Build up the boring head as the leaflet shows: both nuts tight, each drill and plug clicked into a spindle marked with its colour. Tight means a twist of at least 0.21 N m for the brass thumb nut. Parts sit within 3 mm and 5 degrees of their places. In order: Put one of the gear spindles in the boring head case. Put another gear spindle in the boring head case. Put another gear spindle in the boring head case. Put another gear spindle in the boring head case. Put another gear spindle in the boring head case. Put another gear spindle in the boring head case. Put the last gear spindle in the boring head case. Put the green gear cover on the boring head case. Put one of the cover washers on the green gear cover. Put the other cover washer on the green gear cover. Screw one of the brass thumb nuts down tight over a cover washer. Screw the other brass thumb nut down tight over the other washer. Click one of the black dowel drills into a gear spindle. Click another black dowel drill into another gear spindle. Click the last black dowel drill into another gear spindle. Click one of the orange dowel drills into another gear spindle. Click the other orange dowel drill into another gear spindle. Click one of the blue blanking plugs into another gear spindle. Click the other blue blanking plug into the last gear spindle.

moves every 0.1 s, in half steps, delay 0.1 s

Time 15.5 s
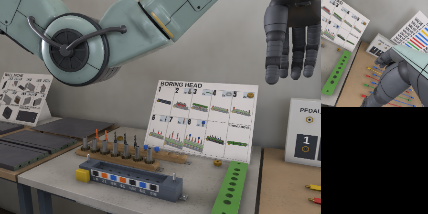C511 R554506366500600500559500581115t519487648i527625649m505626650r484626645e470497349

hold
Rm500498500
Ri497500500m500477498r500488501
Ri495500500m501448482r500451492
Ri493500499m502436455r502430465
Rm502454450r503441438
Rm502480465r504473445
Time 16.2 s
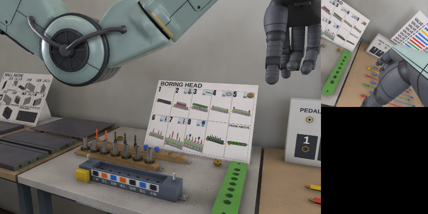C511 R554506366500600500559500581092t519487648i522623649m506572630r483576635e470497349

Rm501496486
Rm500498492r500500491
Rm500500494
B495500500
B484500500
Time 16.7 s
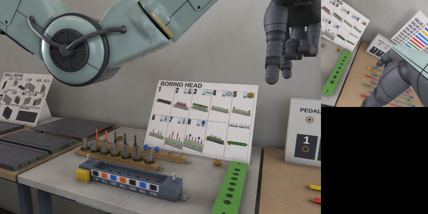C511 R554506366500600500559500581080t520487647i520621650m508552591r487549580e470497349

B470500500
B461500500
B460500500
B467500500
B480500500
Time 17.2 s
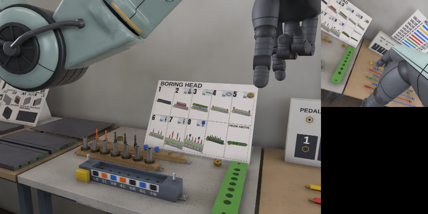C511 R543505350500600500559500581081t520487647i520621650m508553590r487549580e461497336

hold
hold
hold
hold
hold
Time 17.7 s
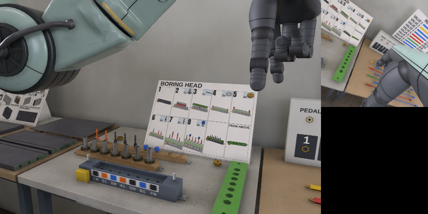C511 R542506350500600500559500581081t520487647i520621650m508553590r487549580e458497332

hold
hold
hold
hold
hold
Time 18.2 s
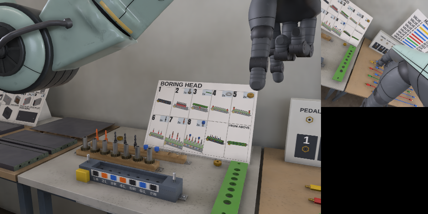C511 R542506349500600500559500581081t520487647i520621650m508553590r487549580e458497332

R490506514501498498500t500503501i500498500
R480514534499498498500t500506501i500494500
R470526556497498495500t500509501i500492500
R462532572498496493500t500510500i500493499
R456538577496494493500t500510500i500493499
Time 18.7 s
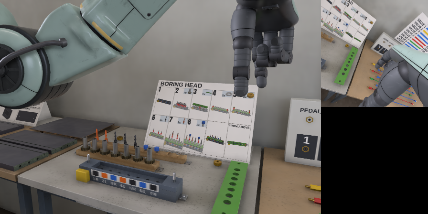C511 R538509356502600499558499581071t520493649i520613651m508553590r487549580e454502336

R454538579496494493500t500511500i500492500
R455540581498494493500t500511500i500490500
R455538583498494493500t500511500i500489500
R455538583498494493500t500511500i500489500
R455540583498494491500t500511500i500489500
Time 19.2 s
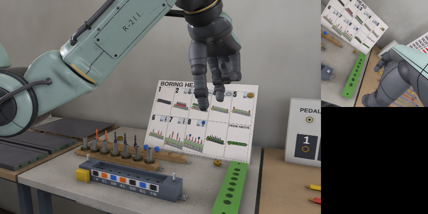C511 R525521380511599496553498585044t520512649i520597650m508553590r487549580e441516348

R455540581498494493500t500510500i500489500
R456540579498494493500t500509500i500489500
R458540580498494491500t500510500i500495500
R457540582498494491500t500510500i500495500
R457540584498494493500t500502499i500494499
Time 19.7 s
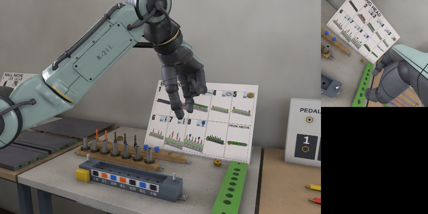C511 R513532402519598494548496588022t520527649i520583650m508553590r487549580e426525358

R457538584498494493500t501511497i502482496m500500497r500500497
R457540584498494491500t500501500i500499500m500499500r499500500
R457542584498494491500t500504500i500498500m500499500r499500500
R457542584498494491500t500511498i501493498m500500498r500500498
R455542583496494491500t499499501i499505501m500501501r501500501
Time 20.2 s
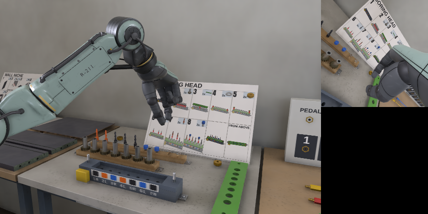C511 R502542423525596492544496590011t520533648i521576649m508552589r486548579e413530364

R454546579496494491500
R455552575498492491500r500500502
R461562560500494494500
R471566544
R487556524
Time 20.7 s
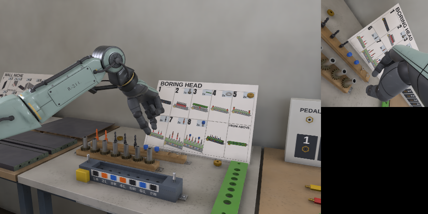C511 R490558445533594491538496592015t519533649i520580650m508553590r487548580e403533368

R498542508
R502522501
R501506498
hold
hold
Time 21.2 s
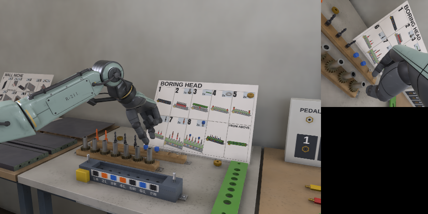C511 R489565447533594491538495592015t519533649i520580650m508553590r487548580e400534367

R501514498
R501528498
R501532498
R499528498
R499526496
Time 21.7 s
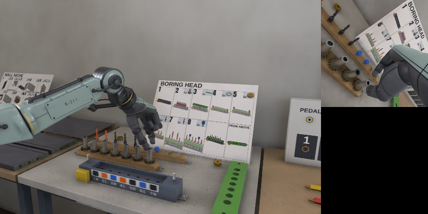C511 R489570446533594491538495592015t519533649i520580650m508553590r487548580e399534366

R501524496501502498500
R501520498
R498516499t500504500i500498500
R498512499t501507500i501494500
R500508500
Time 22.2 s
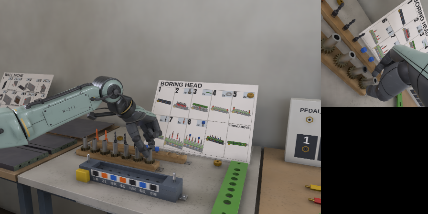C511 R489576446534594491539495592013t519534649i520579650m508553590r487548580e398535365

R500506500t500506500i500494500
R502504499t500505500i501494500
Rt500500499i500497500
R500502500t501507498i501493498m500499499r500500499
Rt501514495i502486495m500499496r500500496
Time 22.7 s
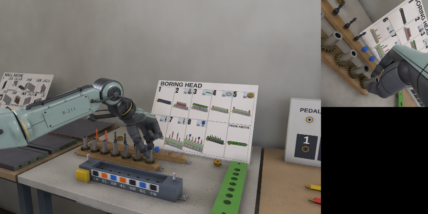C511 R489577445534594491539495592005t519539649i521573651m508553590r487548580e398535365

Rt502520493i503482493
Rt502514496i502488496m500500496r500500496
Rt501508498i501493498m500500496r500500497
Rm500500496r500500497
Rm500500496r500501497
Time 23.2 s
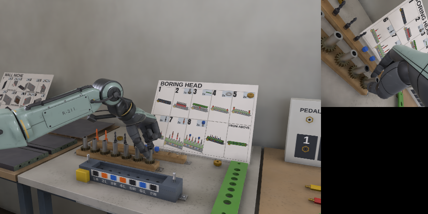C511 R489577445534594491539495592003t519540648i521572650m508552584r487549574e398535365

R500498500m500500496r500501497
R500480500
R501458498m500500496r500501497
R502430492t501509497i501491497r500501497
R506416479m500501497
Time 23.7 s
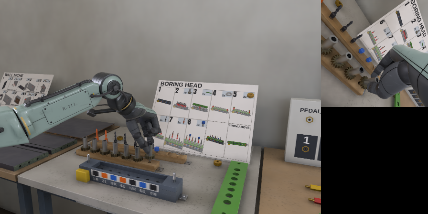C511 R489573445534594491539494592003t519540649i521572650m508553579r487550570e398535365

R513426454t502511497i502489497r500501498
R516448426498500501500t502513496i502488496m500501499
R519472408t502515496i502486495
R521488398t502517495i503484494
R520502396t502519494i503483494
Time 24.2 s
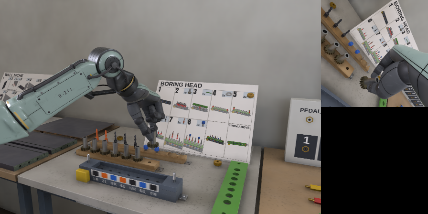C511 R493557427534594491538495592003t520541648i521572650m508554576r486551567e399535361

R520512404
R515542429t502518494
R510564457
R503562480
R500542494
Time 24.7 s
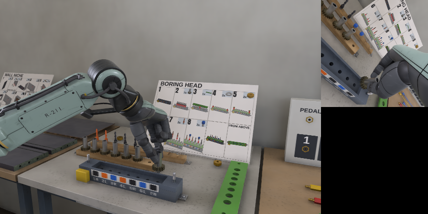C511 R497567408533594491538495592003t520541648i522572650m508554576r486551567e394537353

R498520499
R500506500
R500500500
hold
hold
R498502501
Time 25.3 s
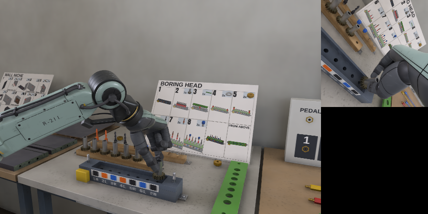C511 R497571408534594491539495592003t520541648i522572650m508554576r486551567e393538352

R497506503
R498510501
R498510501
R498508501
R500506500
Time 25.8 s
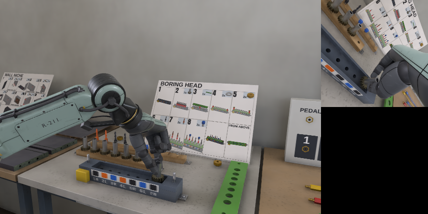C511 R496573408534594490539496592003t520541648i522572650m508554576r486551567e392538352

R500508500
R500508500
R500508500
R500508500
R500500500
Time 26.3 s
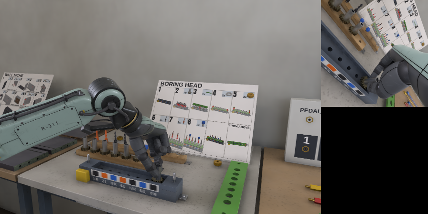C511 R496575408534594490539495592003t519541648i522572650m508554576r486551567e392538352

R500498500t504518494
hold
hold
hold
hold
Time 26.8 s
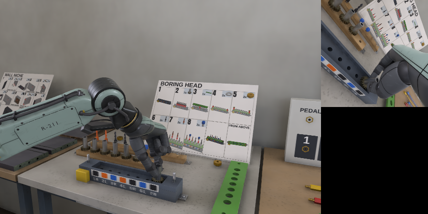C511 R496575408534594490539495592003t520541648i522572650m508554576r486551567e391538352

R502502501t502515495i502485495
Rt501506498i501494498
R500504500t500499500i500501500
hold
R500502500i500501500
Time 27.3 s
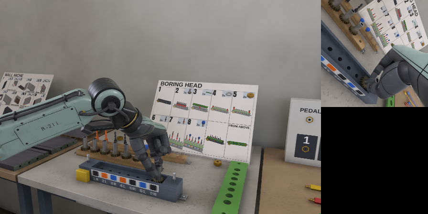C511 R496575408534594491539495592004t520540648i522572650m508554576r486551567e392538352

Rt501500500i500501500
Rt500498500i499502500
R500496500t500494500i499506500m500500502r500499502
R500478500t500491500i499507500m500499506r500499506
R498460506t499494500m500497507r500497508
R487456534m500499508r500498508
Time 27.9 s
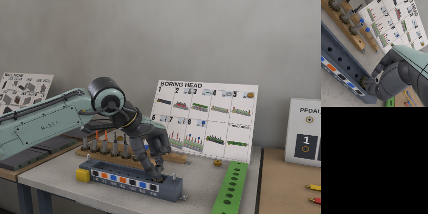C511 R496575408534594490539496592011t520535649i521577650m508554577r487551568e392538352

R472464565t499501500m500501505r500499506
R462480585t500501500m500501505r500500504
R458492592m500500504r500500503
R457498596i500499500m500500503
R459500597
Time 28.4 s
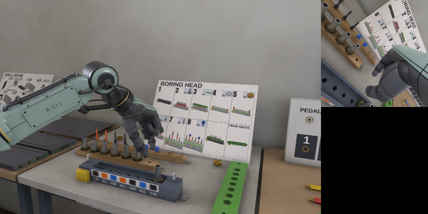C511 R490566423534594490539496592016t519532649i521581650m508552587r487548579e393537357

R462504595t500504499i500496499r500500499
R464510586t500501500i500499500r500501500
R476520558r500501500
R490526528r500500501
R498516508t500499500
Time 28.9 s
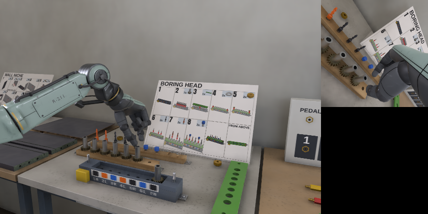C511 R479568449534594490539496592014t520533648i521580650m508552589r487549580e394536365

hold
hold
hold
R499514502
R501526502
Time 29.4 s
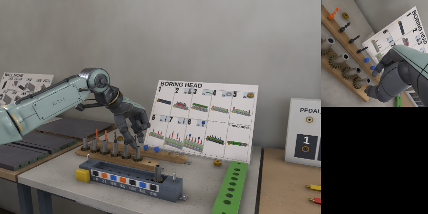C511 R479570450534594490539495592015t519532648i521580650m508552589r487548580e394536365

R499528502
R499522502t500501500i500498500
R499518502t500504500i500495500
R500514500
R500510500t500504500i500495500
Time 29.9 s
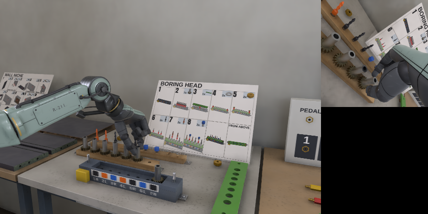C511 R479576450534594490539496592013t519533648i521578650m508552589r487548580e393536364

R500506500t500503500i501495500
Rt500503500i501495500
Rt500504500i501495500
Rt500502500i500497499r500500499
Rt501509498i501490497m500500498r500500497
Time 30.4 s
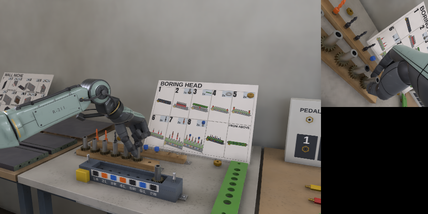C511 R479578450534594491539495592006t520538649i521572651m508553589r487548580e393536364

Rt502516495i503484494m500499496r500500496
Rt502518494i503482493
Rt502519494i503481493m500500496r500500496
Rm500500496
R500496500m500500496r500500497
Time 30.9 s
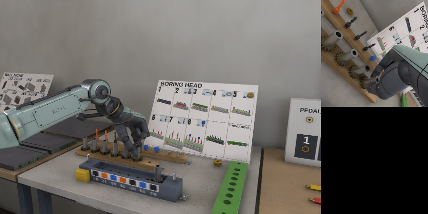C511 R479578450534594490539495592003t520539648i521570650m508552585r487549576e393536364

R500478500m500500496r500501497
R501454498
R502428492m500500496r500501497
R506412479
R514424450m500501497r500501497
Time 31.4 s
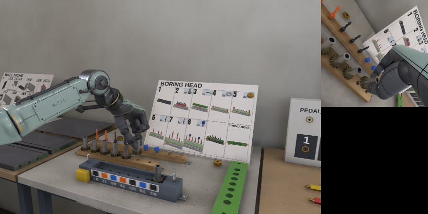C511 R479569449534594491539495592003t520539648i521570650m509552579r487550571e394536365

R523448423
R526474403499500502500
R528492396m500501499r500501499
R529502394
R527512402
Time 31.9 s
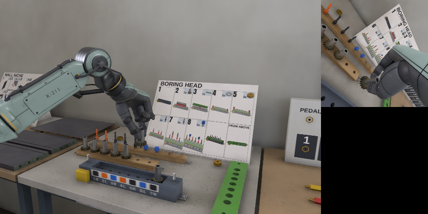C511 R484557431534594491538495592004t520539648i521570650m509553576r487551568e394537358

R520540427
R512566456
R506564479
R502548492
R501524498
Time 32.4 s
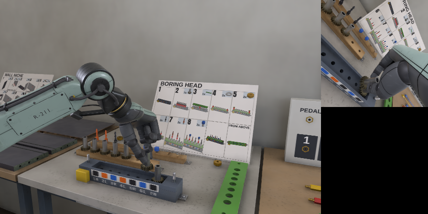C511 R489568411533594491538495592004t520539648i521570650m509554576r486551567e388538351

hold
hold
hold
R499502502
R499506504
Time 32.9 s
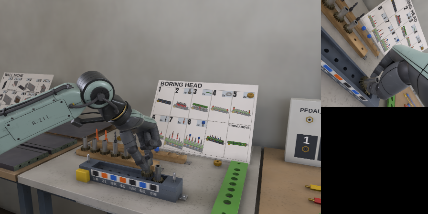C511 R489571411533594491538495592004t520539648i521570650m509554576r486551567e388539351

R499508502
R500510500
R500510500
R500508500
R500508500
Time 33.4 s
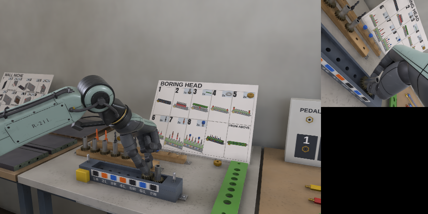C511 R489574412533594491539496592004t520539648i521570650m509554576r486551567e387539351

R500510500
R500510500
R500508500
R500500500
R500498500
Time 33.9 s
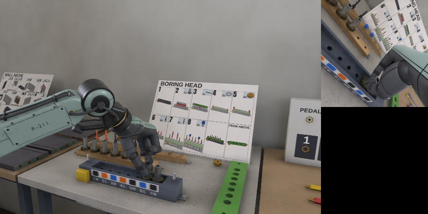C511 R489576412534594491539495592004t519539648i521570650m509554576r486551567e387539351

hold
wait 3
R500502500t502516495i503486495
Rt501506498i501495498
R500502500t500499500i500501500
hold
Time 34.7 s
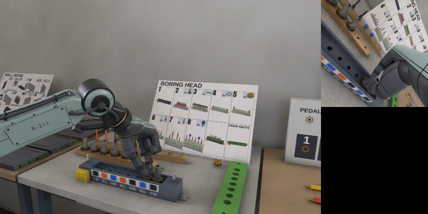C511 R490576412533594491539495592005t520539648i522571650m509554576r486551567e387539351

Rt500499500
R500502500t500499500i499501500
Rt500498500i499502500
R500498500t501494500i499508500m500500502r500499503
R500482500t500493500i499509500m500496505r500499506
R499464504t500496500m500500506r500499506
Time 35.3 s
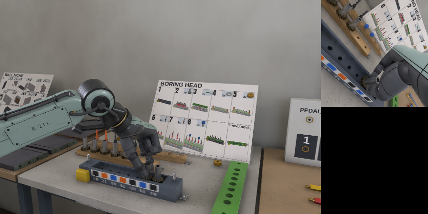C511 R490576412533594491538496592011t519535649i521574650m509554576r487551568e387539351

R490454520m500498506r500499507
R481454540t500501500m499501508r500499506
R468470564i500499500r500499505
R460488580i500499500r500499503
R457498588m500500502
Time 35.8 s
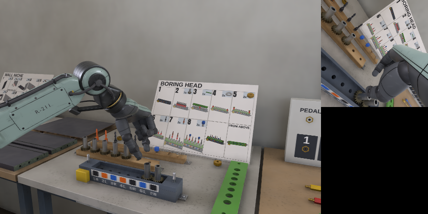C511 R484566422533594490539496592017t519531649i520581650m508552588r487549579e389538353

R459500590m500500502
R457502590t500501500
R457502590
R459506582
R466508572
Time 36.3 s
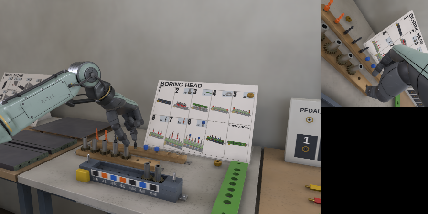C511 R472566447533594490539496592016t520532649i520581650m508552589r487548580e390537361

R478516544
R491522518
R497516503
hold
R501500498
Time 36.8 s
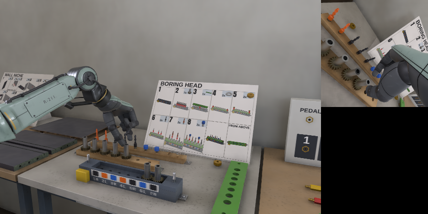C511 R468570455533594490539496592015t520532649i520581650m508552590r487548580e390536365

hold
R502502501
R501514498
R499526498
R498528499
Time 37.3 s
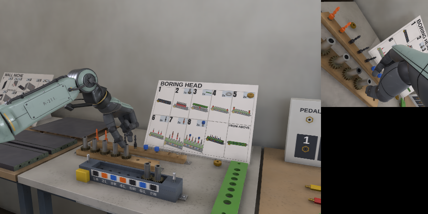C511 R468572455533594491539496592015t520532649i520581650m508552590r487548580e390537364

R500522500t500501500i500498500
R500518500t500504500i500495500
R500514500t500504500i501495500
R500508500t500504500i501494500
R500506500t500504500i501494500
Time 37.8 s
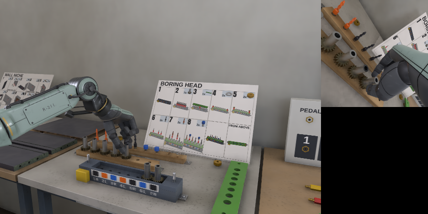C511 R468577455533594491538496592010t520536649i521577650m508552590r487548580e390537363

R500504500t500504500i500495500
Rt500504500i500495500
Rt500503499i500496499
Rt501510497i502489496m500500497r500500497
Rt502517494i503483493m500499496r500500496
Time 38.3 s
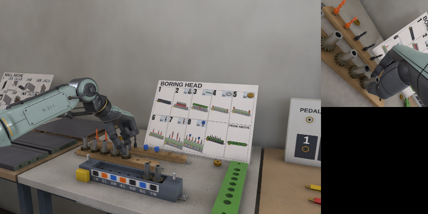C511 R468578455533594491538495592005t520538649i521572651m508552590r487548580e389537363

Rt502518494i503482493m500500496
Rt502519494i503482494m500500496r500500497
Rm500500496r500500497
R500496500m500500496r500500497
R500482500m500500496r500501497
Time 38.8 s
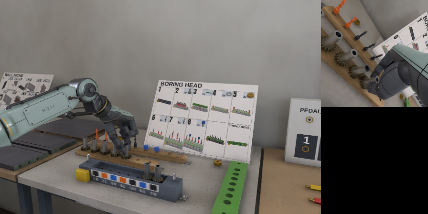C511 R468578455533594491538496592003t520540648i522570650m508552583r487548574e389537363

R500464500i503482493m500500496r500501497
R501438496
R504420486m500500497r500501497
R512422464
R520438441m500501498r500501498
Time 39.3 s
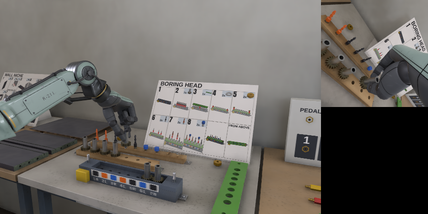C511 R469564453534594491538495592003t520539648i522570650m508553578r487550569e391537364

R527466422
R530488413m500501499r500501499
R529498408
R531500409
R530508411
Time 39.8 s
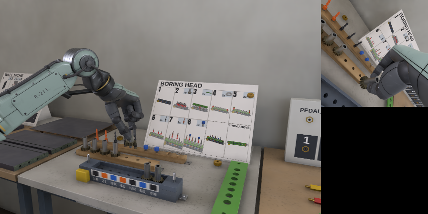C511 R476557430533594491538495592004t520539648i522570650m508554576r487551568e389538357

R529522417
R520546443
R510566472
R503558490
R499538498
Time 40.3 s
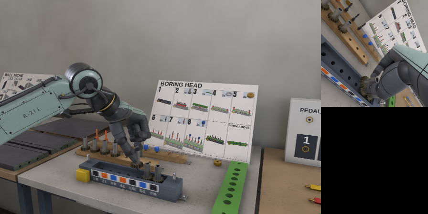C511 R482568415533594491538495592004t520539648i522570650m508554576r487551568e384539350

R498518499
hold
hold
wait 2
R502500501
R504502501
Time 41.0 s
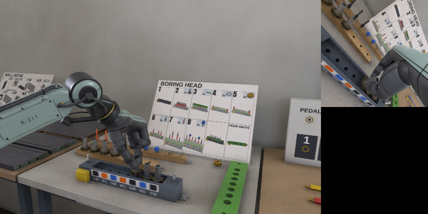C511 R482572414533594491538496592004t520539648i522570650m508554576r487551568e383539349

R504506501
R502508501
R500508500
R500508500
R500508500
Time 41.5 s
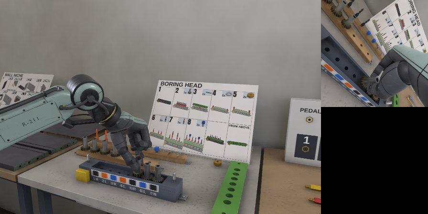C511 R483574415533594491539496592004t520539648i522570650m508554576r487551568e383539349

R498508499
R498508499
R500508500
R500508500
R500498500
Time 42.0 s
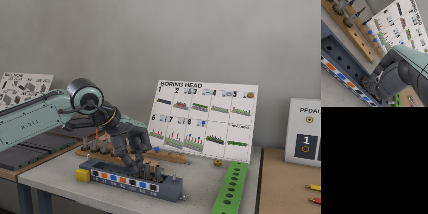C511 R482576415534594491538495592003t520539648i522570650m508554576r487551568e382539349

R500498500
hold
hold
hold
hold
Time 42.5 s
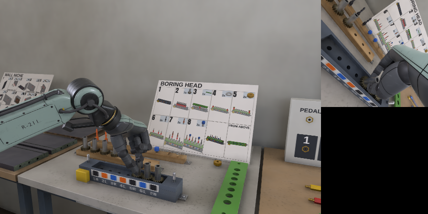C511 R482576415533594491538496592003t519539648i522570650m508554576r487551568e382539349

R500502500t502514496i502487496
Rt501505499i501496499
Rt500499500i500501500
R500502500
Rt500499500
Ri500501500
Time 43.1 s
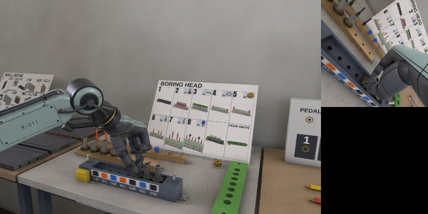C511 R482576415533594491538495592006t519538649i522572650m508554576r487551568e382539349

Rt500497500i499503500
R500498500t500493500i498508500m500499503r500499503
R500482500t500492500i498508500m500497505r500498507
R499464504t500496500i499506500m500499509r500497508
R489454524m500500505r500498507
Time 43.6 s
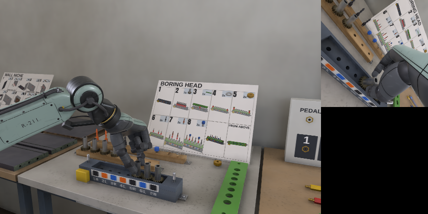C511 R482573415533594491539495592016t519530649i520580650m508552580r487550573e383539349

R475456547t500501500m500500504r500499505
R460472570m500500503
R453490582r500500502
R450500586m500500503
R451500588i500499500m500501503
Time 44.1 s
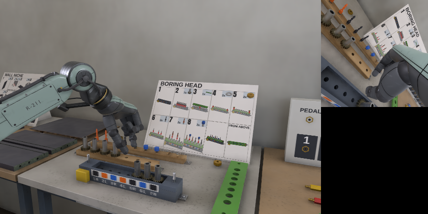C511 R474566429534594490539496592017t519531649i520582650m508552586r487548579e385539353

R449500588t500501500
R449502588
R454504585
R461510574
R475518547
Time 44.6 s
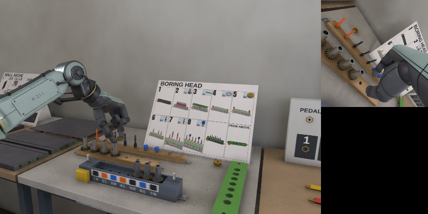C511 R460566455534594490539496592016t519532649i520581650m508553589r487548579e387537361

R490522520
R497516503
hold
hold
hold
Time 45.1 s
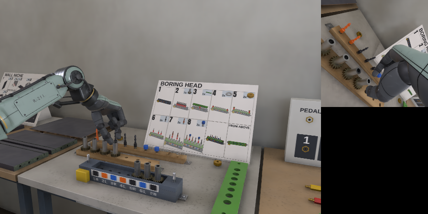C511 R457570459533594490539496592016t519532649i520581650m508553589r487548579e387537364

R502514501
R502526501
R500528500
R500522500t500501500i500497500
R500518500t500505500i501494500
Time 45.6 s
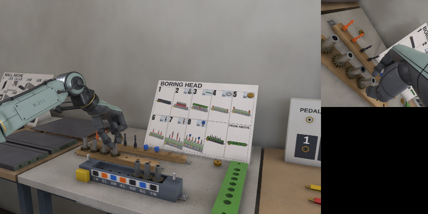C511 R457574459533594491539496592016t519532649i520581650m508553589r487548579e387537363

R500512500i501494500
R500508500t500504500i501494500
Rt500504500i500494500
Rt500504500i500494500
R500500500t500504500i500499500
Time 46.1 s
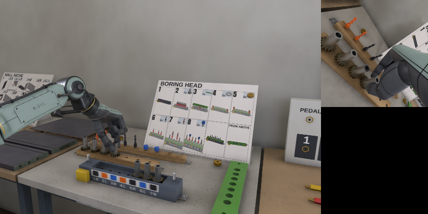C511 R457578459533594491539496592007t519537649i521573651m508553589r487548579e386537363

Rt500503499i501495498
Rt501510497i502488496m500500497r500501497
Rt502517494i503481493m500500496r500500496
Rt502519494i503481493
Ri503481493m500500496r500500497
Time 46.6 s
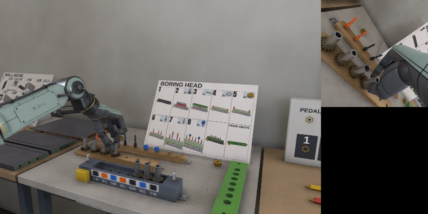C511 R457578459533594491538496592004t519539648i521571650m508553587r487549577e386537363

Rm500500496r500500497
R500496500m500500496r500500497
R500482500m500500496r500501497
R500460500m500500496r500501497
R502436494
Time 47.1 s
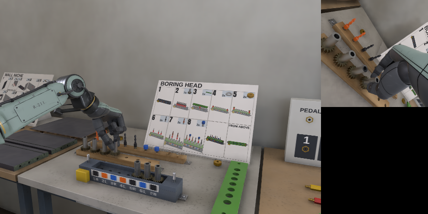C511 R457575459533594491538496592003t520539648i521570650m508553580r487549572e386537363

R506420485m500500497r500501497
R517426461
R526444435m500501498r500501498
R531470415
R535490408r500502499
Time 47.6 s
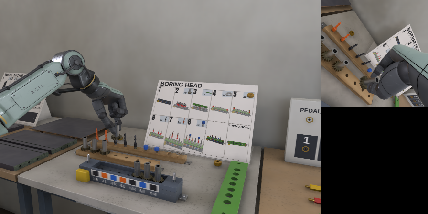C511 R461559451534594491538495592003t520539648i521570650m509553576r487550568e388537362

R540500407
R541502410
R539508411
R531518415
R520540441
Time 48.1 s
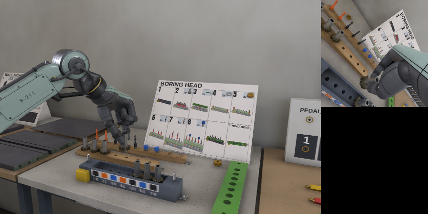C511 R472559424533594491538495592004t520539648i521570650m508554576r487552567e384539352

R509562467
R501558488
R499540498
R500518500
hold
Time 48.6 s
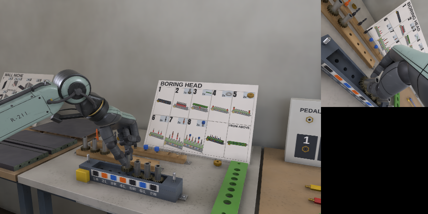C511 R474571418533594491538496592004t520539648i521570650m508554576r487552567e379539347

hold
hold
R499500502
R501502504
R503504505
R503506503
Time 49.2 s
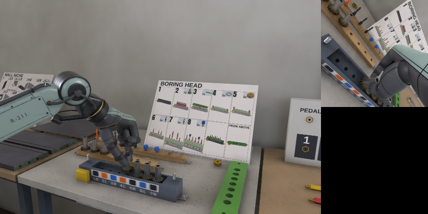C511 R474572418533594491538496592004t520539648i521570650m508554576r487552567e379539347

R502508501
R500508500
R500508500
R500508500
R498510499
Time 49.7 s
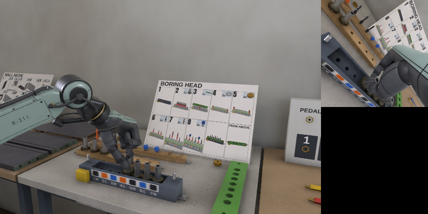C511 R475574418533594491539496592004t520539648i521570650m508554576r487552567e379539347

R498510499
R498508499
hold
R500498500
R500498500500500500500
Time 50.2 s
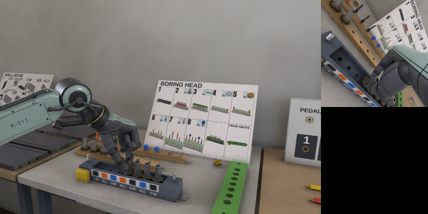C511 R475575418534594491539495592004t519539648i521570650m508554576r487552567e378539347

hold
R500500500
hold
hold
R500502500t502510497i502490497
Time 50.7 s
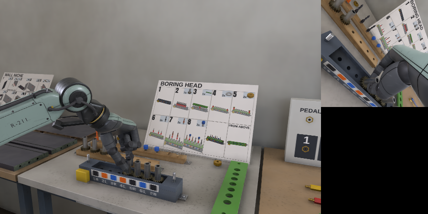C511 R475575418534594491539495592004t519539648i521570650m508554576r487552567e378539347

R500504500t500501500i500499500
Rt500499500i500501500
hold
Rt500499500i500501500
Ri500501500
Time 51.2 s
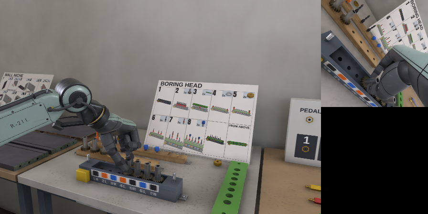C511 R475576418534594491539495592007t519537649i521572650m508554576r487552567e378539347

Rt500496500i499504500
R500496500t501492500i499509500m500498504r500498505
R500480500m500499504r500496508
R497462503t500497500m500499509r500497508
R485456525m499501506r500499506
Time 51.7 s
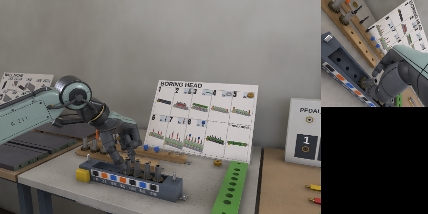C511 R475573418534594491539495592018t520530649i520581650m509553580r487549573e378539347

R469460552t500502500m499500504r500500504
R459474576m500500503r500500503
R451490588m500500503r500500502
R448498594
R446500593i500499500m500500503
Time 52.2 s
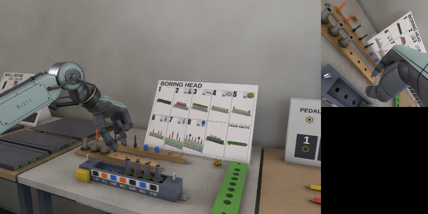C511 R464566436534594490539496592017t520531649i520582650m508552587r487549579e381539351

R447500589
R448502585
R451506582
R455510573
R470518548
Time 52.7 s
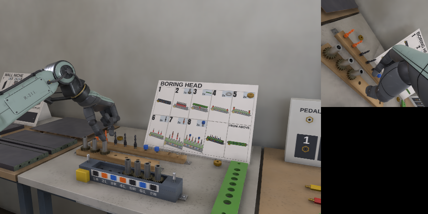C511 R450567460534594490539496592016t520532649i521581650m508552589r487549579e385538362

R485524523
R495516505
hold
R501500498
hold
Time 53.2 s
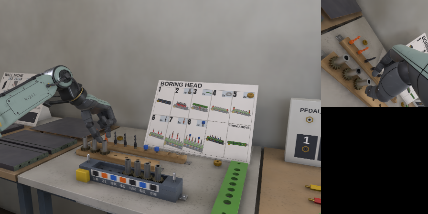C511 R447570464534594491539495592016t520532649i521581650m508552589r487549579e384537364

R500502500
R500512500
R500522500
R500524500
R500522500t500502500i500497500
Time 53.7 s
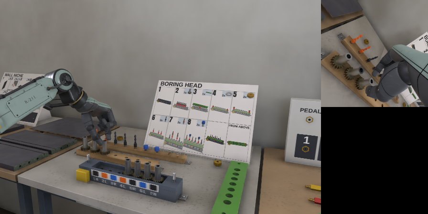C511 R447573464534594491539495592016t520532649i521581650m508552589r487549579e384537364

R500518500t500505500i500494500
R500514500i501494500
R500508500t500505500i501493500
R500506500t500504500i501494500
Rt499504500i500494500
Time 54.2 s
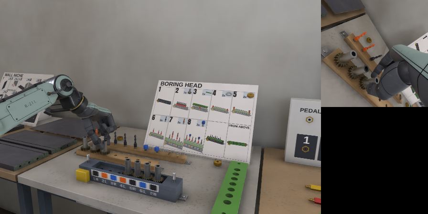C511 R447577464534594491539495592007t520537649i521573651m508552589r487549579e384537363

Rt500501499i500498499
Rt501507498i501492497m500500499r500500499
Rt502515495i503485494m500499496r500500496
Rt502519494i503481493
Rt502519494m500500496r500500496
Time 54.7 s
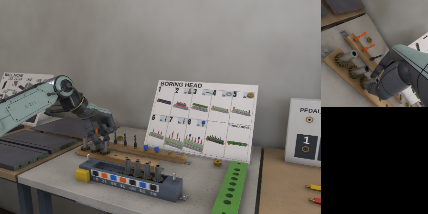C511 R447578464534594491539495592004t520538648i522570650m508552588r487549578e384538363

Rm500500496r500500497
Rm500500496r500500497
R500496500m500500496r500501497
R501480498
R501458496m500500496r500501497
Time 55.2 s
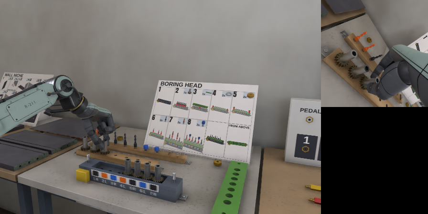C511 R447578464534594491539495592003t520539648i521570650m508552582r487549572e384538363

R506434493
R512418485m500501497r500501497
R521424460
R530442436
R537468417m500501498r500501499
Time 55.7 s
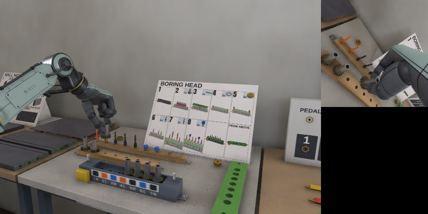C511 R450559458534594491538495592003t520539648i521570650m508553577r487551568e385537364

R540488407
R542498406
R544500408
R544508408
R541518412
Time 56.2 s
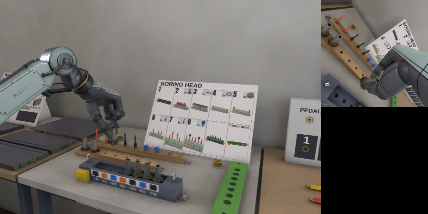C511 R462557433534594492538495592004t520539648i521570650m508554575r487552567e382539353

R527542437
R511564466
R501560488
R499542498
R500522500
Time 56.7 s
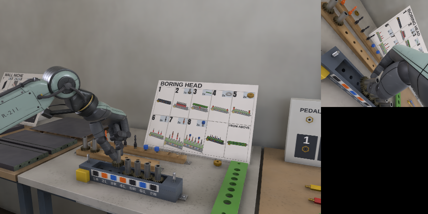C511 R467568421533594491538495592004t520539648i521570650m508554575r487552567e376539346

R500506500
hold
hold
hold
R499504502
R501508502
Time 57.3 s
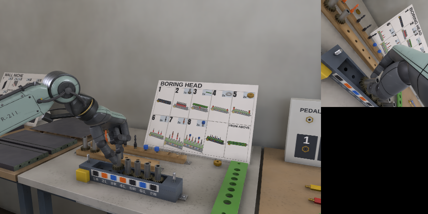C511 R467571421534594491539495592004t520539648i521570650m508554575r487552567e375539345

R502510501
R502508501
R500508500
R500510500
R501510498
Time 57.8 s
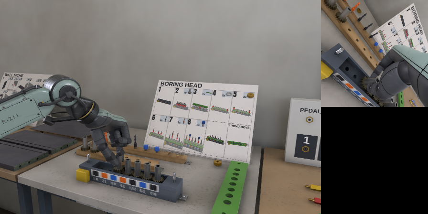C511 R467574421534594491539495592004t520539648i521570650m508554575r487552567e375539345

R501508498
R500508500
R499508502
R500498500
hold
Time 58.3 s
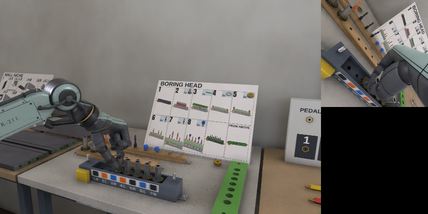C511 R467576421534594491539495592004t519539648i521570650m508554575r487552567e374539345

R502500501
hold
hold
hold
R500502500t502515496i502486496
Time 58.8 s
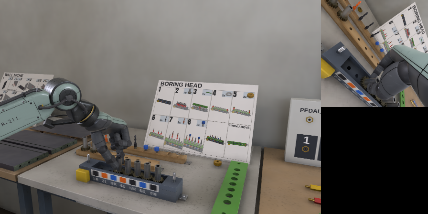C511 R467575421534594491539495592004t519539648i521570650m508554575r487552567e375539345

Rt501506499i501495499
R500502500t500499500i500500499
Ri500500499
Rt500499500i500501500
hold
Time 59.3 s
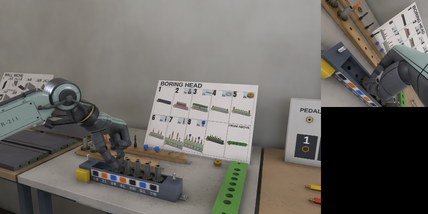C511 R467576421534594491539495592006t519537648i521571650m508554575r487552567e375539345

Rt500498500i499502500
R500498500t501494500i499507500m500500502r500499503
R500480500t501492500i499508500m500499508r500498507
R496460505t500495500i499507500m500499506r500497508
R481454530t500499500m500499509r500498508
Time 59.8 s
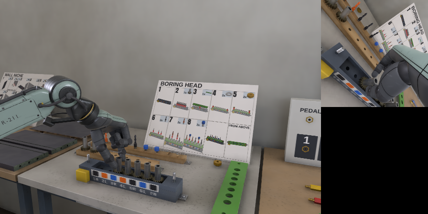C511 R467573421534594491539495592017t520530649i520579650m508553580r487550572e375539345

R464462557t500502500i500501500
R450478578m499500506r500500503
R443490588t500501500r500500502
R440500590m500500502
R442504590i500499500
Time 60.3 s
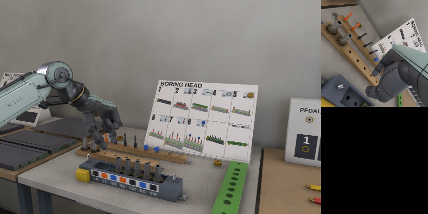C511 R455566440534594490539496592016t520531649i520581650m508552588r487548579e379539349

R442502590m500500501
R441500588
R444502584
R450508578
R469518552
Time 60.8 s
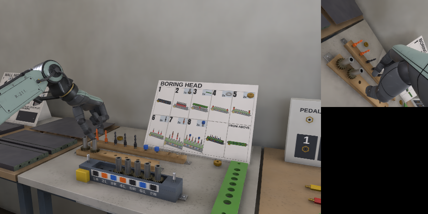C511 R439567464534594490539496592016t520531649i520581650m508552589r487548580e382538361

R486526521
R497518503
R500506500502500501500
R500500500
hold
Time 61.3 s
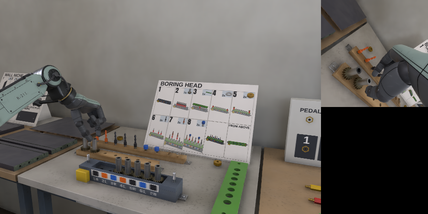C511 R436571468534594490539495592016t520531649i520581650m508552589r487548580e382537365

R500502500
R500512500
R501522498
R500524500
R502520501t500501500i500498500
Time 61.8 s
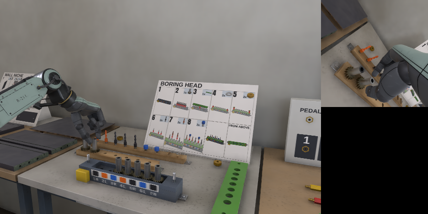C511 R436574468534594491539495592016t520531649i520581650m508552589r487548580e382537365

R502516501t500505500i500495500
R500512500i500495500
R500508500t500504500i501494500
R500504500t500504500i501494500
R500502500t500504500i501494500
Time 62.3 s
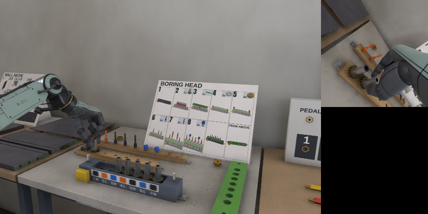C511 R437578469534594491539495592008t520536649i521575650m508552589r487548580e382537364

Ri500494500
Rt500502499i500496498
Rt501509497i502489496m500500497r500501497
Rt502517495i503483494m500500496r500500496
Rt502519494i503482494
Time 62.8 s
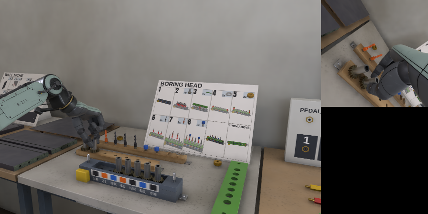C511 R437578469534594491539495592005t520538648i521571650m508552589r487548579e382537364

Rm500500496r500500497
Rt502519494m500500496r500500497
R498496499i503482493m500500496r500500497
R498480499m500500496r500501497
R501458498m500500496r500501497
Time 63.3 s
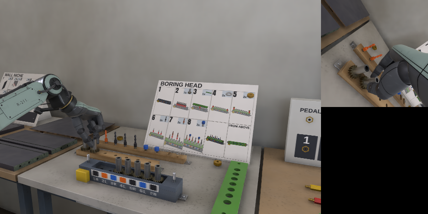C511 R436577469534594491539495592003t520539648i521570650m508553582r487549573e382538364

R504432493
R509416482m500500497r500501497
R522424456
R537446431m500501498r500501498
R548474416r500501498
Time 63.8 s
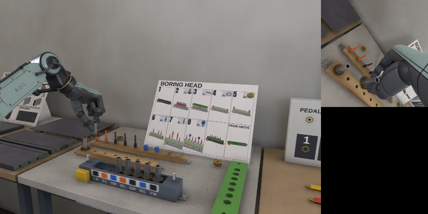C511 R439561464534594491539495592003t520539648i521570650m508553577r487550569e383537364

R552494408
R550500406
R550500406
R548502407
R543508410
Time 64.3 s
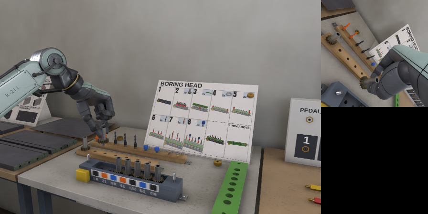C511 R454557437533594491539495592004t520539648i521570650m508554576r487551567e380539351

R533536432
R521564460
R509562484
R501544496
R499522502
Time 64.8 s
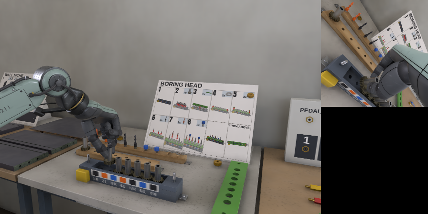C511 R460569424533594491539495592004t520539648i521570650m508554576r487551567e373539343

hold
R500500500
hold
hold
R498502501
R497506503
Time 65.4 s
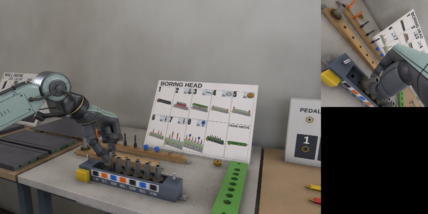C511 R460571424534594491539495592004t520539648i521570650m508554576r487551567e373539343

R499508502
R500508500
R500510500
R500510500
R500508500
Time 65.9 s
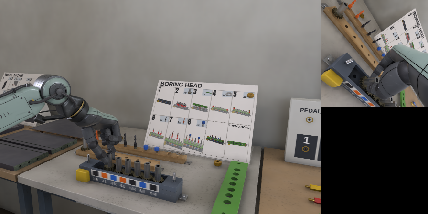C511 R460573424534594491539495592004t520539648i521570650m508554576r487551567e372539342

R500508500
R500508500
R500508500
hold
R500498500
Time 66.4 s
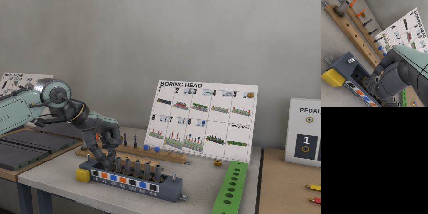C511 R460575424534594491539495592003t520539648i521570650m508554576r487551567e372539342

hold
hold
hold
hold
R500500500
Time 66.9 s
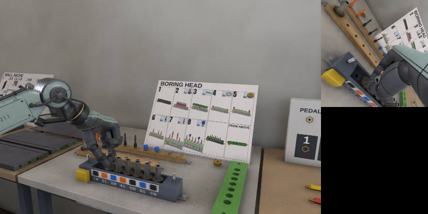C511 R460575424534594491539495592003t520539648i521570650m508554576r487551567e372539342

R500502500t501511497i502489497
Rt500502500i500498500
R500504500t500499500i500501500
hold
R500502500t500499499i500500499
Ri500501500
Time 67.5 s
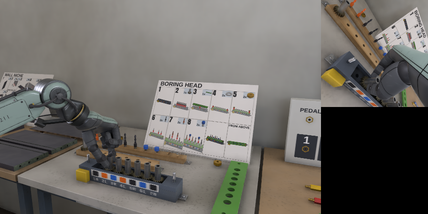C511 R460576424534594491539495592006t519537649i521572650m508554576r487551567e372539342

Rt500496500i499504500
Rt500492501i498510500m500501504r500498505
R500494500t501493501i499509500m500500506r500499506
R500478500t500497500i499505500m500497507r500500508
R495462509i500501500m500499507r500499507
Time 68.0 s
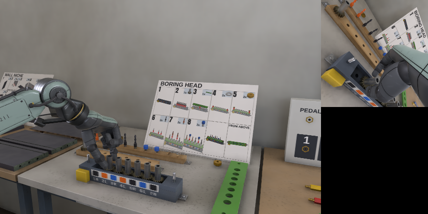C511 R460575424534594491539495592018t520530649i520581650m508554581r487550572e372539342

R482454528t500501500m500501504r500499506
R466460549t500501500m500501504r500499504
R453480568
R447494581
R444500582m500500502
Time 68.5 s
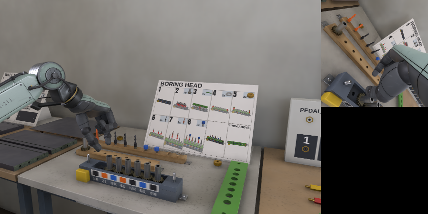C511 R452566437534594491539495592017t520531649i520581650m508553588r487549580e376539346

R447500581
R449500580i500499500
R450500578
R449500581
R449502580t500501500i500499500
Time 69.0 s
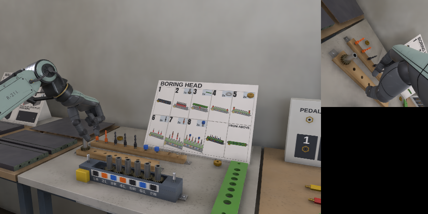C511 R438566456534594490539496592017t520531649i520581650m508553589r487549580e380539357

R449506573
R458512557
R475520531
R491522510
R499514502
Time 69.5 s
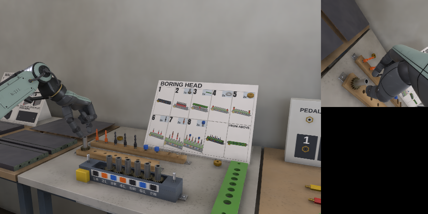C511 R426570473534594490539496592015t520532649i520580650m508553589r487549580e381537368

R500504500
hold
hold
R500512500
R498524499
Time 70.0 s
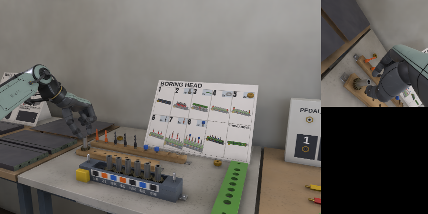C511 R426571474534594491539495592015t520532649i520580650m508553589r487549580e381537368

R496528499
R496524499t500501500i500498500
R498516499t500504500i501495500
R500512500i501495500
R500508500t500504500i501495500
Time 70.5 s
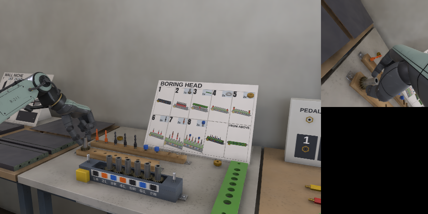C511 R426577474534594491539495592012t520534649i521577650m508553589r487549580e380537366

R501504498t500504500i500495500
Ri500495500
Rt500504500i500497500
Rt499500500
Rt500507498i501492497m500500499r500500499
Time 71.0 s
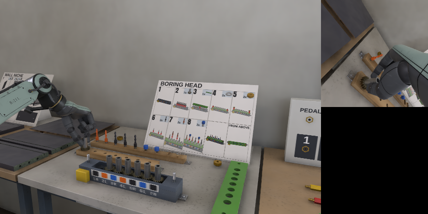C511 R426578473534594491539495592005t520538649i521572651m508553589r487549580e380537366

R502500501t501514496i502485495m500500496r500500496
Rt502519494i503481493
Rm500500496r500500496
Rt502519494m500500496r500500497
R500496500m500500496r500500497
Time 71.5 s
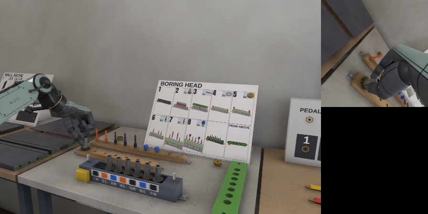C511 R426578474534594491539495592003t520539648i521570650m508553585r487549576e380537366

R500480500m500500496r500500497
R502456499m500500496r500501497
R506430491
R514414479m500500497r500501497
R528426452
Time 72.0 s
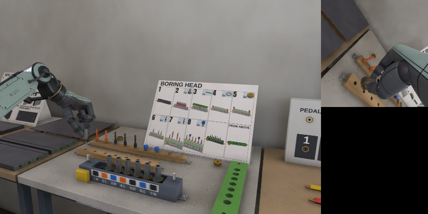C511 R427566472534594491539495592003t519540648i521570650m508553579r487550571e381537367

R542450429m500501497r500501498
R548478414
R550494408
R552502406r500501499
R556502408
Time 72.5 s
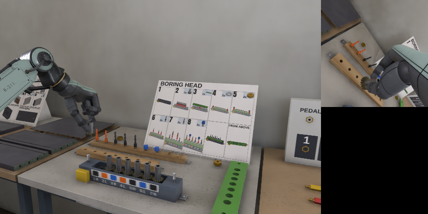C511 R437557454533594491539495592003t519540648i521570650m508554576r487551568e380539357

R557504406
R552510406498500499500
R540538428
R524564457
R509562482
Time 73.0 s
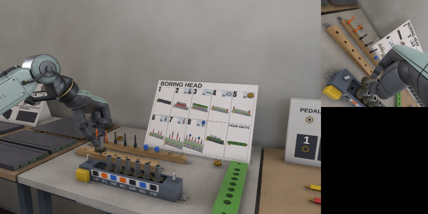C511 R452561430533594492538495592003t519540648i521570650m508554576r487552567e374539344

R499546496
R498524501
hold
R498500499
hold
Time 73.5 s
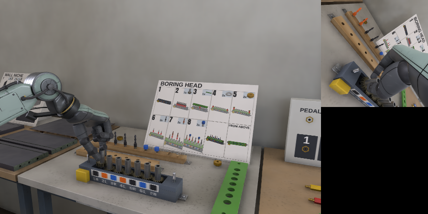C511 R453572427533594491539495592003t519540648i521570650m508554576r487552567e371539340

hold
R497500503
R497504503
R498508501501500498500
R498508499
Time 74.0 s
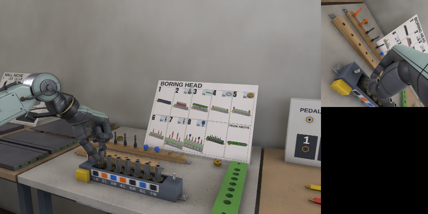C511 R452572428534594491538495592003t519540648i521570650m508554576r487552567e371539340

R498508499t504519494
R500510500
R499510502
R499508502
R498508499
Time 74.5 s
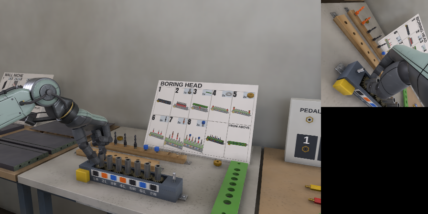C511 R452575428534594491539495592003t521540648i521570650m508554576r487552567e370539339

R498508499
R498508499
R500498500
hold
hold
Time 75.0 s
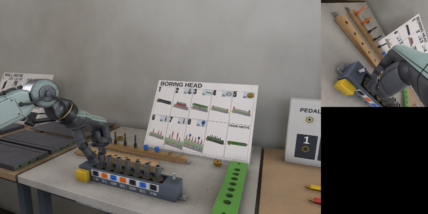C511 R452576428534593491538495592002t521541648i521570650m508554576r487552567e370539339

hold
hold
Rt501517494
R500500500t501510497i502490497
R500502500t500501500i500499500
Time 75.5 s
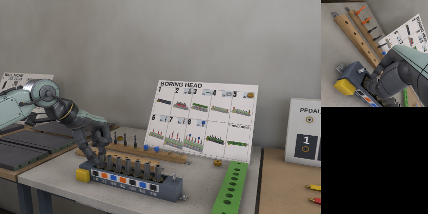C511 R452576428534593491538495592002t521541648i521570650m508554576r487552567e370539339

Rt500499500i500501500
hold
Rt500499500i500500499
R500502500i500501500
Rt500496500i499504500
Rt500491500i499510500m500499506r500498505
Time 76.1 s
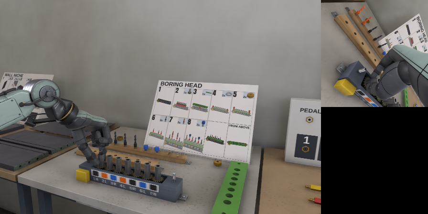C511 R452576428534593491538495592006t521538649i521572650m508554576r487552567e370539339

R500494500t500492500i499509500m500499505r500499506
R502480501t499496500i499505500m500499509r500499506
R502464501m499500505r500499506
R500452500m499501505r500499505
R499452498m500500503r500499505
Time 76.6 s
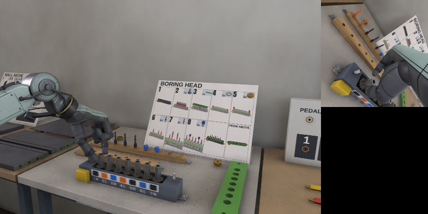C511 R452571428534593491538495592018t520530649i520581650m508553585r487549576e371539340

R498462499m500500503r500499503
R500476500
R500490500m500500502
Rm500500502
hold
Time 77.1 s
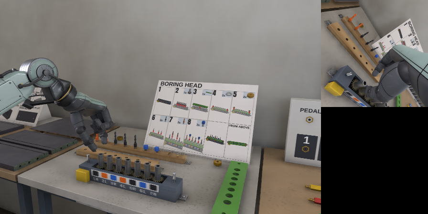C511 R452563428534593491538495592017t520531649i520581650m508552589r487548580e372539342

hold
Ri500502500m500500501
Rt499491502i500511502m499500510
Rt499476503i503524503m498513537
Rt500464500i507535500m497546555
Rt501469498i508527498m499562547
Rt501479496i508519496m502556522
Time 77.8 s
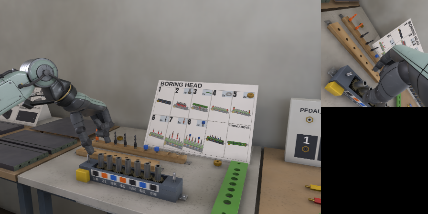C511 R452563428534593491538495592059t519508651i523606653m506566628r487548580e372539342

Rm503532504
Rm502515499
hold
R506500500500504500500t500503501i500494501m500496499
R521500498501510502500t500507501i500490501m500491500
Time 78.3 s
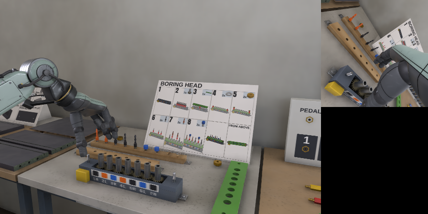C511 R452563428534593491538495592115t520487648i531625649m508625650r487548580e372539342

R541500495503518503500t500510501i500488501m500488500
R560500493505526504500t500511500i500489500m500489500
R571500490507530504500t500510500i500490500m500489500
R576498487507534504500t499510500i500496500m500495500
R578498488508536502500t500505500i500496500m500495500
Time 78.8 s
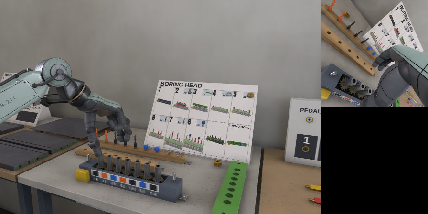C511 R464564426529595489555493583089t520501649i531608650m508609650r487548580e378539347

R578498488508536502500t500504500i500496500m500496500
R578498486508534502500t500501500i500499500m500499500
R578496486507534504500t500507500i500497500m500497500r500500499
R579498484507536504500t500502500i500499500m500499500r499500500
R578500486508536502500t500504500i500497500m500497500r500500499
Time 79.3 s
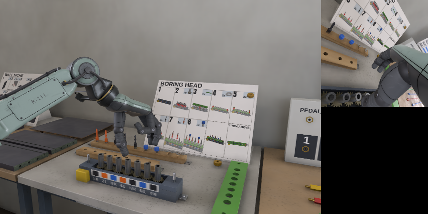C511 R485563423521597487580491559077t520508649i531604650m508605650r487548580e389538357

R578502486508534502500t500499500i501500500m500499500r500500501
R578500486508534502500i500501500
R578498486508536502500i500501500m500501500
R578498486508536502500
R578500486507534504500
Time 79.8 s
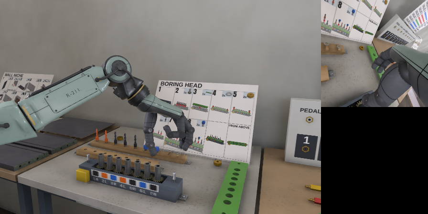C511 R507563419512599489595491529074t520510649i531603650m508602650r486548580e404533365

R576500486507534504500
R575498483506536502500
R577496484506536502500
R576496487508534502500
R576500487508534502500
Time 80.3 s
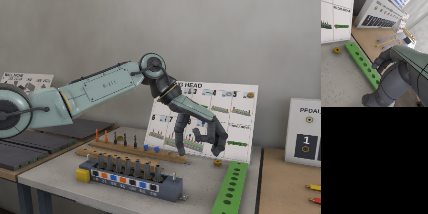C511 R528563415505600493600495495074t520510649i531603650m508603650r486548580e422524373

R572506488508534502500
R561510488508532502500
R553520489506528502500
R539542492504520501500
R528558495502510501500
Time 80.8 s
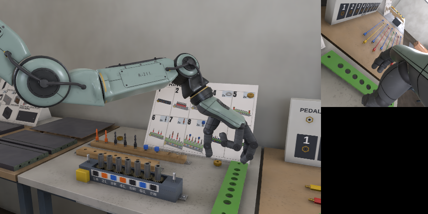C511 R544565412500600499594499467074t520510649i531603650m508603650r486548580e439510379

R516558496500504500500
R506546500
R499528502501500498500
R498510501
hold
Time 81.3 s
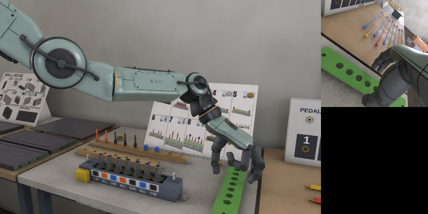C511 R550579411499600500592501460074t520510649i531603650m508603650r486548580e446502381

hold
R500514500
R502528501
R502530501
R501524498t500501500i500498500m500498500
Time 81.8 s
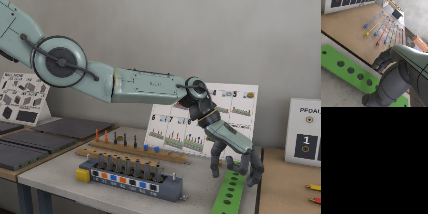C511 R550582411500600500592500460074t520510649i531603650m508603650r486548580e447501382

R501518498t500505500i500495500m500495500
R500512500
R500506500t500504500i500495500m500495500
R498506499t500504500i500495500m500495500
Rt500504500i500495500m500495500
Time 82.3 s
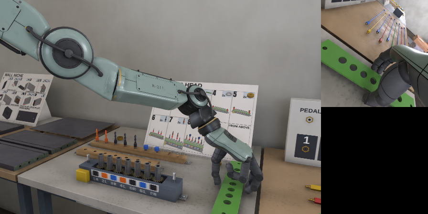C511 R550586411500600500592500460066t520514649i531598650m508599650r486548580e449498383

Rt500504500i500495500m500495500
R500500500t500504500i500495500m500495500
Rt500504500i500499500m501500500
Rt500499500i500501500m500501500
Rt500511498i499494499m500495498r500500498
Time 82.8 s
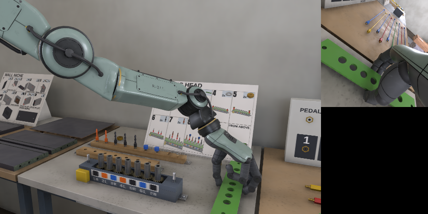C511 R550587411500600500592500460054t520519649i531592650m508592650r486548580e449497383

Rt501523496i499488498m499488497r500500496
Rt502532493i498483497m499484496
Rt502530493r500500496
Rt503531492i499483497m500484496r500500497
R500496500r500500497
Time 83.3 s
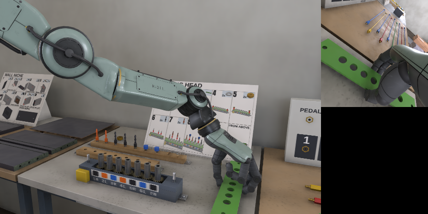C511 R550587411500600500592500460050t519521648i530591650m508591649r486548575e449497383

R500478500r500501497
R500456500
R502434501r500501497
R500420500
R493422502500496500500r500501497
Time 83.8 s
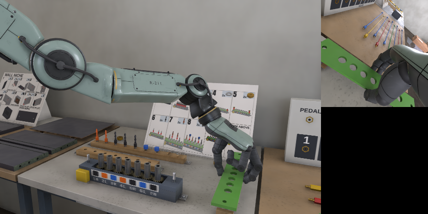C511 R550577411500600500592500460050t520522648i531590650m508591650r486550571e445503381

R481436503500490500500
R466454503499482502500
R455472504499472502500r500501498
R447488504500466500500
R441496505500464500500
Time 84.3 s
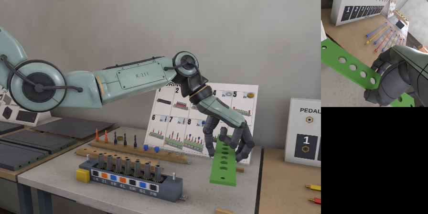C511 R544564412500600500596500473050t520522648i531590650m508591650r486551568e436513377

R441498505500464500500
R441500505499464502500
R441500505501464502500
R443500505502464501500
R442500507500464500500
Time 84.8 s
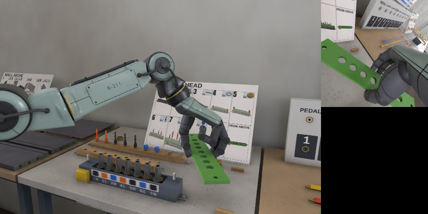C511 R526564413500600500600500510050t520522648i531590650m508591650r486551567e422525369

R440498508499464502500
R440498508499462502500
R440498507501462502500
R440498507501464502500
R438498506500464500500
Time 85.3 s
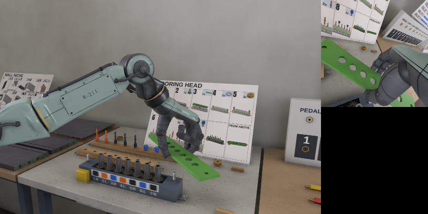C511 R509564415500600499590500543050t520522648i531590650m508591650r486551567e411532362

R438496506500464500500
R439496504501464502500
R439498504501464502500
R439502504499464502500
R441502505499464502500
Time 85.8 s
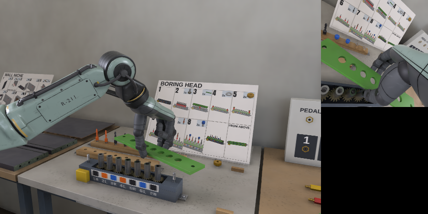C511 R492563416501600499570500571050t520522648i531590650m508591650r486551567e401535357

R442502507501464502500
R444502508501464502500
R453504506499466502500
R464510505499472502500
R474520503
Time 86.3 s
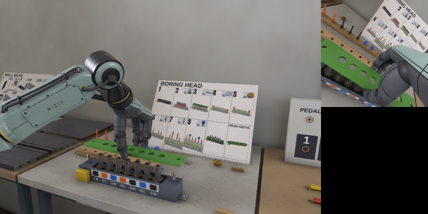C511 R477564417501600499543500590050t520522648i531590650m508591650r486551567e395537354

R485524502
hold
R498502499
hold
hold
R500498500
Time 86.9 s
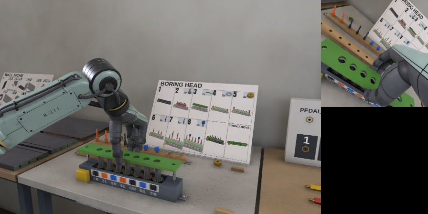C511 R474568417500600499540500591050t520522648i531590650m508591650r486551567e393538353

R502500501500498500500
R504502501
R502504501
R500506500
R499508502501500498500
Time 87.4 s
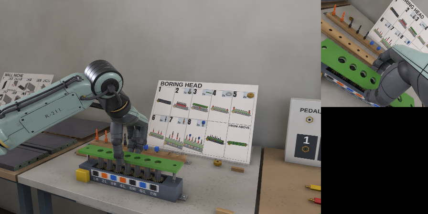C511 R475570418500600499540501592050t520522648i531590650m508591650r486551567e393538353

R499508502
R500506500
R501506498
R501508498
R500508500
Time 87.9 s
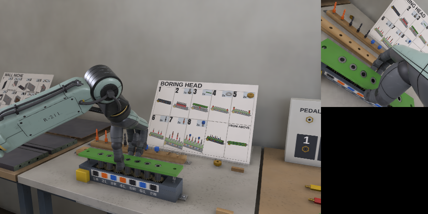C511 R475572418501600500540500592050t520522648i531590650m508591650r486551567e392538353

R500508500
R500508500
R500508500
R500508500
R500508500
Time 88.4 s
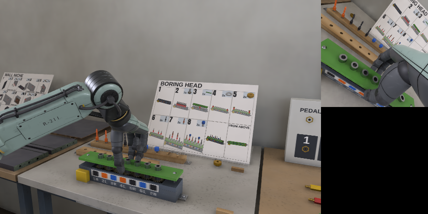C511 R475575418501600500540500592050t520522648i531590650m508591650r486551567e392538353

R500508500
R500508500
R500508500
R500508500
R500508500
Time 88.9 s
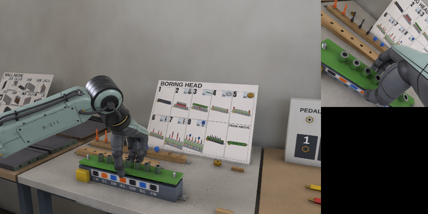C511 R475578418501600500540500592050t520522648i531590650m508590650r486551567e391538353

R500508500
R500510500
R500498500
hold
hold
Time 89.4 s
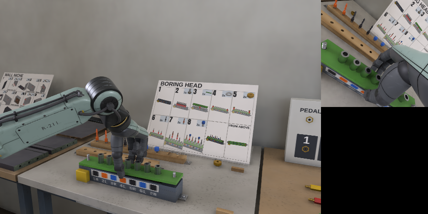C511 R475578418501600500540500592050t520521648i531590650m508590650r486551567e391538352

hold
hold
hold
hold
R499496498502500501500
hold
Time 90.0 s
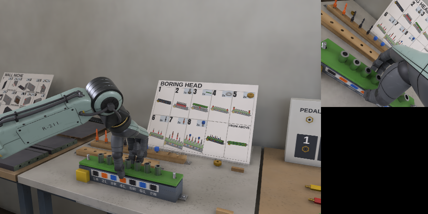C511 R475579418501600500540500592050t520521648i531590650m508590650r486551567e391538352

R496500499
R498504499
R499504498
R501504498
R500506500
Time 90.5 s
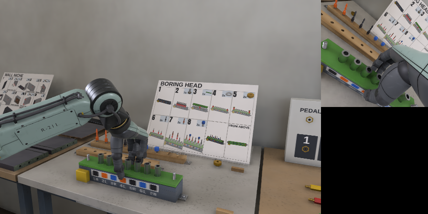C511 R475579418501600500540499592050t520521648i531590650m508590650r486551567e390538352

R500504500
hold
hold
R500508500t501516498i499491499m500492498
Rt500501500i500500501m500499500
Rt500499500i500501500m500501500
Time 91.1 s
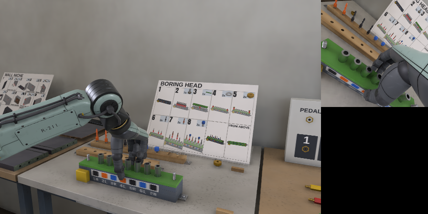C511 R475580418501600501540499592050t520521648i531590650m509590650r486551567e390538352

hold
Ri500501499m500501500
Rt500499500m500501500
Rt500496500i500505500m500505500r500500501
R500498500t500492500i500508500m500509500r500498506
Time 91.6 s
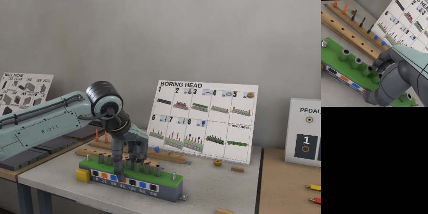C511 R475581418501600500540499592055t520519648i531593650m509593650r486551567e390538352

R500484500t499491500i499510500m500510500r500497508
R502464501i499506500r500497508
R500444500m500502500r500499506
R500434500r500500504
R500444500r500501503
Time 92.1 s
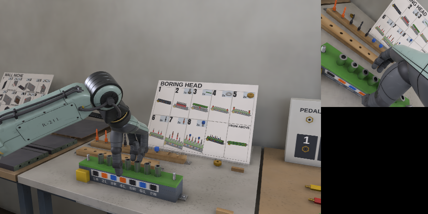C511 R475575418501600501540499592074t519509649i531603650m509603650r486548576e392538353

R501462502
R499482502r500500501
R500494500
Rt500501500
hold
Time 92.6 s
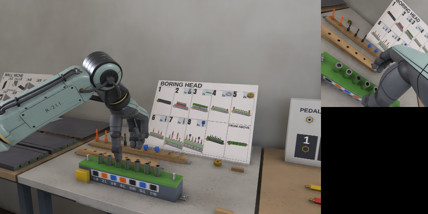C511 R475564418501600500540499592075t519509648i530603650m509603650r486548580e394537354

hold
Rt500498501i499504501m499494498
Rt500491501i496511501m498475488
Rt500483500i493514500m498459467
Rt501482499i493517498m500460450
Rt500487498i493511498m501476460
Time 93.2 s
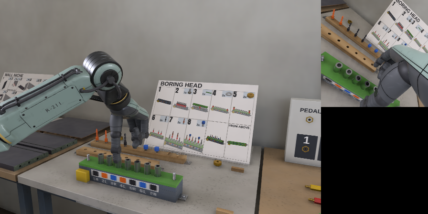C511 R475564418501600500540499592076t519500649i526614651m507576635r486548580e394537354

Ri496506498m501492479
Rm501497492
Rm500500494
Rm500500495
hold
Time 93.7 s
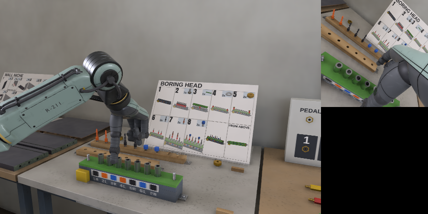C511 R475564418501600500540499592082t519487648i520625648m508552593r486548580e394537354

hold
R512502518t500506501i499492502
R525504538t500510501i499488502
R540506559t501512501i500486501
R553506572t500511500i500488500
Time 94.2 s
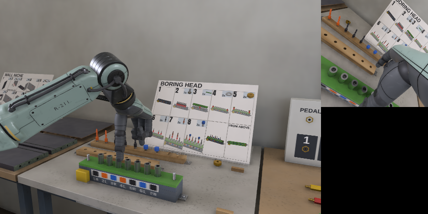C511 R479565423501600500540500592070t519495649i519615650m508552590r486548580e397536356

R560506583t500510500i500490500
R563506590t500510500i500490496
R560504591t500510496i500490490
R558504590501502498500t501511489i502490485
R556510586t501510484i502491485
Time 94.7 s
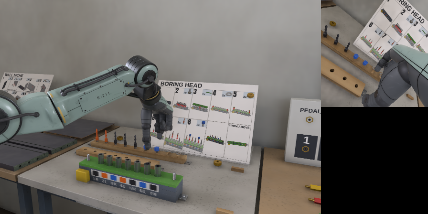C511 R495567447500600499540501592043t520512647i520596643m508552590r486548580e415528370

R551516578i502491490
R540540560502500499500t501506490i501491496
R528566541t501508495i501490499
R515568521t501510497i501490500
R506550508t501509499i501495500
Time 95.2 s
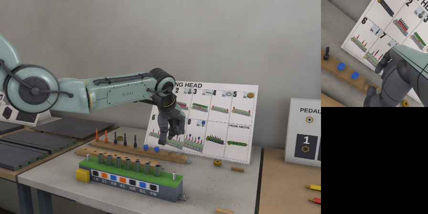C511 R506578464499600499540501592022t522525629i523581631m508552590r486548580e429516383

R500528500i501496500
Rt500506500i500498500
Rt500498500
Rt500503498i501493497m500500498r500500498
Rt500499500i500499500m500501500r500500501
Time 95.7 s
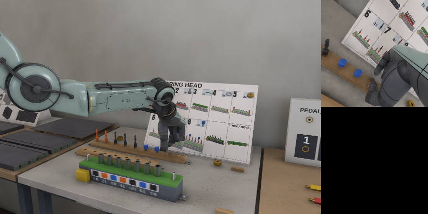C511 R506583464500600500540500592011t522534629i524576631m508552590r486548580e429515384

Rt500504500m500500501r500500501
Rt500502500i500499500m500500501r500500501
R502502501t500500501i500501500
R504506501t500502500
R506508502
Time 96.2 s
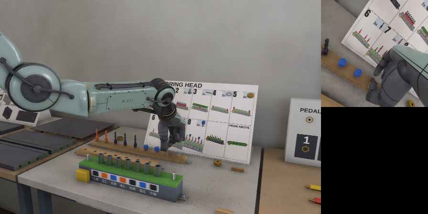C511 R506583464500600500540500592008t522536629i524574630m508552589r486548580e429515384

R506508502
R504506501
R500506500
R498508499
R498508501
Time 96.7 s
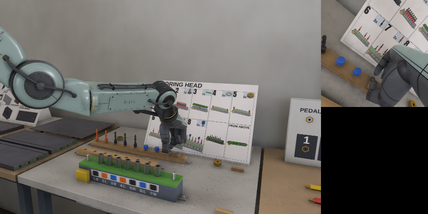C511 R507585464500600500540500592007t522538629i524575630m508552589r486548580e431514385

R500508500
R500508500
R500500500
hold
hold
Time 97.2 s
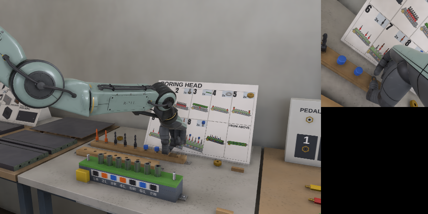C511 R507586465500600500540500592006t522538628i524575630m508552589r486548580e431513385

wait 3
Rt500499500
Rt500503500i500496500
hold
Rt500504500i500495500
Rt500503500i501495500
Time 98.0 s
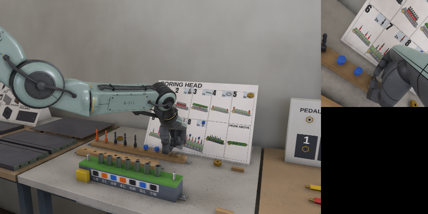C511 R507586465500600500540500592002t522540628i524571630m508552589r486548580e431513385

Rt500503500i501495500
Rt500499500i500499500
Rt500502498i500498498m500500498r500500498
Ri500497498m500500496r500500496
Rt500504499
Rm500500496r500500496
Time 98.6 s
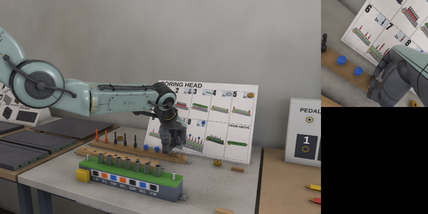C511 R507587465500600500540500592000t522541628i524569630m508552587r486548578e431513385

Ri501496499m500500496r500500497
Rm500500496r500500497
Rm500500496r500501497
R500496500
R501488498m500501497r500501497
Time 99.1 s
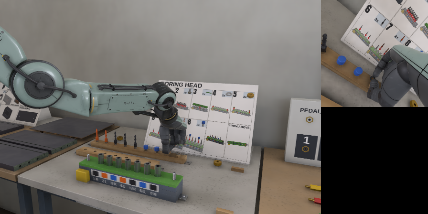C511 R507586465500600500540500592000t522541629i525568631m508552581r486549573e431513385

R500482500
R500480500
R500474500r500501499
R500462500
R491448495
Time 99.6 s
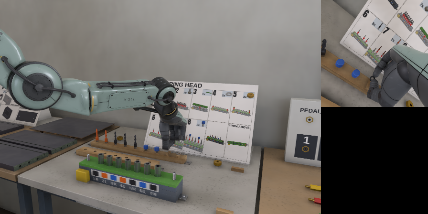C511 R507581464500600500540500592000t522541629i525568631m508553578r486550569e430514384

R477436485
R455446475
R432470467
R417490461
R410500457
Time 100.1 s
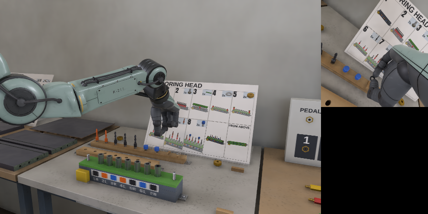C511 R498568459501600501540499592000t522541629i525568631m508553578r486551569e421522379

R406502456
R407502454
R407500454
R407502454
R404502455
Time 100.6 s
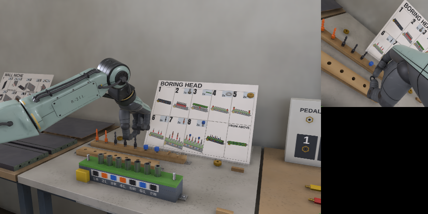C511 R476568448501600501540499591000t522541629i525568631m508553578r486551569e400534365

R404502457
R406504456
R412512457
R426520466
R457530482
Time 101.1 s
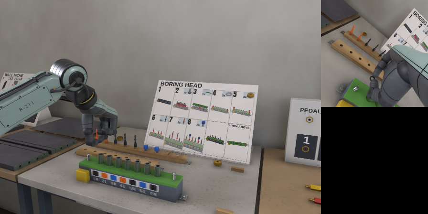C511 R450568436501600501540499591000t522541629i525568631m508553578r486551569e380539349

R485532494
R498520499
R502506501
hold
hold
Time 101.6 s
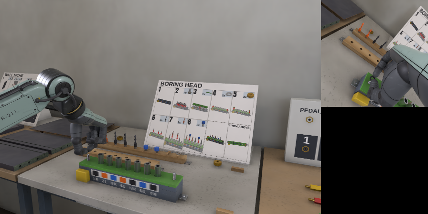C511 R442574432500600500540500592000t522541629i525568631m508553578r486551569e375539345

R500502500
R504504499
R509508498
R506508500
R502510501t501504498i500497498
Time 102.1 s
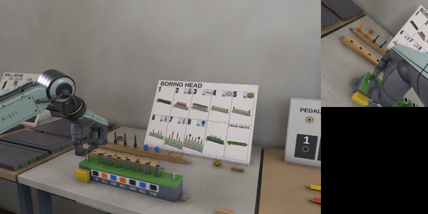C511 R443575432500600500540500592000t522541629i525568631m508553578r486551569e375539345

R500510500
R498510499
R499510502
R499510502
R499508502
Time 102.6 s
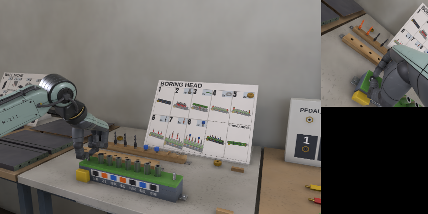C511 R443577432500600500540500592000t522541629i524568631m508553578r486551569e375539345

R500508500
R500510500
R499512502
R499510502
R500508500
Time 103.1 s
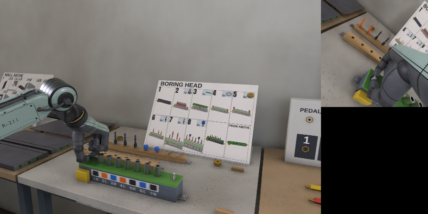C511 R443580432500600500540500592000t522541629i524568631m508553578r486551569e374539344

R500500500
hold
hold
hold
hold
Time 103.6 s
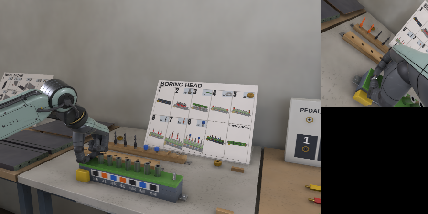C511 R443581432500600500540500592000t522541629i525568630m508553578r486551569e374539344

hold
Rt501503499i500498500
R500502500t500501500i500499500
Rt500499500i500501500
hold
Rt500498500i500502500
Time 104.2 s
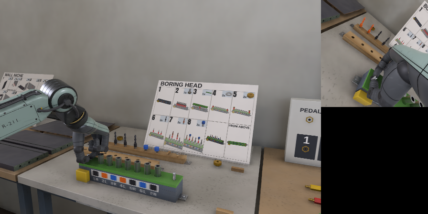C511 R443581432500600500540500592001t522541629i524568630m508553578r486551569e374539344

R500500500t500498500i500502500
R498482499t500494500i499506500
R499462502t500491502i498510500m500499505r500499504
R517442507t500496500i499507500m500500507r500499506
R536436512t500501500i500503501m500500507r500498508
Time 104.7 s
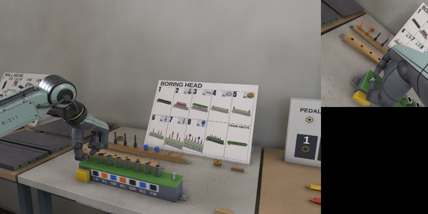C511 R443577432500600500540500592010t522535629i524574630m508553579r486550570e375539345

R566458524m500500506r500499506
R589486532i500499500m500500505r500499505
R599498533
R599500533i500499500
R595498530t500501499i500498499m500500499r500500499
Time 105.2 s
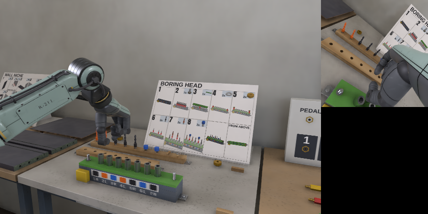C511 R459568438500600500540500592010t522536629i524577631m508553589r487548579e391537358

R596498528t500500499i500499500m500499500r500501500
R597500533t500500499i500498499
R600502536t500502499i500497499m500500497r500500497
R600500537t500500501i500499500m500501500r500499500
R596500536t500502500i500498500m500500499r500500499
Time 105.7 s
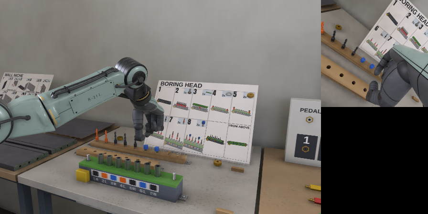C511 R489568448499600500540501592008t522537628i524575630m508552589r487549579e413529371

R589506532t500500501i500501501m500500502r500500502
R581512528
R564532524
R543558518
R521566508
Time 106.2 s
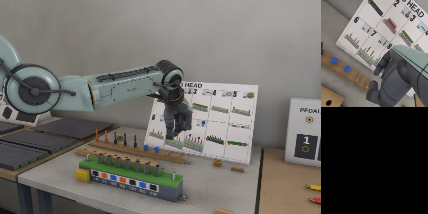C511 R512571457499600500540501592007t522538629i524575631m508552589r487548580e432514381

R508552502
R500532500
hold
R498504501
hold
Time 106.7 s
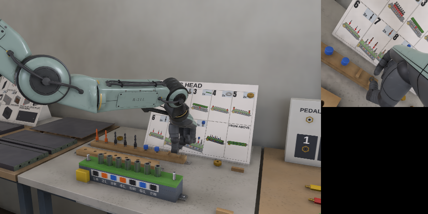C511 R515583458500600500540500592007t522538629i524575631m508552589r487548580e436511383

hold
hold
hold
R502504501
R503508503
R505508504
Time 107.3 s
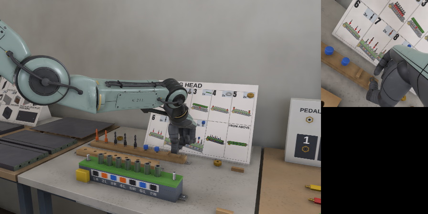C511 R515583458500600500540500592007t522538629i524575631m508552589r487548580e436511383

R505506504
R501506502
R498508499
R498508499
R500508500
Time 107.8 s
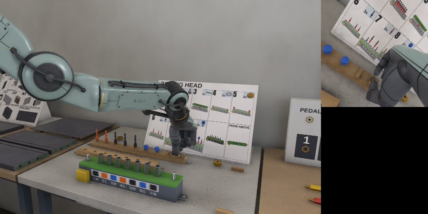C511 R516585459500600500540500592007t522538629i524575631m508552589r487548580e437509384

R502506501
R500506500
R500506500
R500500500
Ri499501501
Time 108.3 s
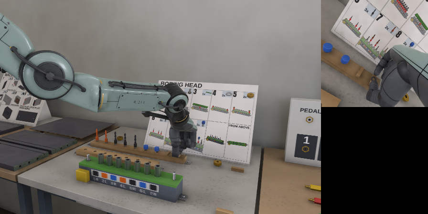C511 R516586459500600500540500592007t522538629i524575630m508552589r487548580e438509384

hold
hold
hold
hold
Rt500503500i501496500
Rt500504500i501494500
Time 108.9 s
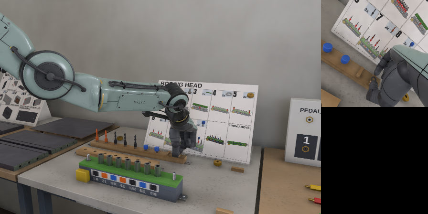C511 R516586459500600500540500592007t522538629i523575631m508552589r487548580e437509384

R498500499t500504500i500499499
Rt500503500i500500499
Rt500502500
Rt500502500
R500502500t500503500
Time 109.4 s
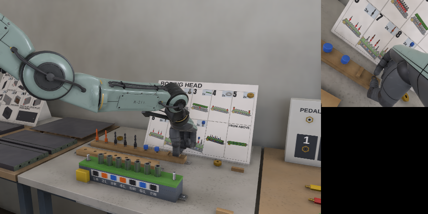C511 R516586459500600500540500592002t522542629i524575631m508552589r487548580e437509384

Rt500503500
Rt500503500
hold
Rt500502500
Rt500503500
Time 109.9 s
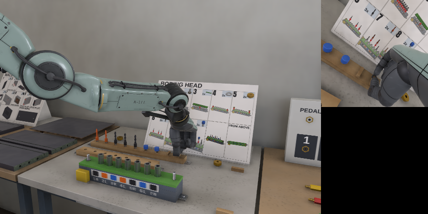C511 R516586459500600500540500592000t522546629i524575631m508552589r487548580e437509384

Rt500498500i500498499
Rt500500499i500496498m500500498r500500498
Rt501501498i501495498m500500496r500500496
R499498498
R499490498m500500496r500500496
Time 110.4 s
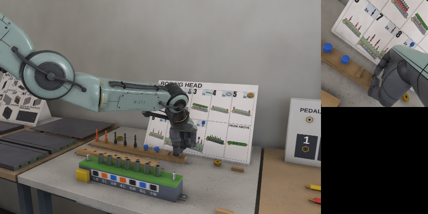C511 R516586459500600500540500592000t523546628i524575631m508552586r487549577e438509384

R499484498t500501500m500500496r500500497
R501480498m500500496r500500497
R500476500t499502499m500500496r500501497
R499466502t500503499m500500497r500501497
R497450495m500501497
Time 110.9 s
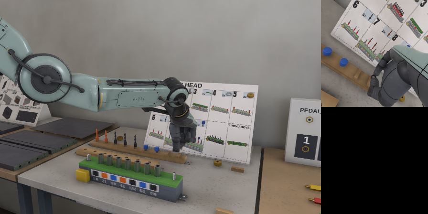C511 R516581458500600500540500592000t522545628i524573630m508553580r487549572e436510383

R497432481r500501498
R494440453
R490468423
R489490404
R490498400
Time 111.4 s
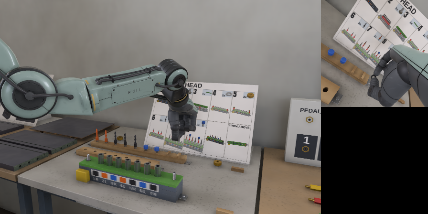C511 R514569449501600500540499592000t523545629i524573630m508553578r486550570e431517377

R489500402
R487502401
R487502403
R487502403
R488508406
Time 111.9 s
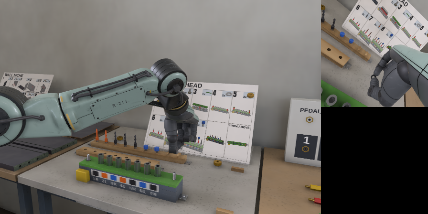C511 R511568422501600501540499592000t523545629i524573630m508553578r486550569e423526363

R491516412
R492524438
R495532472498500501500
R500528494
Rt500504498
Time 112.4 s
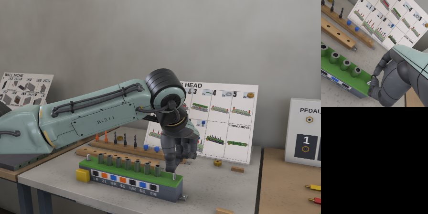C511 R509574403500600500540500592000t523545629i524573630m508553578r486550569e418530355

hold
hold
R499502496
R500504492
hold
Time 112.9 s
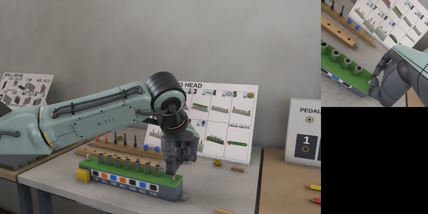C511 R509575403500600500540500592000t522546628i524573630m508553578r486550569e418530355

hold
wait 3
R500504500
R500508500
R500508500
R500510500
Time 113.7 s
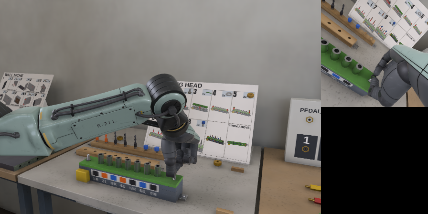C511 R509576402500600500540500592000t522546628i524573630m508553578r486550569e418530354

R500512500
R500498500
hold
hold
R499500502
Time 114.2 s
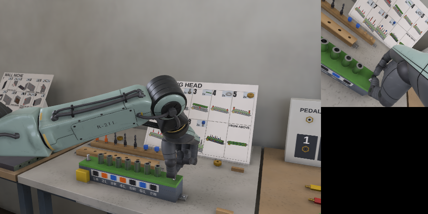C511 R509576402500600500540500592000t522546628i524573630m508553578r486550569e418530354

hold
hold
R500494500
R500490500
R500492500
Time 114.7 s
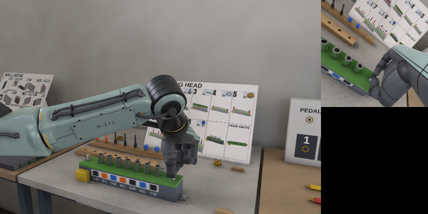C511 R509576402500600500540500592000t522546628i524573630m508553578r486550569e418530354

hold
hold
hold
R498502499502500501500
R499504498507500498500
R499506496509500498500
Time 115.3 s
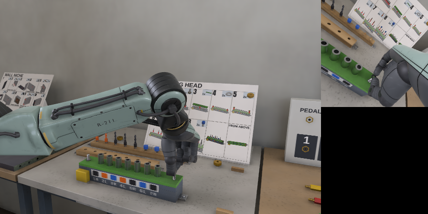C511 R509575402500600500540500592000t522546628i524573630m508553578r486550569e418530354

R501508498
R502508499
R500510500
R500510500
R500510500
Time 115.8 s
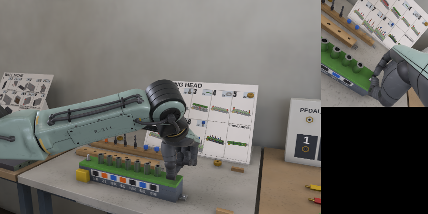C511 R509577402501600504540496592000t522546628i524573630m508553578r486550569e417530353

R500508500t502503498i500498499
R500510500
R500510500
R500510500
R500508500
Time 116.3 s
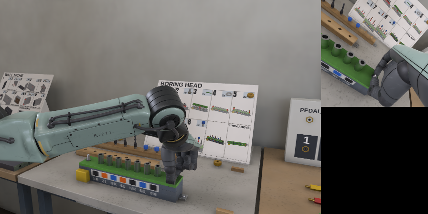C511 R509580402501600504540496591000t523547627i524573630m508553578r486550569e417530353

R500508500
R498510499
R500500500
hold
R500500500
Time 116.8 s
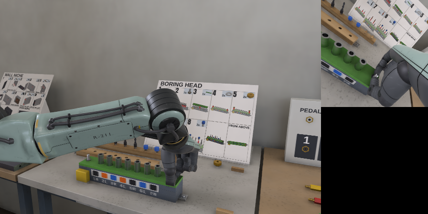C511 R509581402501600504540496591000t524547627i524573630m508553578r486550569e417530353

hold
hold
hold
R500502500t500501499i500499500
Rt500501500
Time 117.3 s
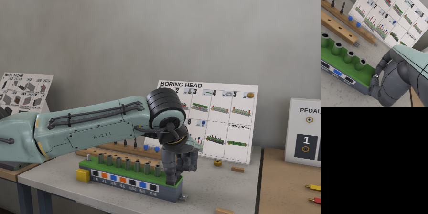C511 R509581402501600504540496591000t524547627i524573630m508553578r486550569e417530353

R498502499t500499500i500501500
hold
Rt500498500i500502500
R500500500t500498500
R500484500t500495500i499505500
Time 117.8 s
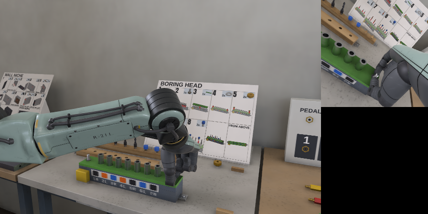C511 R509581402501600504540496591000t524546627i524574629m508553578r486550569e417530353

R500464500t500491501i499507501m500499504r500499504
R500442500t499492501i499504501m500500507r500499506
R501430498i500500501m500499508r500499507
R501440498i500498500m500500507r500499506
R500460500i500498500
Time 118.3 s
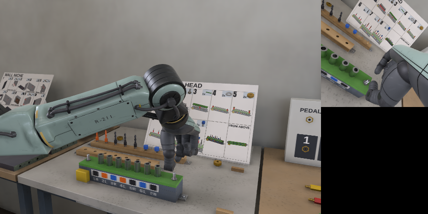C511 R509568401501600504540496591010t523536628i523579631m508552586r487549576e418530353

R499482502m500500503
R500494500t500499500r500500501
hold
R500500500
hold
Rt500497505i500503505m499500505
Rt500485516i499518517m499505525
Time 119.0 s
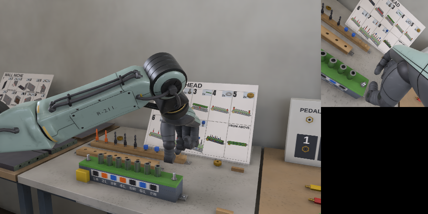C511 R509564401501600504540496591011t523535628i523578631m508552589r487548579e419529354

Rt500469520i501534519m498531550
Rt500463514i507539511m500561552
Rt499471504i506527501m499564532
Rt497483499i506512498m503538509
Rt497491498i503504499m502519500
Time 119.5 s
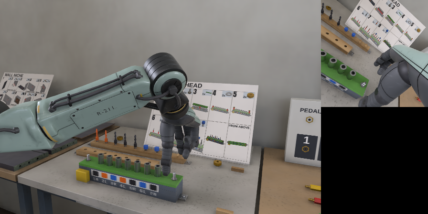C511 R509564401501600504540496591099t522496649i528621650m506607650r487548579e419529354

hold
hold
hold
hold
B503500500
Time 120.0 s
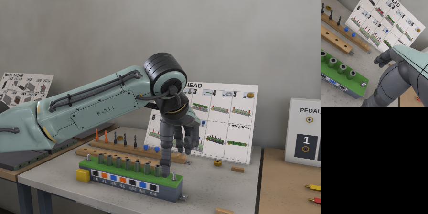C511 R509564401501600504540496591115t519487647i531626649m508625650r487548579e419529354

B513500500
B526500500
B534500500
B533500500
B524500499
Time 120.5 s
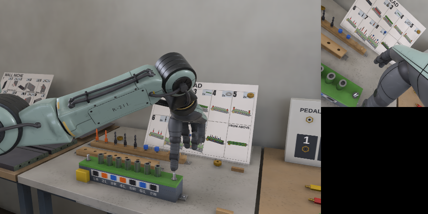C511 R516564411501600504540496591115t519487647i531625649m508625650r487548579e425529361

hold
hold
hold
hold
hold
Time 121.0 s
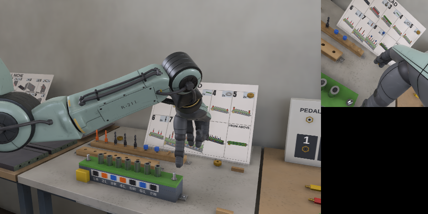C511 R518564413501600504540496591115t519487647i531625649m508626650r487548579e428529366

hold
hold
hold
hold
hold
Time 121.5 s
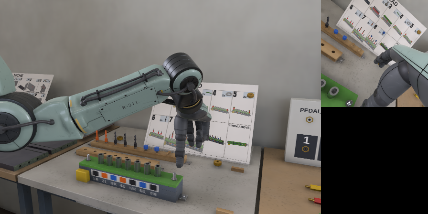C511 R518564414501600504540496591115t519487647i531625649m508626650r487548579e428529366

hold
R512500516500506500500t500508501i500495501m500497500
R525498532500512500500t500512501i500491501m500494500
R539498548498520501500t500513501i500489500m500491500
R552498562498526501500t500511500i500490500m500489500
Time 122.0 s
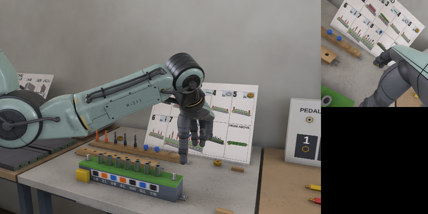C511 R521564417501600504544496590108t519494648i531620650m508623650r487548579e430528368

R560498570498530499500t500511500i500490500m500489500
R563500575498532499500t500511500i500490500m500489500
R564500577499532498500t500511500i500489500m500489500
R564502577499532498500t500511500i500490500m500489500
R557514573499530498500t500511500i500489500m500489500
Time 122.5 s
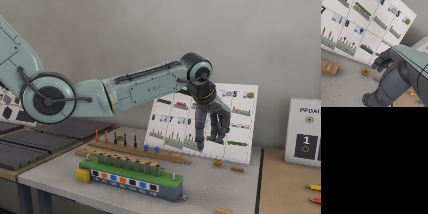C511 R539564438499600501569500572070t519514649i531601650m508603650r487548579e441520379

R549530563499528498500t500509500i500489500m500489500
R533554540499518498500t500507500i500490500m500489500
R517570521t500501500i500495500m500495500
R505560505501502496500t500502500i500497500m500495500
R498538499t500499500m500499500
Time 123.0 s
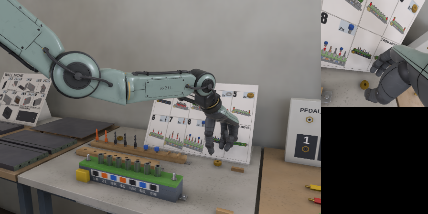C511 R548575450499600499580501560045t519524649i531587650m508589650r487548579e450509390

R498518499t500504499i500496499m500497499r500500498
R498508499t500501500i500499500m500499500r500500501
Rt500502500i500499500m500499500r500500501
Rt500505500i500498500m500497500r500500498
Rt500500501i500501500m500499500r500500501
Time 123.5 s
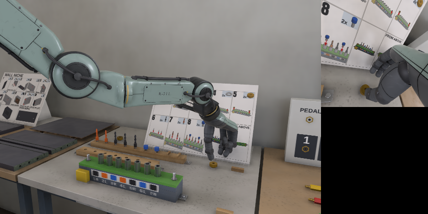C511 R548581450500600500580500559040t520526648i531585650m508586650r487548580e450509390

Rt500499500r500500501
Rm500502500
R491498495m500501500
R477498485
R462498473
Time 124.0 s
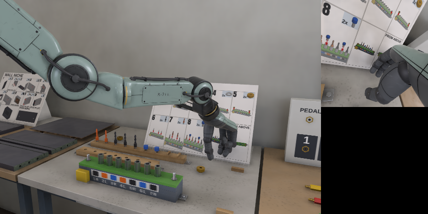C511 R546581449500600500581500559041t519526648i531586650m508586650r487548580e449510390

R452498464
R453500467
R465502476499500502500
R481504487
hold
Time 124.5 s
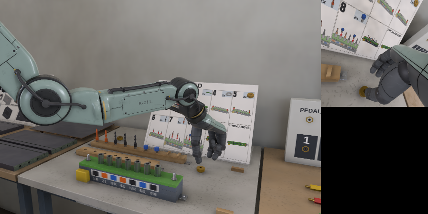C511 R536580442501600500581499559041t519526648i531586650m508586650r487548580e437522383

hold
R500498500
hold
hold
R495500496
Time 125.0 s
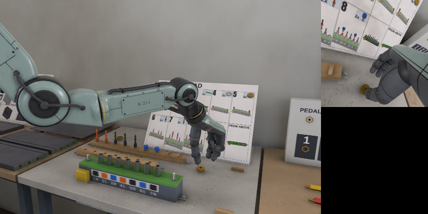C511 R535581441500600500581500559041t519526648i531586650m508586650r487548580e436522382

R488500492
R484498489
R485498488
R490500491
hold
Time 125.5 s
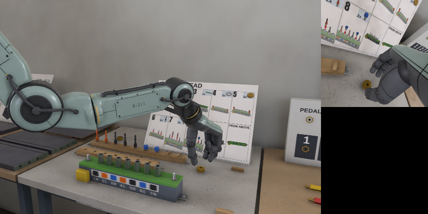C511 R532580439500600500581500559041t519526648i531586650m508586650r487548580e433525381

hold
R499502502
R498512499
R498524499
R498528499
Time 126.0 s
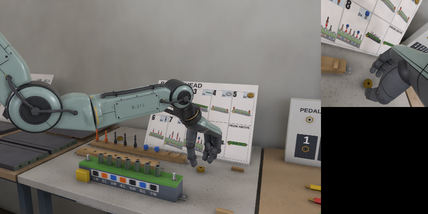C511 R532581439500600500581500559041t519526648i531586650m508586650r487548580e432525380

R498524499
R500518500
R500512500t500501500i500498500m500499500
R500506500t500505500i500495500m500495500
R498506499
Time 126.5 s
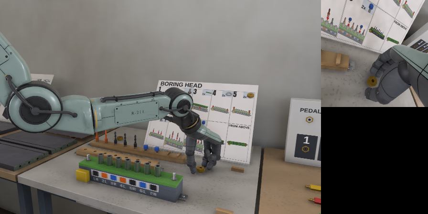C511 R532587439500600500581500559039t519527648i531585650m508585650r487548580e432525380

Ri500495500m500495500
Rt500503500i500495500m500495500
R500500500498500499500t500503500i500495500m500495500
Rt500504500i500495500m500495500
Rt500504500i500495500m500495500
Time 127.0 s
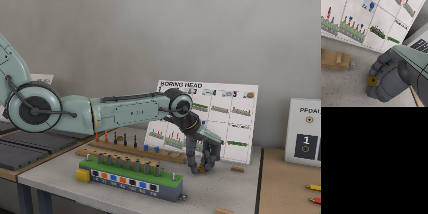C511 R531588439500600499581500559025t520532649i531577650m508577650r487548580e432525380

Rt500504500i500495500m500495500
Rt500501500i500499500m500499500
Rt500507498i499497498m500497498r500500498
R500498500t501515496i499494498m500495497r500500496
R500482500t502519494i499491497m499492496
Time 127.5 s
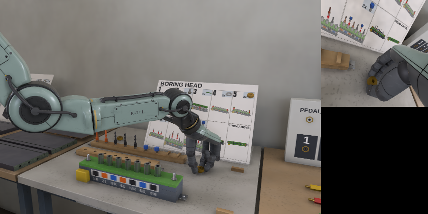C511 R531588439500600499581500559021t519534649i531574650m508574650r487548579e432525380

R502460501r500500496
R499436502t502518495i498490497m499491497r500500497
R496420499r500500497
R490416485500494500500r500501497
R480422466499486502500r500501497
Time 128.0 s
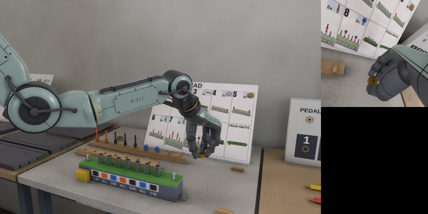C511 R531573438501600499580500560018t519536648i531573650m507574650r487549573e432525380

R467450445499478502500
R459478431499470502500r500501497
R453496423499466502500
R449500422501466502500
R447502421501466502500r500501498
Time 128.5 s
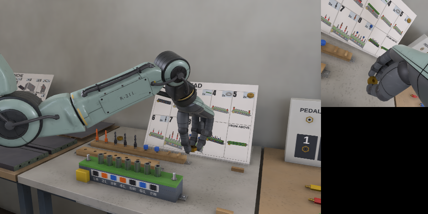C511 R521564421501600500563500577018t519536648i531573650m507574650r487550569e427529372

R449500422499468502500
R457504430499470502500
R465512445499474502500
R480522468
R493526488
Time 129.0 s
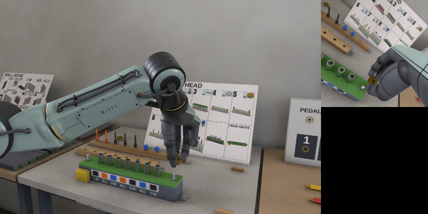C511 R509565403501600501541499591018t519536648i531573650m507574650r487551567e420533363

R499518498498498501500
R500506500
hold
hold
R498502501
R496506501
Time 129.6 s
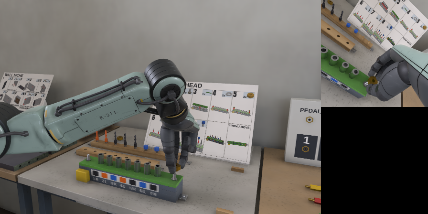C511 R509569403500600500540500592018t519536648i531573650m507574650r487551567e419534362

R496510501
R498510501
R498510501
R498510499
R500510500
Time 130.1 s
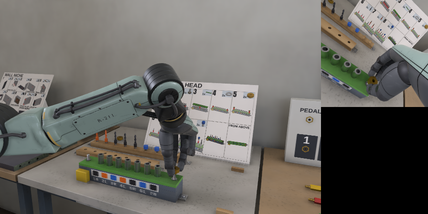C511 R508571403500600500540500592018t519536648i531573650m507574650r487551567e417534362

R501510498
R501510498
R500510500
R500508500
R500500500
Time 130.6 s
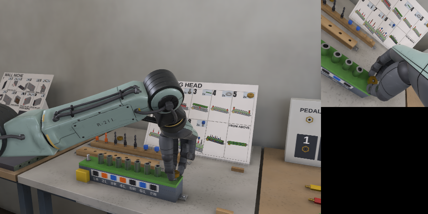C511 R508574403500600500540500592018t520536648i531573650m507574650r487551567e417534362

hold
R500500500
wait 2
Rt501517495
Rt501515496i499491497m500492497
R501502498t500507499i499496499m500496499
R499502498t501500500i500501500m500501500
R499502498t500499500
Ri500501500
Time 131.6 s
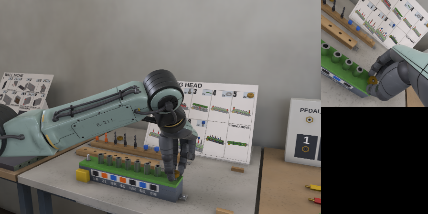C511 R508574403501600500540500592021t520535649i531575650m507575650r487551567e417534362

Rt500499500m500500499
Rt500498500i500501500m500501500
R501502502t500495500i500506500m500507500r500499502
R506504510t500491500i499512499m500512500r500498506
R510504517t500489500i500513499m500513500r500499506
R512506524t500492500i500508500m501508500r500499507
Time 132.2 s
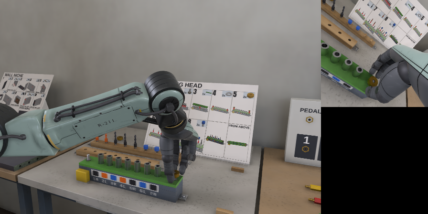C511 R508575404500600499540500592038t519528649i530584650m507585650r487550571e417534362

R503504528t500497500r500499506
R491502526t500501500r500499505
R490502530t501506500
R496500538t502509500r500500502
R513498537t502513499
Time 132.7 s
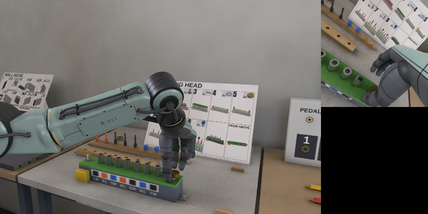C511 R508575411500600499540501592058t519513649i531590650m508590650r487548579e418534364

R529498529t499515499
R539500510t495514498
R538502490502500501500
R524500473t496500500
R508500465t497496501
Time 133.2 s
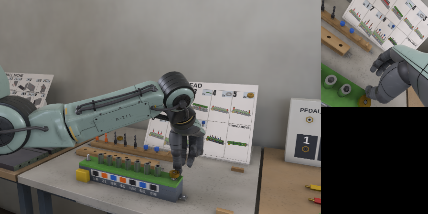C511 R515575414500600500540501592039t520531647i531590650m508590650r487548580e424531367

R490502466t498493501
R477504471t500490502
R468504481t502487502
R462502494t506487502
R466500511t510491501
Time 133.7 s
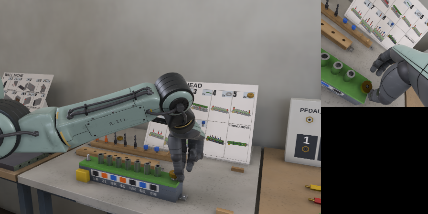C511 R512575407500600500540500592048t511523648i531590650m508590650r487548580e422532364

R474500526t512497501
R487502534t510503500
R502502538t507508500
R519500528t502509500
R531500517t499509500
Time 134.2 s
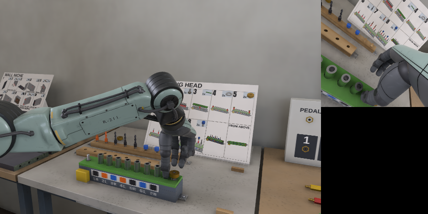C511 R509575414500600500540500592055t526515649i531590650m508590650r487548580e418534365

R537502500t496509499
R538502483t494507499
R523502469t491502500
R503504459t489496501
R485504463t490491501
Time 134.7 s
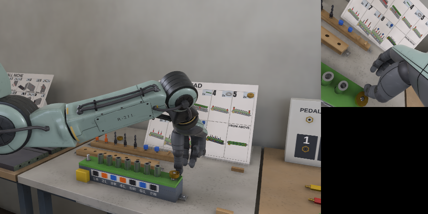C511 R516575413500600500540500591037t524534647i531590650m508590650r487548580e425531366

R471504469t494486501
R464504486t499485501
R464504503t505488501
R470502519t508494501
R480500530t510500501
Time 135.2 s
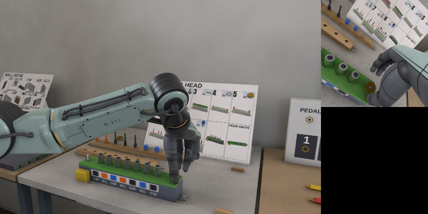C511 R511576408500600500540500592053t510517648i531590650m508590650r487548580e419533364

R492500535t510506501
R507500537t508511501
R524500527t503514500
R536502512t499514500
R538502492t495513499
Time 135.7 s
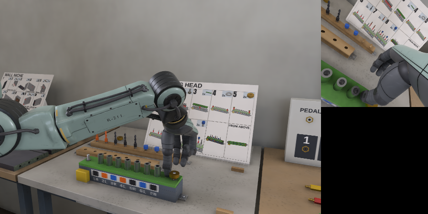C511 R510575415500600499540501591056t526515649i531590650m508590650r487548580e420533366

R532502473t493508499
R518502465t491502499
R497502464t492496500
R489502472t494492501
Rt497488502
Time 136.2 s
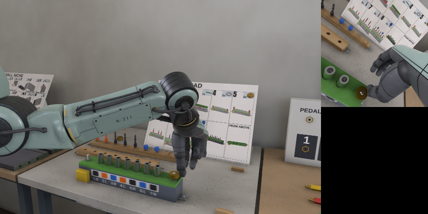C511 R516575411500600500540500591036t519535647i531590650m508590650r487548580e425531365

Rt500487502
Rt503488501
Rt504491501
Rt505494501
R494500498t506496501
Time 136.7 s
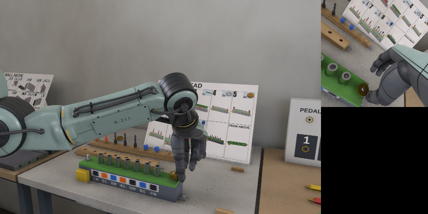C511 R515576409500600500540500592050t514521648i531590650m508590650r487548580e424531365

Rt507498500
Rt507499500
Rt508500500
Rt508501500
R492500498t508502500
R481500495t508503500
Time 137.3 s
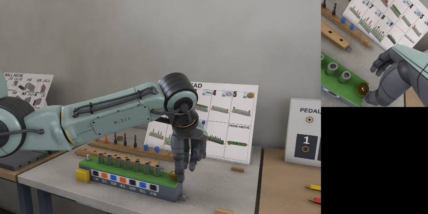C511 R515576409500600500540500592052t517519649i531590650m508590650r487548580e424531365

R471498492t509503500
R465500501t510504500
R467500514
R476500527t509508500
R491502533t504510500
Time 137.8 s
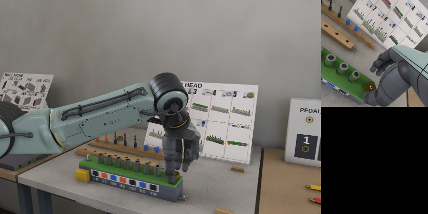C511 R509575408500600500540500592055t523516649i531590650m508590650r487548580e419533364

R505502535t500511500
R515500529t497507500
R522500516t496504500
R531502502t495501500
R532502488t495499500
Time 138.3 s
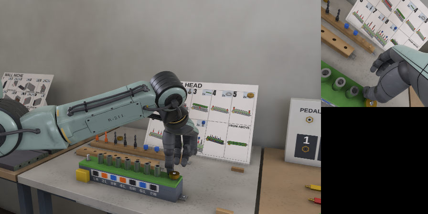C511 R511575416500600499540501592044t525527649i531590650m508590650r487548580e421532367

R523504475t494497500
R507504467t494495500
R489502464t495493500
R477500469t497489501
R468502479t501487501
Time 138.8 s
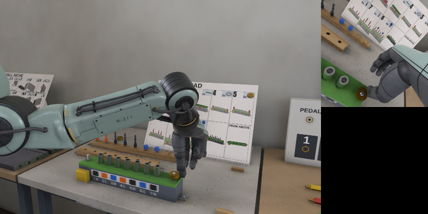C511 R516575411500600500540500592039t518532648i531590650m508590650r487548580e424531365

R467502493t505489501
R467502508t508493501
R476500520t509498501
R486500529t508503500
R495500534t506507500
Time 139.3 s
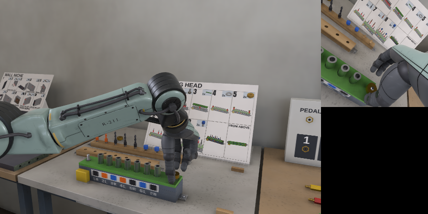C511 R509575408500600500540500592057t515514649i531590650m508590650r487548580e418534364

R508500533t504511500
R522500525t500513500
R532500513t497514499
R535502493t494510499
R533502478t492508499
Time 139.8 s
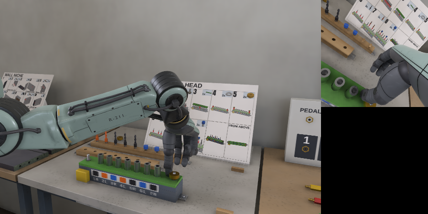C511 R511575416499600499540501591051t529520649i531590650m508590650r487548580e422532367

R517502467t491500500
R497502464t492496500
R482502468t494492501
R473502476t498489501
R468502489t502488502
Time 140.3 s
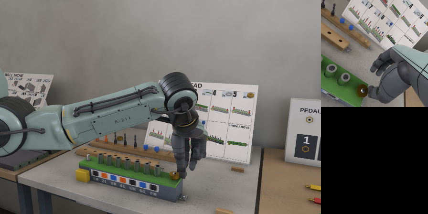C511 R516575410500600500540500591038t516533647i531590650m508590650r487548580e424532365

R468502502t505491501
R472502517t508495501
R480502528t510500501
R489500534t510505501
R503500536t509511500
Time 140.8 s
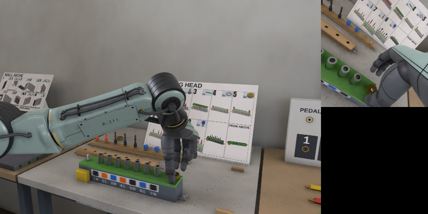C511 R509576409500600500540500592060t515511649i531590650m508590650r487548580e418534364

R519500530t506516500
R530500519t500517499
R535502501t496515499
R533502484t493511499
R520502470t491504500
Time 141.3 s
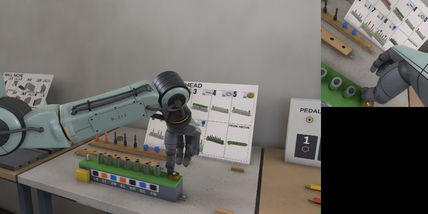C511 R513575415499600499540501591045t530526648i531590650m508590650r487548580e423532367

R503500466t491498500
R486502467t493494501
R474502472t495489501
R467504485t499485502
R465506492t503481503
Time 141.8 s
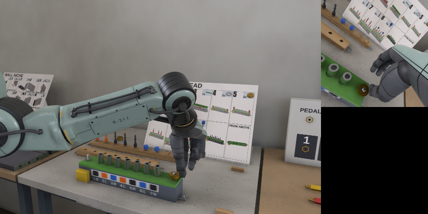C511 R514575408501600500540500592033t514538646i531590650m508590650r487548580e423532364

R472506497t506478503
Rt509476504
Rt512474504
Rt515476503
Rt519490501
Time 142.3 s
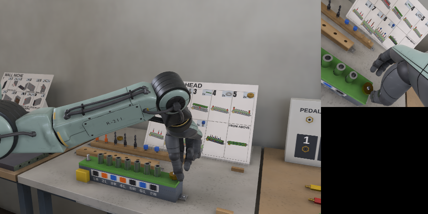C511 R511575408500600500539500592053t509518648i531590650m508590650r487548580e420533364

R498500501t508503500
Rt500511500
Rt495512500
Rt495511500
Rt496509499
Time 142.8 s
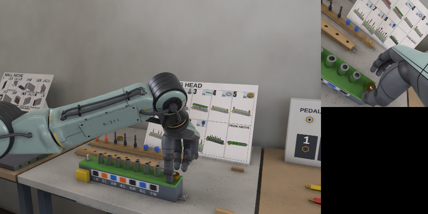C511 R510575408500600500540500592056t523515649i531590650m508590650r487548580e419533364

Rt496509499
R511500499t496510499
R520500495t496510499
R525500499t496511499
R529500508t496512499
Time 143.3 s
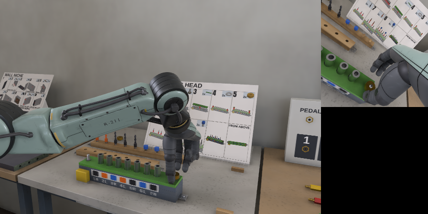C511 R511575406499600500540501591053t521518649i531590650m508590650r487548580e420533364

R525500507t499511499
R517500498t502509499m500499500
R508498494501496498500
R500498494501490498500t503497500i500499500m500498500
R493500494502482501500t502494501
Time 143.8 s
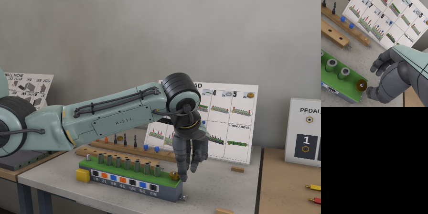C511 R516575407500600500539500592040t517531648i531590650m508590650r487548580e425531364

R489500493502474501500i500498500m500498500
R489500495502470499500
R487500494502468501500t501500500
R485500494502468501500i500499500
R485498494504468501500t500501500
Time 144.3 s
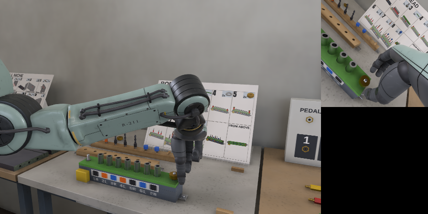C511 R513575405500600502516498599043t519525649i531588650m508587650r487548580e429529363

R488498492504468501500t500502500i500499500m500499500
R488498492502468501500t500506499i500497499m500497499r500500498
R487500494502468501500t500501500i500498500m500498500r500499500
R487498494502470501500t500503500i500498500r500500499
R489500495501478502500t500498501i500501501m500501501r500500501
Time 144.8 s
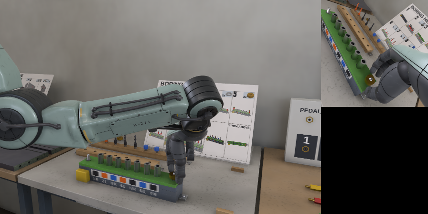C511 R510575403500600504488496599037t520529648i531585649m508585649r487548579e434526363

R493500496501484502500t499500500i500499500m500499500
Rt500499500
R498500499500498500500i500499500
hold
hold
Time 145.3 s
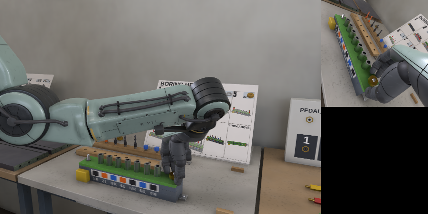C511 R508575402498600506472494596037t519528649i531584650m508585650r487548580e437525363

R501500502500502500500t500502500i500497500m500498500
R501500502500506500500t500505500i500494500m500495500
hold
Rt500504500i500494500m500495500
Rt500499500i500494500m500495500
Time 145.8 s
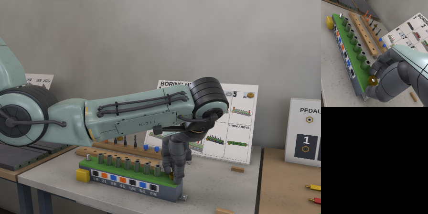C511 R508575403499600506475494597029t519532649i531579650m508580650r487548580e436525363

Ri500494500m500495500
Ri500499500m500495500
R500498500500502500500t500504499i500497499m500499499
R501498498500516500500t501515497i499492498m499495498r500500498
R501500498500532500500t503526492i498487495m499490495r500500496
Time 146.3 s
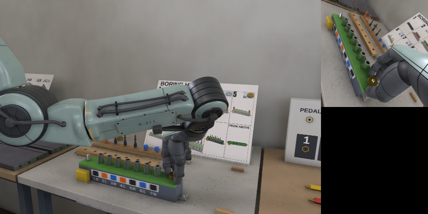C511 R508575403499600506475494597025t519531649i531575650m508575650r487548580e436525363

R498500499500538500500t504532488i497483493m499486493
R498500499500538500500t504529489i497482493r500500496
R500500500500538500500t506530489m500485494r500500497
R500498500501538498500t507527491i497484495m500486495r500500497
R500498500499538498500t508528490m499485494r500501497
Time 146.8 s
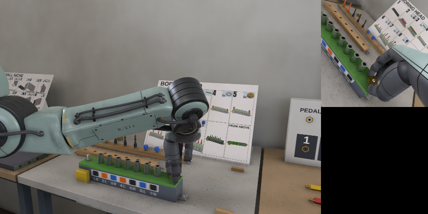C511 R508575403500600506505494600017t516538647i532572649m508574649r487548575e426531361

R500500500498538499500t510530489i496484494m498483492r500501497
R500500500500538500500r500501497
R501500498501538498500t511530489r500501497
R501498498501528498500
R500498500500518500500t513529489m500486494r500501498
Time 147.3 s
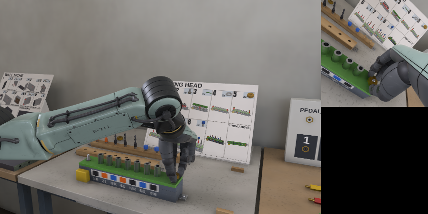C511 R508575403502600505539495592016t514538647i532571650m507573649r487550570e414535361

R500500500500514500500
R501498498500514500500
R500498500500514500500t514530489i496483493r500501499
R500498500500514500500
R500498500500514500500t515530489i495483493m500485493
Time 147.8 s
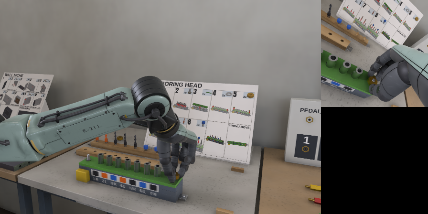C511 R508575403503600505555495583015t513538647i532571650m507573649r487551567e410536361

R500500500498514499500
R500500500499514498500t516530489i495482493
R500498500501514498500
R500500500500514500500
R500500500500500500500t517530488
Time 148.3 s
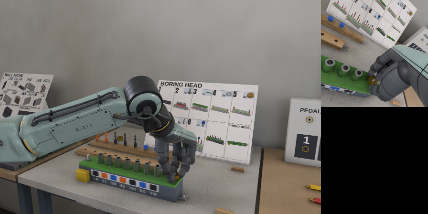C511 R508575403504600504564494576015t514538647i532572650m507573649r487552567e407537361

hold
hold
hold
Rt517530488i495481492
Rt514527491i495482493m500487494
R500500500500500500500t507513497i497492498m500494498
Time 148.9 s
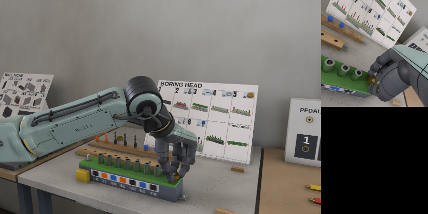C511 R508575403504600504564494577016t516538647i533572650m507573649r487552567e407537361

R500500500500498500500t499500500i500501500m500499500
R499500498500498500500m500501500
Rt500500499
Rt501499499i500500499m500500499
R500500500t501498500i500501500m500501500
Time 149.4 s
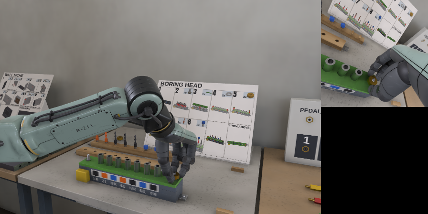C511 R508575403504600504562494578020t514536647i533574650m507575649r487552567e407537361

Rt502494501i499506500m500505500r500499502
Rt503494501i498509500m501508500r500498506
R500492500t503496501m501507500r500497508
R500480500t503499501i499503500m501502501r500498508
R500468500r500499506
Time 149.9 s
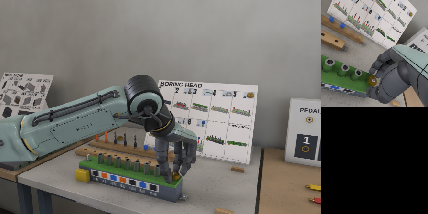C511 R508574403504600504562494578033t517530648i532583650m508583649r487549572e407537361

R501460502i499499500r500500504
R501462502r500500503
R500472500i500499500
R500484500
hold
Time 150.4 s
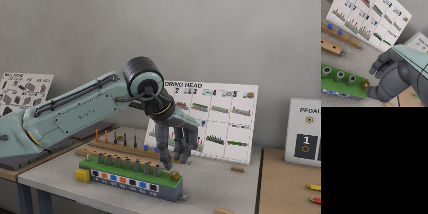C511 R508565403504600504562494578033t519530649i531582650m508582650r487548580e410536362

hold
hold
B494500500
B482500500
B469500500
R494494492 B462500500
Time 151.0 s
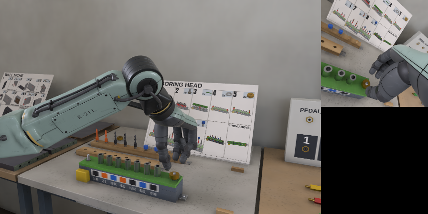C511 R507565401503600504562495578033t519530649i531582650m508582650r487548580e408536359

B462500500
B470500500
B484500500
hold
hold
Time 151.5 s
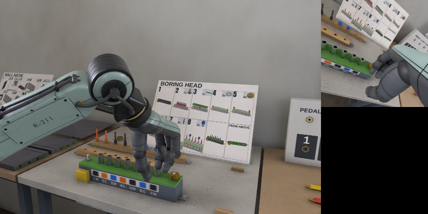C511 R495564386504600505562494578033t519530649i531582650m508582650r487548580e398536345

hold
hold
R489498516
R484500543500498500500i500501500
R477500570498496499500
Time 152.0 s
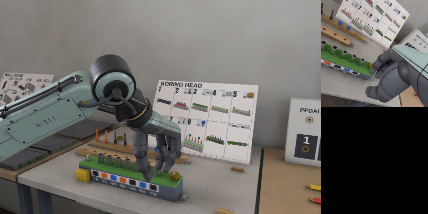C511 R495564388504600505562494578033t519530649i531582650m508582650r487548580e398536346

R470498587500496500500t501499500m500501500
R465498592499494502500
R463496591499494502500
R462496595500496500500
R461500599500496500500t500499500i500501500
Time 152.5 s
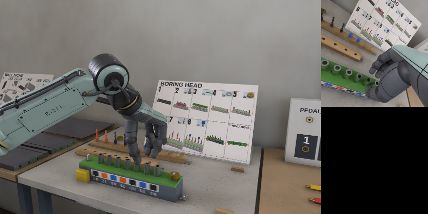C511 R488564408503600503559496580034t520530649i531583650m508583650r487548580e396536351

R461502599500494500500
R461500597500494500500m500501500
R462498595502494501500
R462498595502494501500t500499500i500501500
R464498596499496502500
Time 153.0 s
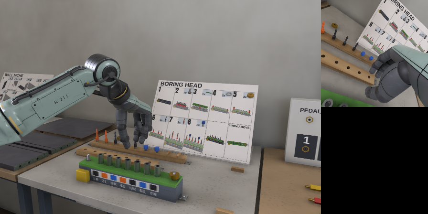C511 R476564438502600502555497583036t520529649i531584650m508584650r487548580e397535360

R467496599500496500500m500501500
R467496599502494501500
R464498596502494501500t500499500
R464498596500494500500
R464500596500494500500i500501500
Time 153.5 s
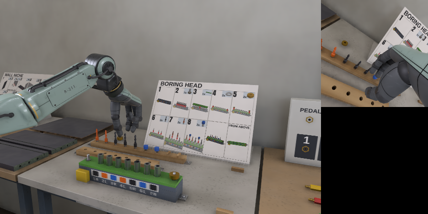C511 R466564465502600501551498586038t519528649i531584650m508585650r487548580e400531373

R465500598
R471498598502496501500t500499500m500501500
R475494599499494502500
R478496598500494500500
R481506594502494501500
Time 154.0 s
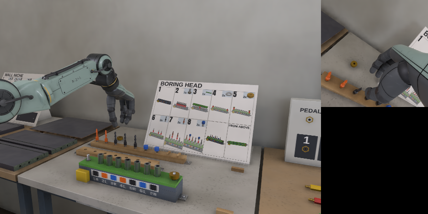C511 R457563492500600500547500588039t519527649i531585650m508585650r487548580e403522391

R484518589502496501500
R490542568
R495568542502498499500
R499572520
R500552506
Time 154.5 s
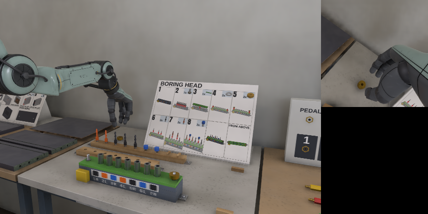C511 R452573512500600499543501590040t519527649i531585650m508586650r487548580e405510406

R502530499
hold
hold
hold
hold
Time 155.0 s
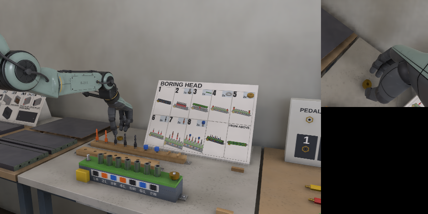C511 R452580514500600500543500590040t519527649i531585650m508586650r487548580e406508408

hold
R502514501
R502526501
R500528500
R500524500
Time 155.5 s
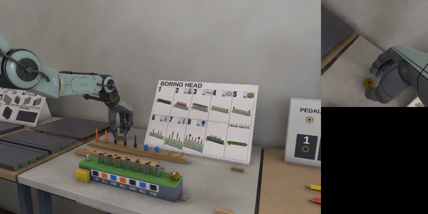C511 R453583514500600500543500590040t519527649i531585650m508586650r487548580e406507409

R500520500
R500512500500502500500t500503500i500498500m500497500
R500506500t500506500i500495500m500494500
R498504499500500500500i500495500
Rt500505500i500495500m500494499
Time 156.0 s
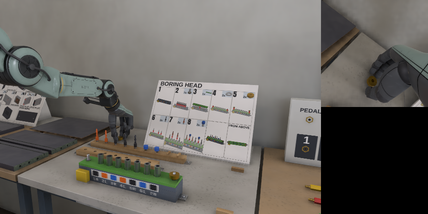C511 R453587514500600500544500590035t519529649i531583650m508583650r487548580e407506410

Rt500504500i500495500m500494500
R500500500t500504500i500495500m500494500
Rt500504500i500494500m500495500
Rt500500499i500494500m500500499
Rt500501500i499499500m500498499
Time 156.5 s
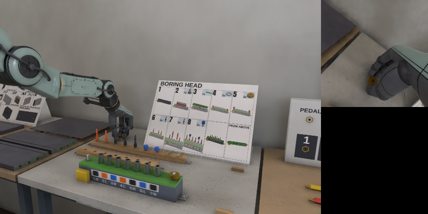C511 R452588514500600500544500590021t520535649i531575650m508575651r487548580e407506410

Rt501509498i499497499m500495498r500500499
Rt501516496i499495498m500492498r500500496
R500498500t501516496i499494498
R500480500i499494498r500500496
R500458500m499492497r500500497
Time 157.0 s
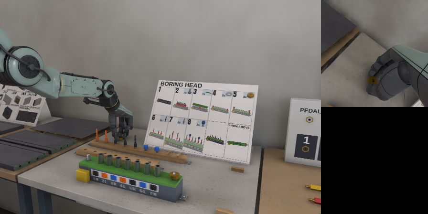C511 R452588513500600500544500590019t519536649i531574650m508574650r487548577e407506410

R502434501t502515496i499493498r500500497
R503420497t502516495m499491496r500501497
R501422482t502518495i499492497m500490496r500501497
R499434466t502520494i498491497r500501497
R496452447498498501500m500490496r500501497
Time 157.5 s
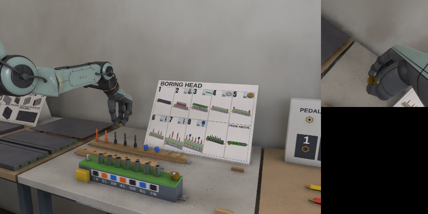C511 R453570512501600501544499590018t520537649i531574650m508574650r487549572e405511405

R491474427t502519494r500501497
R489494410r500501498
R487500403
R486500399498498501500
R486500399
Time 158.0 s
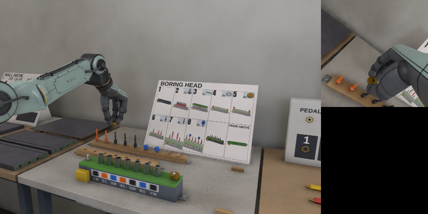C511 R450564489501600500543499590018t520537648i531574650m508574650r487551568e400524389

R488500399498498501500
R487500401
R487500401498498501500
R487500401
R487502401
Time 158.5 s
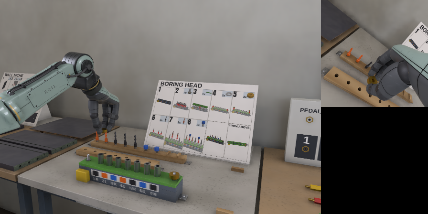C511 R446563461500600500541499591018t520537648i531574650m508574650r487551568e391534368

R486504401498498501500
R487506403
R488510408
R489516425
R493526459498498499500t501519494m499489495r500501499
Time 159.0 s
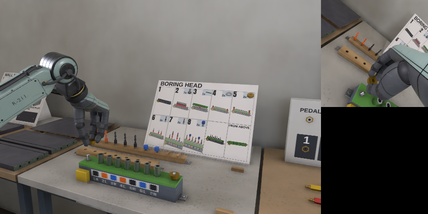C511 R443564436500600500541500591018t520537648i531574650m508574650r487551568e380539350

R497528487
R499518498
hold
R500500500
hold
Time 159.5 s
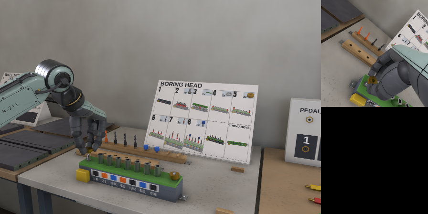C511 R442569432500600500540500592018t520537648i531574650m508574650r487552567e376539345

R500502500
R499506502
R498508501
R498508499
R500510500
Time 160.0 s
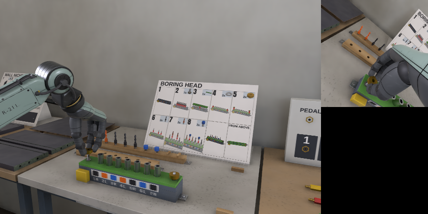C511 R442570432500600499540500592018t520537648i531574650m508574650r487552567e376539345

R500510500
R500510500
R500510500
R498510499
R498510499
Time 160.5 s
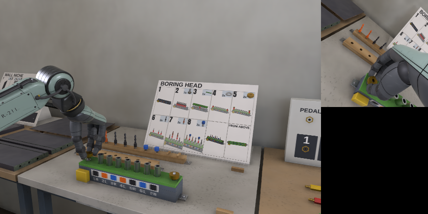C511 R442573432500600499540500592018t520537648i531574650m508574650r487552567e376539344

R498508499
hold
R500500500
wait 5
R500502500t500512497i499495498m500494497
R500504500t500502500i500499500m500499500
Rt500499500i500501500m500501500
hold
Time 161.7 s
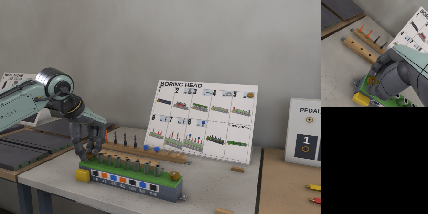C511 R442574432501600500540500592020t519535649i531574650m508574650r487552567e375539344

Rt500500499i500501500m500501500
R499502502t500499500i500501500m500501500
R502502507t500496500i500504500m500504500
R507502512t500492500i500508500m500510500r500498505
R510504517t500489500i500511500m500512500r500497508
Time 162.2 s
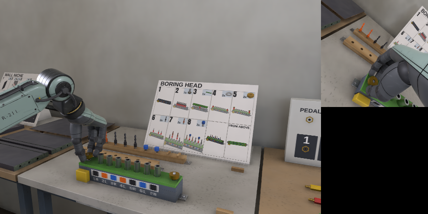C511 R442574433500600499540500592028t519531649i531578650m508578650r487552567e376539344

R508506523t500488499i500510500m500510500r500497508
R499504527t500491499r500499507
R490500528i500503500r500500505
R492500531t502502500
R501498534t502506500
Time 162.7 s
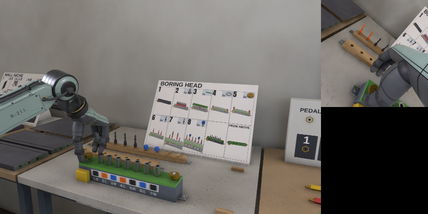C511 R442575439500600499540501592058t518512648i531589650m508590650r487548578e378539348

R517498529t500509500r500500501
R532498519t499512500
R541498503t495513500
R537500485t492509500
R523502469t491501500
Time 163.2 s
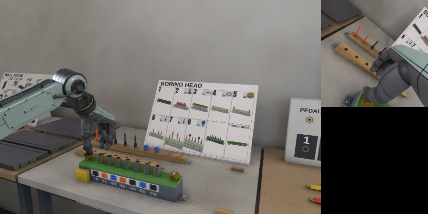C511 R446575445500600499540501592045t526526648i531589650m508590650r487548580e383538353

R505504460t492495500
R488504461500500500500t495491501
R477504471t499488502
R469504485t502488502
R466502501t506491501
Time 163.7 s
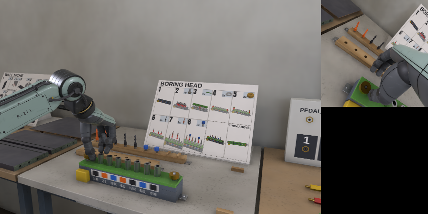C511 R447575437500600500540500592046t511524648i531589650m508590650r487548580e380539349

R473500515t508495501
R482500526t510500501
R492500535t509505500
R506498539t507509500
R523498529t503512499
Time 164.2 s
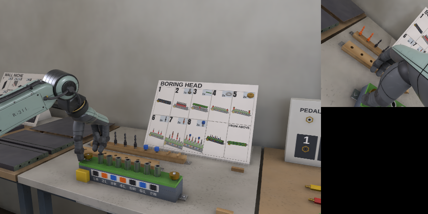C511 R442575441500600499540501592060t521511649i531589650m508590650r487548580e379539349

R535498516t499512499
R539500494t495508499
R533500476t493504500
R516502465t491499500
R498502460t492494501
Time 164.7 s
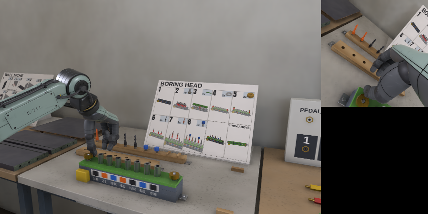C511 R449575444500600499541500591041t525530648i531589650m508590650r487548580e384538353

R482502466t494490501
R471504476t498486502
R464504488t502486502
R464502505t507489502
R472502519t511495501
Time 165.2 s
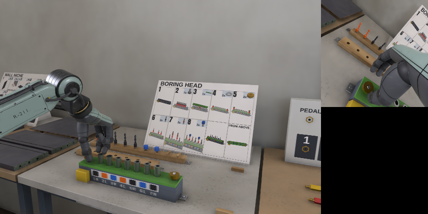C511 R446575437500600499540500592050t510521648i531589650m508590650r487548580e379539348

R486500529t511501500
R501500534t508506500
R514498533t504508500
R528498518t500510500
R538496504t497510499
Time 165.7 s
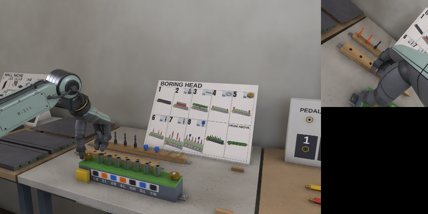C511 R443575444500600499540501592055t526515649i531589650m508590650r487548580e381539351

R539500486t494508499
R533500472t491503500
R512504464t489497500
R491504464t490492501
R488504476t493489501
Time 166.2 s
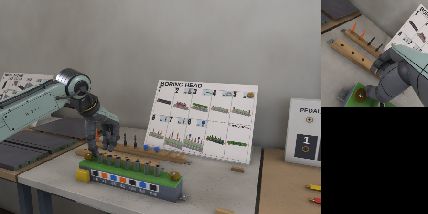C511 R450575441500600500541500591038t522532647i531589650m508590650r487548580e383538352

R491504489t498487502
Rt502489501
Rt504493501
R499500498t505496500
R487500494t506498500
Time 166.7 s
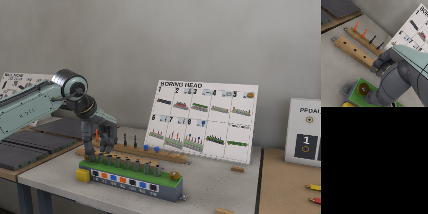C511 R449575438500600499540500592052t514518649i531589650m508590650r487548580e381539350

R474502491t506500500
R468500497t507502501
R470498511t507504501
R482498522t504506500
R491502526t502507500
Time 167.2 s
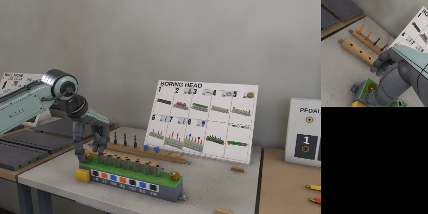C511 R442575438500600499540500592055t521516649i531589650m508590650r487548580e378539347

R502502530t500508499
R512500530t499508499
R525500521t497506499
R535500509t496505499
R535500493t494502500
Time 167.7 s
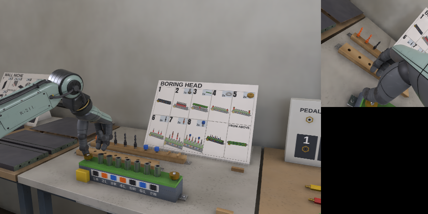C511 R444575445500600499540501591046t525524648i531589650m508590650r487548580e382539352

R531500477t493499500
R515500467t492496501
R500502463t493493501
R486504467t496490501
R476506475t500487501
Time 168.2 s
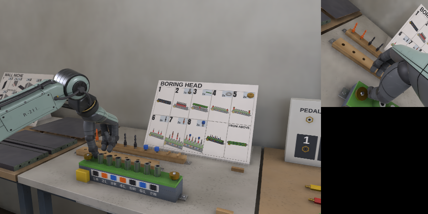C511 R449575440500600500540500591039t516531647i531589650m508590650r487548580e382539351

R468506487t504488501
R468504502t507491501
R473502515t509497501
R481500526t509501501
R492498531t507506500
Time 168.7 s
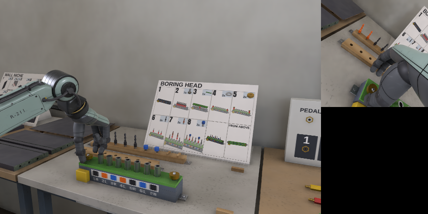C511 R442575439500600499540501592058t517512649i531589650m508590650r487548580e378539348

R504500532t505508500
R518500524t501509500
R529500514t499508500
R535498501t496506500
R535498487
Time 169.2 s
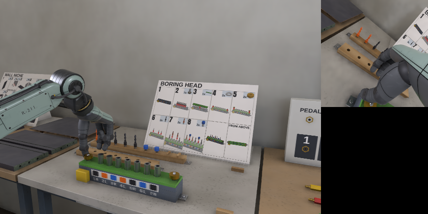C511 R445575445500600499540501591051t530519649i531589650m508590650r487548580e382538352

R528498472t487506499
R516502463t485501499
R498506460500498500500t487494500
R482504468t491489501
R470504480t496486501
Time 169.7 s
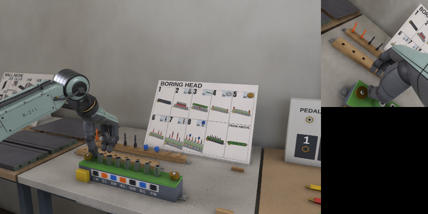C511 R449575439500600500541500591038t515532647i531589650m508590650r487548580e382539351

R467502491t501487501
R470504504t506490501
R475502516t509496501
R485500525t510501501
R496500530t510506501
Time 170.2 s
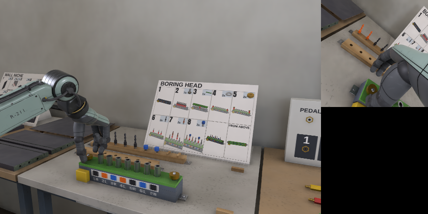C511 R443575438500600500540500592058t512513648i531589650m508590650r487548580e378539347

R510500534t508510501
R521500529t504513500
R531498515t499514500
R536500497t495511499
R531500479t493507499
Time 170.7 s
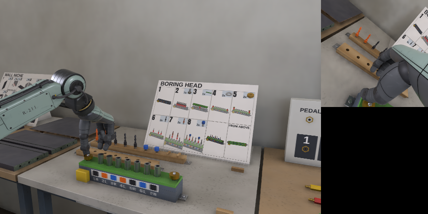C511 R446575445500600499541501591048t528523649i531589650m508590650r487548580e382538353

R519502468t491502500
R502504463t492497500
R486504467t494492501
R476504475t497488501
R472506482t500484502
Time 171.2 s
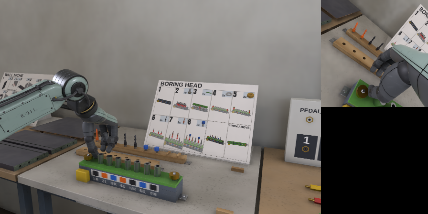C511 R448575438500600500540500591035t514535646i531589650m508590650r487548580e382539350

R476506487t505481503
Rt508480503
Rt511485502
R494502500t508497501
Rt503506500
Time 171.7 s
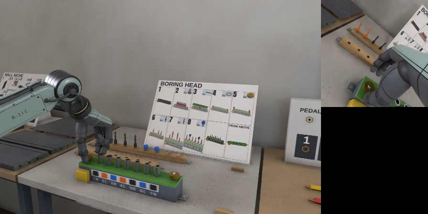C511 R445575436500600500540500592057t518514649i531589650m508590650r487548580e379539348

Rt500509500
R502502499
hold
Rt501505499
hold
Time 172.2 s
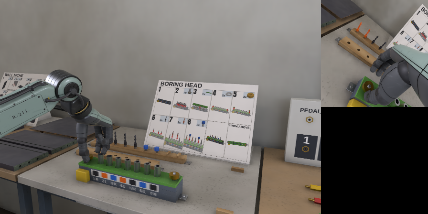C511 R445575436500600499540501592051t518519649i531589650m508590650r487548580e379539348

Rt502505499
hold
R499502496t503505500
R498502485
R496502482500496500500t502504500i500498500m500498500
R499502489500490500500t500501500i500499500m501500500
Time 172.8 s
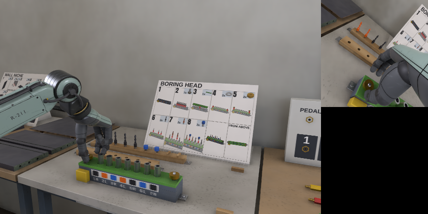C511 R445575435500600500540500592049t519521648i531589650m508590650r487548580e378539347

R499500496502484501500
R501500498502476501500
R498500499502470501500t499500500m500499500
R498500499502466501500
R498500499502466499500i500499500
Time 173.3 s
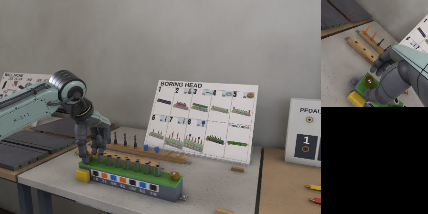C511 R444575433500600501526500597046t520524648i531588650m509589650r487548580e379539348

R499500498502466501500t500504500i500497500m500498500r500500499
R499500498502466501500t500509499i499495499m499496499r500500496
R498500499502466501500t501514498i499493499m499493498
R496500499502468501500t500498500i500501500m500499500r500500501
R496500499501468502500m500502501r500500503
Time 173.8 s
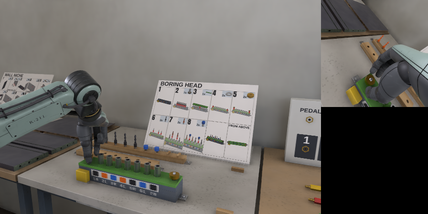C511 R444575433500600503489497599033t520532648i530583649m508584649r487549577e385538351

R496500499501466502500t499492501i501503500
R499500498502466501500t500497501i500501500
R499500498500466500500t500501500m500499500
R498502499500466500500t500506499i500498500m500497499r500500499
R498502499502468501500t500510499i500496500m500495499r500500496
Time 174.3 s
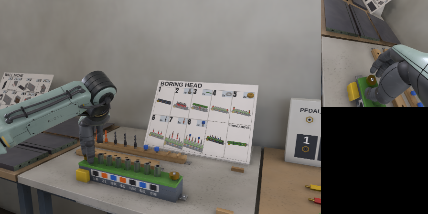C511 R443575432498600504462496592040t520527648i531586649m508586650r487549579e393537356

R498500499501470502500t500514497i499494499m500494498
R498500499501474502500i499495499m500495499r500500496
R498500499502482501500t499492501i500502500m500503501r500500504
R498500499500490500500t499489502i501504501
Rt499488502r500500504
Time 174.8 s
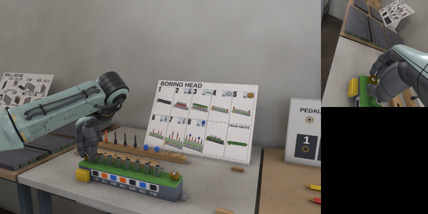C511 R442575432497600505437494577025t520536647i530580649m508580648r487548576e399535360

Rt500493502
R500502500
Rt500501500
hold
Rt500502499
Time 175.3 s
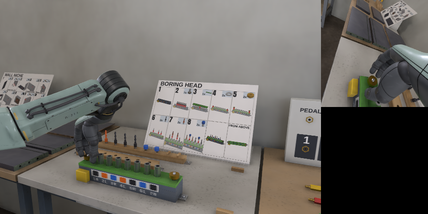C511 R442575432497600504435495576040t519525649i531584650m508584650r487548580e399534361

Rt500503499
hold
hold
Rt501502500
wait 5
Rt500501501
hold
hold
hold
hold
Rt500499500
Rt500503499m500499500
R498502499502502501500t500507499i500496500m500496500
R498502499502506501500t500506499
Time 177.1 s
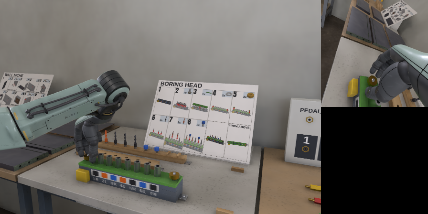C511 R442575432497600504435495576036t520529649i531584650m508584650r487548580e399534361

Rt500504500i500496500m500496500
Rt500503500i500496500m500496500
Ri500496500m500496500
Rt500503500i500496500m500496500
Rt500504500i500496500m500495500
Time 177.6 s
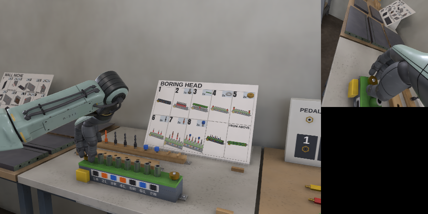C511 R442575432497600505437494578024t519534649i531578650m508578650r487548580e398535360

R500502500500502500500i500495500
R500502500500514500500t500506500i500495500m500494500
R500504500500530500500t500506499i499497499m500497499
R500504500500538500500t502518494i498492497m500492496r500500497
R498504499500538500500t503530489i497485495m500485493r500500496
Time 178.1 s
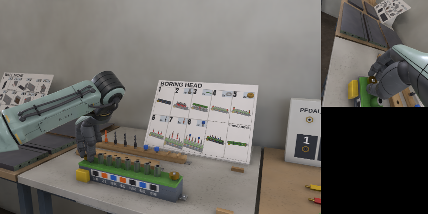C511 R442575432497600505447494584017t519537649i531574650m508574650r487548580e395536358

R500502500500538500500t504533487i498483494m499484493
R499500502500538500500m499486494r500500497
R498500501500538500500t507530487r500500497
R498500501501538498500i496485494r500500497
R498500501501538498500t508531487m500486493r500501497
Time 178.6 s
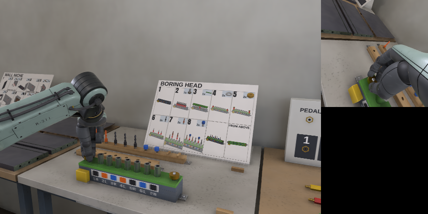C511 R442575432498600505477495597008t516542648i532570649m507569648r487549575e386538351

R498498501500540500500r500501497
R498498501500540500500
R499498502502538499500m499484493r500501497
R499498502502538499500
R499498502501540498500t512532487m499483492r500501498
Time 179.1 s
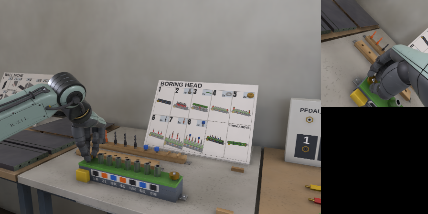C511 R442575432500600505513495599011t513541647i532570649m508572649r487550571e377539345

R501500502500540500500
R501500502500538500500t514532487m500482491r500501499
R499500502500528500500
R498500501500518500500t515533487i495481493m499485493
R495500503500514500500
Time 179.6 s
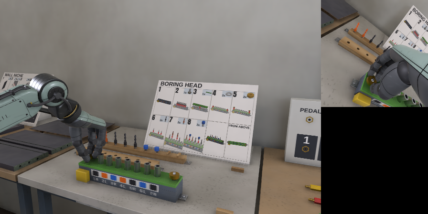C511 R442575432503600505548494588012t511541647i533573650m508570649r487551568e372539341

R495500503500514500500
R497500503500514500500t517533487
R497500503500512500500
R497500503500512500500t519533487
R497500503498514499500
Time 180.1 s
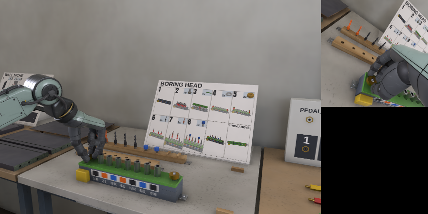C511 R442575432503600505558494581011t509541647i533573650m507569649r487551568e371539339

R495500503498514499500t520533487i495479492m500487494
R493500504500512500500m500492496
R492500506500512500500t519533486i495477491
R492500506499514502500
R492500506499522502500
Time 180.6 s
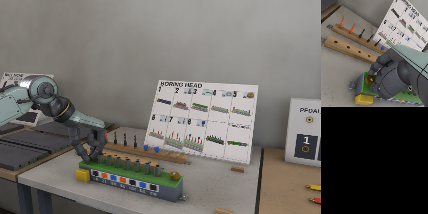C511 R443575431505600504568494573008t511542647i532574651m507564647r487551568e370539338

R492500506500532500500t521532487
R492500506500528500500
R492500506500520500500t513530488i496481493m501492496
R492500506499514502500
R492500508499512502500
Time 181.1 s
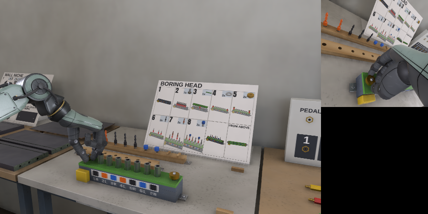C511 R443575431505600503582494557007t510543647i532574651m507564647r487551568e371539338

R489500509499512502500t515526490i496479493m499490496
R490500508500514500500
R490500508500522500500
R490500508499530502500t515526490i497479492m499489495
R490500508499522502500
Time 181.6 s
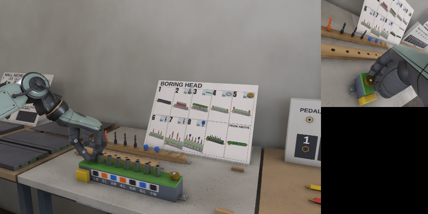C511 R443575431506600503590493542000t507550645i531573651m508564647r487551568e372539340

hold
Rt516526490i495479492m499488494
hold
R498500501500500500500
Rm499487494
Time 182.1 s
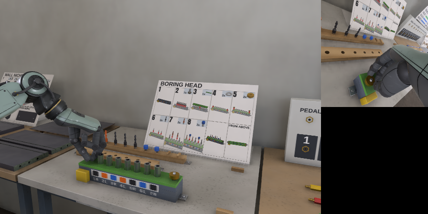C511 R443575431506600502594493533000t507551645i533572651m508564648r487551568e373539341

hold
Rt516526489
R500500500500500500500i494480492
hold
hold
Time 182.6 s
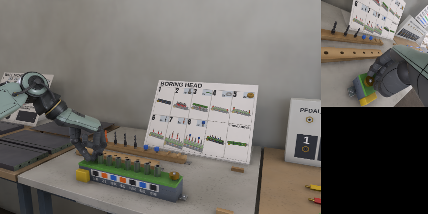C511 R444575431507600503594493532000t507551645i533570650m508564648r487551568e373539341

Rm499487493
hold
R500500500500500500500i495480493
Rt515527489
R496500501
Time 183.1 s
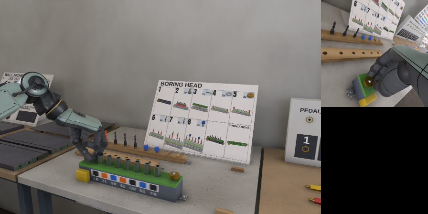C511 R444575431507600503594492532000t508551645i532569650m509564648r487551568e373539341

Ri497481492m497486493
hold
hold
R490502499m498483492
Ri495484493
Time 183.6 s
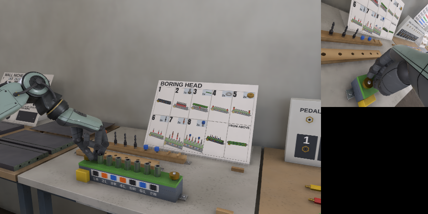C511 R445575431508600503594491532000t509555644i533565650m508567649r487551568e373539341

R485502502499496504500t512517493i496489495m498487494r500500501
R477504508496492505500t510497500i498502499m499501498r500498506
R475504508t506478504i498515500m500512500r500499506
R478502506499496504500t510472505i499516500m500516500r500497509
Rt511466507i499515500r500499507
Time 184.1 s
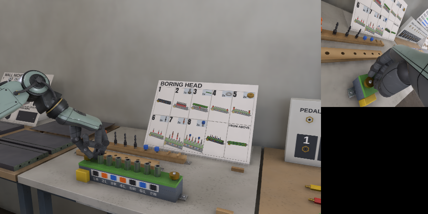C511 R443574431507600502593493535001t509554642i531574650m508575649r487550573e373539342

Rt511467505i500507500r500499505
R499512502498500506500t510479502
R504502501497496512500t502499500
R504496501495478509500t499507500
R502496501497456503500t497509500
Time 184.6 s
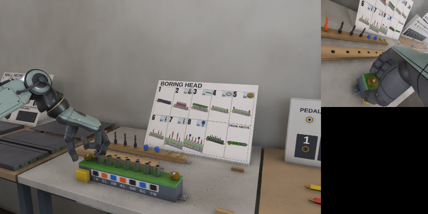C511 R442575432501600500592499539045t522520649i531585650m508585650r487548579e374539343

R500498500500444500500t498505500m500499500
R501500498500442500500
R501500498500442500500
R500500500502442501500
R500500500502442501500
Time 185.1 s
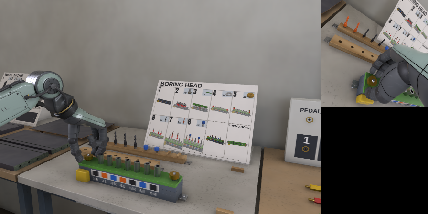C511 R442575432501600499560500580038t519527649i531585650m508584650r487548579e373539342

R500500500500440500500
R502500501499438502500
R502500499499436502500
R502500499500430500500
R500500500499424502500
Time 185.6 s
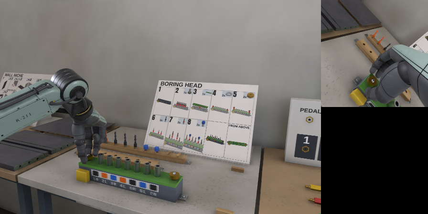C511 R442575432501600500511500599038t519527649i531585650m508584650r487548579e380539348

R501500498501430502500
R503502497507454504500
R501502498509478505500
hold
R499502498
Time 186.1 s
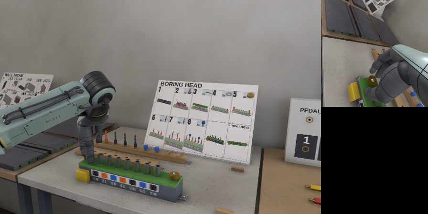C511 R442575432499600505461495592038t519527649i531585650m508584650r487548579e391537355

hold
hold
hold
hold
hold
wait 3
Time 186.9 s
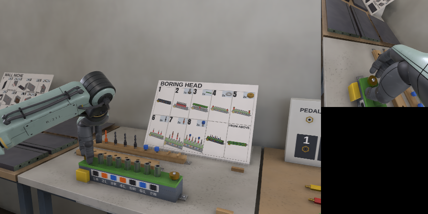C511 R442575432498600505461495592038t519528649i531585650m508584650r487548579e391537355

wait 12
R499502502m500499500
R499502504500504500500t500504500i500496500m500496500
Rm500495500
Rt500505500i500496500m500495500
Rt500505500i500495500m500495500
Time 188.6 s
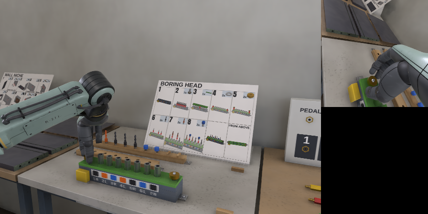C511 R442575432498600505462495593031t519530649i531581650m508580650r487548579e391537354

R500502500t500504500m500495500
Rt500504500i500495500m500495500
R500502500502502501500t500504500i500495500m500495500
R498502499502516501500t500505500i500495500m500494500
R498504499500532500500t500505500i500495500m500498500
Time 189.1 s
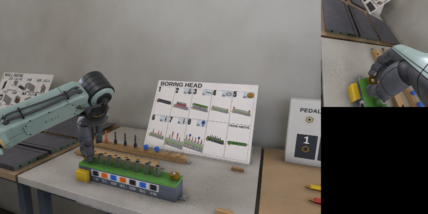C511 R442575432498600505465494593020t519535649i531575650m508573650r487548579e390537354

R496504499500538500500t500507498i499496499m500496498
R498504501500538500500t502519494i498490497m500490495r500500497
R498504501500538500500t504535487i496482493m500480491r500500496
R500502500500538500500t506539486i496481493m499479491
R500502500502538501500r500500497
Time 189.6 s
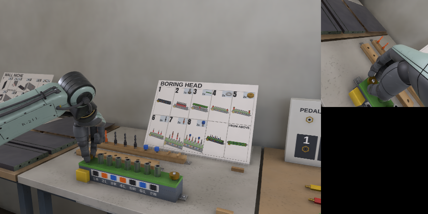C511 R442575432500600505499495600014t517538648i531570649m508572650r487549576e382539349

R498502499502540501500r500500497
R498500501501540498500t507532487r500500497
R497500503501538498500m500485493r500501497
R498500501500538500500t509531487i497484494r500501497
R499500502500540500500t510532487r500501497
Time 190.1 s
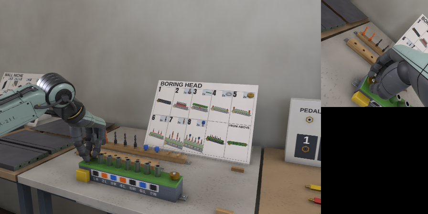C511 R442575432502600505534494594009t513541648i531570649m507569649r487549572e374539343

R498500501500540500500
R498500501500540500500t511532487i496485494m499483492r500501498
R498500501500540500500
R498500501500538500500
R497500503500538500500t514531487i495482493r500501499
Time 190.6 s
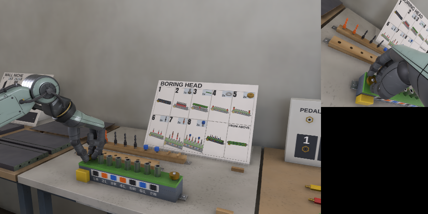C511 R442575432503600504566495575009t511542647i533571650m507568649r487551568e371539339

R497500503501536498500
R497498503501524498500
Rt518531488
Ri494480492
hold
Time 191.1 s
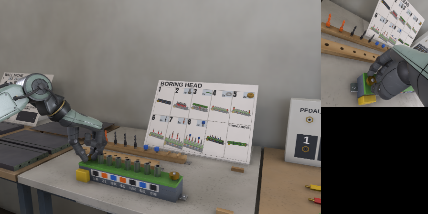C511 R442575432505600503580494560009t509542647i533572650m507568650r487551568e371539339

R499500502500500500500t519532487
hold
Rt521533487
hold
Rt516529490i495482493m500487493
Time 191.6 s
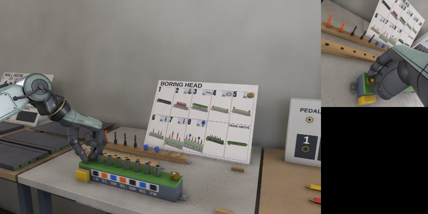C511 R442575432505600503580494560010t510541647i533573650m507568650r487551568e371539338

R497500503500500500500t507512497i498492497m500494497
R495500505499498502500t499500500i500499500m500501500
R495500505499498502500t499500500i500500499
Rt500499500i499500500
Ri499501500m500500499
Rt502498500i500502500m500501500
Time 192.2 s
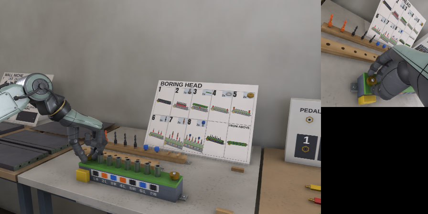C511 R442575432505600503579494561014t508539648i533574650m506570650r487551568e371539339

R497500503496498505500t504495500i499505500m500506500r500499502
R498498506494494509500t508491500i499508499m501511499r500499506
R501496504494476507500t508490501i498509499m502514499r500497508
R501496502497454503500t506493501i499505499m502512499r500498508
R501498498500444500500t503497501i499502500m501504501r500499506
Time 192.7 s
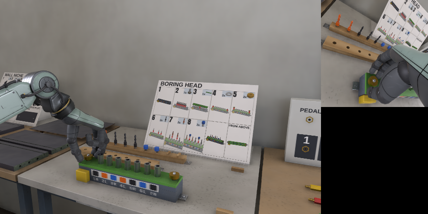C511 R441575432500600500574500568033t516530648i532583650m507582649r487550573e373539341

R501500498502442501500t502500500m500499500
R500500500500440500500m500497500r500500502
R502500501500438500500i500499500m500498500
R502500501499436502500
R502500501499430502500
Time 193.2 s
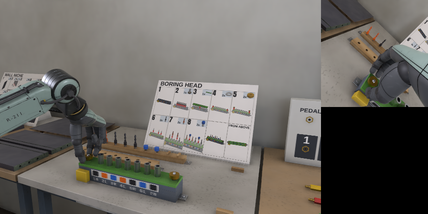C511 R441575432501600500520500598037t519528648i531584650m508584649r487548579e377539345

R502500499500428500500
R502500499506446502500
R501502498509468505500
R499504498507486504500
hold
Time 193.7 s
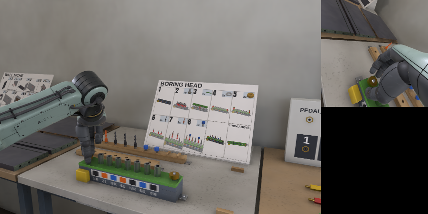C511 R441575432499600505472495596037t519528648i531584650m508584650r487548580e387538352

R500502500
hold
Rm500499500
R500502500500502500500t500503500i500496500m500496500
R501502498500504500500m500495500
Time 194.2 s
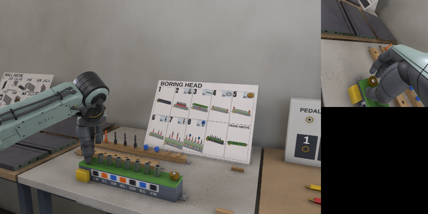C511 R442575432499600505471495596037t519528648i531584650m508584650r487548580e388538353

R501502498500504500500t500504500i500496500m500495500
Rt500504500i500496500m500495500
Ri500496500m500495500
Rt500503500i500496500m500495500
Rt500504500i500495500m500495500
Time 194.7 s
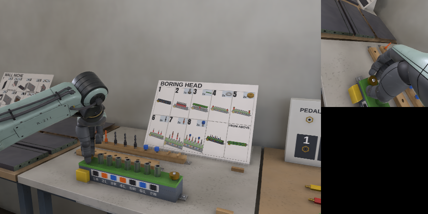C511 R442575432499600505474495596026t519532648i531578650m508577650r487548580e387538352

R500502500500502500500i500496500m500494500
R500502500500514500500t500504500i500495500m500494499
R500502500500530500500i499497499m500496498
R498502499500536500500t502517495i498491497m499491495r500500498
R499502498500538500500t504531489i497484494m499483492r500500496
R501500498500540500500t506537486i496481493m499480491
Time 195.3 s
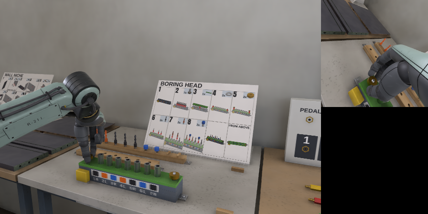C511 R442575432500600505491495599023t517533649i532574650m508576651r487548579e383539349

R501500498500540500500t508536487r500500496
R502500499501540498500i496483494r500500497
R502500501501540498500t508529490i497485495m499484493r500500497
R502500501500540500500t509533488i497484494m499483492r500501497
R500500500500538500500r500501497
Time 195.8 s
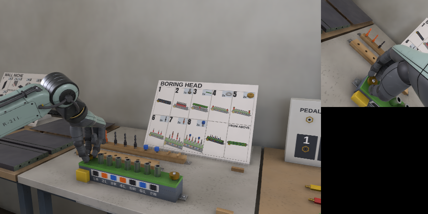C511 R442575432502600505528495596017t513537648i531572650m508573650r487548573e375539343

R501500498501538498500r500501497
R501500498501538498500t512532488r500501497
R500500500500538500500
R500500500500538500500
R501500498500540500500t515530489i496484494r500502499
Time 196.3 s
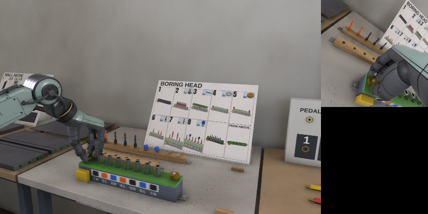C511 R442575432503600504560495580014t509539647i532571650m507573650r487550568e371539339

R501500498500540500500
R498500499500530500500t516529489i495482493
R495500503500518500500i495481492m500489495
R495500503498514499500
R495498503498514499500
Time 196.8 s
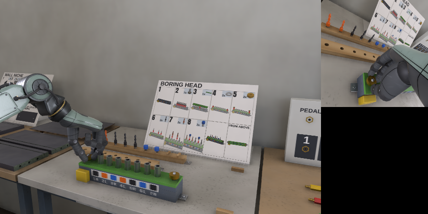C511 R442575432505600504581494559011t509541646i532573650m507568648r487552567e371539339

R495498503500512500500
R496500501499512502500t518528490i496479492
R496498501499510502500
hold
hold
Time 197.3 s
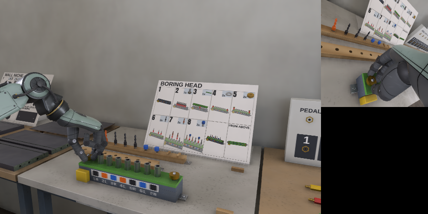C511 R442575432505600503587494549010t509542646i533572650m507568648r487552567e372539339

R498500499500500500500t520527490i493479491m500490496
hold
hold
Rt517528489i497476490m501498499
hold
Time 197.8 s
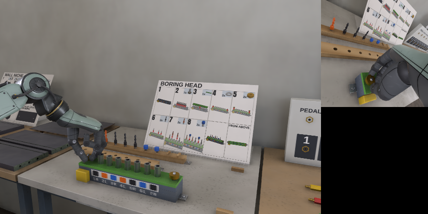C511 R443575431506600503587494548007t512542646i530575650m507562646r487552567e371539339

Rt513521493i497481493m501500500
R493498511499496502500t504507498i497494498m499499500
R491498512499494502500t499499500i498501500m499499500
Rt500499500i499501500m499500500
Rt501499500m500501499
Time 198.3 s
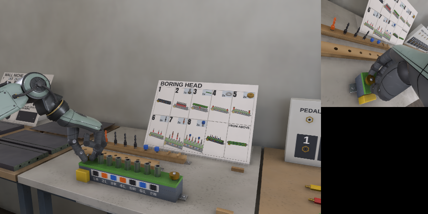C511 R443575431505600502587494549009t511541646i531575651m507563647r487552567e371539339

Rt502499500i499500500
R494500509499496502500t502497500i499502499m500503499
R495498509496494505500t504493501i499506499m501511501r500498503
R497496512495490509500t507488502i500509499m501519503r500497507
R497496510495470509500m502523503r500497508
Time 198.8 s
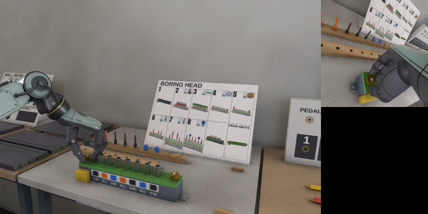C511 R442575431503600501585497552022t513535647i530581650m507571647r487551569e372539340

R499500504497450503500t504495501i501502500r500498507
R499500498500442500500m501503501r500499505
R499500496502440501500m500496501
R502500499501440502500t501500500i500499500r500500502
R502500501499440502500
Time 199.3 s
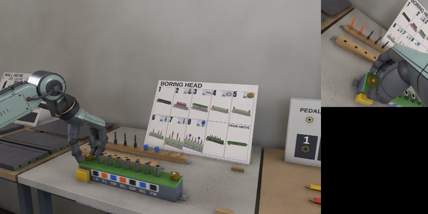C511 R441575432500600500551500586039t518528648i531585650m508586650r487548579e373539342

R499500502500438500500
R500500500500436500500
R501498498502438501500
R501500498508454502500
R501504498512476503500
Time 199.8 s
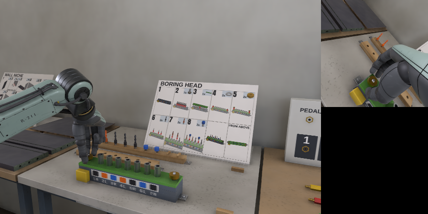C511 R441575432501600500500500600038t519528648i531584650m508584650r487548579e381539349

R501504498508490502500
hold
hold
Rt500499501m500499500
R500502500500504500500t500502500i500497500m500496500
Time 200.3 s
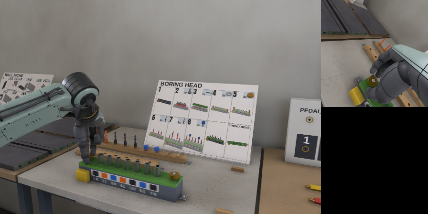C511 R442575432499600506488494599037t519528648i531584650m508584650r487548579e383539349

R500502500500506500500t500504500i500496500m500495500
Rt500505500i500495500m500495500
R500502500500502500500i500495500m500495500
Rt501505500i500495500m500495500
R499504502t500505500i500495500m500494500
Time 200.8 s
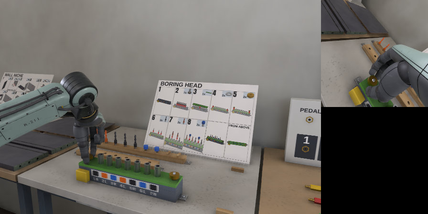C511 R442575432500600506491494599028t519531649i531578650m508578650r487548579e383539349

Rt500505500i500495500m500494499
R498504499500504500500t500505500i500495500m500493499
R498504499500516500500t500507500i500494500m500493499
R498504499498530499500t500508499i500493499m500492498
R498504499500538500500t501506499m500495498
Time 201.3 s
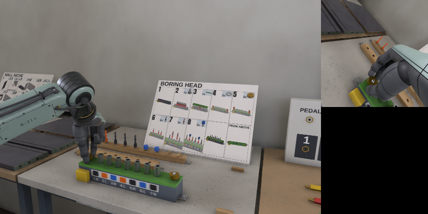C511 R442575432500600506499494600022t519533650i532573651m508575651r487548579e381539348

R498504499500540500500t502516495i498492497m500491496r500501499
R498504499500540500500t503529491i496486495m499486494r500500497
R498502499500540500500t504538485i495480493m499480491r500500496
R498502499500538500500m499483492
R500502500500538500500t506535486r500500497
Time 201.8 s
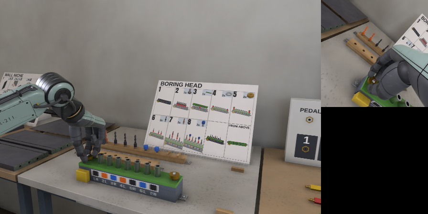C511 R441575432502600505532495594015t517538649i531571650m508572650r487548577e374539343

R501502498500540500500t508535486m499481491r500500497
R501502498500540500500t510535486r500500497
R501502498500540500500t512535486i496484493m498479490r500501497
R501502498499538498500t514535486m497477489r500501497
R503502497499528498500
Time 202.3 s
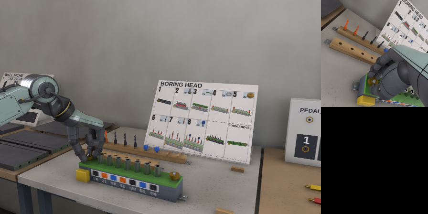C511 R441575433503600504566494575015t511538648i531569650m509575651r487549571e371539339

R503502497500518500500t517535486r500501497
R503502497499516502500
R501500498500496500500t519535486r500501498
Rr500502499
hold
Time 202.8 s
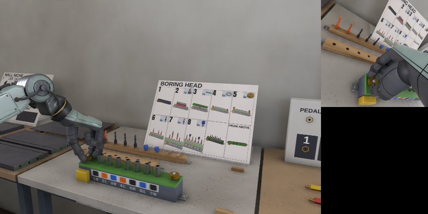C511 R441575432504600504572494569016t512538648i532571650m509575651r487550568e370539338

Rt518536486i496482493
hold
Rt513524493i497488496m498484493
R502500501500500500500t503506499i499497499m499496499
R502500501500498500500t499500500i499501500m500501500
Rt500499500m501501500
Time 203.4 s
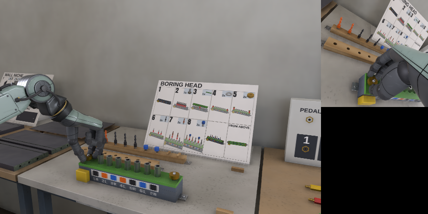C511 R441575432504600504571494570017t512537649i533571650m508575651r487552567e370539338

Ri499501500m501501500
Rt501500500i499501500m500501500
Rt501497499i500503499m500504499
Rt504494500i499508499m500506499r500498504
R498496499t507492500i499510499r500497507
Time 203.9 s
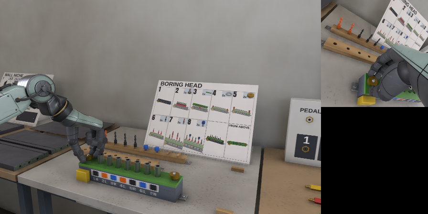C511 R442575432504600504571494570024t512534648i532575650m509579651r487552567e370539338

R498482499t506497500i499506500m499503499r500497508
R499464502t503500500m499500499r500499507
R499446502t501502500i500499500r500500505
R498442501
R500456500i500499500r500500502
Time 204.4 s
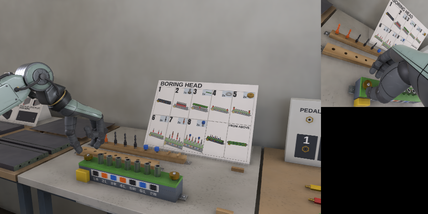C511 R441568432505600504571494570034t519530648i531583650m508582650r487549578e371539340

R502472501t501500500
R502486501
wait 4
R498500499
hold
hold
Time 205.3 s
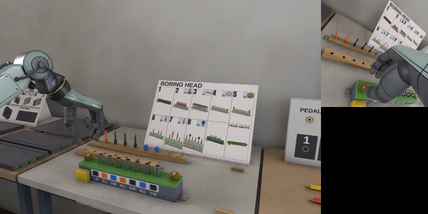C511 R441561432504600504571494570033t519530648i531582650m508582650r487549580e373539342

hold
Rt500498501i500504501m500498499
Rt500487502i498516503m499486490
Rt500473502i494528502m499474470
Rt500467500i491531499m499476453
Rt500470497i492525496m502486455
Ri494516496m501498475
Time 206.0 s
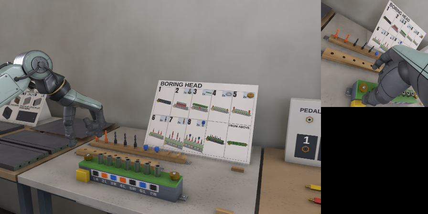C511 R441561432504600504571494570052t519511651i527604653m506560628r487549580e373539342

Rm501499489
Rm500499495
R499500502t501500500i500495502m500499497
R507500512499498498500t500504501i500491502
R518500526497494495500t500507501i500489501
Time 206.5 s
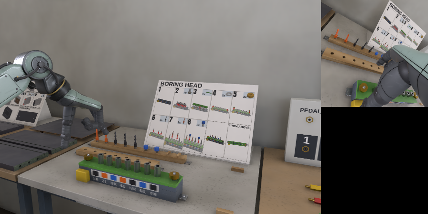C511 R441561433504600504571494570082t519488648i519624649m508552590r487549580e373539342

R534500544496488491500t500509501i500490500
R547502563493484486500t500510500i500491500
R554502575492482483500t500511500i500491500
R557500582494482484500t500510500i500490500
R557498582495480482500t500510500i500489500
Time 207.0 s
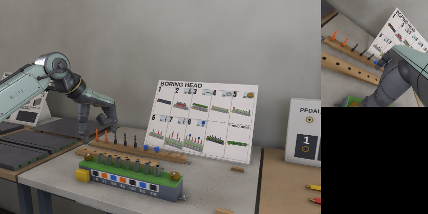C511 R451561446514599500561491579059t520502649i520607650m508552590r487549580e382538354

R559498580495480482500t500511500i500489500
R559502580493480481500t500510500i500489500
R560506578493480481500t500510500i500489500
R551518570496482482500t500510500i500489500
R541534557497486487500t500510500i501489500
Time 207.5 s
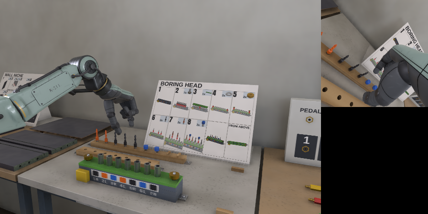C511 R468562468530595496544490589035t520517649i520590650m508552590r487549580e395532373

R522540533500492492500t500510500i501489500
R507536512t500510500i501494500
R499526502t500504500i500498500
Rt501510497i502489497m500500498r500500499
R501502498500500500500t500502500i500499500m500501500r500499500
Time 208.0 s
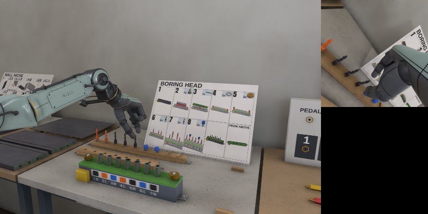C511 R474570477536593497537488592014t520531649i521577650m508552590r487549580e398530378

R501502498t500503500m500500501
Rt500506499i500496499m500500499r500500499
R500510500t499500500i499502500m500499500r500501500
R500520500500498500500t499499500
R498524499t499498501i499505501m500500501r500500501
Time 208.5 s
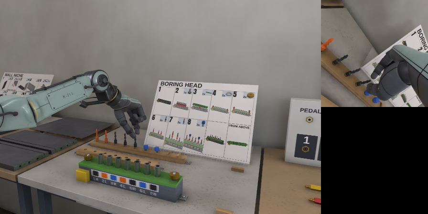C511 R474572477536593497537488592004t520539648i521571649m508552589r487548579e398530378

R498522499t500499501
R498518499t500503500i500497500
R500512500t500505500
R500508500t500506500i500496500
R500504500i500496500
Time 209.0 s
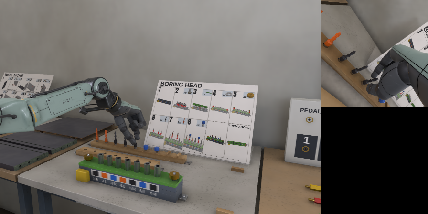C511 R474577476536593498536488592006t519538649i521574650m508552590r487548580e397530377

R500502500t500504500i500496500
Rt500504500i500496500
Rt500505500i500496500
Rt500505500i501495500
Rt500503499i500497499
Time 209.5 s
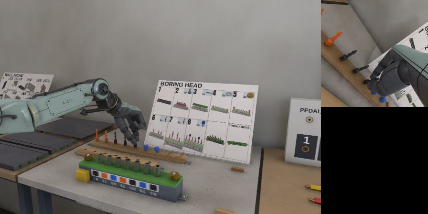C511 R474578477536593498536488592000t519544649i521569650m508552590r487548580e397530377

Rt501507497i501492497m500500497r500500497
Rt501512495i502488495m500499496r500500496
R500488500
R500468500t501513496i502488496m500500496r500500497
R501442496m500500496r500500497
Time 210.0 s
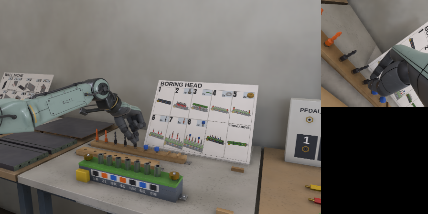C511 R474577477536593498536488592000t519546648i522567650m508552586r487548576e397530377

R504422493m500500496r500500497
R509414475t502512496m500500496r500501497
R514418456m500500496r500501497
R522442433
R531474417m500501497r500501497
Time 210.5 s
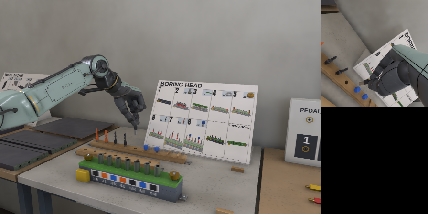C511 R475559473536593498536488592000t519546648i522567650m508552581r487549572e399530376

R534494406
R533500403
R530498405m500501498r500501498
R528498404498500499500
R530500406
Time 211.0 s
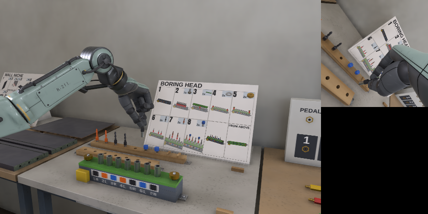C511 R484553447536593498536488592000t520546648i522567650m508553577r487551568e398534364

R531502407500500500500
R531500407500500500500
R532500405
R531500409
R529506417
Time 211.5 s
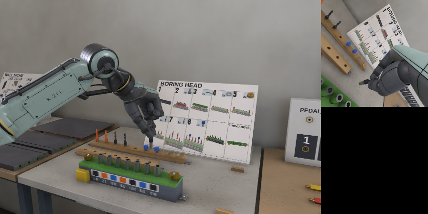C511 R493553421537593499535487593000t520546648i522567650m508554576r487551567e396536354

R520518441
R508528471
R500524492
hold
hold
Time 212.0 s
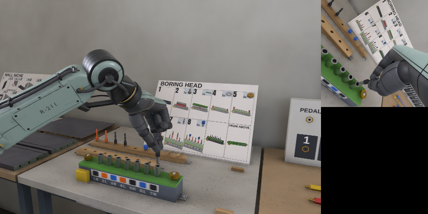C511 R497557407536593499535488593000t520546648i522567650m508554576r487551567e394537350

hold
R500504500
R501508502
R499510502
R499508502
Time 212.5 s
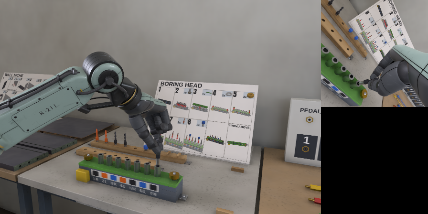C511 R497559408537593498536488593000t520546648i522567650m508554576r487551567e394537350

R500510500
R500510500
R500510500
R499508502
R498508501
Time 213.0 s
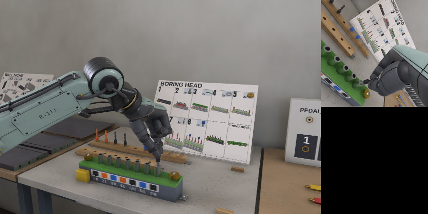C511 R497561408537593498536488593000t520546648i522567650m508554576r487551567e393537350

R498508499
R501510498
R501510498
R500510500
R500508500
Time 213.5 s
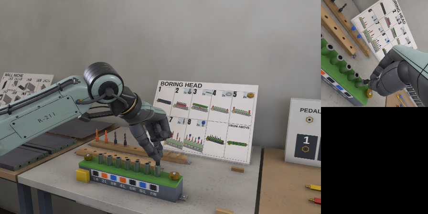C511 R497564408537593498536488593000t520546648i522567650m508554576r487551567e393537349

R500508500
hold
R500500500
hold
hold
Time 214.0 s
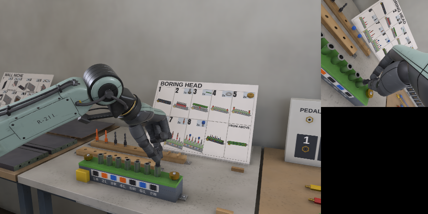C511 R497564408537593498536488593000t519546648i522567650m508554576r487551567e392537349

hold
hold
hold
R502498501
R500494500
hold
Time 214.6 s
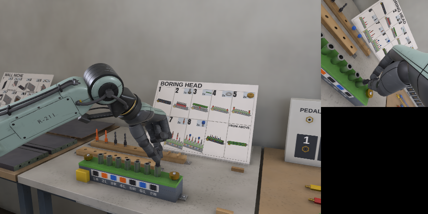C511 R497564408537593498536488593000t520546648i522567650m508554576r487551567e392537349

hold
hold
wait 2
R501498502
hold
R500498500
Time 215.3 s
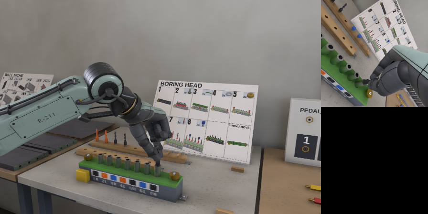C511 R497564408537593498536488593000t520546648i522567650m508554576r487551567e393537349

hold
hold
R500500500t502508498i502490497
R500502500t501503499i501497499
Rt500499500i500501500
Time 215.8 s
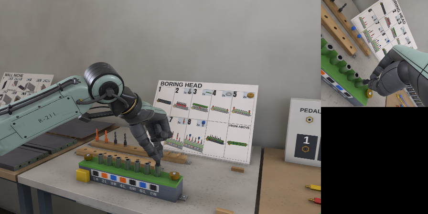C511 R497564408537593498536488593000t520546649i522567650m508554575r487551567e393537349

hold
R500500500
R500498500t500500499i500501500
R500480500t500497500i499503500
R498460506t500493500i499508500m500499503r500499504
R489450526t500493500i499506500m500499505r500497507
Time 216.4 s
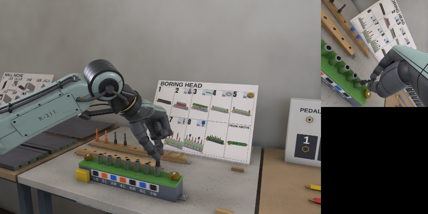C511 R497561408537593498536488593001t520542648i522571650m508554576r487551567e393537350

R478450552m500499510r500497508
R467468576t500498500r500499507
R458488592r500500505
R455498598m500500503r500500504
R455498598m500500503r500500502
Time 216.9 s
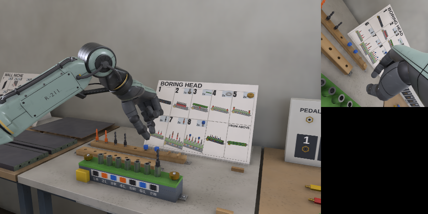C511 R490553424537593498536488593009t520536648i521576650m508552586r487548577e395536355

R455498596
R455500596m500500502
R455500598
R454500600
R453500597
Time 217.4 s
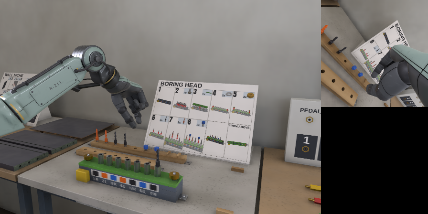C511 R476552453537593497536488593009t520536648i521576650m508552589r487548579e395534365

R454504593
R454512591
R460524587
R470554564
R481576538
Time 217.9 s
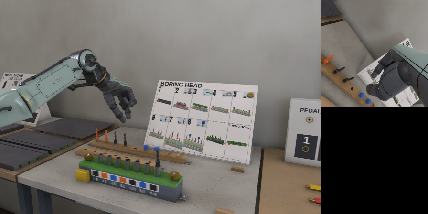C511 R465555476537593497536488593009t520536648i521576650m508552589r487548579e395530378

R493570517
R499548502
R501524496
R501508496
hold
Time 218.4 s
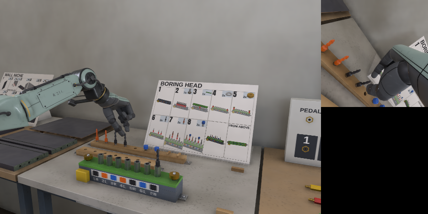C511 R463570481537593498536488593009t520536648i521576650m508552589r487548579e393531378

hold
R502512501
R504524501
R504526501
R502522501t500501500i500498500
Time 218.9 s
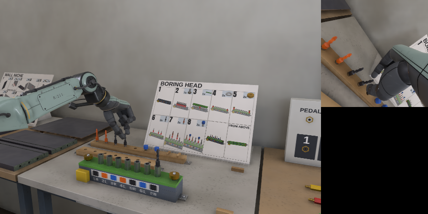C511 R463573481537593498536488593009t520536648i521576650m508552589r487548579e393531378

R500516500t500504500i501494500
R500510500t500504500
R500508500t500504500i501494500
R498506499t500504500i501494500
Ri500494500
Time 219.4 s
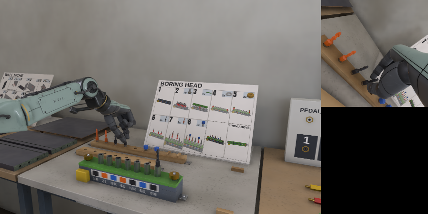C511 R464577482537593498536488593002t520540648i522570650m508552589r487548579e393531378

Rt499504500i500494500
Rt500501500i500497499
Rt501506498i502493497m500500498r500500499
Rt502511496i502489495m500499496r500500496
Rt501513495i502488495
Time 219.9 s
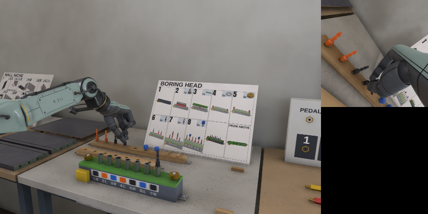C511 R463578482537593498536488593000t520542649i523565650m508552588r487548579e393531378

R501496498m500500496r500500496
R501478498t501512497i502488496m500500496r500500497
R501456498m500500496r500500497
R502430494m500500496r500501497
R504412486
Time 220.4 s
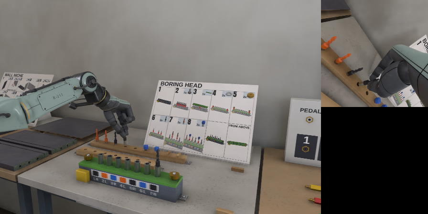C511 R463571481537593498536488593000t520544648i522565650m508552582r487548573e393531378

R512412462m500500496r500501497
R520426435
R526456412m500501497r500501497
R529484400
R533498395
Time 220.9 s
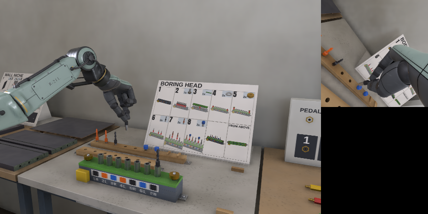C511 R468553465537593499535487593000t520544648i522565650m508552577r487550569e394532372

R535500395t501511496m500501499r500502499
R532502397
R530502396
R530500396
R530500396
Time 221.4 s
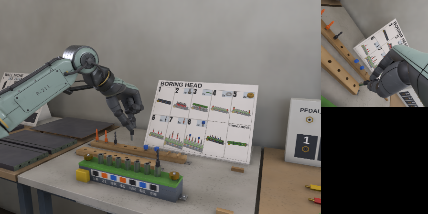C511 R476553440537593499535487593000t520544648i522565650m508554576r487552567e390537358

R525504399
R520510410
R514522442
R507532473
R504522493
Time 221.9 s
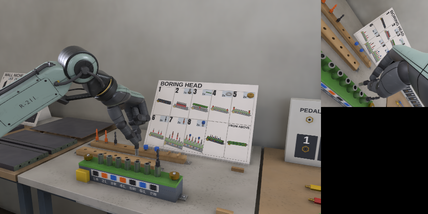C511 R482555416537593499535487593000t520544648i522565650m508554576r487552567e386538349

hold
hold
hold
R498502499
R498508499
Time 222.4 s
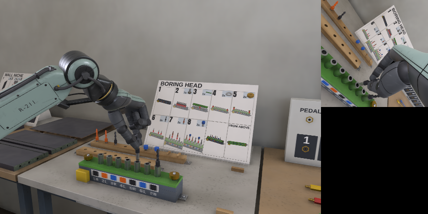C511 R482558415537593498536488593000t520544648i522565650m508554576r487552567e385539348

R500512500
R500512500
R500512500
R500512500
R500510500
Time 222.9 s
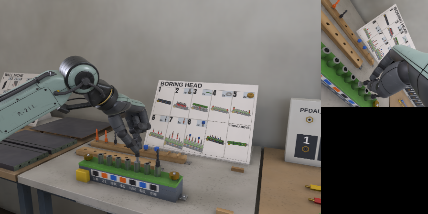C511 R482560415537593498536488593000t520544648i522565650m508554576r487552567e384539348

R501510498
R501510498
R500510500
R500510500
R501512498
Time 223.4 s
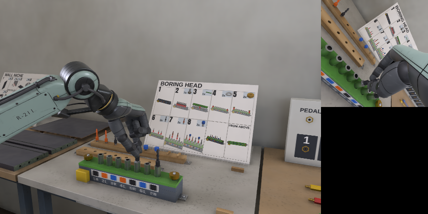C511 R482564415537593498536488593000t520544648i522565650m508554576r487552567e383539347

R501510498
R500500500
hold
hold
hold
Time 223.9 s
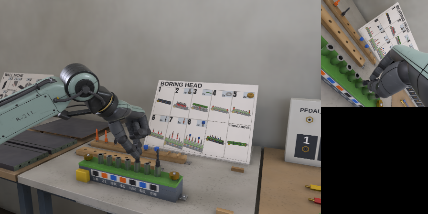C511 R482564415537593498536488593000t520544648i522565650m508554576r487552567e383539347

hold
hold
R500498500
R500494500
hold
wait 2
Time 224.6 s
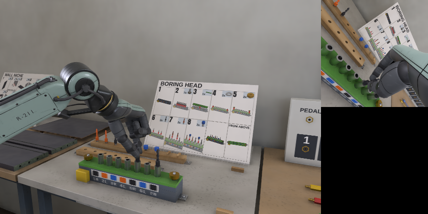C511 R482564415537593498536488593000t520544648i522565650m508554576r487552567e383539347

R500502500t501506499i501494498
Rt500501500i500499500
R500502500t500499500i500501500
hold
Rt500499499i500501499
R500498500
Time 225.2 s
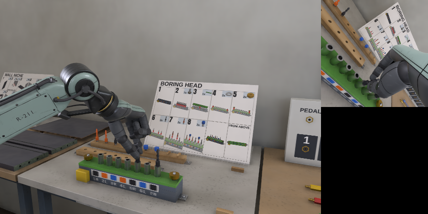C511 R483564415537593498536488593000t519542648i522566651m508554576r487552567e383539347

R498480499t500495500i499505500m500500501r500500501
R497462503t500493500i499510500m500500502r500498505
R489452526t500494501i499508500m500499509r500499506
R480450551t500498501m500499506r500499506
R470470573m499499509r500499506
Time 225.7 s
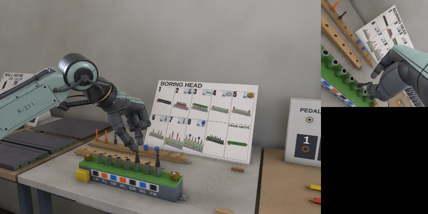C511 R481557417537593498536488593009t519535648i521575650m508553579r487551572e385539349

R463490589t500502500m499500506r500498505
R461500597m500500506r500498504
R463498598t500501500r500499503
R462498595
R462500593
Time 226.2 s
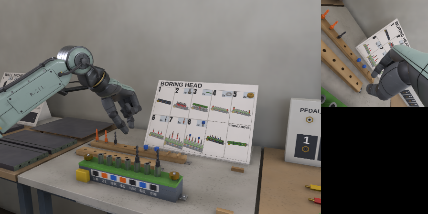C511 R472553441537593497536488593009t519536649i521576650m508552589r487548579e388537357

R462500593
R462498595
R462498595
R460502593
R461514591
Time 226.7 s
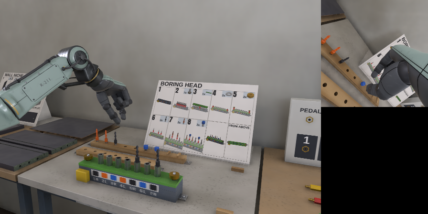C511 R461553467537593497536488593009t519537649i521576650m508552590r487548580e391534371

R463530583
R472556559
R481572532
R493562511
R502542501
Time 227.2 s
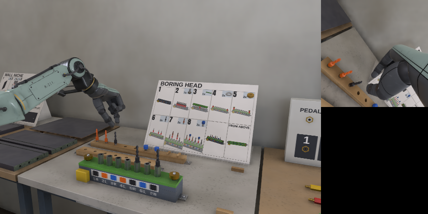C511 R452564486537593497536489593008t519537649i521576650m508552590r487548580e390530380

R503522497
R501508498
hold
hold
R500514500
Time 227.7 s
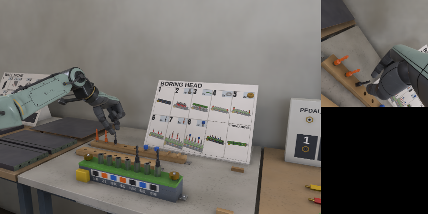C511 R452570486537593498536488593008t519537649i521576650m508552590r487548580e390531379

R502526501
R502530499
R501524498t500502500i500499500
R499518498t500505500i500496500
R500512500t500505500
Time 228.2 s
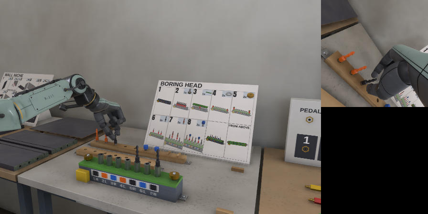C511 R453576486536593498536488593007t519538649i521575650m508552590r487548580e390531379

R500508500t500505500i500496500
R500506500t500505500i500496500
Rt500505500i501496500
Rt500505500i501496500
Rt500501500i500499500
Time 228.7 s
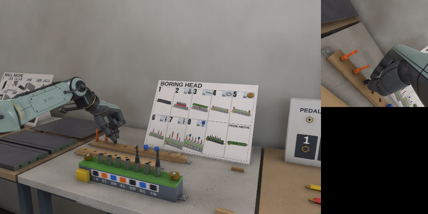C511 R453578486537593498536488593000t520545649i522570650m508552590r487548580e390531378

Rt500505498i500495498m500500499r500500499
Rt501510496i501490496m500499496r500500496
Rt501513495i502488495
R500496500i502489496m500500496r500500496
R500480500m500500496r500500497
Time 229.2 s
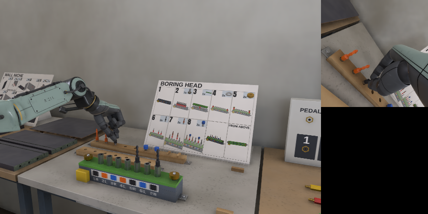C511 R453578486537593498536488593000t520547648i522568649m508552586r487549576e390531378

R500462500m500500496r500500497
R501438498m500500496r500500497
R502420492m500500496r500501497
R501414473
R501420451m500500497r500501497
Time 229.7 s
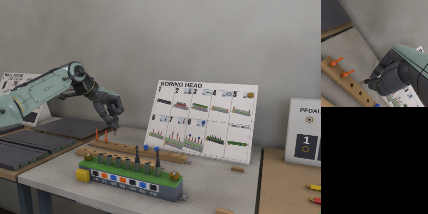C511 R453565485537593499535487593000t520547648i522568649m508552580r487549572e390531379

R501446428
R499474413m500501498r500501497
R498494402
R501500399
R501502399m500501499r500501499
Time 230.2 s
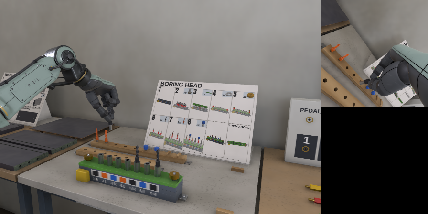C511 R453553462537593499535487593000t520547648i522568649m508553577r487551568e387535367

R500504401
R500504402
R501504405
R499508411
R499514421
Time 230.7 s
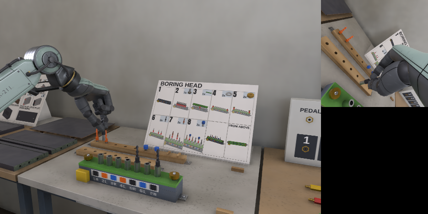C511 R453553436537593499535487593000t520547648i522568649m508554576r487551567e378539348

R499524450
R499528479
R501520496
hold
hold
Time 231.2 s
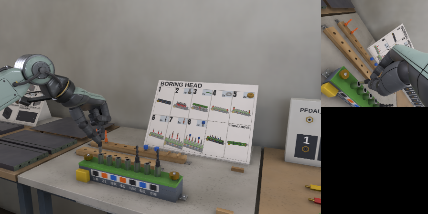C511 R453558427537593498535488593000t520547648i522568649m508554576r487551567e371539339

hold
hold
R500502500
R500506500
R501510498
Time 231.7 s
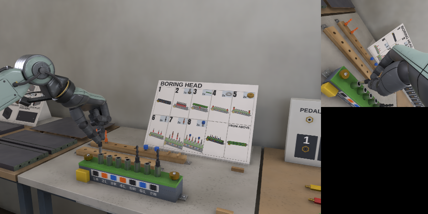C511 R453559427537593498536488593000t520547648i522568649m508554576r487551567e371539339

R501510498
R500510500
R500510500
R500510500
R500510500
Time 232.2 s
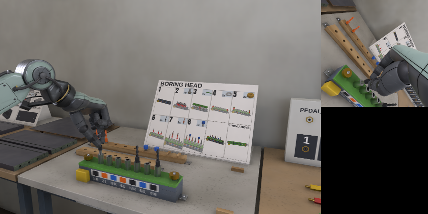C511 R453562427537593498536488593000t520547648i522568649m508554576r487551567e370539339

R500508500
R500508500t502510497
R500510500
R500510500
R500508500
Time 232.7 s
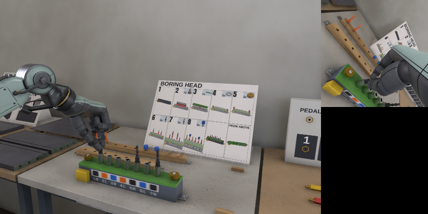C511 R453564427537593498536488593000t520547648i522568649m508554576r487551567e369539338

R498508499
hold
hold
R500500500
hold
hold
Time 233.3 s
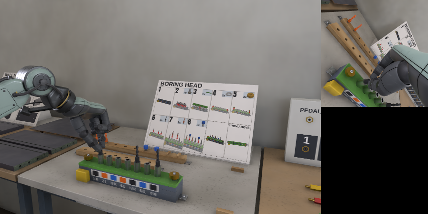C511 R453565427537593498536488593000t520547648i522568649m508554576r487551567e369539338

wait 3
R500498500
R500496500
R500496500
hold
hold
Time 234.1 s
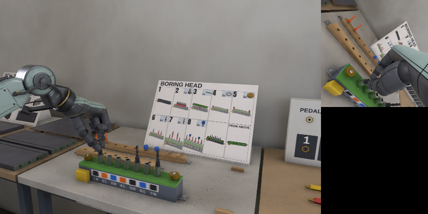C511 R452565427537593498536488593000t520547648i522568649m508554576r487551567e369539338

hold
R500500500t500505498i501494498
R500504500t499500500i500499500
Rt500499500i500501500
hold
Rt501499500i500501500
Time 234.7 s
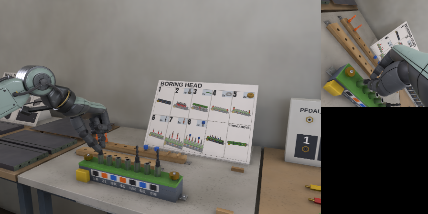C511 R453565427537593498536488593000t520545648i522569650m508554576r487551567e369539338

R500498500i500501500
R500482500t500494500i499505500m500500501r500500501
R501462502t500492500i499507500m500501504r500498506
R498446522t499493500m500500506r500497508
R495442548i499502500m500496507r500497508
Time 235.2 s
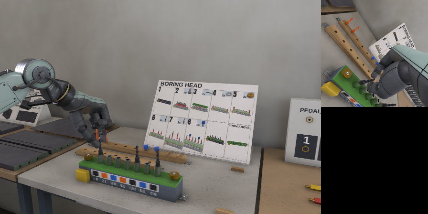C511 R453559427537593498536488593007t520539648i521576650m509554579r487550571e370539339

R490466576i500499500m499498507r500499506
R486490596m499500506r500500504
R483500601m500502504r500500503
R483500601m500500503r500500502
R482500603m500500502
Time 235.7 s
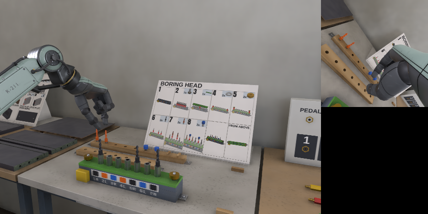C511 R449553450537593497536488593009t520537648i521576650m508553588r487548579e380539353

R484500605
R482502605
R480504604
R481514599
R486528589
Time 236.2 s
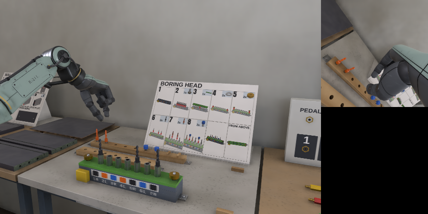C511 R444554479537593497536489593008t520537648i521576650m508552589r487548580e386533374

R491554564
R494572536
R499566512
R500546500
R501524496
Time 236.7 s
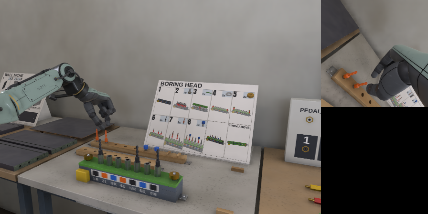C511 R442568491537593497536489593008t520537648i521576650m508552590r487548580e387530383

hold
hold
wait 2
R500502500
hold
hold
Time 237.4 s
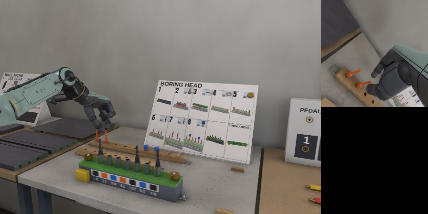C511 R442571491537593498536488593008t520537648i521576650m508552590r487548580e387531381

hold
R502514499
R502526499
R502526499
R502522499t500501500
R501516498t500504500i500496500
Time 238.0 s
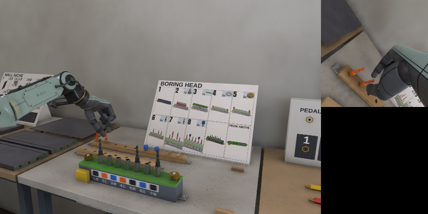C511 R442574491537593498536488593008t520537648i521576650m508552590r487548580e387531381

R501512498
R499508498t500504500i500496500
Rt500504500i501496500
R500502500i501496500
Rt500504500i501496500
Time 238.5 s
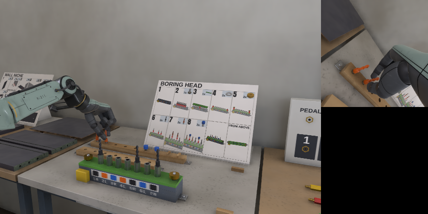C511 R442578490537593498536488593001t520542648i521571650m508552590r487548580e386531380

R500500500t500504500i500496500
Rt500499500i499500500
Rt500503498i500496498m500500499r500500499
Rt501509497i502491497m500500496r500500497
R500496500t501512496i502488496r500500496
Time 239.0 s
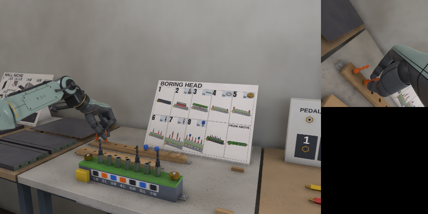C511 R442578490537593498536488593000t520543649i522568650m508553589r487548580e386531380

R502478501m500500496
R502456499t501511497m500500496r500500496
R504428495m500500496
R508410486m500500496r500500497
R518410463m500500496r500501497
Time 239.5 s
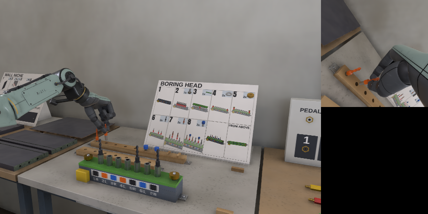C511 R443569490537593498536487593000t520545648i522567650m508553583r487548574e387531381

R527424439
R534456420m500500497r500501497
R540484407m500501497r500501497
R544500400
R544504400
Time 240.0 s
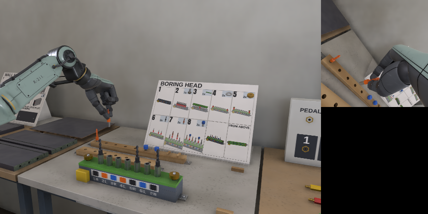C511 R450553473537593499535487593000t520545648i522567650m508553578r487550569e388534372

R543504402m500500499r500502499
R541502401
R541502403
R541504403
R543502402
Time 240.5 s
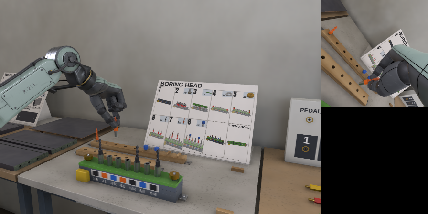C511 R461553448537593499535487593000t520545648i522567650m508554576r487552567e385538356

R545502402
R544506408
R537512419
R522520448
R508528477
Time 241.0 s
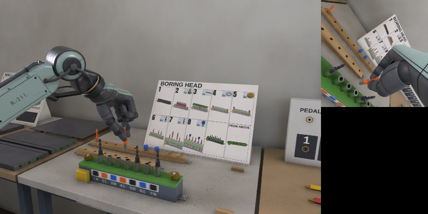C511 R474555420536593499535487593000t520545648i522567650m508554576r487552567e381539347

R502520494
hold
hold
hold
R500500500
R500502500
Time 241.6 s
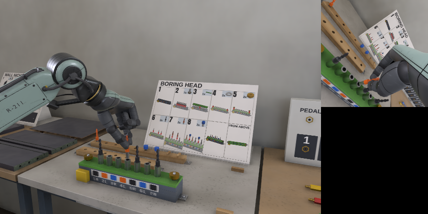C511 R475558417537593498536488593000t520545648i522567650m508554576r487552567e380539346

R500506500
R501508498
R501510498
R500510500
R498510499
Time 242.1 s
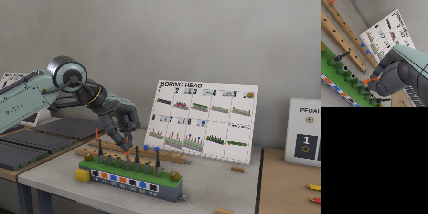C511 R475560417537593498536488593000t520545648i522567650m508554576r487552567e379539346

R498510499
R500510500
R500510500
R500510500
R500510500
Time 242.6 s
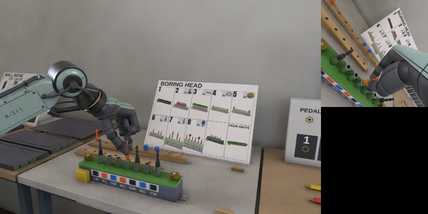C511 R475563417537593498536488593000t520545648i522567650m508554576r487552567e378539345

R500508500
R500508500
R500510500
hold
R500500500
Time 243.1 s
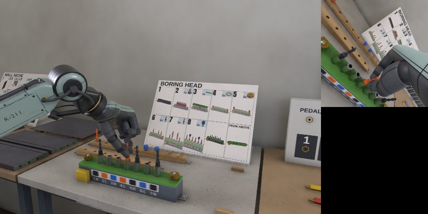C511 R475565417537593498536488593000t520546648i522567650m508554576r487552567e378539345

hold
hold
hold
hold
hold
R501498498
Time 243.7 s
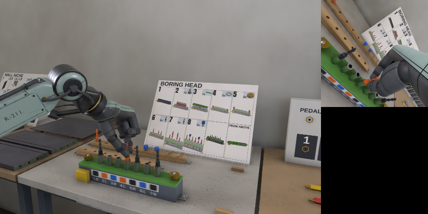C511 R475565417537593498536488593000t520546648i522567650m508554576r487552567e378539345

R501494498
hold
hold
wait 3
R499496502
hold
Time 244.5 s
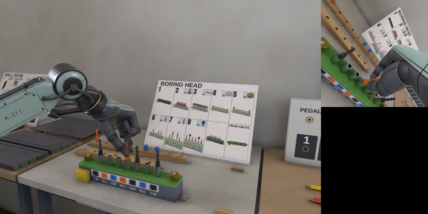C511 R475564417537593498536488593000t520545648i522567650m508554576r487552567e378539345

hold
hold
R498502499t500505498i501495498
R500504500t500501500i500499500
Rt500499500i500501500
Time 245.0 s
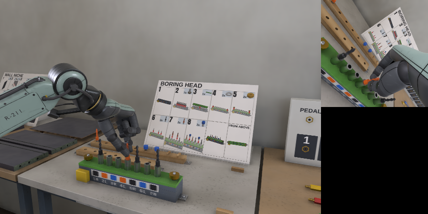C511 R475564417537593498536488593000t520545648i522567650m508554576r487552567e378539345

R500500500
Rt500499500i500501500
R498498499t500499500i500501500
R498482499t500495500i499505500m500500501r500500501
R497464503t500494500i499507500m500500502r500498505
R490450522m500499508r500497508
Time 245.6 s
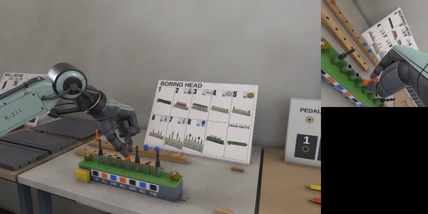C511 R475563417537593498536488593001t519542649i522570650m508554576r487552568e378539345

R477448546t500497500m500499505r500497508
R465466569m500499508r500499506
R454490585m500500506r500500504
R450498594m500500506r500500503
R451498597
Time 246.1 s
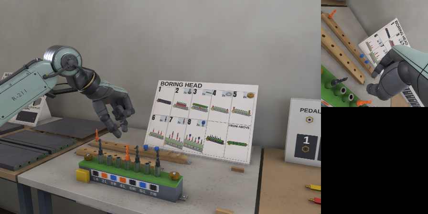C511 R467553431537593498536488593008t519537648i521576650m508552586r487549578e382539350

R450500594m500500502
R449502590
R451502588
R451502588
R451500588
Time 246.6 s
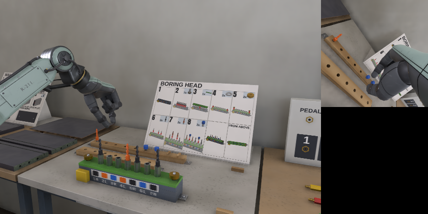C511 R453554457537593497536488593008t519537648i521576650m508552589r487548580e385537361

R451500588
R451498588
R451500588
R451510588
R453526582
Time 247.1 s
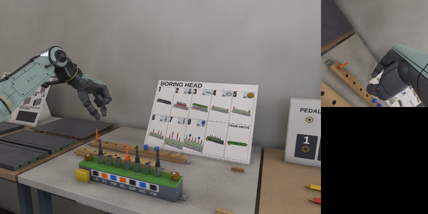C511 R440554482537593497536488593008t519537648i521576650m508552590r487548580e385532377

R465552559
R481572532
R492566512
R499546504
R501524498
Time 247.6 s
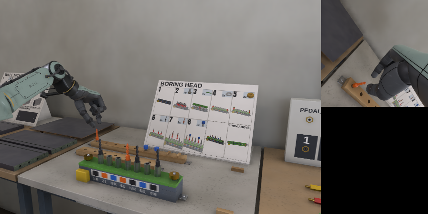C511 R431567496537593497536489593008t519537648i521576650m508552590r487548580e383529385

hold
hold
hold
hold
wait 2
R502502501
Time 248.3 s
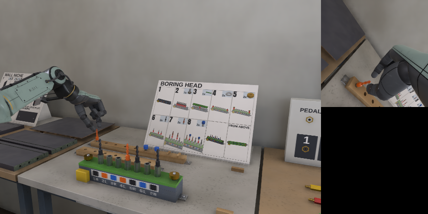C511 R431570496537593498536488593008t519537648i521576650m508552590r487548580e383530384

hold
R501500498
hold
R500502500
R500510500
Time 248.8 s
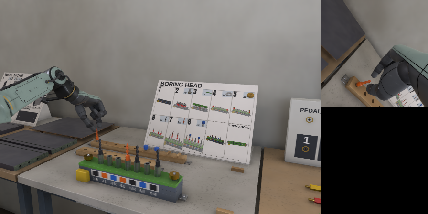C511 R432571495537593498536488593008t519537648i521576650m508552590r487548580e383530384

R502522499
R502526499
R501520498t500501500i500498500
R500514500t500504500i500495500
R500512500
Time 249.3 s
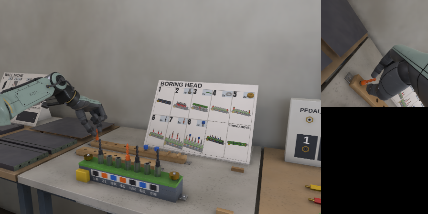C511 R432576495537593498536488593008t519537648i521575650m508552590r487548580e383530383

R500508500t500504500i501495500
R500506500t500504500i501495500
Rt500504500i501495500
Rt500504500i501495500
Rt500502500i500496500
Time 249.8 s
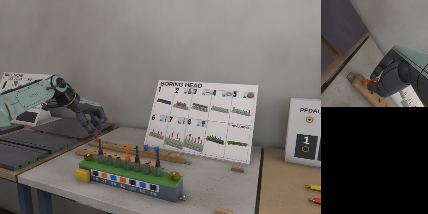C511 R432578495537593498536488593000t520543649i522568651m508552590r487548580e383530383

Rt500503499i500495498m500500499r500500499
Rt501508497i501492496m500500496r500500497
Rt501511496i502489496r500500496
R500496500t501511496m500500496
R500480500m500500496r500500497
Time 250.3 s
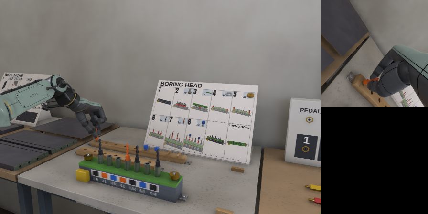C511 R432578495537593498536488593000t520544648i522566650m508552586r487549577e383530383

R500460500i502489496m500500496r500500497
R501434496t501508498i502491497m500500496r500500497
R503416488t501504499i501495498m500500496r500501497
R513414466t501505499m500500496r500501497
R523424444t501507498i500494498m500501497r500501497
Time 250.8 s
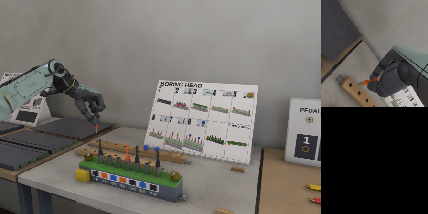C511 R432564494537593499535487593000t520544648i523565650m508553580r487549572e384530383

R531452423t501508498i501492498m500501498r500501497
R535482408t501510497i501491497m500501498
R535500402t501511497i502490496r500501498
R536504400t501512496i502488495r500501499
R537504400i502489496
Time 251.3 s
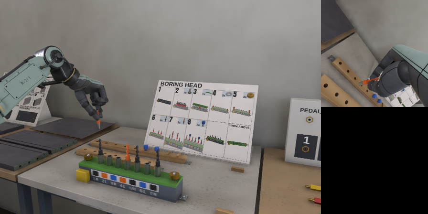C511 R441553471537593499535487593000t520545648i522565650m508554576r487551568e384535370

R539502401
R541500401
R541498403
R539500403
R539502403
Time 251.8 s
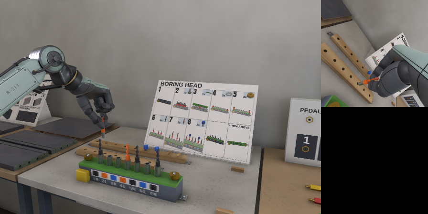C511 R452553444537593499535487593000t519545648i522566650m508554576r487551568e380539353

R538506407
R533512418
R520522448
R508528477
R503518497t502508498i501490497
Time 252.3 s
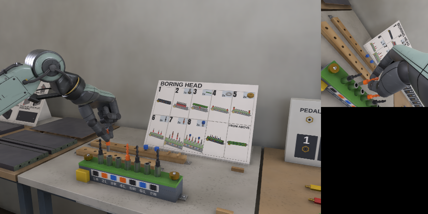C511 R460557424536593499535487593000t519545648i522566650m508554576r487551568e374539343

R500506500t502505499i501494498
Rt502503499i501495498m500500501r500500501
hold
R500500500t501505499i500496499m500500502r500500502
R501502502
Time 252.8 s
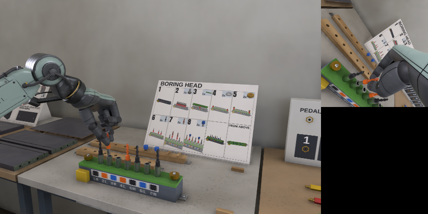C511 R460558423537593498536488593000t520544648i522565650m508554577r487551568e373539342

R501506504
R501508502
R500508500
R500508500
R498510499i501494498m500499501r500499500
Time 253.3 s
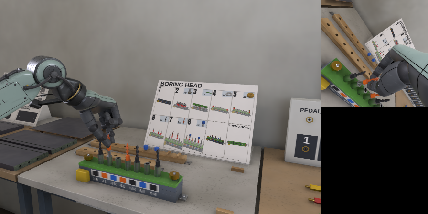C511 R461560424537593498536488593000t520544649i522566650m508554578r487551570e373539342

R500510500
R500510500
R500508500
R500508500
R500510500
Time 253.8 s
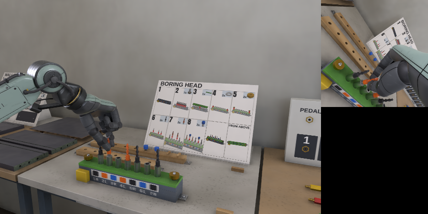C511 R461563424537593498536488593000t520544649i522566650m508553579r487550570e372539341

R500510500
R500510500
R499508502
R500508500t501506498
Rt501507498i501493498m500501499r500501499
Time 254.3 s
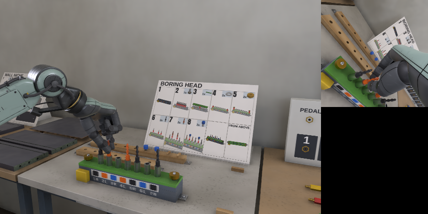C511 R461565424537593498536488593000t520544649i522565650m508553579r487550570e372539341

R500504500499500502500t501508497i501492497m500501498
Rt501509497i501490497r500501498
R498502499t502510497i502489496m500500498
Rt502511497i502488496
R500498500
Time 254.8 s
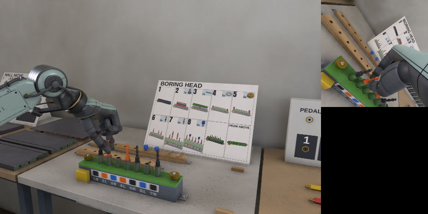C511 R461565424536593498536488593000t519546648i522565650m508554577r487552568e372539341

R499496502i502489496
Rt502509497i502491496
Rt501505498i501495498
Rt501504499i501496499m500500501r500500501
Ri500496499
Rm500500502r500499502
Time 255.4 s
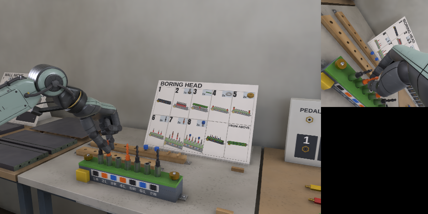C511 R460565424536593498536488593000t520545648i522566650m508554577r487552568e372539341

Ri500495498
Rt501504499i501496499
R500502500t500501500i500499500m500500499r500501499
R500504500t500499500i500501500
hold
Rt500499500i500501500
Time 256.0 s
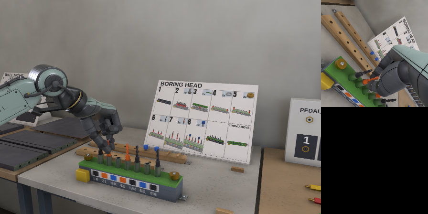C511 R461565424536593498536488593000t520544649i522566650m508554577r487551569e372539341

Rt500499500i500502500
R500498500t500497500i499504500
R498482499t500493500i499508500m500500502r500498503
R501464502t500499500i499502500m500501504r500498505
R512450516t500497500i500503500m500501505r500499506
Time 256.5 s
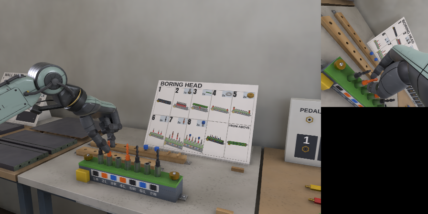C511 R460562424536593498536488593005t519539649i521572650m508554578r487550570e372539341

R527446532i500502500m500499507r500499506
R544464551498502501500t500495500i499505500m499499505r500499505
R556488567496502501500t500498500i499502500r500499504
R561498574t500496500i499503500m500500503
R563498575498500501500t500499500r500500502
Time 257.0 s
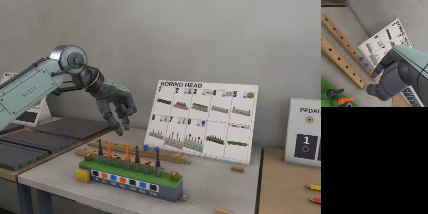C511 R471554437536593496537490592010t519536649i521576650m508553586r487549578e385538354

R561498574t500498500i500503500m500500502
R558500576500500500500m500500502
R558506578498502499500t500498500i500502500m500499502
R558512576t500499500
R549536563500500500500t500499500i499502500
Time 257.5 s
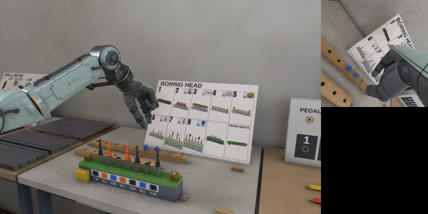C511 R487554458534594493538493592014t519533649i521579650m508553590r487549580e403530372

R535564547
R520580526
R509580511
R503566503
R500544500
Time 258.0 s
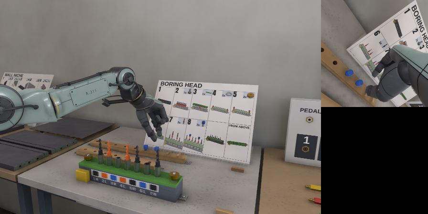C511 R495572467534594492538494592015t519533649i520580650m508552590r487549580e409525380

R499522498
R499508498
hold
hold
R498512499
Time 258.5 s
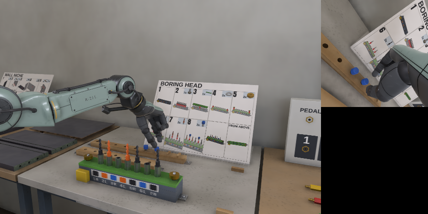C511 R495576467534594493538493592015t519533649i520580650m508552590r487549580e409526379

R498522501
R498524501
R499518502t500502500i500498500
R500514500t501505500i501494500
R500510500
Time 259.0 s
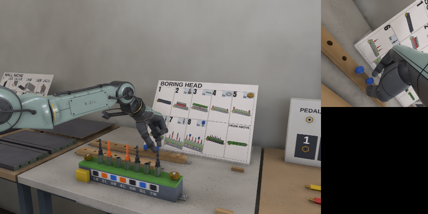C511 R494581467534594493538493592013t519534649i520579650m508552590r487549580e408526379

R500508500t500504500i501494500
Rt500504500i501494500
Rt500504500i501494500
Rt500500499i500498500
Rt500505499i500494498m500500499r500500499
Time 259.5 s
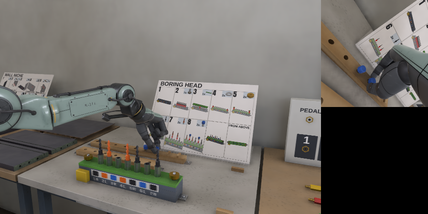C511 R494582467534594493538493592005t520539649i522572651m508552590r487549580e408526379

R500502500t501510497i501490496m500499496r500500496
Rt501513496i502487495
Ri502488496m500500496r500500496
R500496500t501513496i502487496m500500496r500500497
R500482500m500500496r500500497
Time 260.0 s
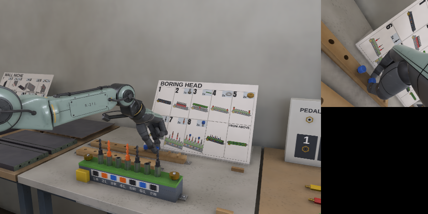C511 R494582467534594493538493592003t519540648i521571650m508552585r487549575e408526379

R498462499t501512497m500500496r500500497
R501434498m500500496r500501497
R502412492
R501402480i502488496m500500496r500501497
R497408464
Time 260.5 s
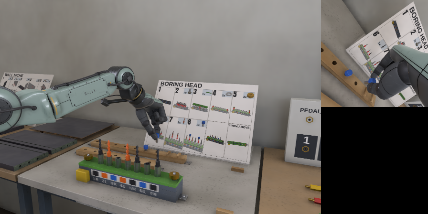C511 R495569467534594493538493592003t519539648i521570650m508552580r487550571e408526379

R493432440m500501498r500501497
R492460417
R489484402m500502499r500502499
R489498397
R487502395
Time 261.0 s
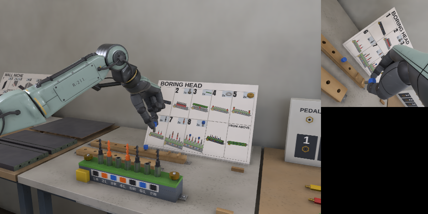C511 R492553446535594494537492592004t519539648i521571650m508554576r487552568e405530370

R488502393
R490500394
R489504395
R491524411
R493544434
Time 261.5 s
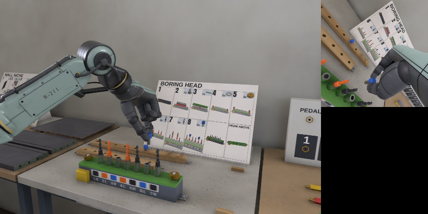C511 R489553420535594494537492592004t519539648i521571650m508554576r487552568e395536355

R497546464
R501538490
R500524500
Rt503513496
hold
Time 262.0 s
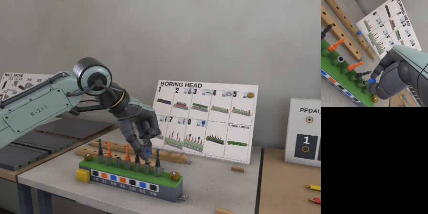C511 R489563411534594493538493592004t519539648i521571650m508554576r487552568e389538350

hold
R500500500
R501504502
R501506502
R502508501
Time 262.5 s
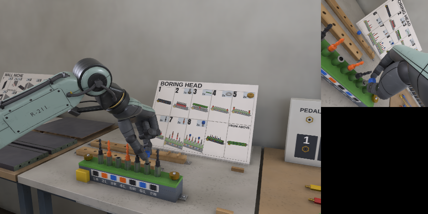C511 R489564411534594493538493592004t520540648i521571650m508554576r487552568e389538350

R500508500
R500508500
R500508500
R500510500
R500510500
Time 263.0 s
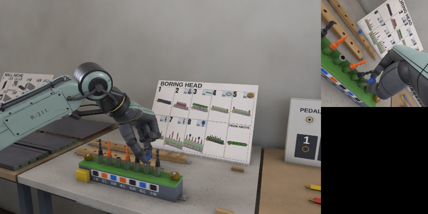C511 R489566411534594493538493592004t520540648i521571650m508554576r487552568e389538349

R500510500
R500510500
R500510500
R500510500
R500510500
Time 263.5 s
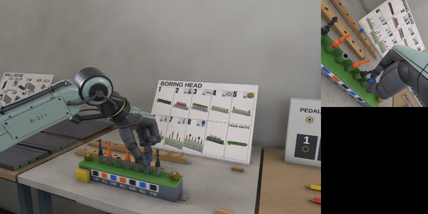C511 R489569411534594493538493592004t520540648i521571650m508554576r487552568e388538349

R498508499
R500500500
hold
hold
hold
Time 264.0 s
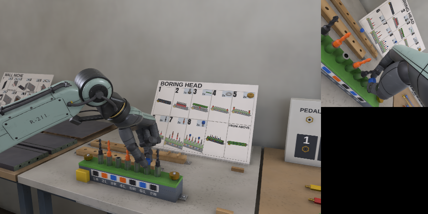C511 R489569411534594493538493592004t520540648i521571650m508554576r487552568e388538349

hold
hold
R500496500
R500494500
hold
hold
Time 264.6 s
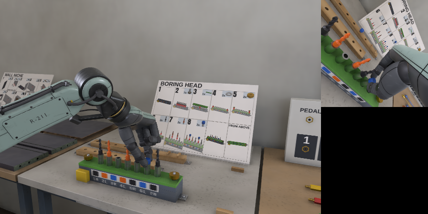C511 R489569411534594493538493592004t520540648i521571650m508554576r487552568e388538349

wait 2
R500502500t501509498i502490497
R500504500t500503499i500497499
Rt500499500i500501500
hold
Ri500501500
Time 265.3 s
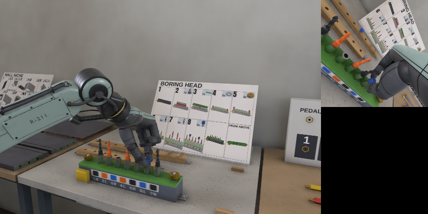C511 R489569411534594493538493592005t520539648i521572650m508554576r487552568e388538349

R500498500t501499500
R500480500t500497500i499503500
R499458502t500493500i499508499m500499503r500498503
R499436512m500499504r500497507
R498426531t500497500i499504500m500499509r500497508
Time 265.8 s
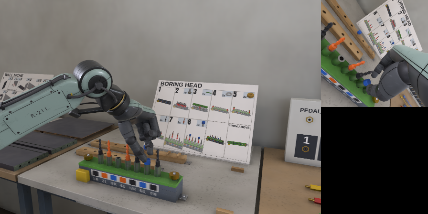C511 R489563412534594493538493592013t520534648i521578650m508554578r487551569e389538350

R497448564m500500506r500499507
R496480592m499501505r500499505
R494496606m499500503
R492498612m500500503r500500502
R491500609
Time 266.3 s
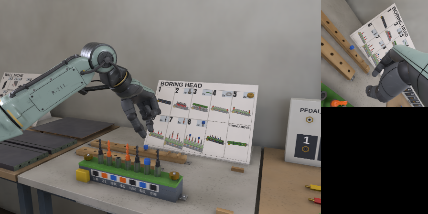C511 R488554433534594492538494592016t520532648i520580650m508553586r487548579e397535359

R492500608m500500502
R491500609m500500502
R492504608
R491530595m500500501
R494558577
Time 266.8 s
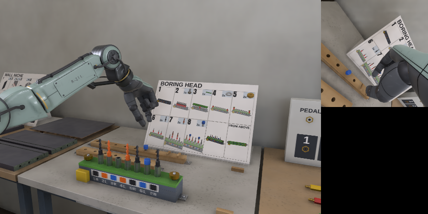C511 R485554460534594492538494592015t520532648i520580650m508553589r487549579e404529375

R498578547
R500584523
R498572506
R498550499
R499528498
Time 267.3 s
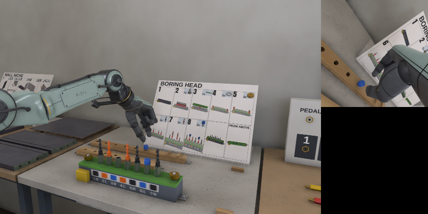C511 R484574473534594492538494592015t520532648i520580650m508553589r487549580e404527380

hold
hold
hold
R501512498
R499522498
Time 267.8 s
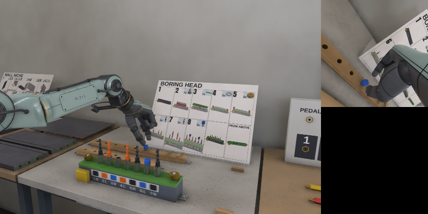C511 R484576472534594493538493592015t520532648i520580650m508553589r487549580e403527380

R498524499
R498518499i501498500
R500514500t500504500i501494500
R500512500
R500506500i500494500
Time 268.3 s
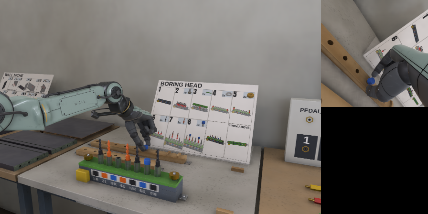C511 R484582472534594493538493592012t520534648i521577650m508553589r487549580e403528379

R500504500t499503500i500495500
Rt500503500i501495500
Rt500503500i501494500
Rt500501500i500497499
Rt501505499i501493498m500500499r500500499
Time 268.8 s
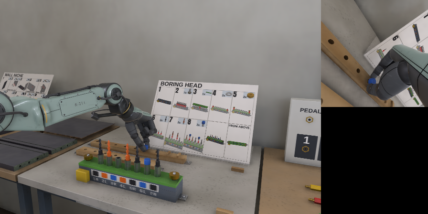C511 R484582472534594493538493592006t519537649i522571651m508553589r487549580e403527379

Rt501510497i502489496m500500496r500500496
Rt501512497i502488496
R498498499t501513497i502487496m500500496r500500496
R498482499m500500496r500500497
R498460499m500500496r500500497
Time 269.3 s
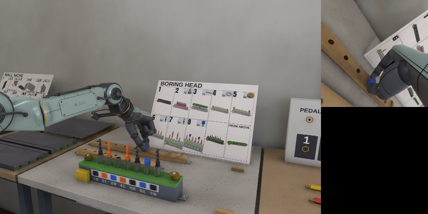C511 R484582472534594493538493592004t519539648i522570650m508553585r487549575e403528379

R499436498m500500496r500500497
R497418495m500500496r500501497
R498408485
R496408470m500500497r500501497
R486430444
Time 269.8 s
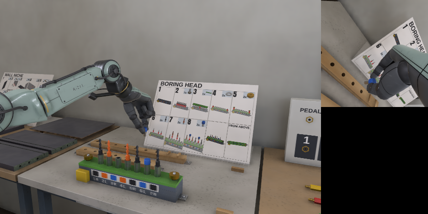C511 R483562470534594494538492592004t519538649i522569650m508553579r487550571e403528379

R476456421t502512496m500501497r500501498
R469482407
R467496402r500502499
R466502404
R470502405
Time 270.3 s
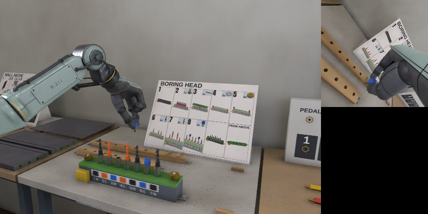C511 R476553447535594494537492592004t519538648i522569650m508554575r487552568e396534366

R468502404
R467506406
R472524420
R481542441
R490546468
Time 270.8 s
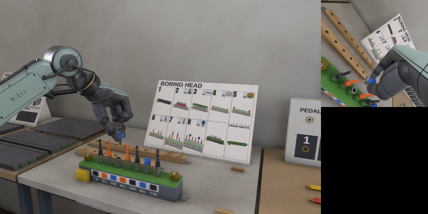C511 R468555425535594494537492592004t519538648i522569650m508554575r487552567e382539349

R496538491
R501522498
R500506500498500499500
hold
hold
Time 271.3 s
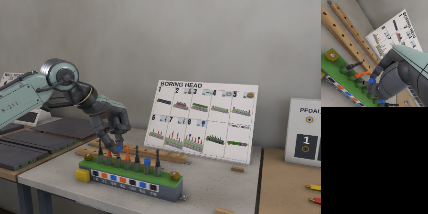C511 R467563421534594493538493592004t519538648i522569650m508554575r487552567e377539345

R500500500
R500502500
R499504502
R498508501
R498508499
R498508499
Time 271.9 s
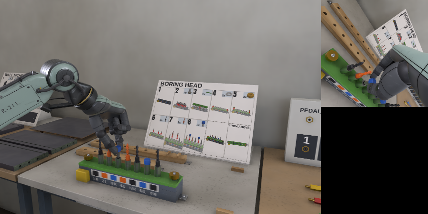C511 R467564421534594493538494592004t519538648i522569650m508554575r487552567e377539345

R500508500
R500512500t503512497
R500510500
R498510499
R498510499
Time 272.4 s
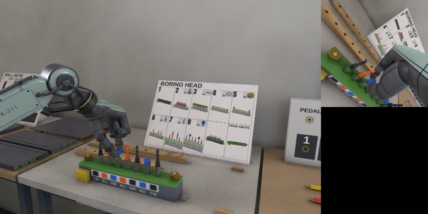C511 R467566421534594493538494592004t520538648i522569650m508554575r487552567e376539344

R500510500
R500510500
R500510500
R500510500
hold
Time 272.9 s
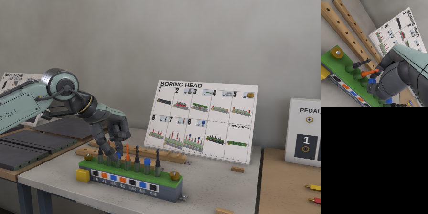C511 R467569421535594493538493592004t520538648i522570650m508554575r487552567e375539344

hold
R500500500
hold
hold
hold
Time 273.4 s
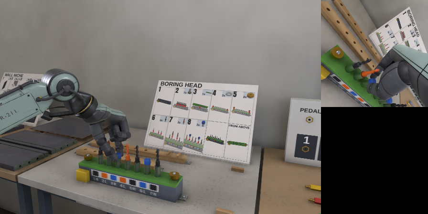C511 R467569421534594493538493592004t519539648i522570651m508554575r487552567e375539344

hold
hold
R500498500
R498494499
hold
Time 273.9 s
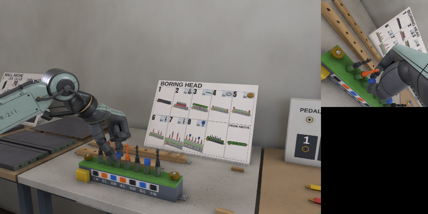C511 R467569421534594492538494592004t520538648i522570651m508554575r487552567e376539344

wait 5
R500498500
hold
hold
R500500500t502506499i501493498
R500504500t501500500i500499500
Rt500499500i500501500
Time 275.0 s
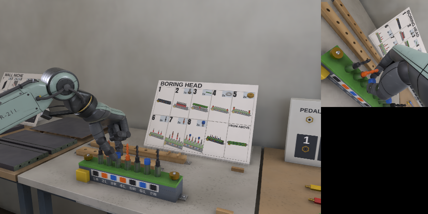C511 R467569421534594493538494592005t520538648i522570651m508554575r487552567e375539344

hold
Rt500499500i500501500
R500496500i500501500
R500480500t500495500i499505500m500500501r500500501
R500458500t500499500i499503499m500500502r500498503
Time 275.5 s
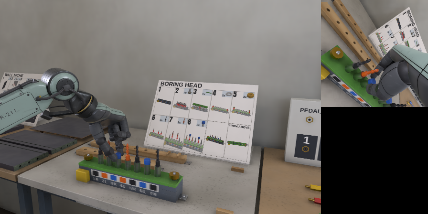C511 R467568421534594492538494592008t520536649i522572651m508554575r487552568e375539344

R501430502t500497500i499505499r500498504
R501414502t500499500i500502500m500498508r500498506
R503426503t500495500i500505500m500499505r500499506
R505446504t500497500i500503500m500497506r500499506
R507458504t500494500i499505500m500498505r500499505
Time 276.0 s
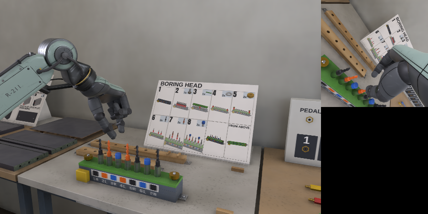C511 R467550422535594493538493592015t520531649i521579650m508553582r487549575e381539348

R509462506t500498500i499502500
R505470505t500495500i499505500
R503480503t500493500i499507500m500501502r500500501
R502492501t500490500i499510500
hold
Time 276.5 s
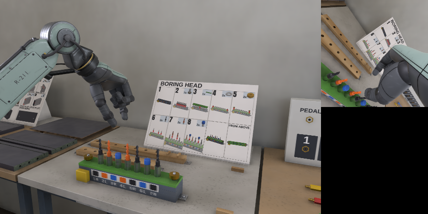C511 R469542423534594493538493592024t519525649i520585650m508551587r487548579e387538353

Rt500496500m499501502
Rt500500501
Rt500501500i500501500
hold
hold
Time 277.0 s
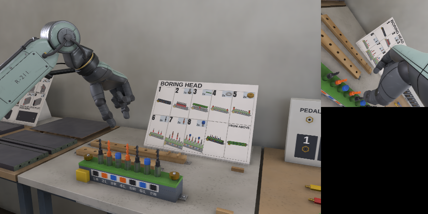C511 R469542423534594493538494592034t519519649i519593650m508552590r487548580e387538353

hold
hold
hold
hold
hold
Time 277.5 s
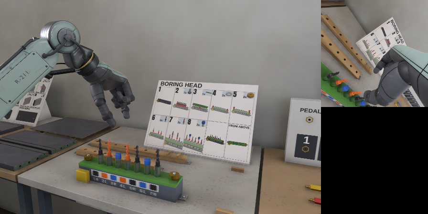C511 R469542423534594493538494592034t519519649i519593650m508552590r487548580e387538353

done
